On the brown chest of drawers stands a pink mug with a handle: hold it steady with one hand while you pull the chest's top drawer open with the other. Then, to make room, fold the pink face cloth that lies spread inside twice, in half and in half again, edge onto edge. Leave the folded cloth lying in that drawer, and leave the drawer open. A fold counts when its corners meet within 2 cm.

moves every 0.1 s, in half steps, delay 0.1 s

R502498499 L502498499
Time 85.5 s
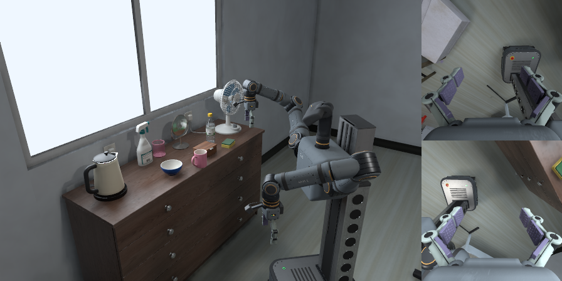C524 R551679715500600500487500599106e620660738 L552723522500600500487500599106e628640509

L499498498499500503500
L487498491496496506500
L466498474494492516500
L437496454488486527500
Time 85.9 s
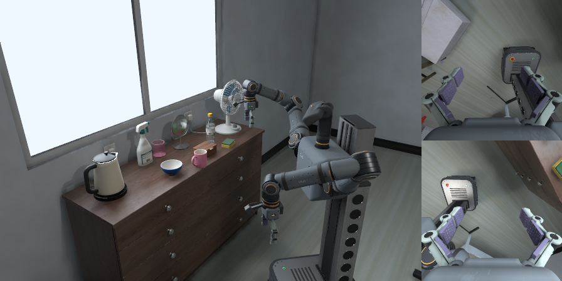C524 R551679714500600500487500599106e620659738 L551723522498600499486501599106e628640509

L408490434484480542500
L379480415482474557500
L356466399482472570500
L341448388480472582500
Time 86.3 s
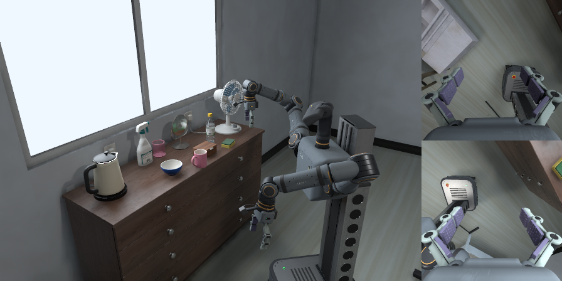C524 R551679715500600500487500599106e620659738 L537721512478597490475504597106e627642507

L332426384483474592500
L333408386488480598500
L342392397491490601500
L360386412497502598500
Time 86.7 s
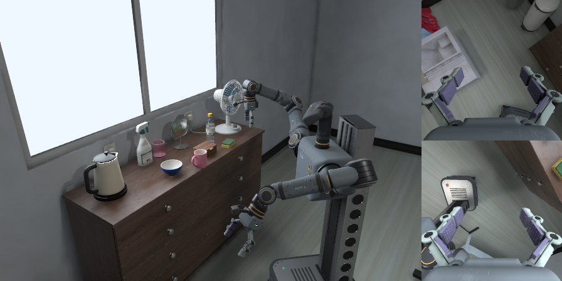C524 R551679714500600500487500599106e620659738 L514713496444580478462500593106e624645505

L384388435500516590500
L410400458504528580500
L437424478506538566500
L464452494507546549500
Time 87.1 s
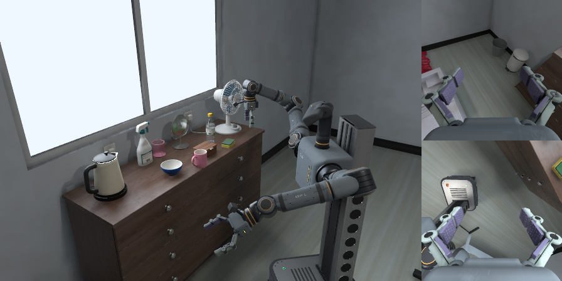C524 R551679714500600500487500599106e620659738 L492695483410540482473482595106e622651501

L489484505510550531500
L511510510509550514500
L527536512508548498500
L536554512508542488500
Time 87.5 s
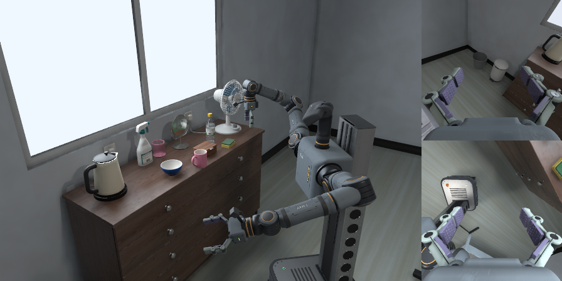C524 R551679714500600500487500599106e620659738 L489692484403525507501475597106e622658497

L541562508507536481500
L539560504506528480500
L536552501502520481500
L527536501501514484500
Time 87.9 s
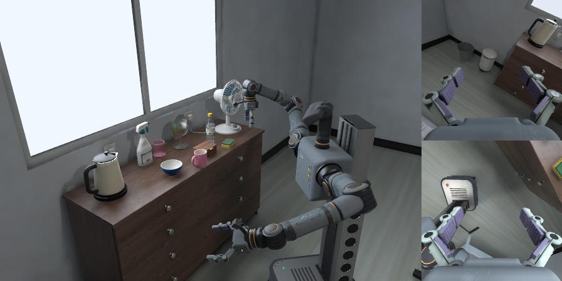C524 R551679714500600500487500599106e620659738 L495701485409532527517471594106e622663494

L518520501
hold
hold
hold
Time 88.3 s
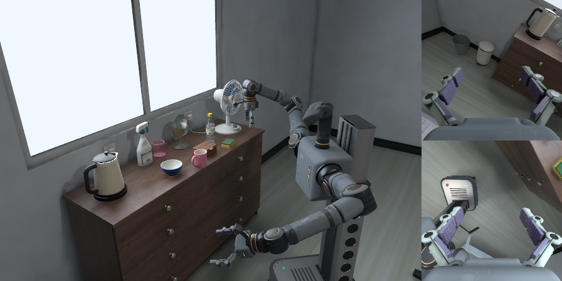C524 R551679714500600500487500599106e620659738 L497705485412537531520469593106e622665494

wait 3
L505496502
hold
L505494502
hold
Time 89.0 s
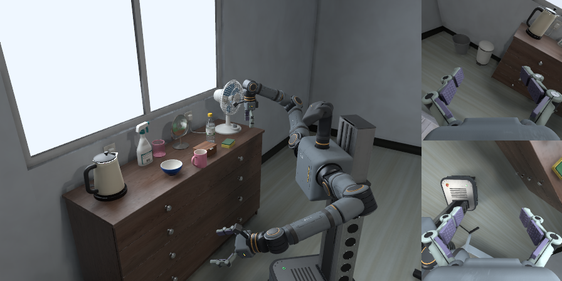C524 R551679714500600500487500599106e620659738 L497705485412537531520469593106e622665494

hold
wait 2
L503496497499498503500
L503486483499496507500
L502472457497490517500
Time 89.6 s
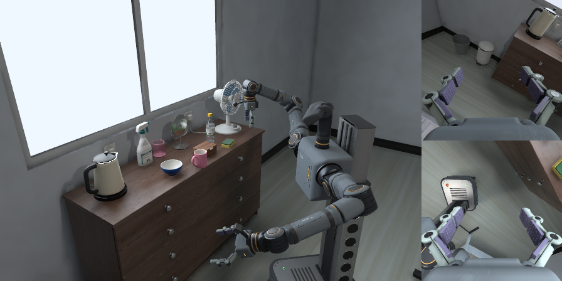C524 R551679714500600500487500599106e620659738 L497705485412537531520469593106e622665493

L505456425494482529500
L509444390492474541500
L518440357490464551500
L531446329489454553500
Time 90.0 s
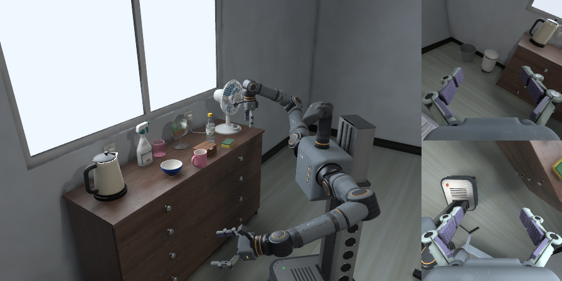C524 R551679714500600500487500599106e620659738 L498699476406527523516474595106e626670492

L544466313489444553500
L554494306491436548500
L556532311496432539500
L549574330502430528500
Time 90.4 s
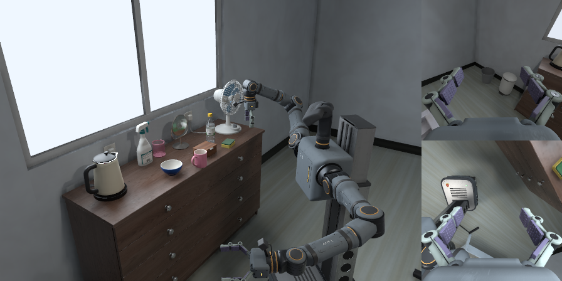C524 R551679714500600500487500599106e620659738 L503693448400500497497482598106e632686488

L535612361508434516500
L515642398513442505500
L493658437517454494500
L471658476519466489500
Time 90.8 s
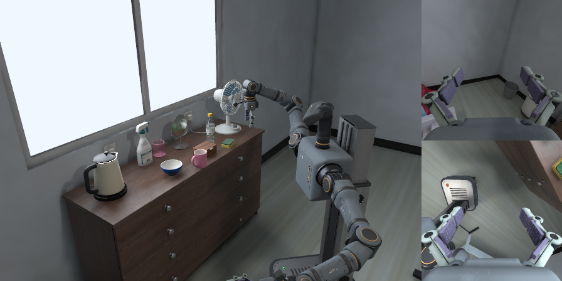C524 R551679714500600500487500599106e620659738 L510706424408489463466479591106e630710490

L456648505519476485500
L448626526517486485500
L451600536516492486500
L460570534510498489500
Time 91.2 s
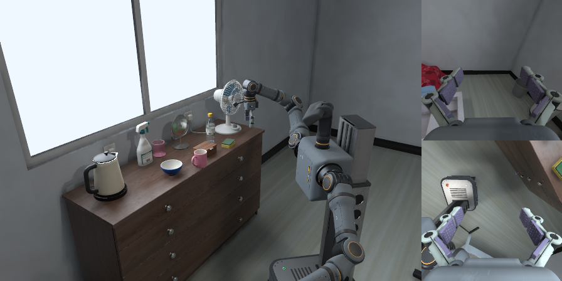C524 R551679714500600500487500599106e620659738 L505730421414499448451473583106e620727498

L476540524507500492500
hold
hold
hold
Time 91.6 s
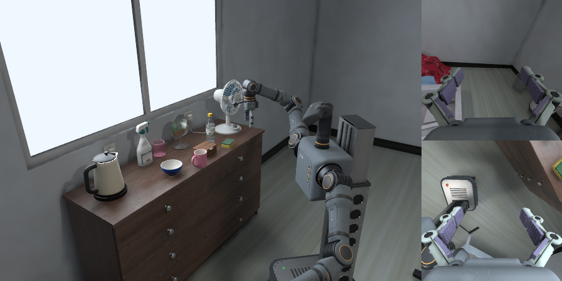C524 R551679714500600500487500599106e620659738 L500739425415505447448471581106e615732502

hold
hold
R500504504502502499500 L495506509502500499496
R497508508504504498496 L487516519503502497493
R489518514505508497500 L471532538506504493500
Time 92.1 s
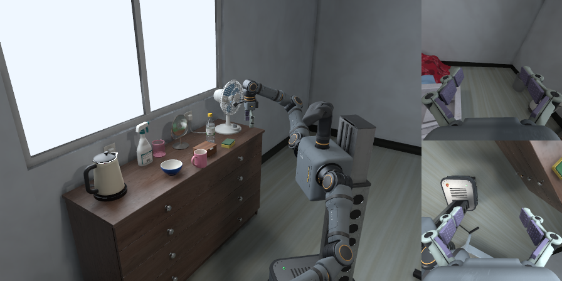C524 R551679714500600500487500599106e620659738 L500739426415506447448471580106e615732502

R482528519507512497494 L457546555507506490492
R474536525512518497500 L442558575510510489500
R470542529515520495497 L429566590511512486497
R467548533517522494500 L422564604511514486500
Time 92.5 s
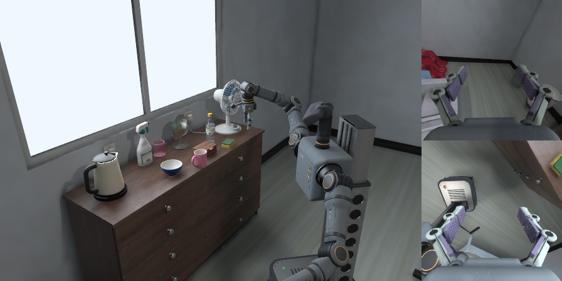C524 R549683717502600503493497600100e617661738 L494746432414511450449471581096e611735505

R468550535517522494500 L420560612511518486500
R470552536518522496500 L420552618509520487500
R471554538520522495495 L420542623508522488495
R474554539520522495500 L423534628507524490500
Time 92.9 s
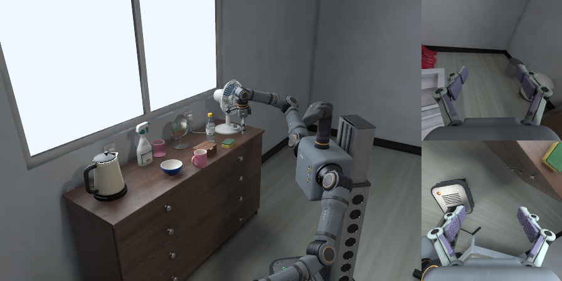C524 R543691722507599512504488599098e613660738 L481756448412521458453469583093e602739513

R474556539522520494500 L424528632507524490497
R476556540522520496500 L427520633505526491500
R479558541522518496496 L429510636506528493500
R480558542523518498500 L431504637504528494500
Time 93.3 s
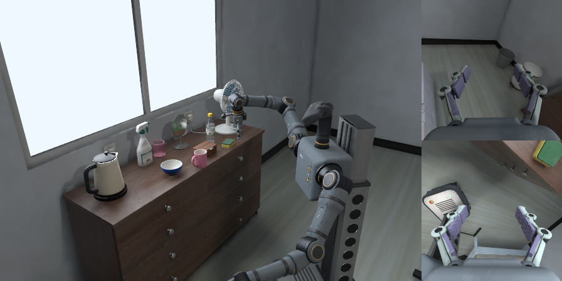C524 R538700728512597522515477596093e608661738 L468762468408527470462469587086e593741521

R482560541523516498497 L435498640503530497496
R484560542523516498500 L437494641503530497500
R487560543525516497500 L442488641501530497497
R490562544525514497500 L444482642500530500500
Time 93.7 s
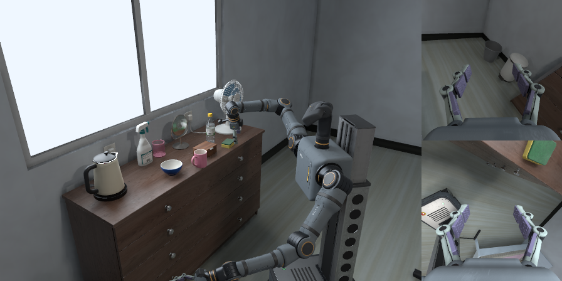C524 R535709734516593532523465591087e604662738 L457763489406530484475468591082e586742529

R492562545525514497495 L449478642500532500500
R492564545525512497500 L452472643499532503500
R495564546528512498497 L456468644499532503496
R498564547528510498500 L461462644497532503500
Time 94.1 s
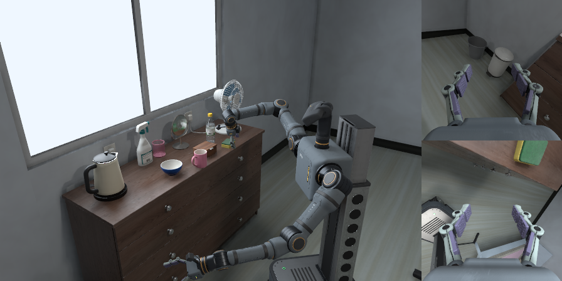C524 R533718740520589541529454584081e600664738 L449761508405530498488468594079e580740537

R502564547528508498500 L465460644498532505500
R505564548528506498500 L470456644498532505500
R507564549529506500495 L472454645497532508496
R509564549529504500500 L477450645497532508500
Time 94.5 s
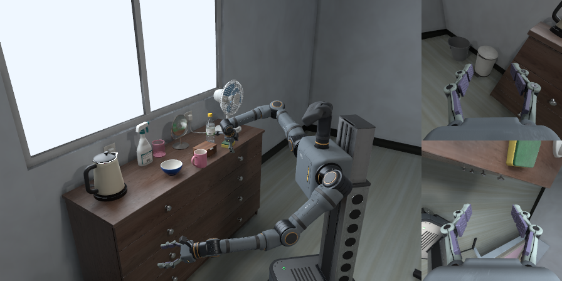C524 R532730749525580554533441573079e595667738 L441755534405528515507470595075e575738544

R512562550529502500497 L483446644495534509500
R514562549529500500500 L488444642495534509500
R516562550528500498497 L493440642496534511496
R518562549529498500500 L496438640495532513500
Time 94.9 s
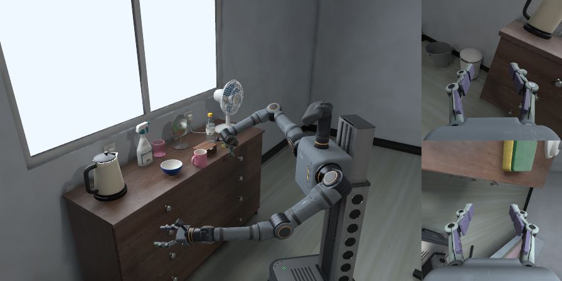C524 R533740757526571565534430563072e592671738 L437747556408524531524473593071e570735552

R520562548528496498497 L499436641495532513500
R522562547526494499500 L505434641496532515500
R526560547526492499500 L510432641496532515497
R527558545524492500500 L515432638494532516500
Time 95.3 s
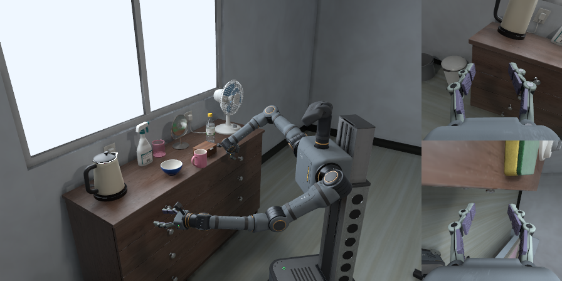C524 R535751765526560575533421552066e589674738 L436738578413520546541478588067e567731559

R529556544522490501496 L519430637494532516500
R529552539520490500500 L524428634495532518500
R528548536520488500500 L531428633495532518496
R528542531517488499500 L534426632496532520500
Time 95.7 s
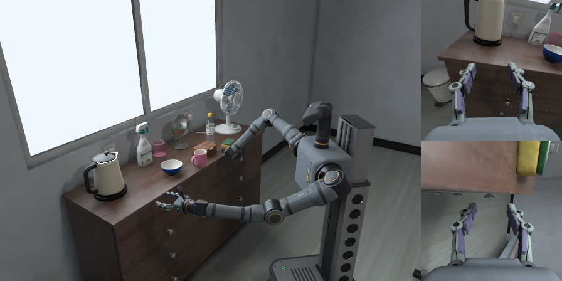C524 R539760772522550584531415543062e587679738 L437728600421514559557485581064e564727567

R526538528515490500500 L540428629494532520500
R524532524511490499500 L537430619496528520500
R521528521508492498500 L537438604495526518500
R516520515506494499500 L531450581497520512500
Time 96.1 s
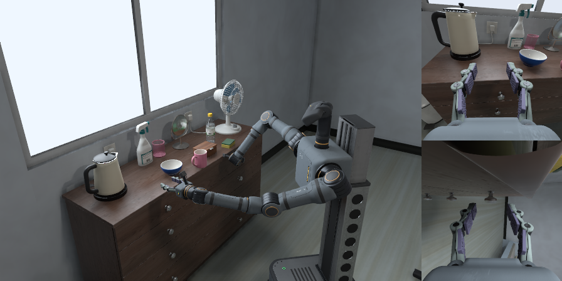C524 R543767777518542589528411537062e585682738 L442717621430508571571494570060e563722574

R513512509506496499500 L523464555498516510500
R509504505 L514478531
hold
R504498500
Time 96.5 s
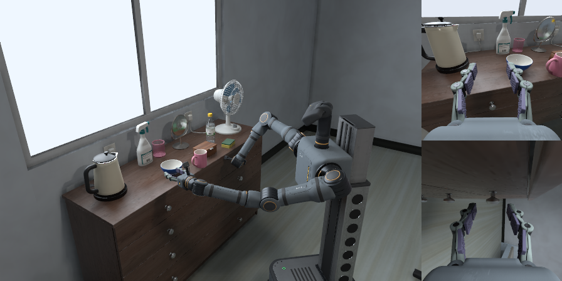C524 R544771779515539591526410534062e584683737 L445710632437506577577499563060e562718577

hold
hold
hold
hold
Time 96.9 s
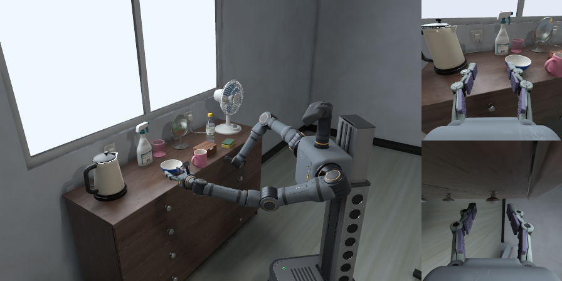C524 R545771780515539591526410534062e584683737 L446710633437505578578500563060e562718577

hold
R505492497 L505496496
L506496495
R505492497
hold
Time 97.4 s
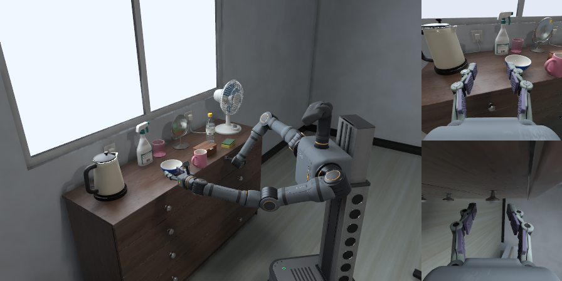C524 R545770779515539591526410534062e585683738 L446710632437505578578500563060e562718577

hold
hold
R505498506
R507500515500500500493 L504498498
R511506528
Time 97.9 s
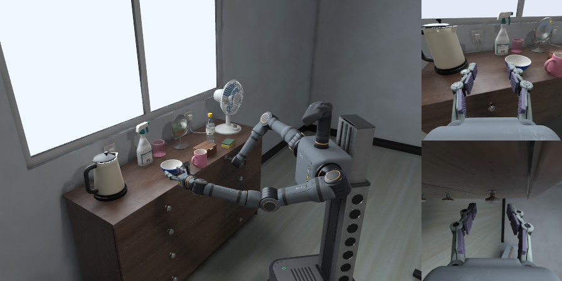C524 R545770780515539591526410534062e585684738 L446710632437505578578500563060e562719577

R513512538500500500489
R514514544
R513514542
R509510533
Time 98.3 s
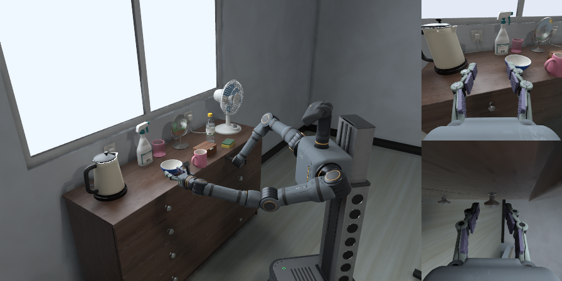C524 R546773786516539591526410534050e587685739 L446710632437505578578500563060e562718577

R508506523
R506502513
R504498505
hold
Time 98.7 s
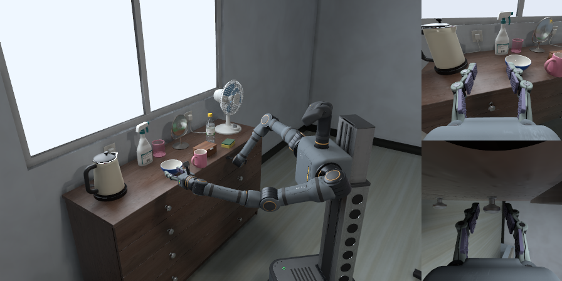C524 R547775790515539591526410534050e587686739 L446710632437505578578500563060e562718577

R502494499500500500460
R502496499500500500460
R502496499500500500460
R504496498500500500460
R504496498500500500462
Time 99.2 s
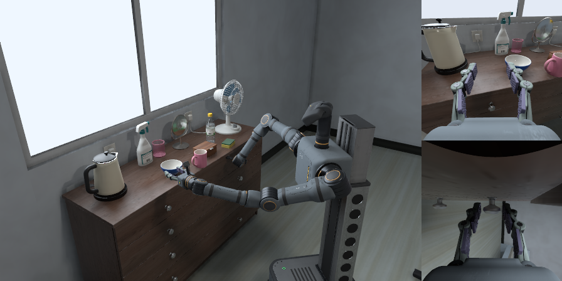C524 R547775790515539591526410534038e586686739 L446710632437505578578500563060e562718577

hold
hold
hold
R507496497
R512496492
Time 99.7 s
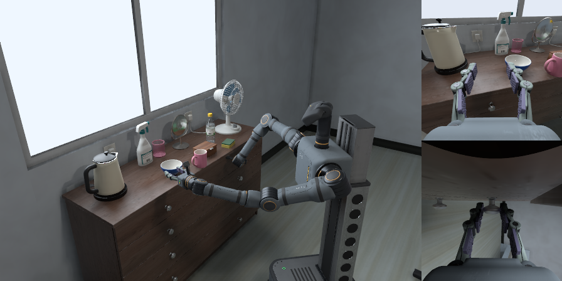C524 R547774790516539591526410534033e586686739 L446710632437505578578500563060e562718577

R519496489
R526496484
R530496479
R531496477e575558520
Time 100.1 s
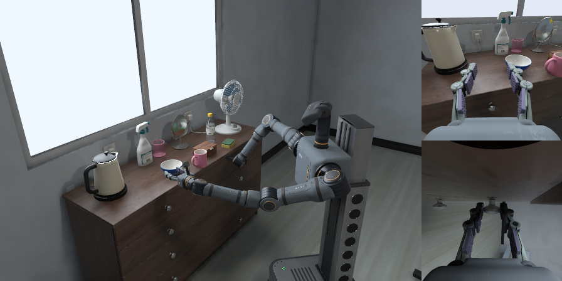C524 R547775790514539591526410534033e590688741 L445710632437506578578500563060e562718577

Re560548514
hold
hold
hold
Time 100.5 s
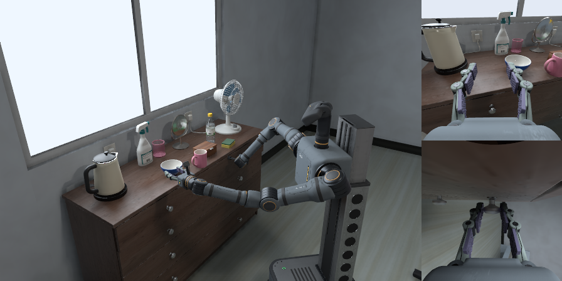C524 R549774788514539591526410534033e600695743 L446710632437505578578500563060e562719577

hold
R514496491
R511494495e519520502
R506494499e545556501
R504496498498502501523e553572500
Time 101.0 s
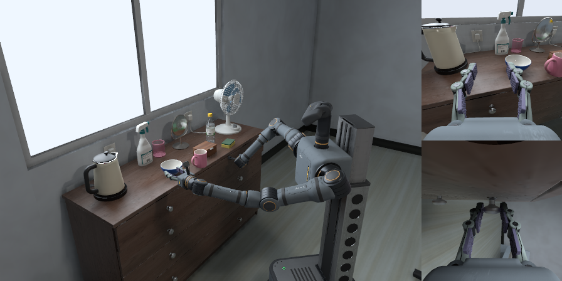C524 R549774788514539591526410534033e600696743 L446710632437505578578500563060e562719577

Re540560497
hold
hold
hold
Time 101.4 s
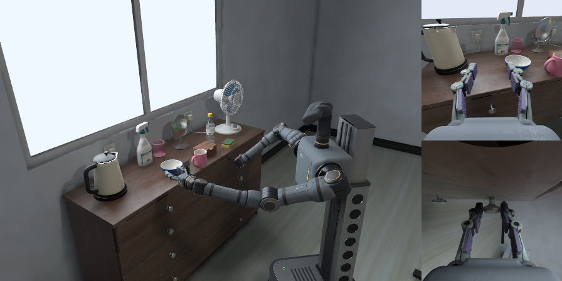C524 R549774788515539591526410534040e607704743 L446710632437505578578500563060e562718577

R504496500500500500500
R504494494
R502490486500502500500
R501484473
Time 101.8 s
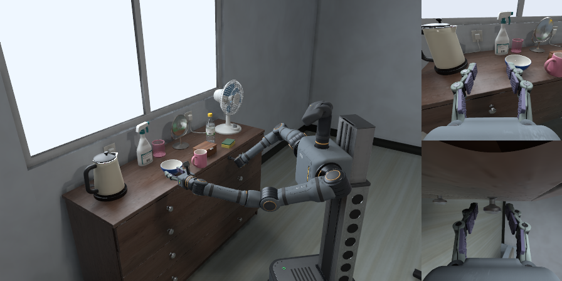C524 R549775788515539591526410535056e607705743 L446710632437505578578500563060e562718577

R497478460497504499500
R497476455497504499500
R498476457497506499500
R498482468
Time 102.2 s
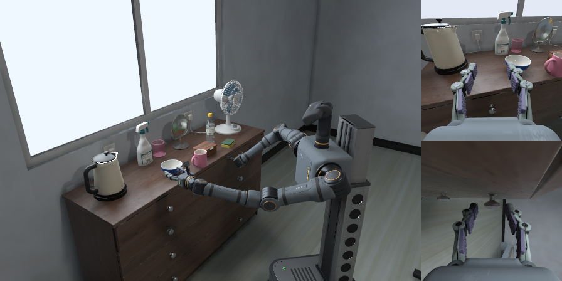C524 R549773784516540590527410535056e607706743 L446710632437505578578500563060e562718577

hold
R503492492
R505494497500500500500
hold
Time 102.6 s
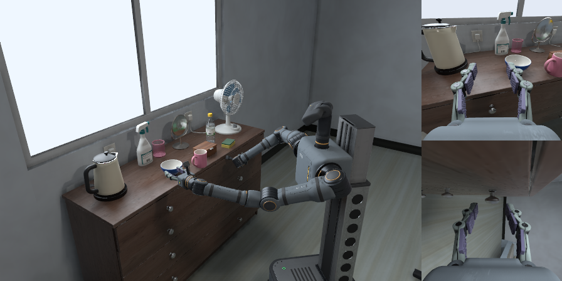C524 R548771779518541589527410535056e608709743 L446710632437505578578500563060e562718577

R504496498
hold
hold
hold
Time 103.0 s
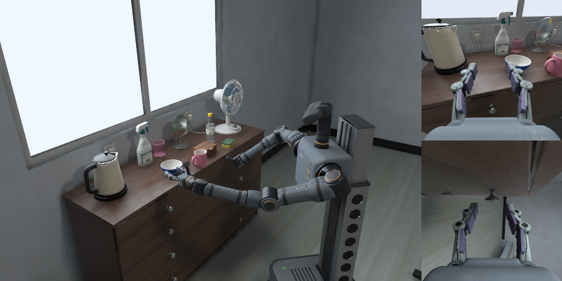C524 R548771779518541589527410535056e608708743 L446710632437505578578500563060e562718577

R498494492496500502510 L504496498
R492490482494500505520 L504494498
R478484462486498509500 L502488499501500502500
R466480445479498512527 L502484499
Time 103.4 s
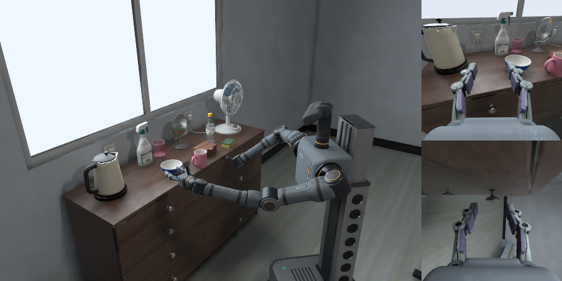C524 R547770778518542589528411537059e607708743 L446710632437505578578500563060e562718577

R455474426472498515500e473458504 L500480500503500503500
R447468414466498518515e472460502 L501478502503502503500
R442458403465496520500e472454502 L501478502503502503500
R442454399463494519516e467430500 L501480502
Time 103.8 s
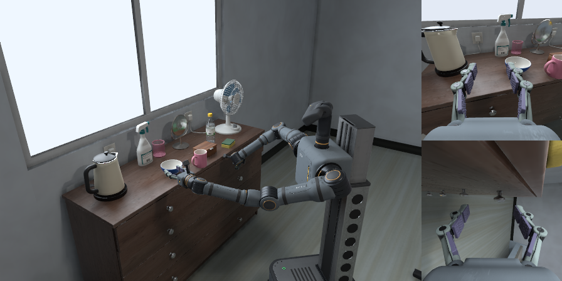C524 R541768768514554583533419548090e603702743 L445708633437504578578500563060e561717577

R446448397465492519500e473434499 L502484499
R449444398465490519500e477438497 L504486498503500501500
R456444404467490515500e488454499 L504490498
R463448416471490513500e492452497
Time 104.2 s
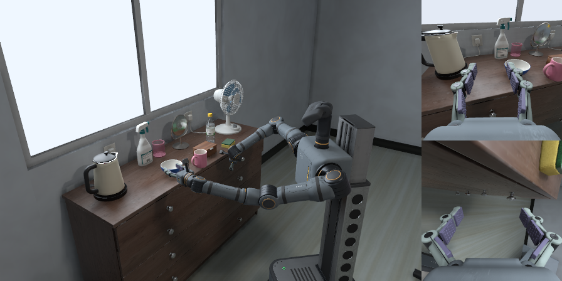C524 R532761752505570572538433563106e599693743 L445705633438503578578500562060e561715577

R474458435478492510500e490452498 L504496498501500502500
R483470453484494508500e492456497
R492480473e495470498
R498490486495498503500e497482499
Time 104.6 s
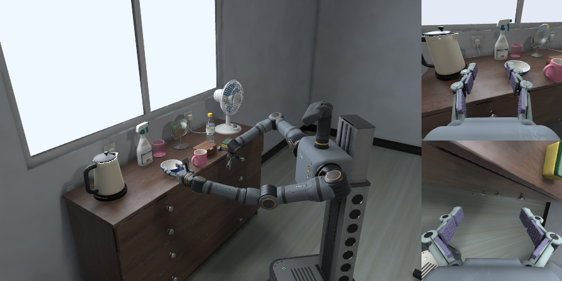C524 R527754741497579562539444573106e597686742 L445705633438502578578500562060e560715577

R502494495e499494498
Re500496500
hold
hold
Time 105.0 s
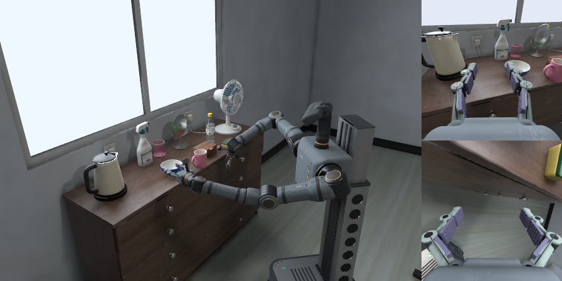C524 R526753739496580560539446575106e597684742 L445705633438502578578500562060e560715577

hold
hold
R505498502
hold
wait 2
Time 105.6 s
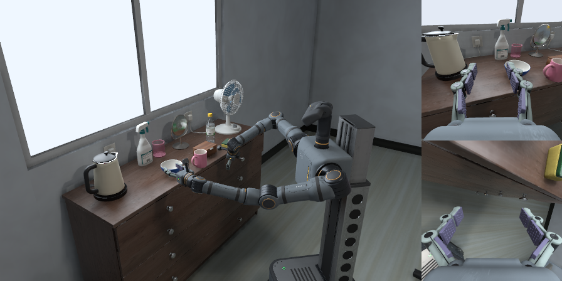C524 R526753739496580560539446575106e597685742 L445705633438502578578500562060e561715577

hold
R504496500
R503494503498498496500
R501488506494496492500
R498478510487494486500
R492466510479490483500
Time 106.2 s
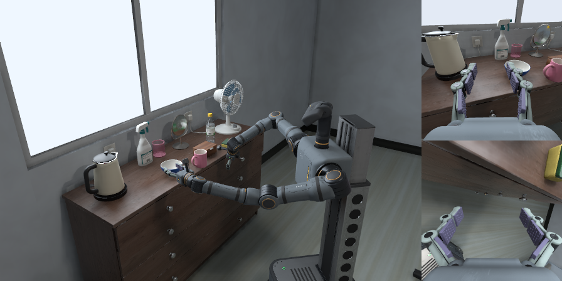C524 R526753739496580559538446575106e597684742 L445705633438502578578500562060e561715577

R485450511471488480500
R475434507465484481500
R463412502458480486500
R447386491453476498500
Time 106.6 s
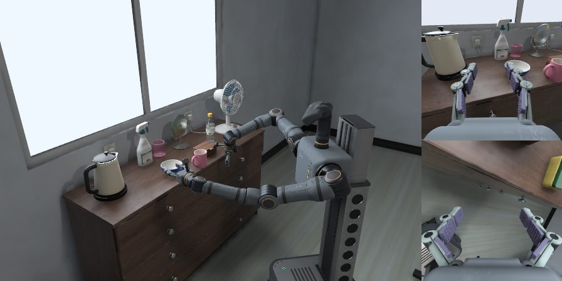C524 R523747741502588548527453584106e597678741 L445705633438502578578500562060e561715577

R432356481448470511500
R418328474446466527500
R406300464450462540500
R401274458454458554500
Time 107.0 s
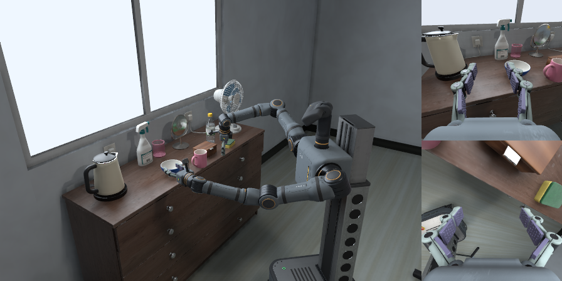C524 R514728739496597523514477596106e596662736 L445705633438502578578500562060e561715577

R402256450463456563500
R410244449471458571500
R424246449481460573500
R442260452488466569500
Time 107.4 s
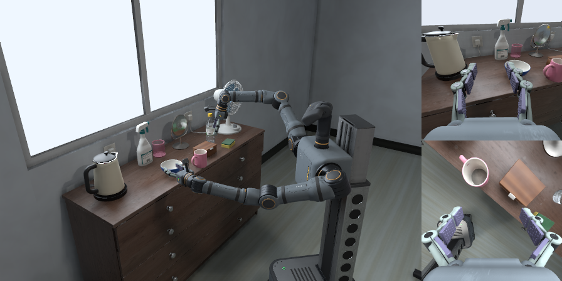C524 R498692732466594497495501600106e599647728 L445705633438502578578500562060e561715577

R460288457494470562500
R475330465495478551500
R486378475497484537500
R493430485497492523500
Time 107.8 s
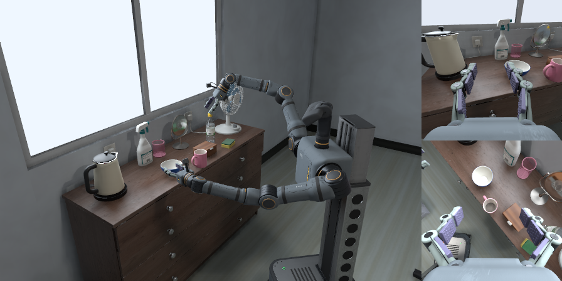C524 R490658725439577484477502597106e602638721 L445705633438502578578500562060e561715577

R499468494
hold
hold
hold
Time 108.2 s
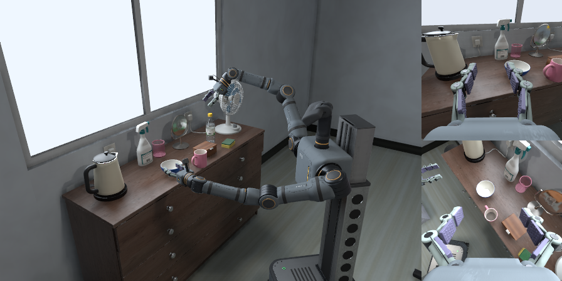C524 R489649724432571481473500596106e603637719 L445705633438502578578500562060e561715577

hold
hold
R503500497
R502500495
hold
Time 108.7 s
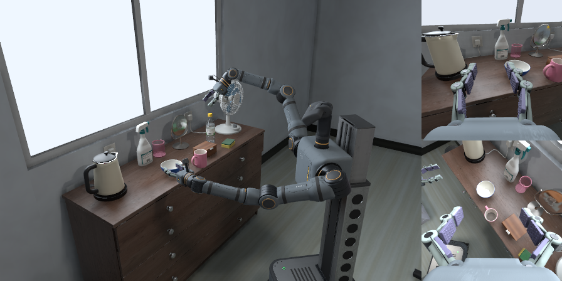C524 R489649724432571481474500596106e604637720 L445705633438502578578500562060e561715577

hold
hold
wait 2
R504502498 L504502498
R504512498e495514498 L505512497e497510499
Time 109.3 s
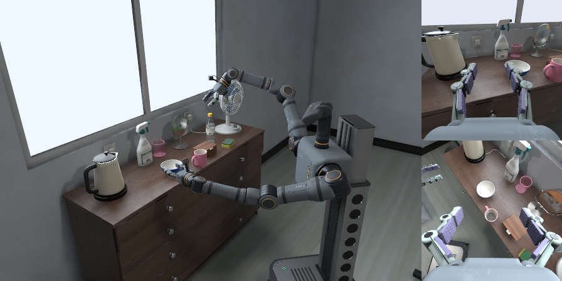C524 R489650723432571481474500596106e604637720 L445705633438502578578500562060e561715577

R504524498e495526498 L505524497e497522499
R504536498e494540496 L505536497e498536501
R502546499e494548496 L504546498e497544499
R503556497e496556500 L504556498e497550499
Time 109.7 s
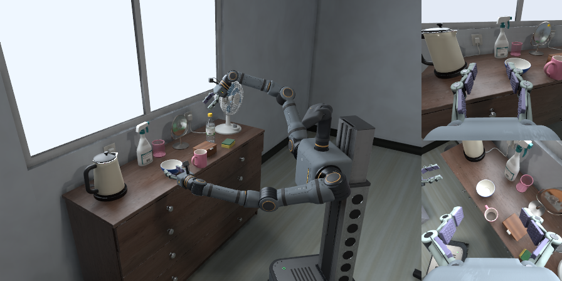C524 R489654724432571481474500596106e604640720 L445709633438502578578500562060e561718577

R504566498e497562503 L504564498e500554500
R504566498e498562505 L504566498e500556500
R504560498e496560502 L504558498e497554499
R503558497e495558498 L504556498e497554499
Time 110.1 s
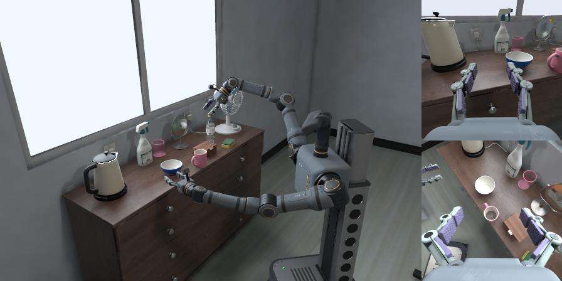C524 R489663724432571481474500596106e604649720 L445718633438502578578500562060e561727577

R503556497e494558496 L504554498e497554499
R503558497e495560498 L505558497e497556499
R504558498e496560500 L504558498e500556500
R504556498e495558498 L504556500e498554501
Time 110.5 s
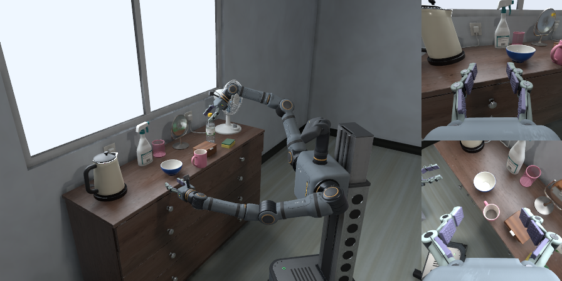C524 R489673723432571481474500596106e604658720 L445729633438502578578500562060e561736577

R504556498e495558498 L504556500e498554501
R504554498e494556496 L504554498e498554501
R503556497e495558498 L504556498e497554499
R503556497e495558498 L504554498e497554499
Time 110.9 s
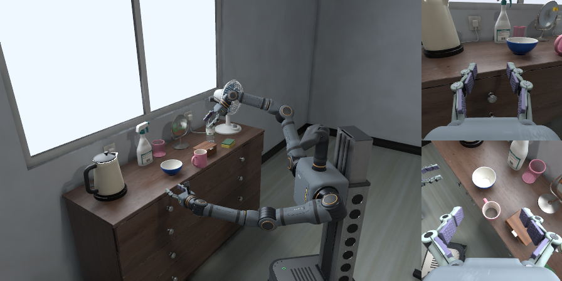C524 R489681724432571481474500596106e604667721 L445737633438502578578500562060e561745577

R503558497e495558498 L504556498e497554499
R504554498e495558498 L504554498e497554499
R502554499e495558498 L504554498e499556498
R502556499e495558498 L504556498e499556498
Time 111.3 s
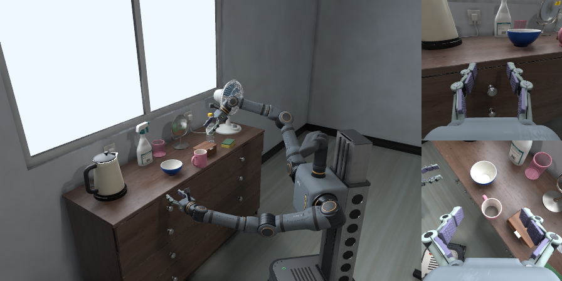C524 R489691723432571481474500596106e604676721 L445746633438502578578500562060e561754577

R502558499e495558498 L504556498e499556498
R504556498e495558498 L504556498e499556498
R504556498e496560500 L504556498e499556498
R504556498e496558500 L504556498e499556498
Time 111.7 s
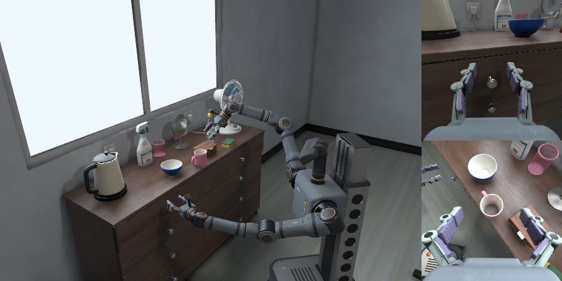C524 R489701724432571481474500596106e604686720 L445756633438502578578500562060e561763577

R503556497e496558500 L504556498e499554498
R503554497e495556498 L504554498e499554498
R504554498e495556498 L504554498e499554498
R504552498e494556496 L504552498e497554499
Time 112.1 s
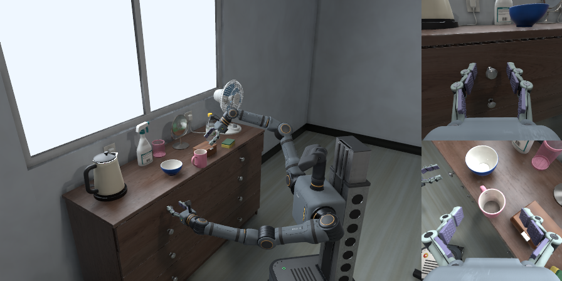C524 R489710723432571481474500596106e604695721 L445765633438502578578500562060e561773577

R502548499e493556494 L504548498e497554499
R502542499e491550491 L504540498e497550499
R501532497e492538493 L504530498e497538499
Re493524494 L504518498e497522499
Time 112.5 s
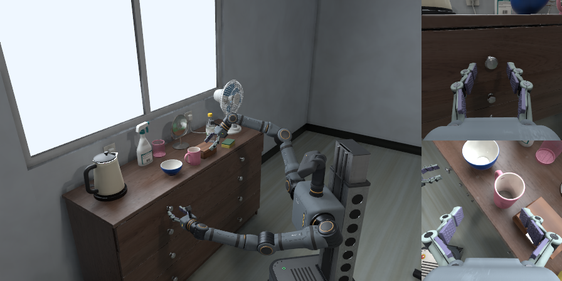C524 R489718723432571481473500596106e604703720 L445773633438502578578500562060e561781577

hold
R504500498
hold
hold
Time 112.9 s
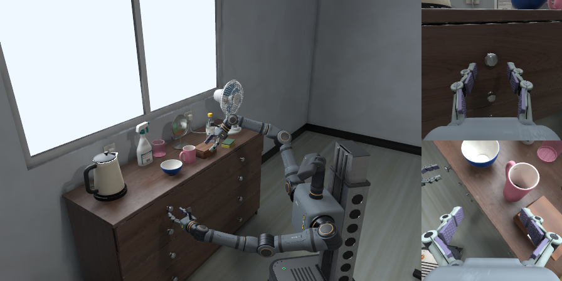C524 R489719723432571481474500596106e603706719 L445775633438502578578500562060e560784577

R498496505 L500498504499500498500
R492490510502504504500 L494498511497498497494
R483486521500510509500 L485498525494494496500
R478486528499518516500 L478500532493490494490
R475488536497528523500 L475500536494484496500
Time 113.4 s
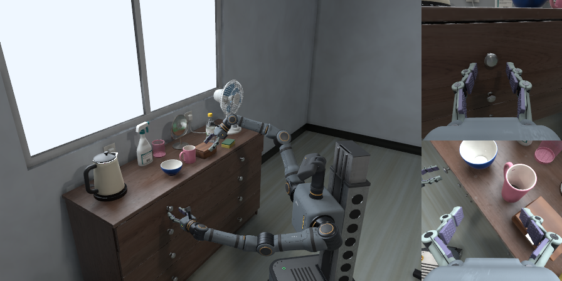C524 R488718725431570482475500597106e603706719 L444775634437503578578500563055e560782578

R472492539498534529500 L474500534496480495500
R469496538499536531500 L480500529497480497500
R467502533498534529500 L487498519497484499500
R459512526498526525500
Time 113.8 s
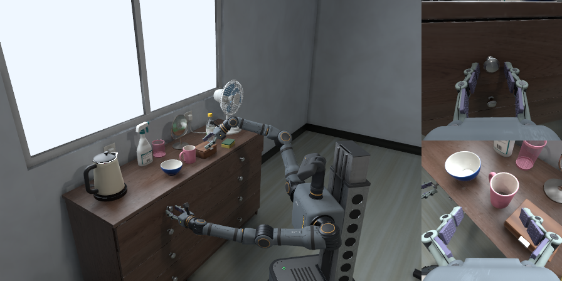C524 R483717731420560493491499600106e605709722 L440775640431507572572500569050e558772581

R451526518499520518500 L499498503500494500500
R441538512
R434548506 L504498498
R434548504
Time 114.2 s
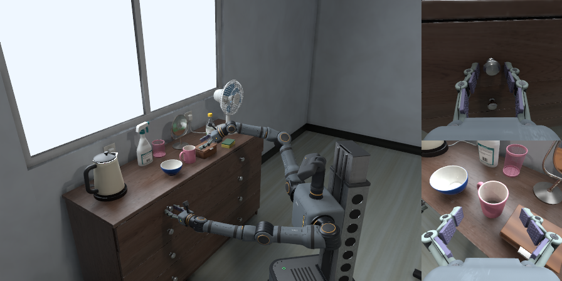C524 R476721735414551503503500600106e604711724 L438775642428507569569500572050e558770582

R437544502
R445536501501500502500
R454528501
R467518500
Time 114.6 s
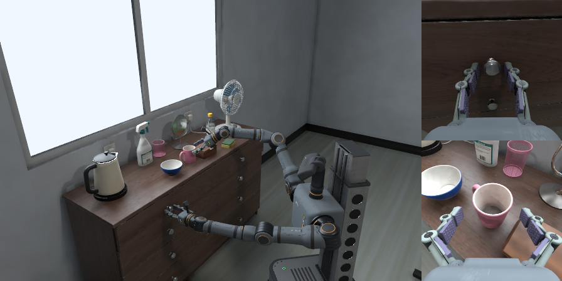C524 R465728735414551504504500600106e595710721 L438775642428507569569500573050e558771582

R476512500
hold
hold
hold
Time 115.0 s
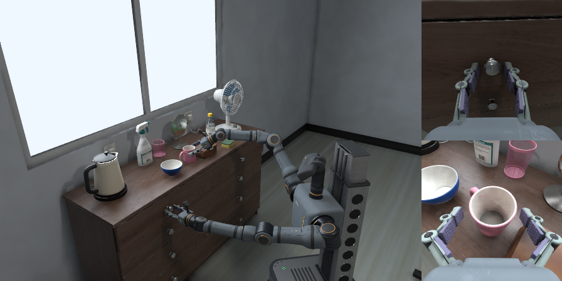C524 R460731736414550504504500600106e590710718 L438775642428507569569500573050e558771582

R504498498500500500462 L506498499500500500460
L505498497500500500460
L505498497500500500460
hold
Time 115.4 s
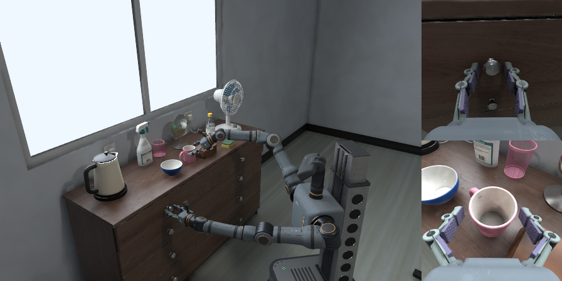C524 R460731736414550504504500600099e590710718 L438775642428507569569500573050e559771582

L505496497500500500460
R501498497 L505496497500500500465
hold
hold
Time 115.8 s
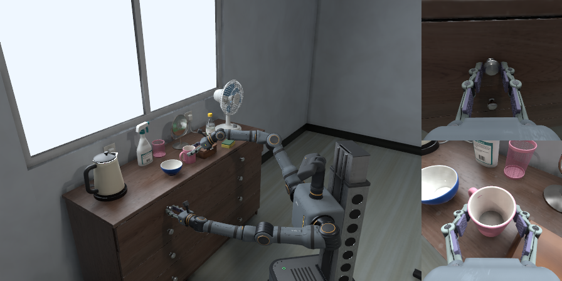C524 R460731736414550504504500600078e590710718 L438775642428508569569500572034e559771582

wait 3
L506496495501502502500
L512496492500506500500
L521496484497512499500
L534494473496518495500
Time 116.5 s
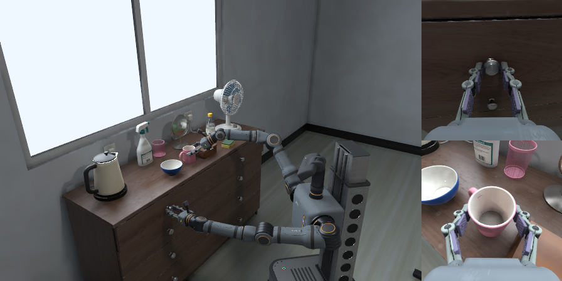C524 R460731736414550504504500600078e589710718 L438775642428507569569500573034e559771582

L555494457490524492500
L571494443486528489500
L584494433483528488500
L592494427483526488500
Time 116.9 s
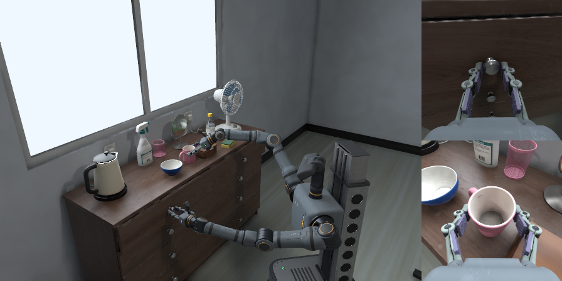C524 R460731736414550504504500600078e590710718 L442775639433512573574500567035e560781581

L595494425486522489500
L597496424489518490500
L597496424493514494500
L598496426
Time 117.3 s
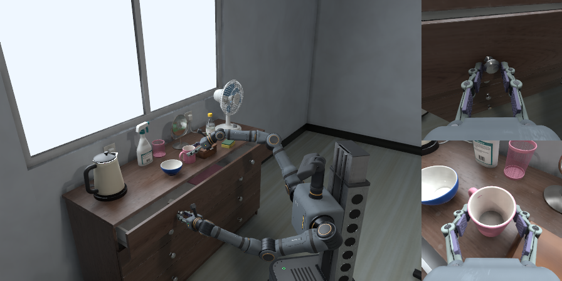C524 R460731736414550504504500600078e590710718 L457775627443524579581500558036e564793577

L598496426
L596496427500502500500
L597496429500498500500
L597496429500496500500
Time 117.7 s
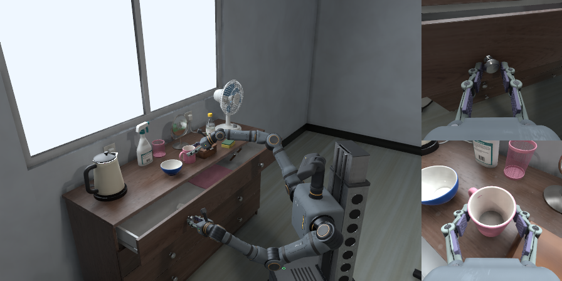C524 R460731736414550504504500600078e590710718 L471775615445526580582500557036e570805574

L597496429500492500500
L597496429498490501500
L595496430498488501500
L593496430500490500500
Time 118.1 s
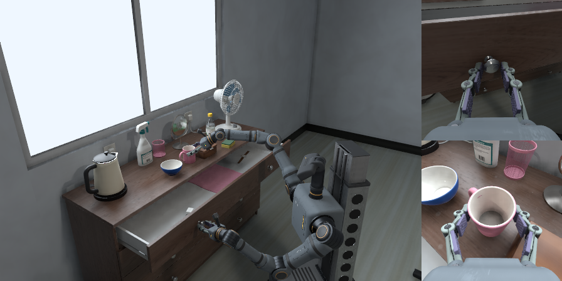C524 R460731736414550504504500600078e590710718 L485775605443526578580500560036e578815569

L585496436500492500500
L575496443500494500500
L562496454
L548496465
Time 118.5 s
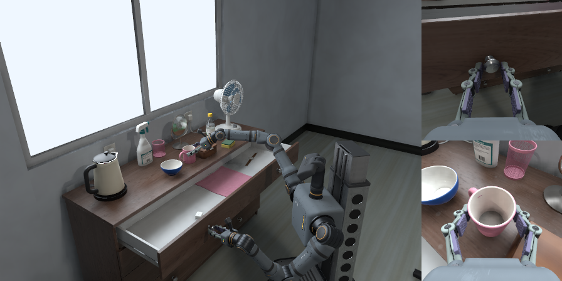C524 R460731736414550504504500600078e590710718 L498775595439526575577500563036e586821559

L536496477
L524496485
hold
hold
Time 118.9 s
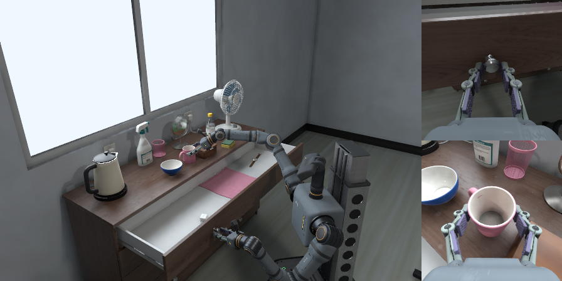C524 R460731736414550504504500600078e589710718 L504775591437526573576500565036e590823553

hold
L509496496
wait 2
R504498498500500500524 L505498497500502500521
hold
R510494498 L507496492500500500500
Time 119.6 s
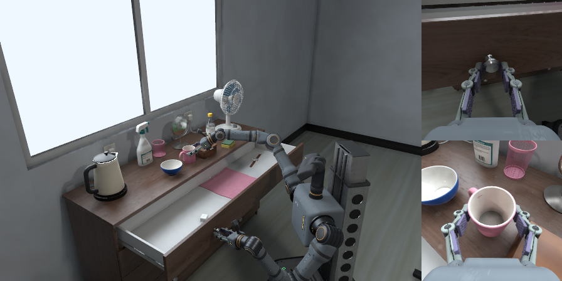C524 R460731736414550504504500600078e589710718 L504775590437526573576500565035e590824552

R519488498 L513494485
R530480497 L517490475
R539476498 L523488469
R539476498 L527486468
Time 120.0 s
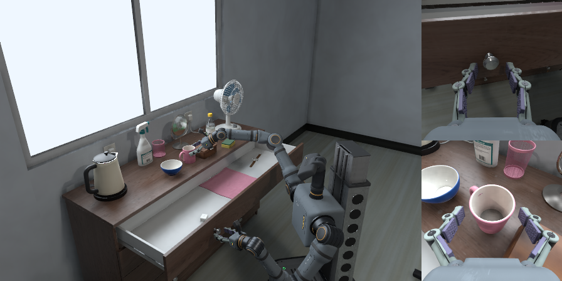C524 R463730736414550504504500600102e591710719 L506774588437527573576500565057e591824549

R535478495 L524488471
R522486496
hold
hold
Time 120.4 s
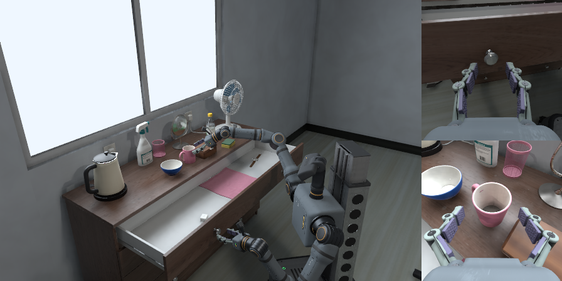C524 R467727735413550504504500600102e596711722 L510773584437527573576500565056e594822539

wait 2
R504496498
hold
R502496499 L502496499
R502490499e497492499 L502490499e498492501
R502480499e497482499 L502480499e498482501
R504466498e498470501 L501468497e498468501
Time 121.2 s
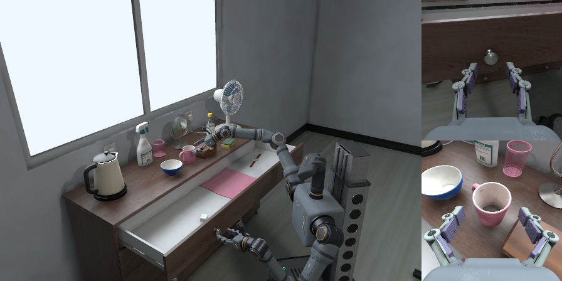C524 R467727735414550504504500600102e597711722 L510773584437526573576500565057e594822538

R504454498e498458501 L501456497e500456500
R504444498e497448499 L502444499e498446501
R502434499e496440495 L502434499e494440501
R502428499e495436494 L502428499e489436501
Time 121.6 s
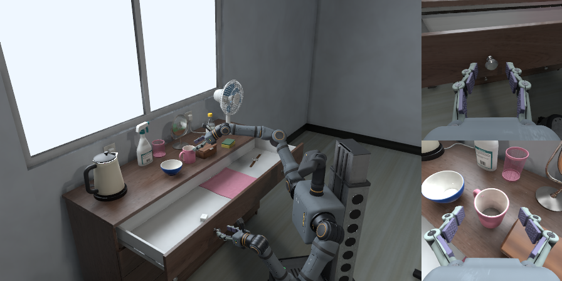C524 R468722735414550504504500600102e597705722 L510768584437526573576500565057e594816538

R502428499e495436494 L502428499e491436500
R503432497e496438495 L502434499e496438500
R503436497e497440497 L502438499e498440501
R503438497e497442499 L502440499e498442501
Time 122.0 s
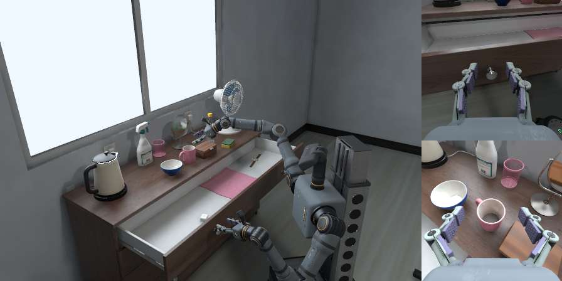C524 R468710735414550504504500600102e596695721 L510756584437527573576500565057e593806538

R502440499e497442499 L502442499e500442500
R502438499e497442499 L502440499e500442500
R502440499e498442501 L502442499e502442499
R504438498e497440499 L502440499e500440500
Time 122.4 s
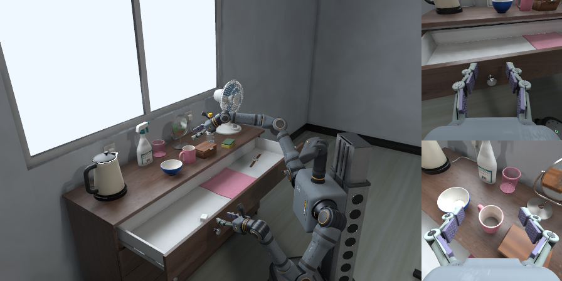C524 R468701735414550504504500600102e596686721 L510747584437527573576500565056e593797538

R504438498e497440499 L501438497e499440498
R504438498e497440499 L503440497e499440498
R502440499e497442499 L503442497e500442500
R501440497e497442499 L502442499e498442501
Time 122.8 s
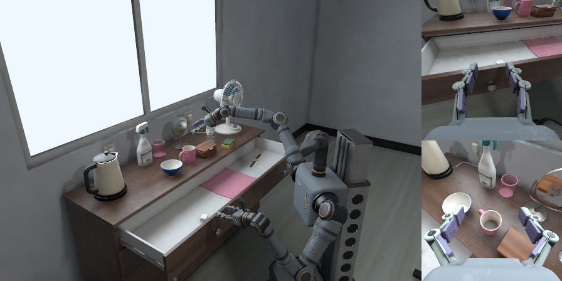C524 R468693735414550504504500600102e596677721 L510739584437526573576500565057e593788538

R501442497e497442499 L502442499e499442503
R503440497e497442499 L502440499e499442503
R504440498e497442499 L502440499e498442501
R504438498e497442499 L504440498e498442501
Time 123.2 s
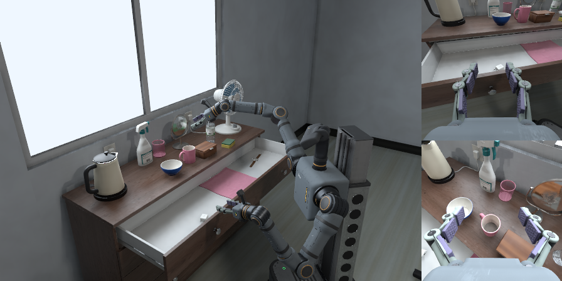C524 R467684735414550504504500600102e596668721 L510730584437527573576500565056e593779538

R504440498e497442499 L504442498e498442501
R504440498e497442499 L502440499e498442501
R504440498e497442499 L502442499e498442501
R504438498e497442499 L501440497e498442501
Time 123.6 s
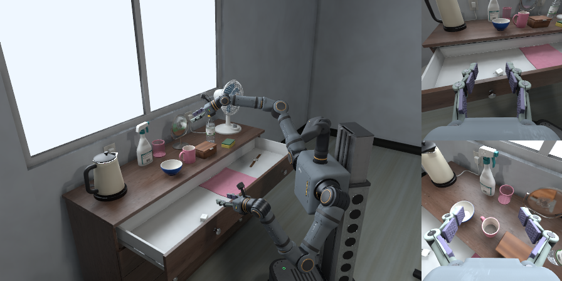C524 R467674735414550504504500600102e596659721 L510720584437527573576500565057e593770538

R504440498e497442499 L502442499e500442500
R503440497e497442499 L503442497e500442500
R503446497e498444501 L504446498e503444501
R502452499e500448504 L504454498e507448501
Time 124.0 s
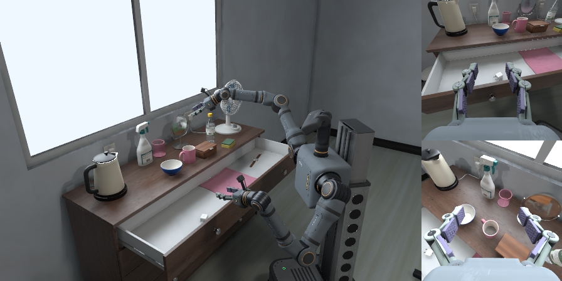C524 R468665735414550504504500600102e597650721 L510711584437527573576500565057e593761538

R502464499e500460504 L502464499e508460503
R504476498
L502488499
R503492497
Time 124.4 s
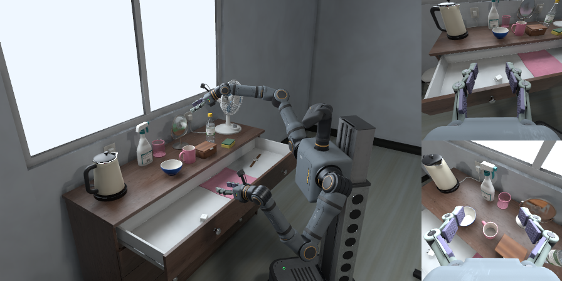C524 R467659736414550504504500600102e597643722 L510705584437526573576500565056e595754538

hold
hold
R504496498
hold
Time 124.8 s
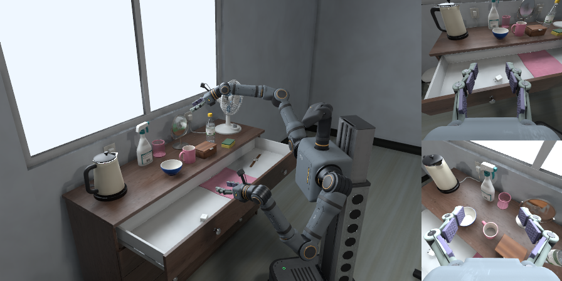C524 R467659735414550504504500600102e597643722 L510705584437526573576500565057e595754538

R504496498
R504492498 L501492497
R504484498e497486499 L501484497e498484501
R504472498e497474499 L503474497e500474500
R503460497e497460499 L504462498e502460499
R503450497e497450499 L504452498e500452500
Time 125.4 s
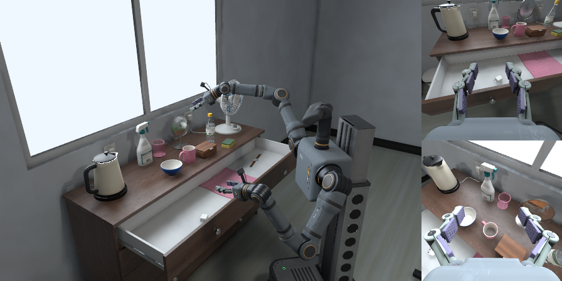C524 R467657736414550504504500600102e597641722 L510703584437526573576500565057e594753538

R503438497e497442497 L504440498e495444503
R504428498e495438494 L502430499e489436501
R504428498e495436494 L502428499e489436501
R504430498e495438494 L502430499e492436502
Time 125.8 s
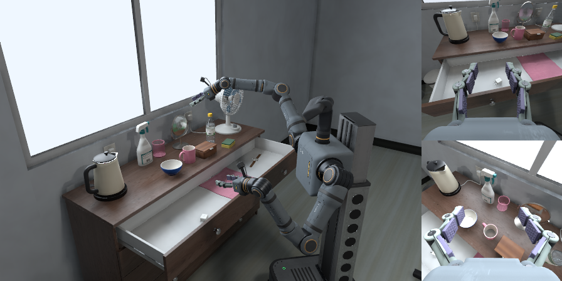C524 R467649735414550504504500600102e597633722 L510695584437527573576500565057e594745538

R504434498e497440497 L503436497e496438500
R504440498e497442499 L503442497e498442501
R504440498e497442499 L503442497e498442501
R503442497e497444499 L502444499e499444503
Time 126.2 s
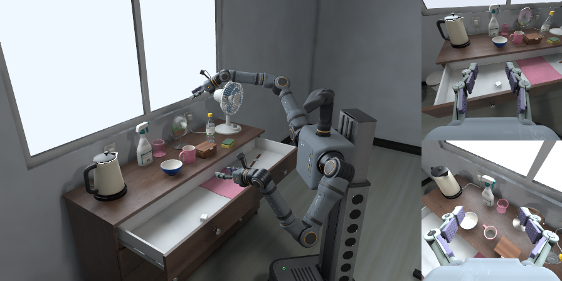C524 R467639736414550504504500600102e596624721 L510685584437527573576500565057e593735538

R503440497e497442497 L502440499e497442503
R503440497e497442499 L502442499e499442503
R504438498e497440497 L504438498e498440501
R504440498e497442499 L504440498e500440500
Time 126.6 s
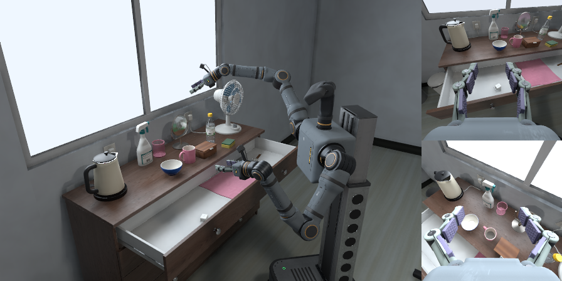C524 R467631735414550504504500600102e596615721 L510677584437527573576500565056e593726538

R504438498e497440497 L504438498e498440501
R504440498e497442499 L504440498e498442501
R504438498e497440497 L501440497e496442502
R503440497e497442497 L501442497e498442501
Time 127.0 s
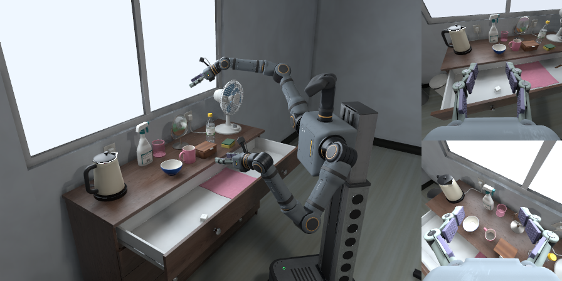C524 R467621735414550504504500600102e597606721 L510667584437527573576500565057e593717538

R503440497e497442497 L501442497e498442501
R503440497e497442497 L504440498e498442501
R504440498e497442499 L504440498e498442501
R504440498e497442499 L504442498e500442500
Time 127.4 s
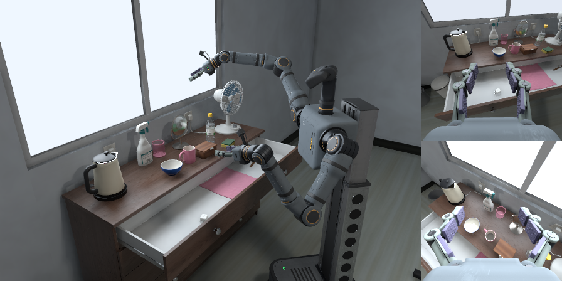C524 R467613735414550504504500600102e596597721 L510659584437526573576500565057e593708538

R504440498e497442499 L504442498e500442500
R504438498e497440497 L504440498e498442501
R505438496e497440497 L504440498e498440501
R505438496e497440499 L503440497e498440501
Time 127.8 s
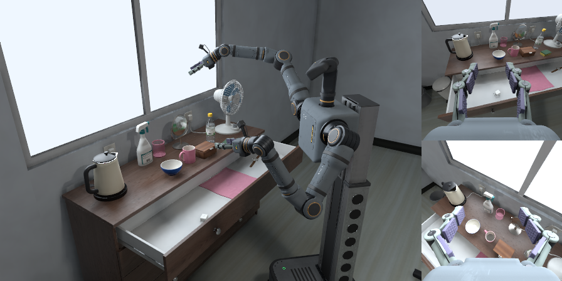C524 R467603736414550504504500600102e596588721 L510649584437526573576500565057e593699538

R505442496e498442501 L503444497e501442502
R504448498e499444503 L503448497e505444502
R504456498e497452503 L504458498e506452504
R504468498e497464503 L502468499e503464503
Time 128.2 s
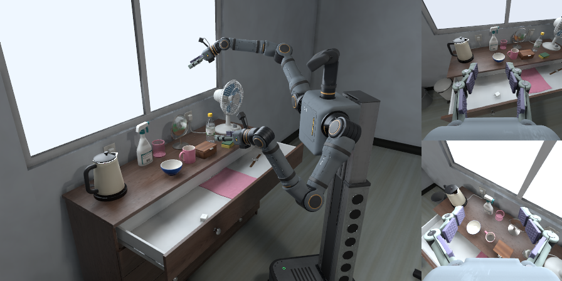C524 R467594735414550504504500600102e597579721 L510640584437527573576500565057e594690538

hold
hold
R503494497
hold
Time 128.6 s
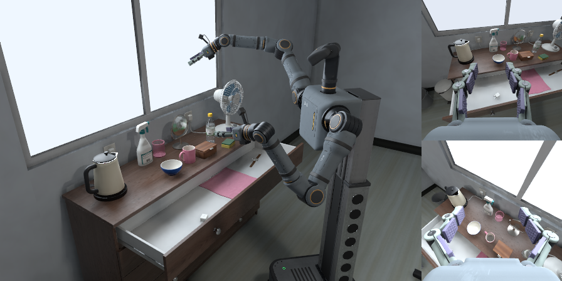C524 R467591736414550504504500600102e597575722 L510637584437526573576500565057e595686538

hold
hold
hold
R507500501
R508510507499502498500
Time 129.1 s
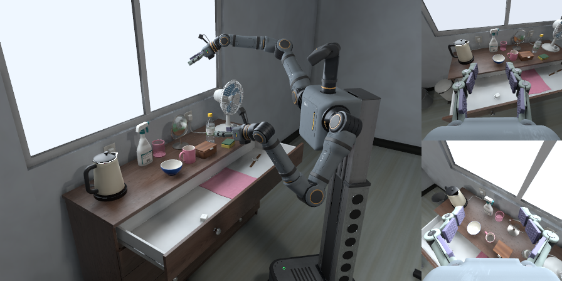C524 R467591735414550504504500600102e597574722 L510636584437526573576500565057e595686538

R514528520497502495500
R518552534495504489500
R526576547491506486500
R532600560489510481500 L504498498
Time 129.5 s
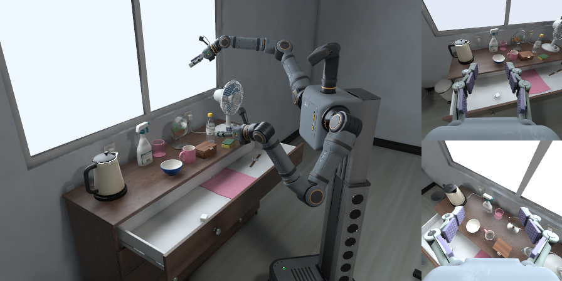C524 R469596739415553504506501600102e597577724 L510636584437526573576500565057e595686538

R540624567487512477500
R548648570485514472500
R553670568484514470500
R559692561482516466500
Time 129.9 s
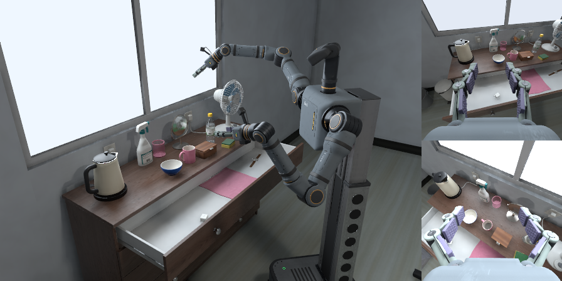C524 R474615750422563505512507599102e598587732 L510636584437526573576500565057e595686538

R563710550481516463500
R568724537482516460500
R570734518481518458500
R572738498483518457500e498656519 Le497500503
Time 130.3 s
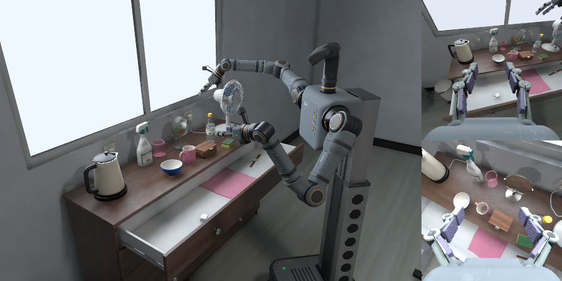C524 R483648758436577503521514597102e599606741 L510636584437527573576500565057e595686538

R570738474483518457500e495660504 Le497500503
R569734453484518457500
R565724430487516458500
R561708412489516461500
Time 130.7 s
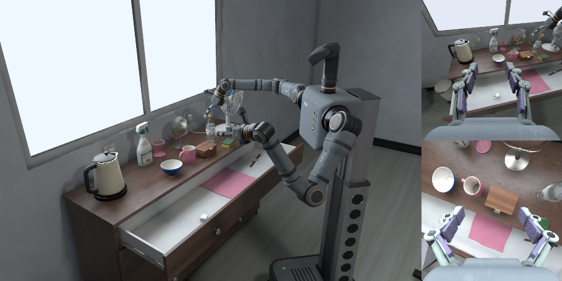C524 R492685755455589500533517593102e599631743 L510636584437527573576500565057e595686537

R553690396491514462500
R548668385493514466500
R542648377494514468500
R534624372496514471500
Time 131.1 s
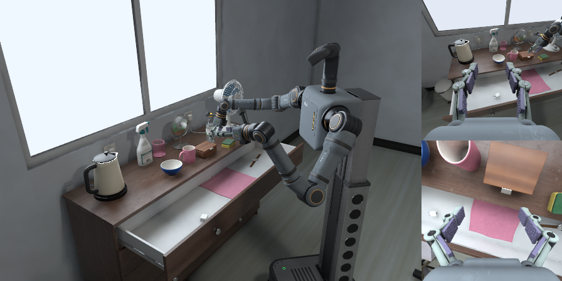C524 R500715740473596498544514589102e597656736 L510636584437527573576500565057e595686538

R530606374497514475500
R525584378499512478500
R522568386500510480500
R518550397500510485500
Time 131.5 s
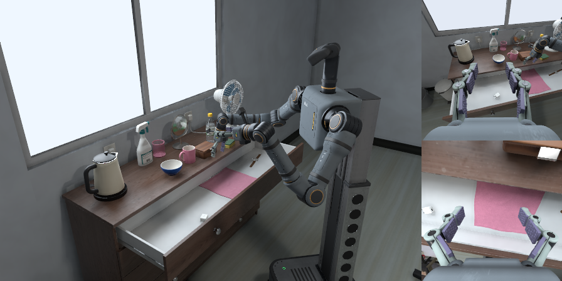C524 R505732721486599498552509585102e595674723 L510636584437527573576500565057e595686538

R516538411500508487500
R513526428499508489500
R510516445
R507508462500504496500
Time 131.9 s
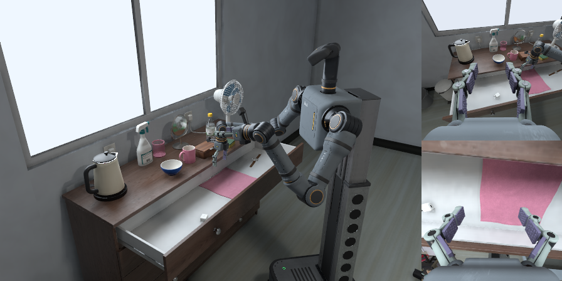C524 R507739708493600499556505583102e593683711 L510636584437526573576500565057e595686538

hold
hold
hold
hold
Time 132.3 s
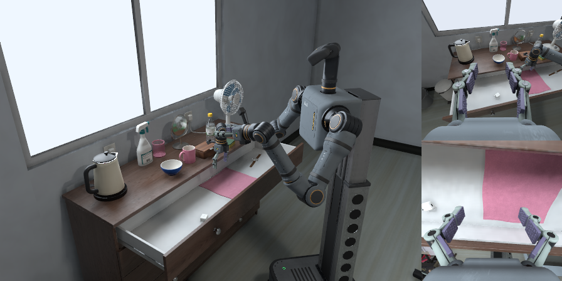C524 R507740704495600499557504582102e592685707 L510636584437526573576500565057e595686538

hold
hold
hold
R501498502
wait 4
R505500487501500497460
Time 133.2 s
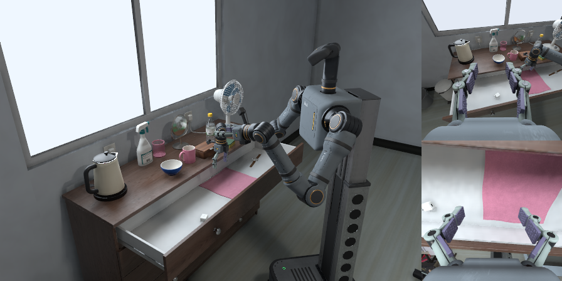C524 R507740705495600499557504582102e592685708 L510636584437526573576500565057e595686538

R506504475501502497460
R507514457500504496460
R504528452501504493460
R500550452501504493460
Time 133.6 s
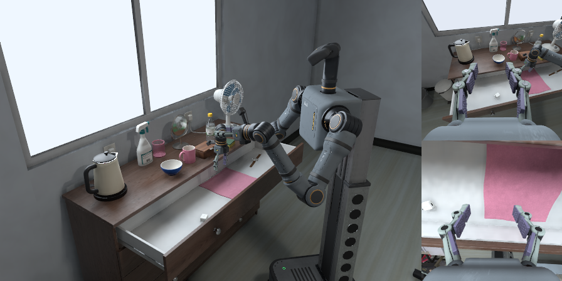C524 R508741701496600499558503581077e592687705 L510636584437526573576500565057e595686538

R491572462501504493464
R485592481
R479604498
R480608509
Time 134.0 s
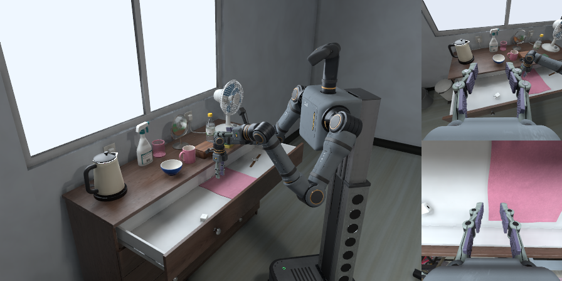C524 R507750696500600500560500580034e588689696 L510636584437526573576500565057e595686538

R484602512
R491590509
R498574505
R501554502
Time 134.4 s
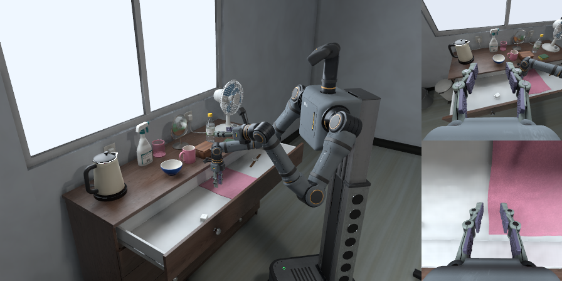C524 R503767697501600499560500580034e581688691 L510636584437526573576500565057e595686538

R501536502
R501518502
hold
hold
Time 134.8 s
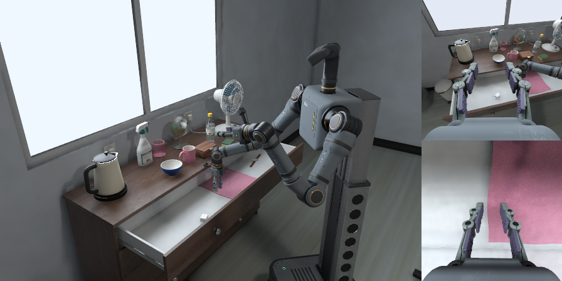C524 R503775697500600500560500580034e578687689 L510636584437526573576500565057e595686538

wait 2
R502500499
R502506499
R502510499
R502512499
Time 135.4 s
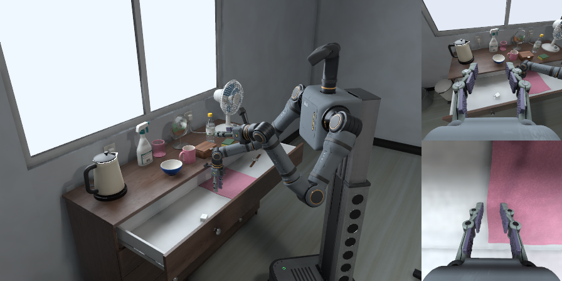C524 R503775697500600500560500580034e578687688 L510636584437526573576500565057e595686538

R502512499
R502512499
R502512499
R503512501
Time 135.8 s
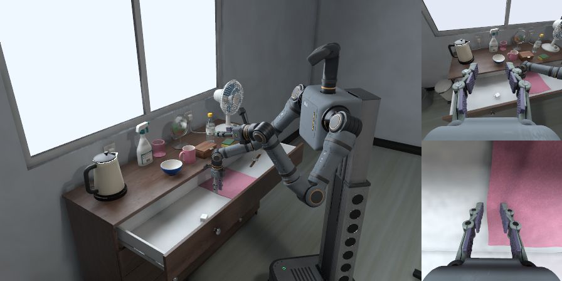C524 R503777697500600500560500580034e577686688 L510636584437526573576500565057e595686538

R504512500
R503512501
R502510499
R502510499
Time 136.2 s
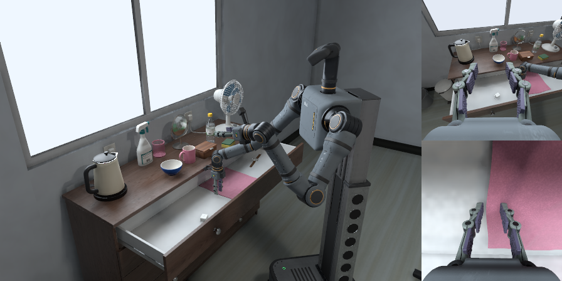C524 R503780697500600500560500580034e575685687 L510636584437526573576500565057e595686538

R504512498
R502496499
hold
hold
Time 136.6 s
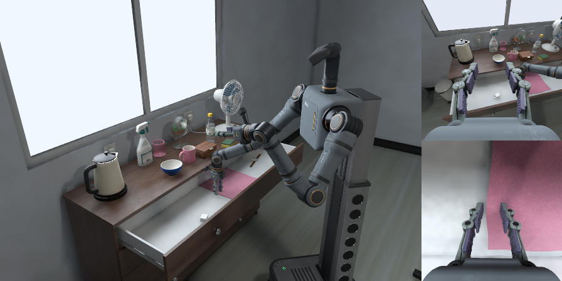C524 R503781697500600500560500580034e573684686 L510636584437526573576500565057e595686538

hold
hold
hold
R504500498
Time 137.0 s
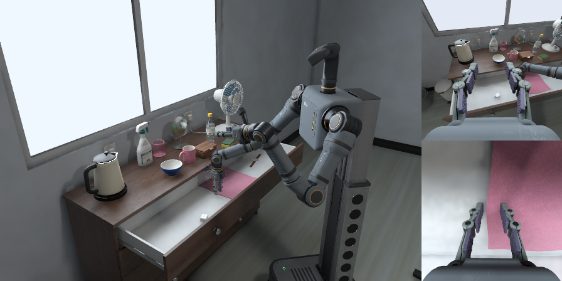C524 R503780697500600500560500580034e574685687 L510636584437526573576500565057e595686538

hold
R504502500500500500494
R506500504
R509500505500500500487
R510500507
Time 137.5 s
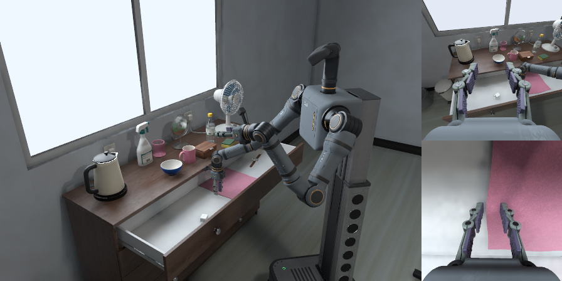C524 R503781698500600500560500580032e574685687 L510636584437526573576500565057e595686538

R510500507500500500490
R510502507500500500490
R510502507500500500491
R510502507498500501494
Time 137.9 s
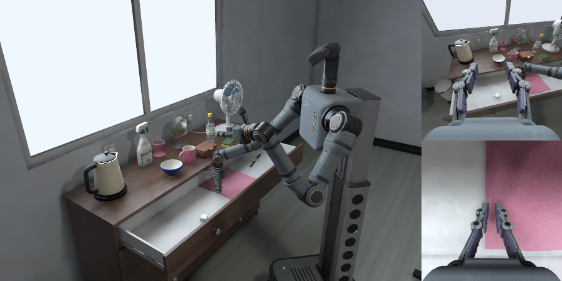C524 R504781699500600501560499580009e575685687 L510636584437526573576500565057e595686538

R508502507
hold
R506504504
hold
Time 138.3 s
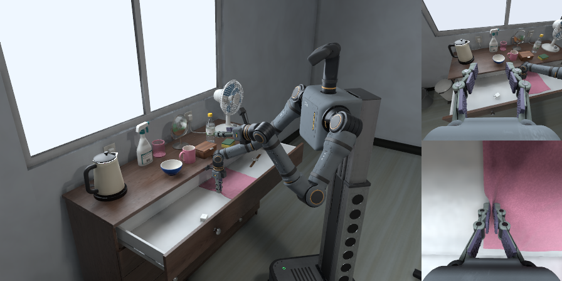C524 R505781700500600500560500580006e576686688 L510636584437526573576500565057e595686538

R505504502502500499490
hold
hold
hold
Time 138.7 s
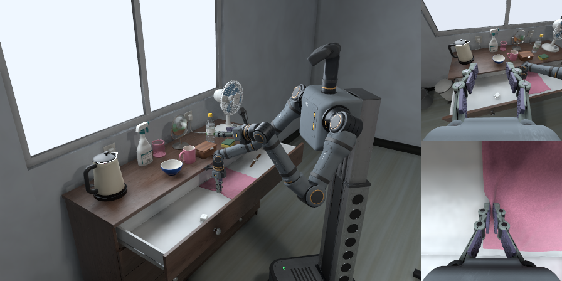C524 R505781700500600500560500580004e576686688 L510636584437526573576500565057e595686538

R508498503498500501500
R510492508495500504500
R519480518493502510500
R527466529491502515500
R538454544487500519500
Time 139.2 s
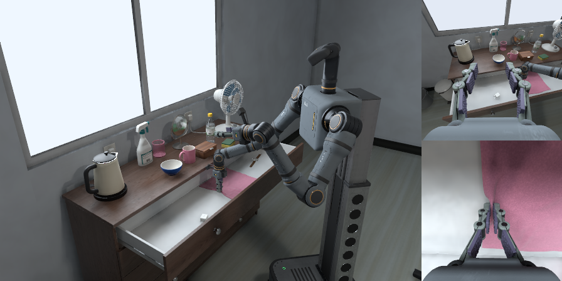C524 R506780701498600499560502580004e579687690 L510637584437526573576500565057e595686538

R547446555483500521500
R557450566479498521500
R563456574478498519500
R568466581478498519500
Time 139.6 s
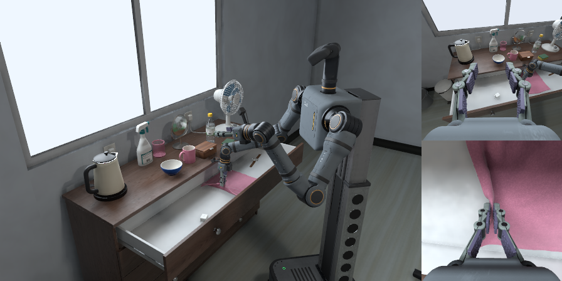C524 R511774707489599493560512579004e595689703 L510636584437526573576500565057e595686538

R570474585479498516500
R571484588483498515500
R572492590485498511500
R573498592487500510500
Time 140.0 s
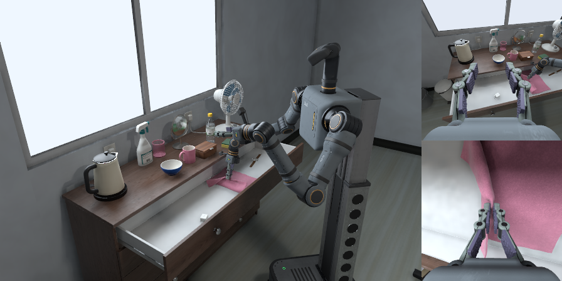C524 R522769722480596481557527577004e607681719 L510636584437526573576500565057e595686538

R572504590489500509500
R568508585491500509500
R565514580
R560520573
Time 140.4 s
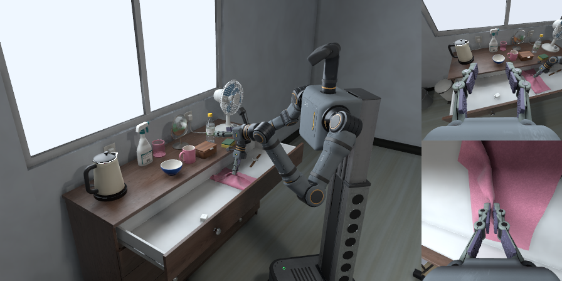C524 R533770736475593475555535575004e613674727 L510636584437526573576500565057e595686538

R557526566498500501500
R550530561
R547530555
R541528545
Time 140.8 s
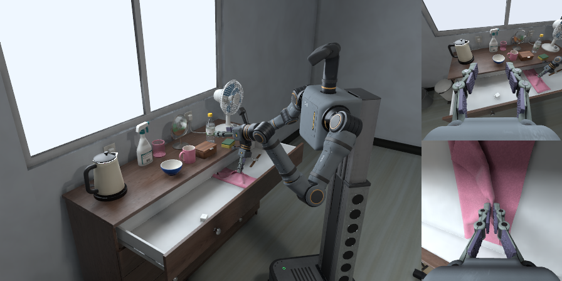C524 R541773747474593473555537575004e613673728 L510636584437526573576500565057e595686538

R535524537
R525518526
R517512518
R510506508
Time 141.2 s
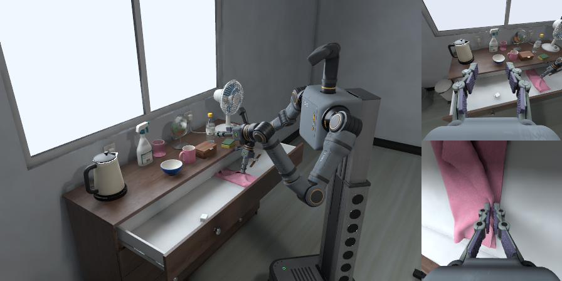C524 R547778754474593473555537575004e609675726 L510636584437526573576500565057e595686538

hold
hold
hold
R504498500
R505496502
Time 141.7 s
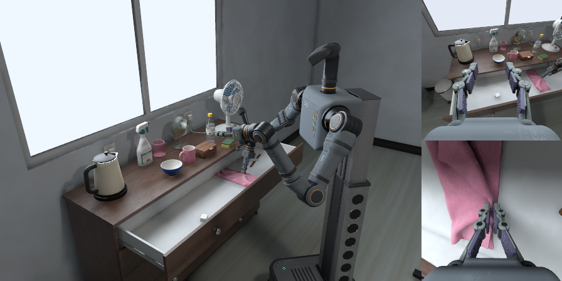C524 R548779755474593473555537575004e607675725 L510636584437526573576500565057e595686538

R506496504
R506496504500500500518
hold
hold
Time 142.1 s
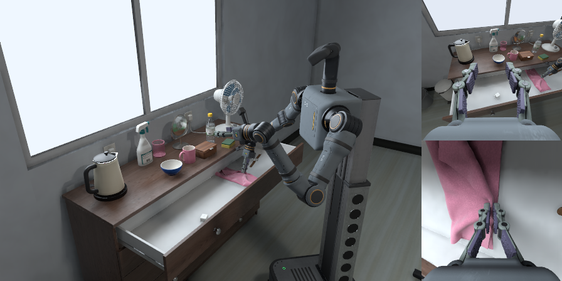C524 R548779756474593473555537575004e607675725 L510636584437526573576500565057e595686538

hold
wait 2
R502496499
R503488503
R504478505501500502503
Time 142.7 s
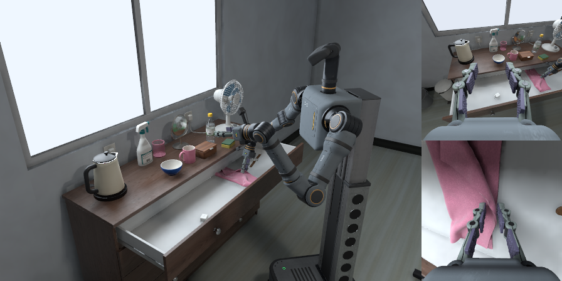C524 R549779756474593473555537575022e607675725 L510636584437526573576500565057e595686538

R500462504503498503500
R491452500506496504500
R466448487512492508500
R439452473518490511500
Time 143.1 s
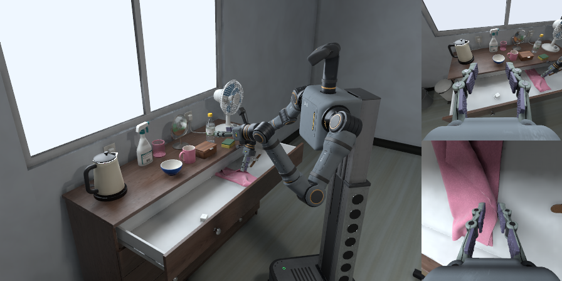C524 R548775757473593475554536576025e612672728 L510636584437526573576500565057e595686538

R417464463525486517500
R405474462532484521500
R403486466534482522500
R404492469534482522500
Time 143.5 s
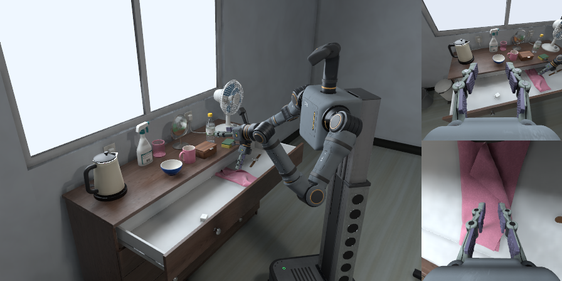C524 R540769754470594482548531582025e615669731 L510636584437526573576500565057e595686538

R410502473532484521500
R421510477525486517500
R439514482519490513500
R458514486512494508500
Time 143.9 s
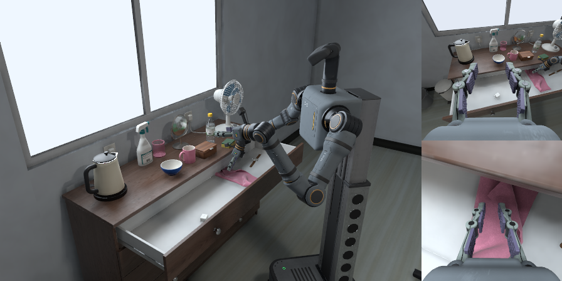C524 R523769748459591496536520591025e612675726 L510636584437526573576500565057e595686538

R479510492
hold
hold
hold
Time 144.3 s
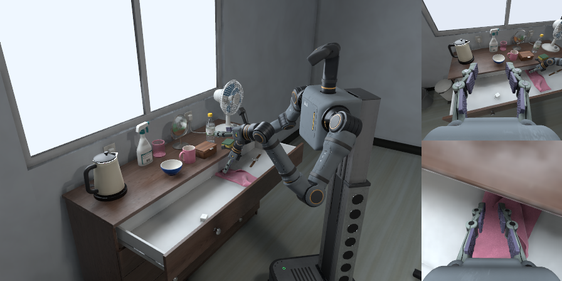C524 R518771747456590500533516593025e608678722 L510636584437526573576500565057e595686538

R501498497
hold
R502500499
R503504501501498502500
R505508502
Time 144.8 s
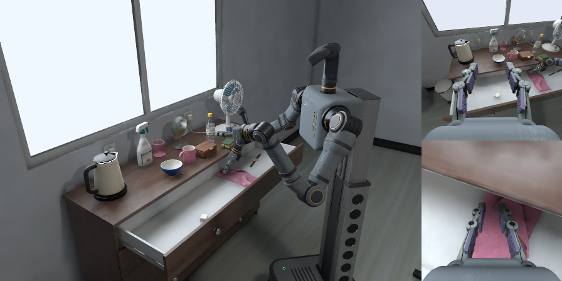C524 R518772747456590500533516593025e608679722 L510636584437526573576500565057e595686538

R505512502
R505512502500498500500
R505512502
R505512502
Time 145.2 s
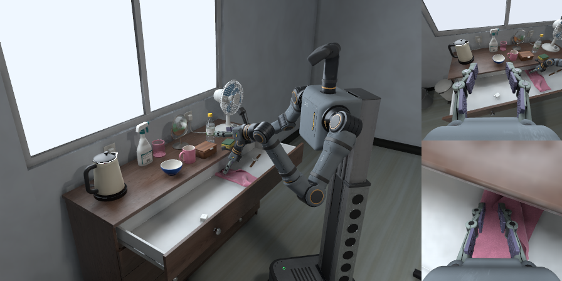C524 R518774747456590499532516593025e608680721 L510636584437526573576500565057e595686538

R505512502
R505512502
R503512501
R502512499
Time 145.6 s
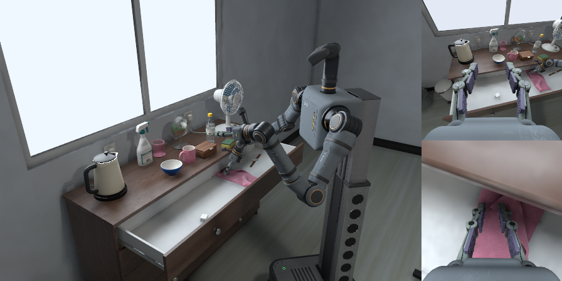C524 R519776748456590499531517593025e606680720 L510636584437526573576500565057e595686538

R502514499
R502514499
R501514497500498500500
R502496499500500500500
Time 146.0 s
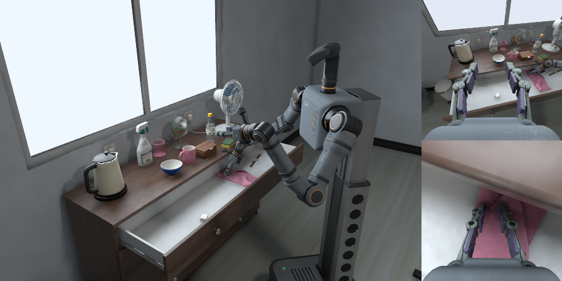C524 R519778748456590499531516593025e604681718 L510636584437526573576500565057e595686538

hold
hold
hold
hold
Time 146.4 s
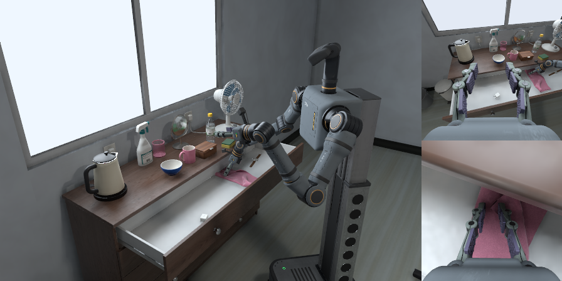C524 R518778748456590499531516594025e604681718 L510637584437526573576500565056e595686538

hold
R504498498
hold
R504498498500500500495
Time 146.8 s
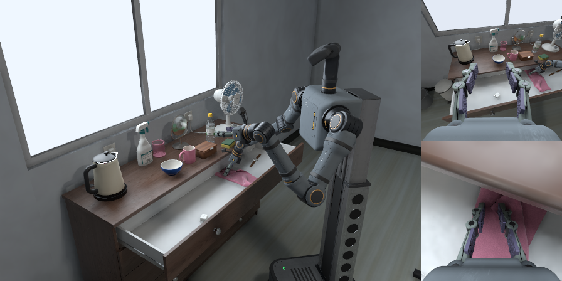C524 R519778748456590499531516594025e604681718 L510636584437526573576500565057e595686538

R503498501
R503498503500500500490
R504498505500500500495
R505498506500500500494
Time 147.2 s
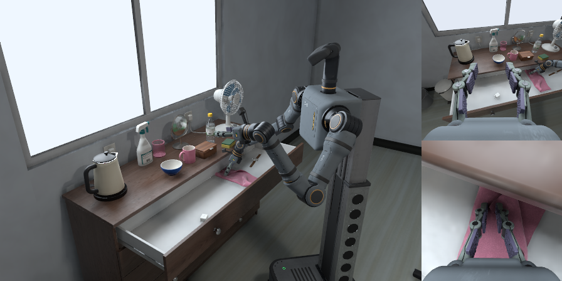C524 R519778748456590499531516594015e604681718 L510636584437526573576500565057e595686538

R505498506
R506498508500500500493
R505498506
R505498506500500500495
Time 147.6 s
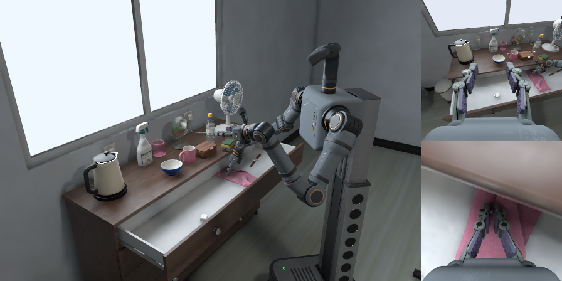C524 R519778750456590499531516594004e604681719 L510636584437526573576500565057e595686538

hold
hold
hold
hold
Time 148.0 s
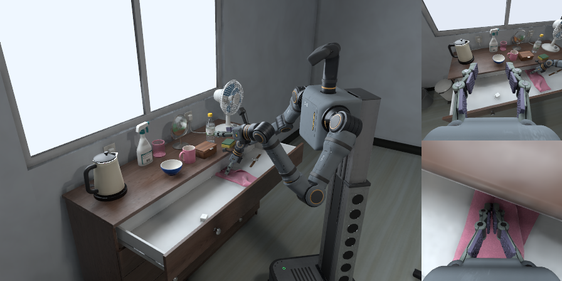C524 R520778750456590499531516593002e604681719 L510636584437526573576500565057e595686538

R503492501503500501500
R501484502
R503474505506502504500
R501466511511504504500
R503462516516508506500
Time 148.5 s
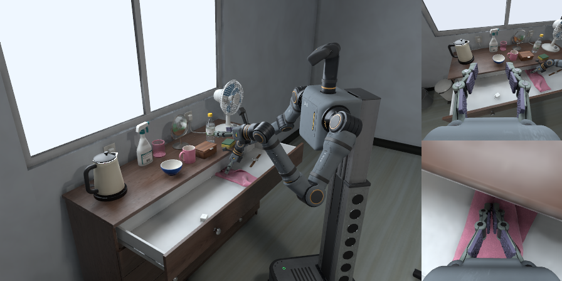C524 R520777751456590500532515594002e605680720 L510636584437526573576500565057e595686538

R504460522523510507500
R504468533529514511500
R506480541534516513500
R505494548536518516500
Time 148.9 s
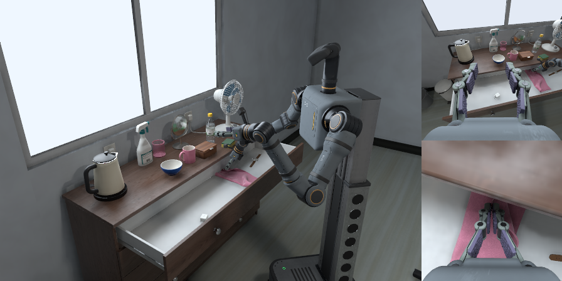C524 R520771755453587514537505593002e611678723 L510636584437526573576500565057e595686538

R505506553538518516500
R505516553535516515500
R506522552530514513500
R505526544522510510500
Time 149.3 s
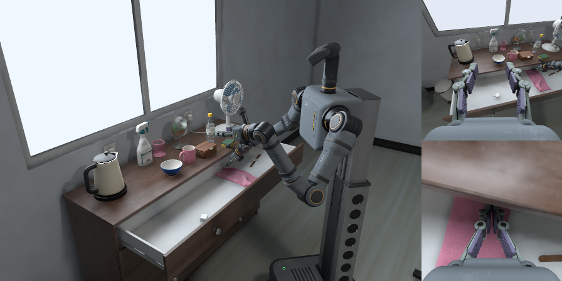C524 R521772763448578534545491589002e613680721 L510636584437526573576500565057e595686538

R506526537516508506500
R505522526
R505516515
R503508507504502500500
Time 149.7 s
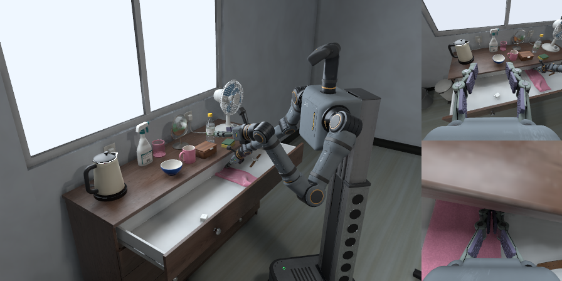C524 R521776769447573542549486586002e609684716 L510636584437526573576500565057e595686538

hold
hold
R502498499
hold
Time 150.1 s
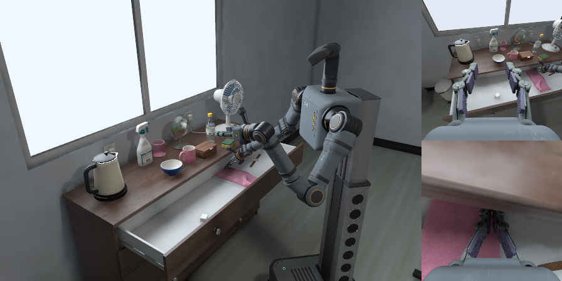C524 R521777770447573544549485586002e607684715 L510636584437526573576500565057e595686538

hold
R502496499500500500520
hold
R502496499
hold
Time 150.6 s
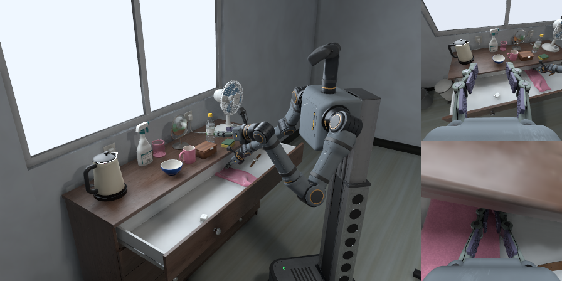C524 R521777770447573544549485586018e607684715 L510636584437526573576500565057e595686538

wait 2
R505494496
R509486491
R516476488499500498500
R524466480497496495500
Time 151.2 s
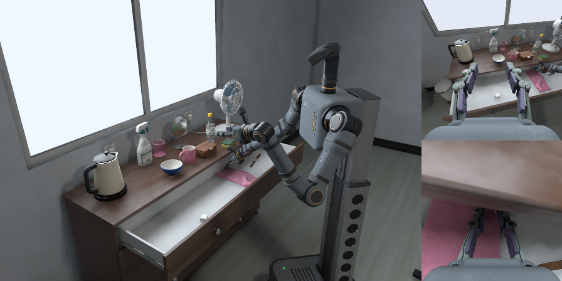C524 R521777770447573544549485586022e608684716 L510636584437526573576500565057e595686538

R529464476494492487503
R527468472490486478500
R525476473486480469504
R519482474483476464500
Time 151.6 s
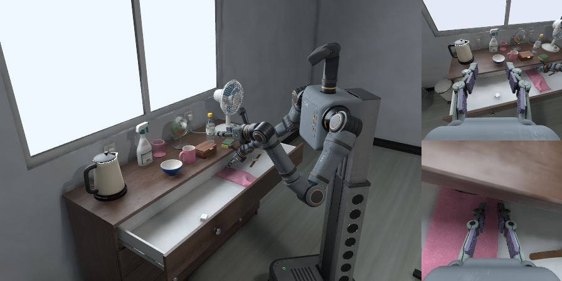C524 R525773767449575542547484587022e615680721 L510636584437526573576500565057e595686538

R519486474480474461500
R517486475480472461500
R517486475480472461503
R517486475480472461500
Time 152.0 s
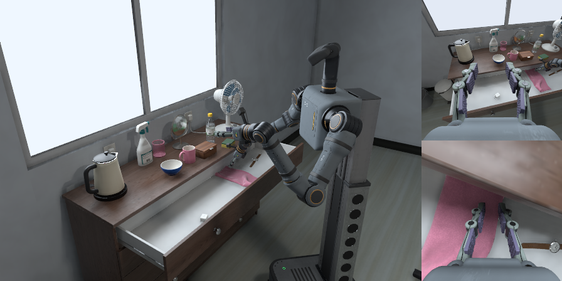C524 R528770764460587530534484593026e615675726 L510636584437526573576500565057e595686538

R517486475479472459500
R518484476479472459500
R521484473482470462500
R527486468485466467500
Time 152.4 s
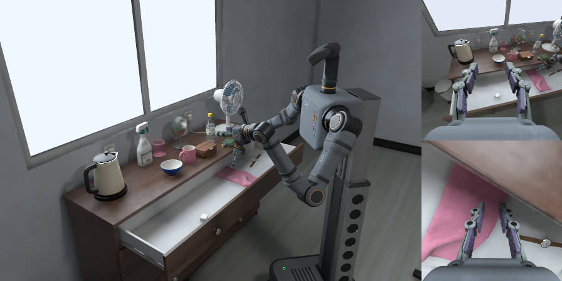C524 R531768760479597514514489598029e610674727 L510636584437526573576500565057e595686538

R533490461490462474500
R541494455493456481500
R545496450496452486500
R548498447496450491500
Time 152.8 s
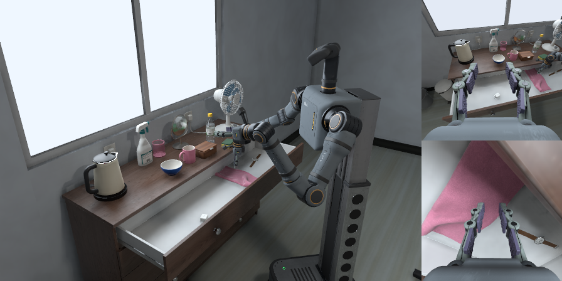C524 R534767756491599506497494600029e608673727 L510636584437526573576500565057e595686538

R550498446497450493500
R550498446497450495500
R551498443497450495500
R551498443497450493500
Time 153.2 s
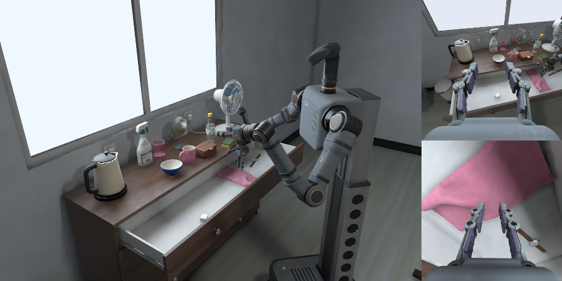C524 R541767748496600503470496595029e614671730 L510636584437526573576500565057e595686538

R551500443497450493500
R551502443497452495500
R553510443497456495500
R556516439498460496500
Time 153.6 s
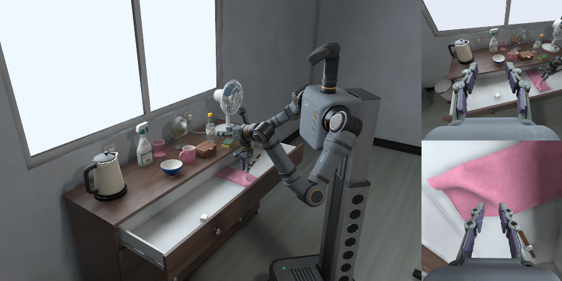C524 R550767738499600501443498582029e620667732 L510636584437526573576500565057e595686538

R557522438499464498500
R556526439499468498500
R550524446498472501500
R540520457498478501500
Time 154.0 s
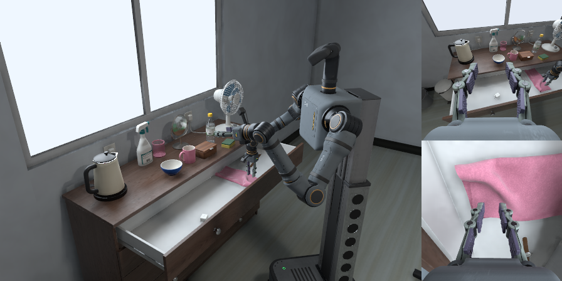C524 R559771729500600501427499568029e626667731 L510636584437526573576500565057e595686538

R528512470
R514506483500492500500
hold
hold
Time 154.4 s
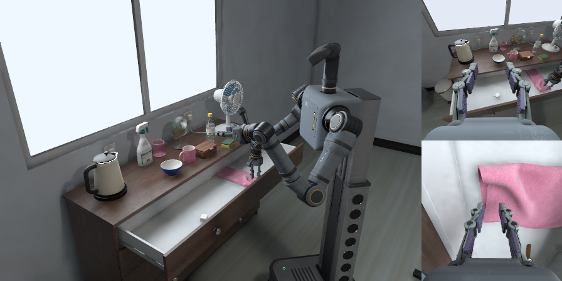C524 R564774723499600500421499561029e630669729 L510636584437526573576500565057e595686538

hold
hold
R503500501
R501504502
R499508503
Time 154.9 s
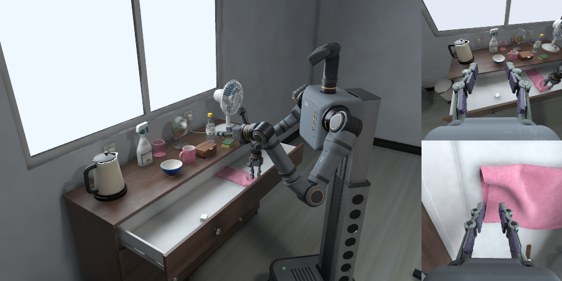C524 R564774723500600501420499561029e630669729 L510636584437526573576500565057e595686538

R496510502
R496512502
R496512502
R495512504500500500500
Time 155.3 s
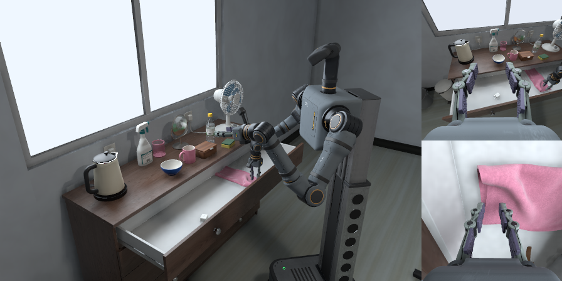C524 R563776724500600500420499561029e630671728 L510636584437526573576500565057e595686538

R496512502
R498514501
R500514500
R502514499
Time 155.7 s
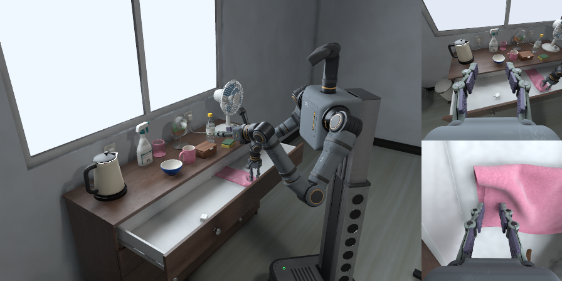C524 R562778724500600500420500561029e629674725 L510636584437526573576500565057e595686538

R502512499
R502512499
R502514499
R502498499
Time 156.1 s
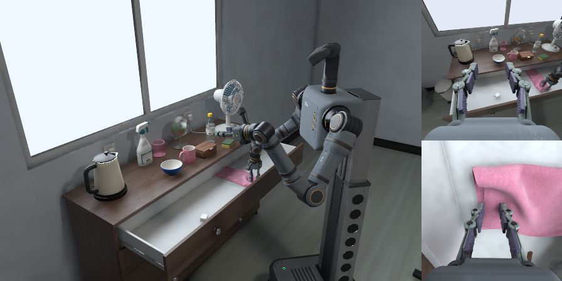C524 R562780724500600500420500561029e629676724 L510636584437526573576500565057e595686538

hold
hold
hold
R502498499
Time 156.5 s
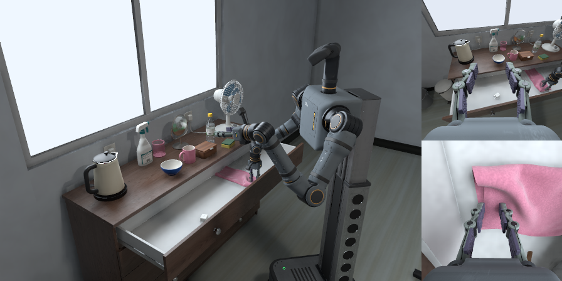C524 R562780724500600501420499561029e629676724 L510637584437526573576500565056e595686538

hold
hold
R502502499
R502502499500500500490
R500504500500500500490
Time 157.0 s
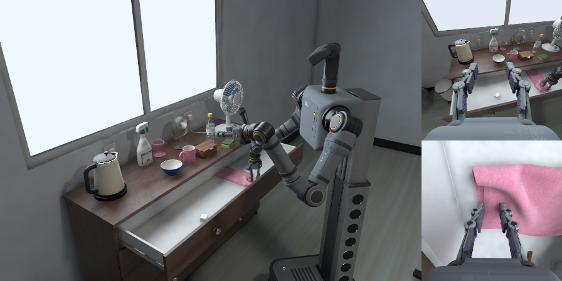C524 R562780724500600500420500561029e629676724 L510636584437526573576500565057e595686538

R499502503500500500490
R497504503500500500490
R496502506500500500491
R495504504500500500493
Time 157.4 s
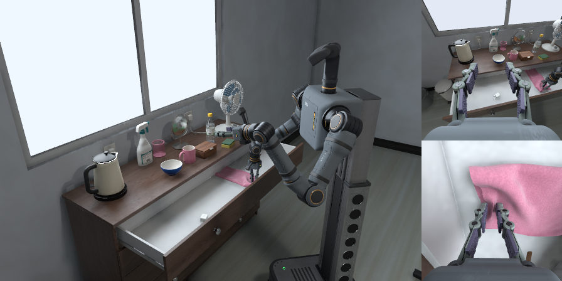C524 R562780725500600500420499560014e629676724 L510636584437526573576500565057e595686538

R495504504500500500495
hold
hold
hold
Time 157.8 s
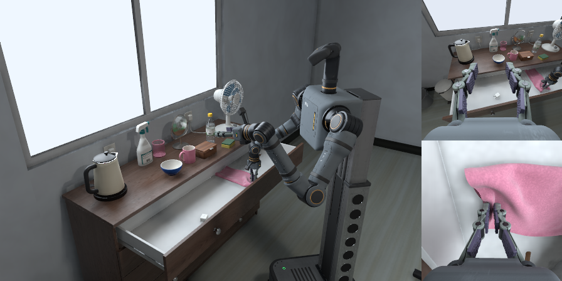C524 R561780725500600500420500560007e628677723 L510636584437526573576500565057e595686538

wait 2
R501496502
R501486502497500499500
R499468503496500495500
R499448503495502494500
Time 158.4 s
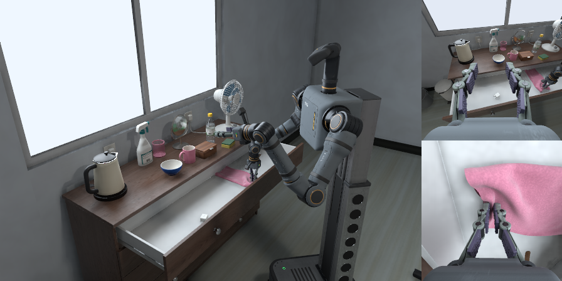C524 R561780726500600500420500560007e628676724 L510636584437526573576500565057e595686538

R497426503493502490500
R499412503494502487500
R496404502494502483500
R496400500497502479500
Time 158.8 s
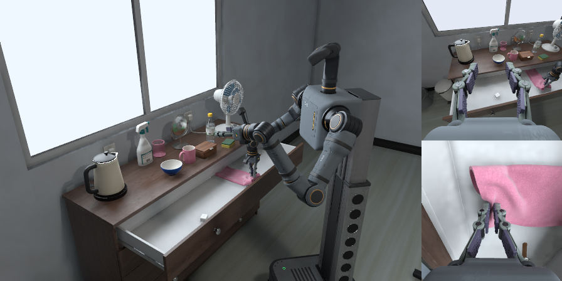C524 R560769726505600497421506561007e626668731 L510636584437526573576500565057e595686538

R496396500497502475500
R496394500499500474500
R496398502501500473500
R498410501502500475500
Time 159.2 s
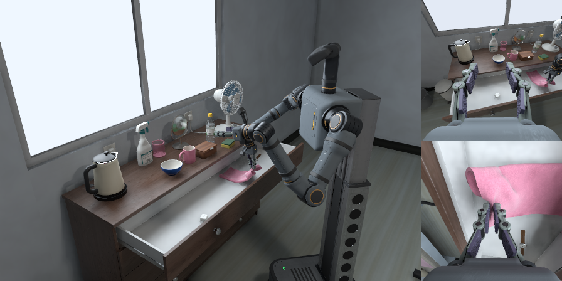C524 R559753726517598496423516562007e618654739 L510636584437526573576500565057e595686538

R498428501502502481500
R500448500500502487500
R502466499
hold
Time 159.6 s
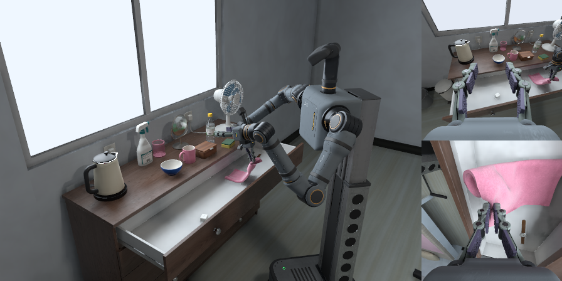C524 R558743727526597497425522562007e611644742 L510636584437526573576500565057e595686538

R504490500
R504496500499500498500
hold
hold
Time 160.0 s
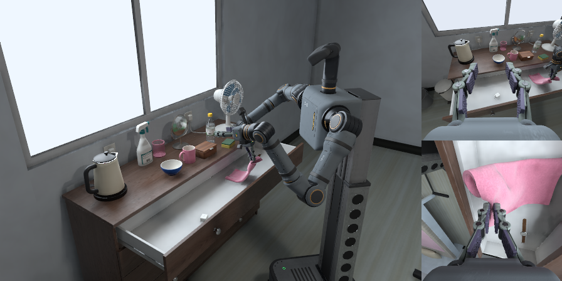C524 R558742727528596497425524562007e609642743 L510636584437526573576500565057e595686538

hold
hold
R501504502499500503500
R496512506499498507500
R491530515498498514500
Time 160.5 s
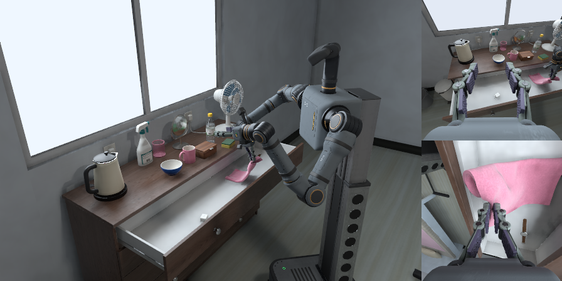C524 R558742727528596497426524562007e610643743 L510636584437526573576500565057e595686538

R486544522496496520500
R478556530493496523500
R470560536494494525500
R458556543497494523500
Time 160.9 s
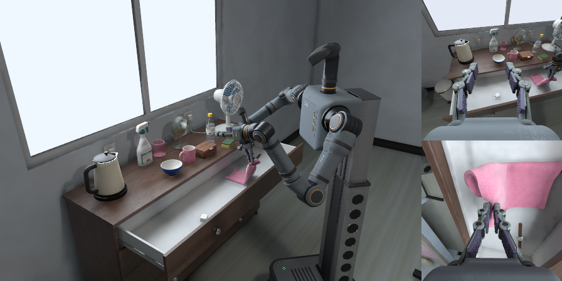C524 R557747729522598495423520561007e613648741 L510636584437526573576500565057e595686538

R452552549500494520500
R447546548502494514500
R447542547502496510500
R451542542503496507500
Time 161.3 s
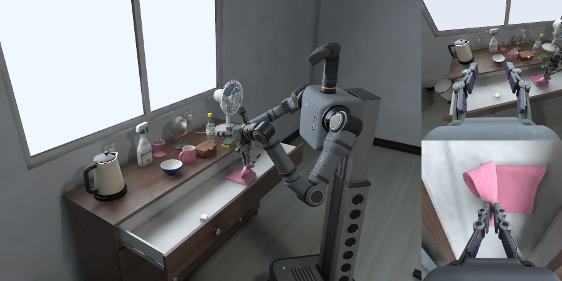C524 R550756736511599493420513558006e615661736 L510636584437527573576500565057e595686538

R456544538504496505500
R462546533503496501500
R469546528
R475544522499496498500
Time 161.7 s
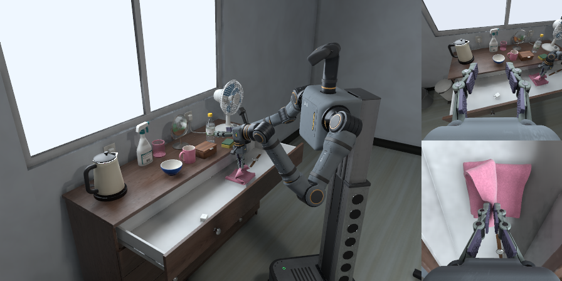C524 R541764744508600494418510556006e609673728 L510636584437527573576500565057e595686538

R480540518498498496500
R484536514498498496500
R487530510498498496500
R492522506
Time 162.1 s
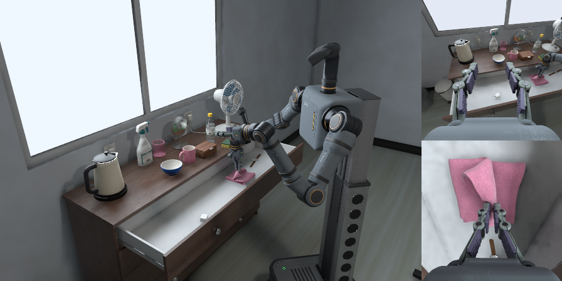C524 R538771747510599492418512555006e598678720 L510636584437527573576500565057e595686538

R495514503499498498500
R498506501
hold
hold
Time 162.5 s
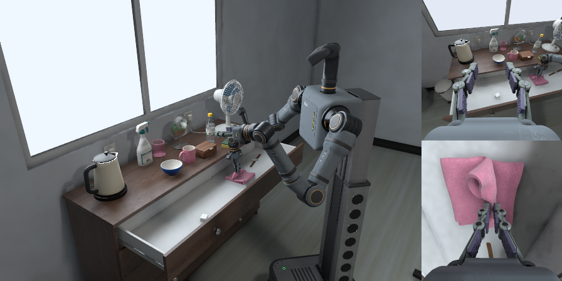C524 R536774748511599491417514555006e592678717 L510636584437526573576500565057e595686538

hold
hold
R502498499500500500521
hold
hold
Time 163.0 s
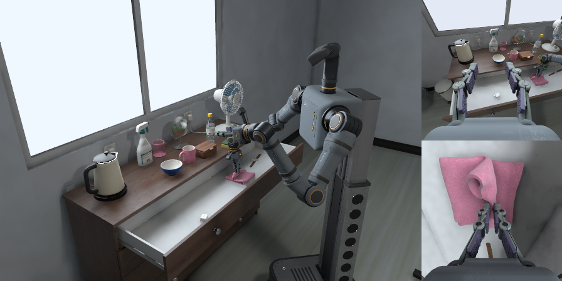C524 R536774748511599492417514555010e591678717 L510636584437526573576500565057e595686538

hold
hold
hold
R501492497
R500482500
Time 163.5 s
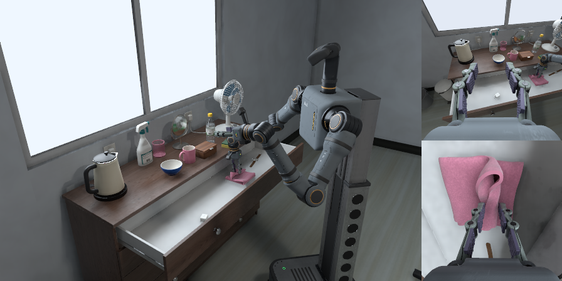C524 R536775748511599492417514554028e591678716 L510636584437526573576500565057e595686538

R500466500503500501500
R504444498503500503500
R513424494508500503500
R527408483514500507500
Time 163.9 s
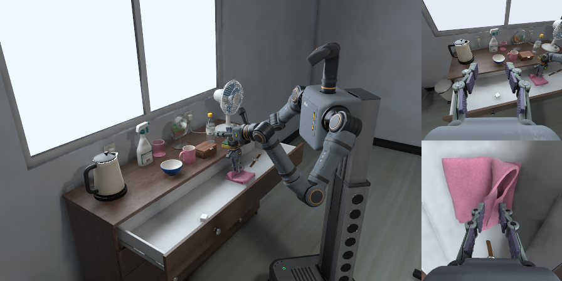C524 R536771748511599493417513555028e594678719 L510636584437526573576500565057e595686538

R541400470519500509500
R553396458524498509500
R554406451521498508500
R545426455518498505500
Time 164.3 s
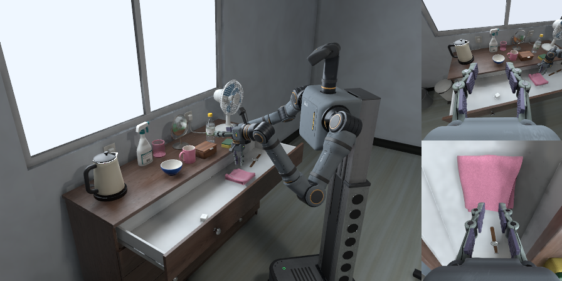C524 R539758747507600501417505556028e611667732 L510636584437526573576500565057e595686538

R533452463
hold
R510486489
hold
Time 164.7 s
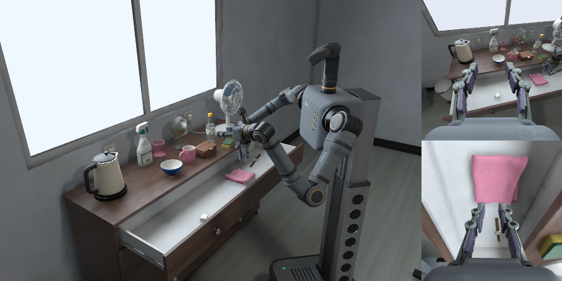C524 R546747740503599511416497555028e612646742 L510636584437526573576500565057e595686538

hold
hold
R503498501501504502500
R501502506499508503500
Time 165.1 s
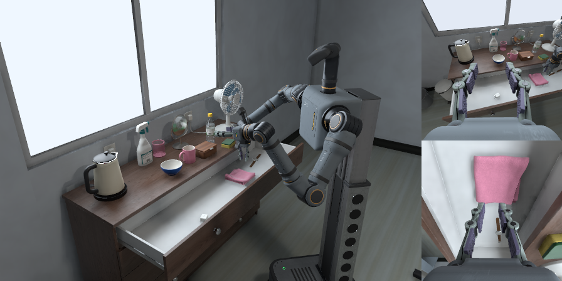C524 R546747740504599511417497555028e611644743 L510636584437526573576500565057e595686538

R500510513500518504500
R498516519498526505500
R496522526497534508500
R496524530497540508500
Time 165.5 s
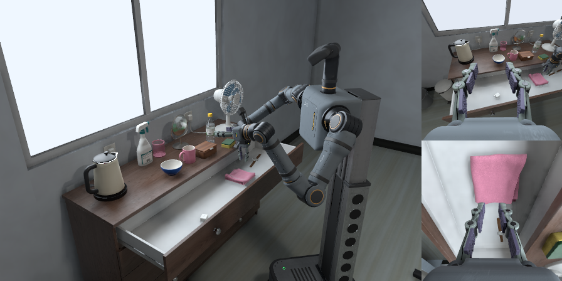C524 R546748741503599510421496561028e612646742 L510636584437526573576500565057e595686538

R495528533496544511500
R494528534496548511500
R494530534496548511500
R494530536498548510500
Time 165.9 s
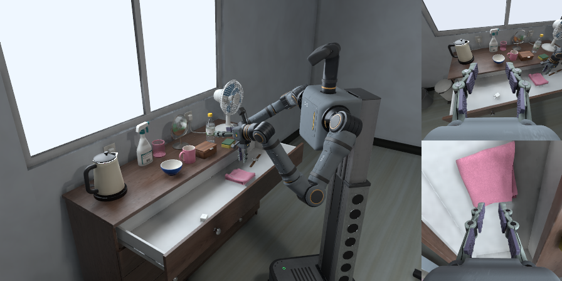C524 R545753747500600507437495577028e614653740 L510636584437526573576500565057e595686538

R494530536498546510500
R494530536498546510500
R493532536496546511500
R491536537496548511500
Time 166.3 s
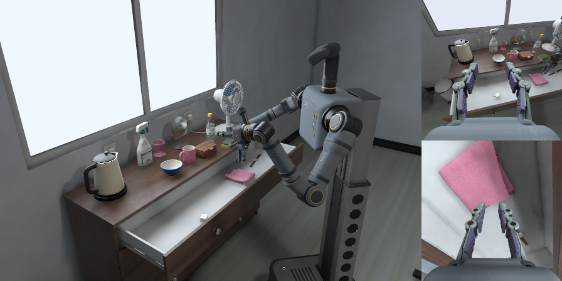C524 R543758752497600505459494591028e614660737 L510636584437527573576500565057e595686538

R492542539496548511500
R492550541498548510500
R493552538498544510500
R494550534500538509500
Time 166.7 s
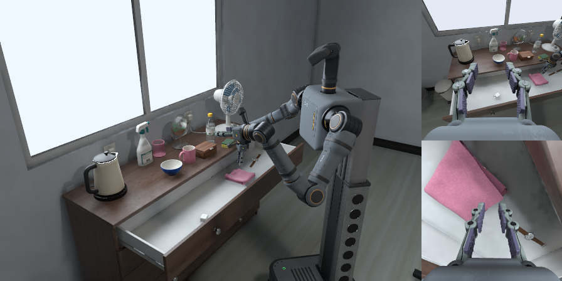C524 R542764759493600503484495599028e612667732 L510636584437527573576500565057e595686538

R495540527501530506500
R498528519500520504500
R498516510
R500506504501506502500
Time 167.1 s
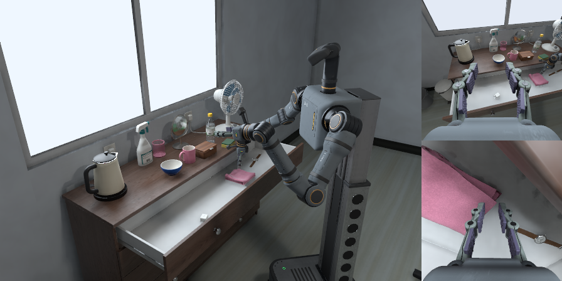C524 R540772764490599504502496600028e607673727 L510636584437527573576500565057e595686538

hold
hold
hold
R504498498
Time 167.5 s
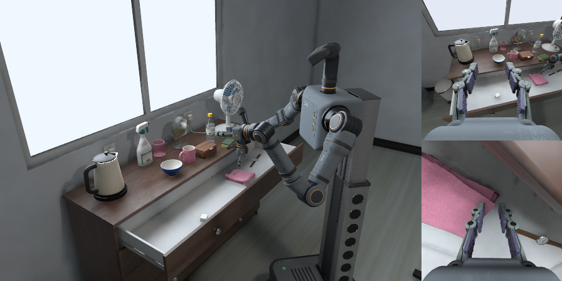C524 R540773764490599504505496600028e606674726 L510636584437526573576500565057e595686538

R504502498
R504506498
R501510497
R501512497
R501514497
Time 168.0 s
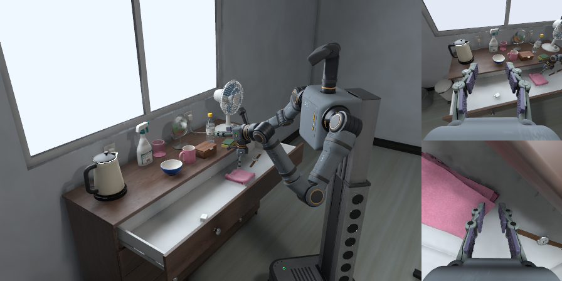C524 R540774764490599504505496600028e605675725 L510636584437526573576500565057e595686538

R501512497
R502512499
R502512499
R502512499
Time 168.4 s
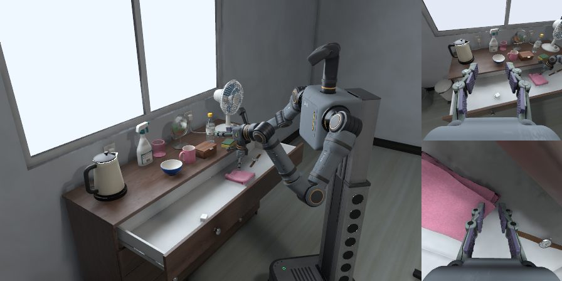C524 R540776764490599504505496600028e603676724 L510636584437526573576500565057e595686538

R504514498
R502512499
R502514499
R502496499
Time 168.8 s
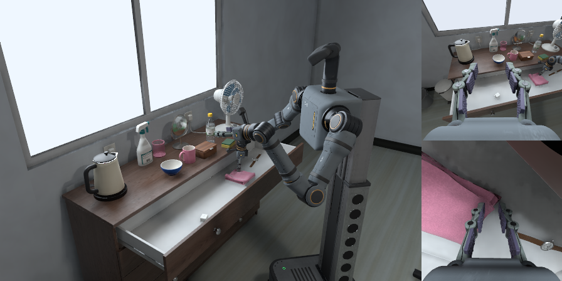C524 R540778764490599504505496600028e601677722 L510636584437526573576500565057e595686538

hold
R502494499500500500497
R502498499
hold
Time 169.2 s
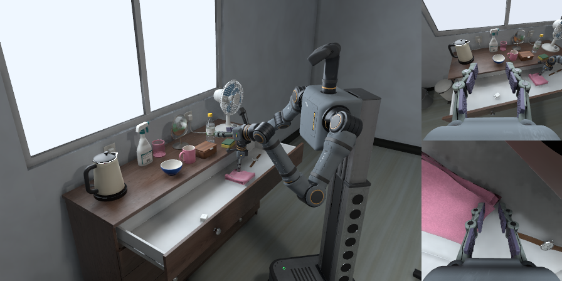C524 R540778764490599504505496600027e601677722 L510636584437526573576500565056e595686538

hold
hold
hold
R504498498502500499496
R503498497
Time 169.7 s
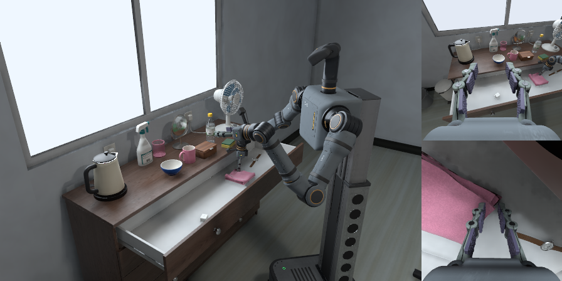C524 R540778764490599504505497600025e601677722 L510636584437526573576500565057e595686538

R504498494502500499491
R503498492
R502500490501500502493
R502498490
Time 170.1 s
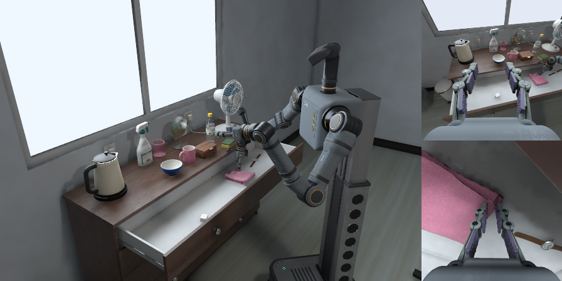C524 R540778763490599504505496600014e602677723 L510636584437526573576500565057e595686538

R502498490500500500495
R502498490500500500500
hold
R501500493
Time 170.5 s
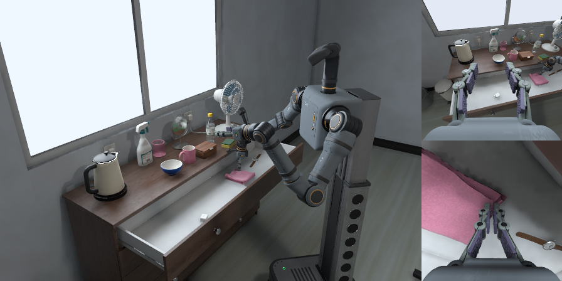C524 R540778762490599504505496600003e604677723 L510636584437526573576500565057e595686538

hold
hold
hold
R501494497
R501490497499500503500
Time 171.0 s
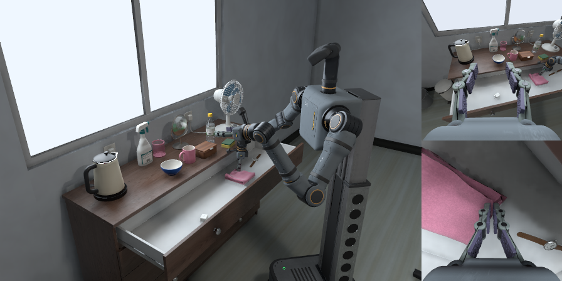C524 R540778762490599504505496600003e604677723 L510636584437526573576500565057e595686538

R499480498500500504500
R499474498501500506500
R497468497500500509500
R496464495501500511500
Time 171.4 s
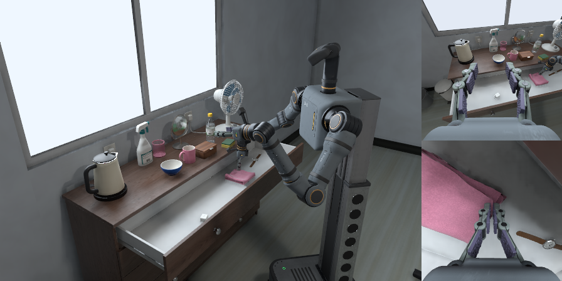C524 R540776761488599504505496600003e606676724 L510636584437526573576500565057e595686538

R489468496500500513500
R486476498500500513500
R482488499500500513500
R481498502501500511500
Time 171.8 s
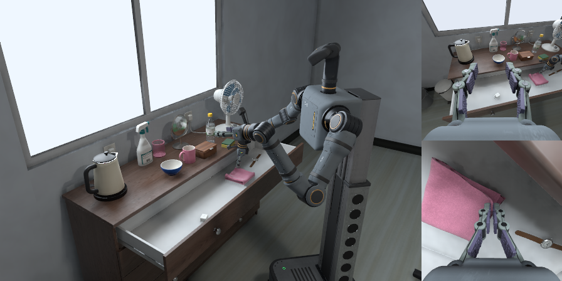C524 R538772761481598504505496600003e611672728 L510636584437526573576500565057e595686538

R483508506500500509500
R487514506501498506500
R494518505500500504500
R497520503
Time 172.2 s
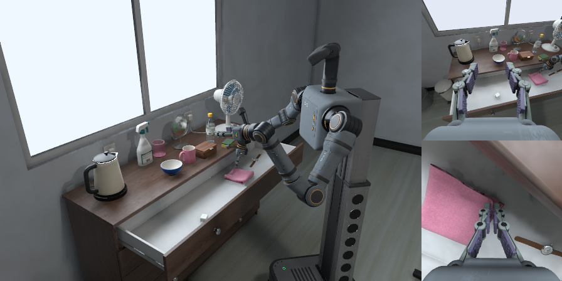C524 R535773762477597504505497600003e609674727 L510636584437526573576500565057e595686538

R502516504501500502500
R501512502
hold
hold
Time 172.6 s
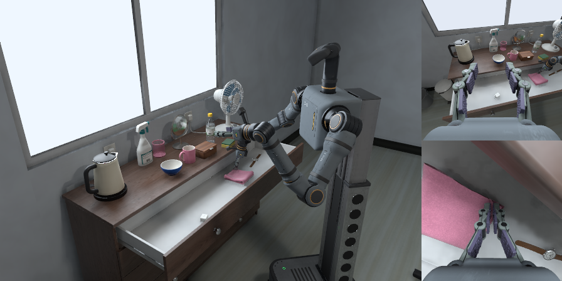C524 R535776763476597504505497600003e607676725 L510636584437526573576500565057e595686538

hold
hold
R504498498500500500520
hold
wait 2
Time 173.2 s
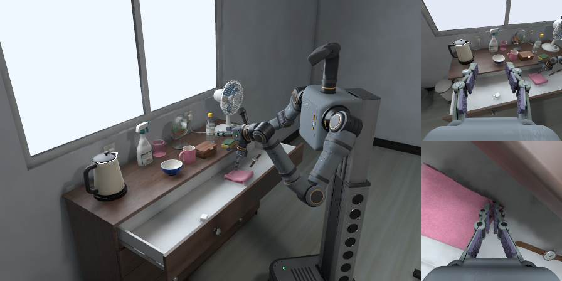C524 R535776763476597504505497600006e606676724 L510636584437526573576500565057e595686538

hold
hold
R502492499
R504482498
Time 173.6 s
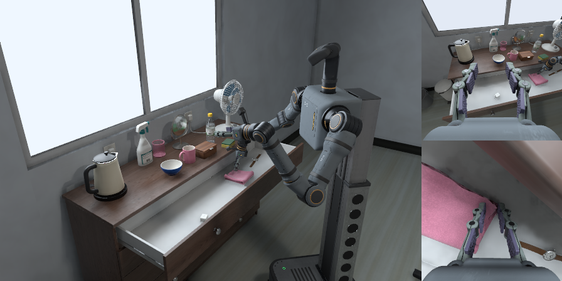C524 R535776763476597504505497600023e606676724 L510636584437526573576500565057e595686538

R507466497
R515446493501500497503
R522426485498500490500
R528410474493500481500
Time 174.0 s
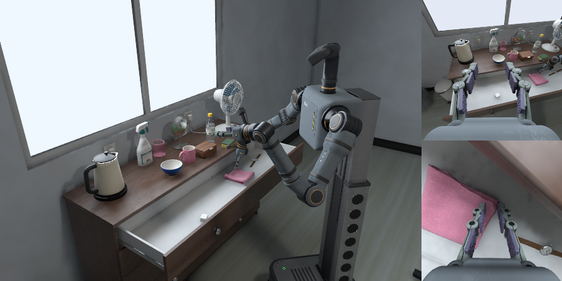C524 R536771763477597505505496600024e610673727 L510636584437526573576500565057e595686538

R533398461491500471503
R536390450489500461500
R539386447489500457500
R539388447488500455500
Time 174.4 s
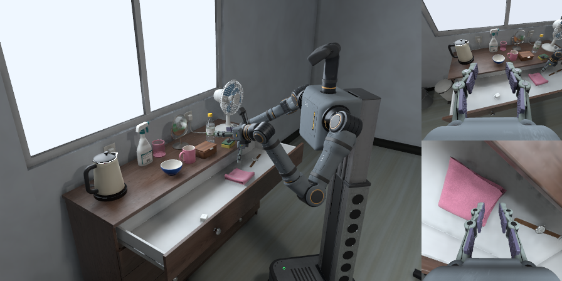C524 R541756757491600501505499600029e614660737 L510636584437526573576500565057e595686538

R535400453488500459500
R531418462489500467500
R522442472492500477500
hold
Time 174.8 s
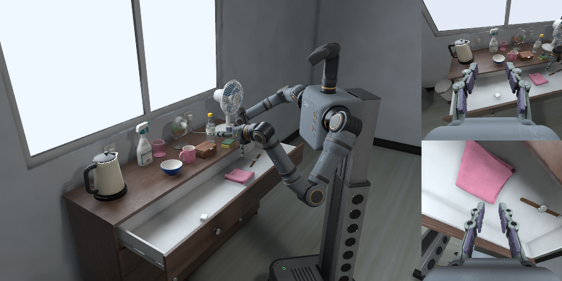C524 R546742750511599496505503600029e609644742 L510636584437526573576500565057e595686538

hold
hold
hold
hold
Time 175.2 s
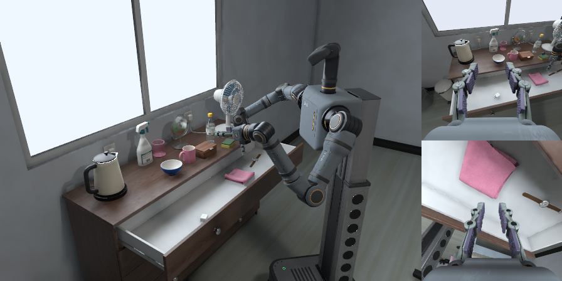C524 R547740749515599495505504600029e607641743 L510636584437526573576500565057e595686538

hold
hold
R504494498
hold
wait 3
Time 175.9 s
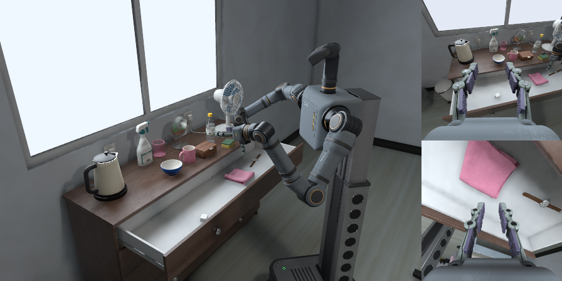C524 R547739749515599495505505600029e607640743 L510636584437526573576500565057e595686538

hold
hold
hold
hold
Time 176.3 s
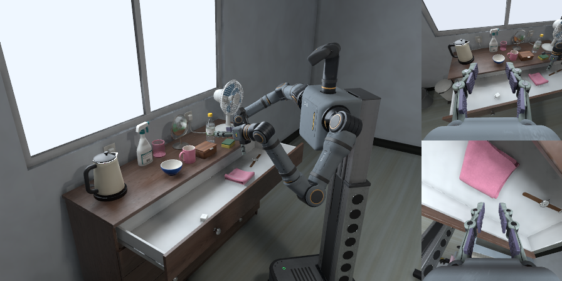C524 R547739749515599495505505600029e607640743 L510636584437526573576500565057e595686538

hold
hold
hold
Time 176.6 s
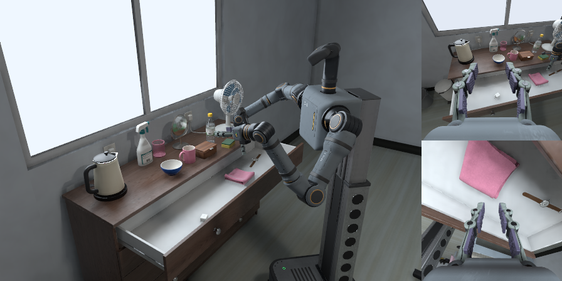C524 R547739749515599495505505600029e607640743 L510636584437526573576500565057e595686538

hold
hold
hold
hold
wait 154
done
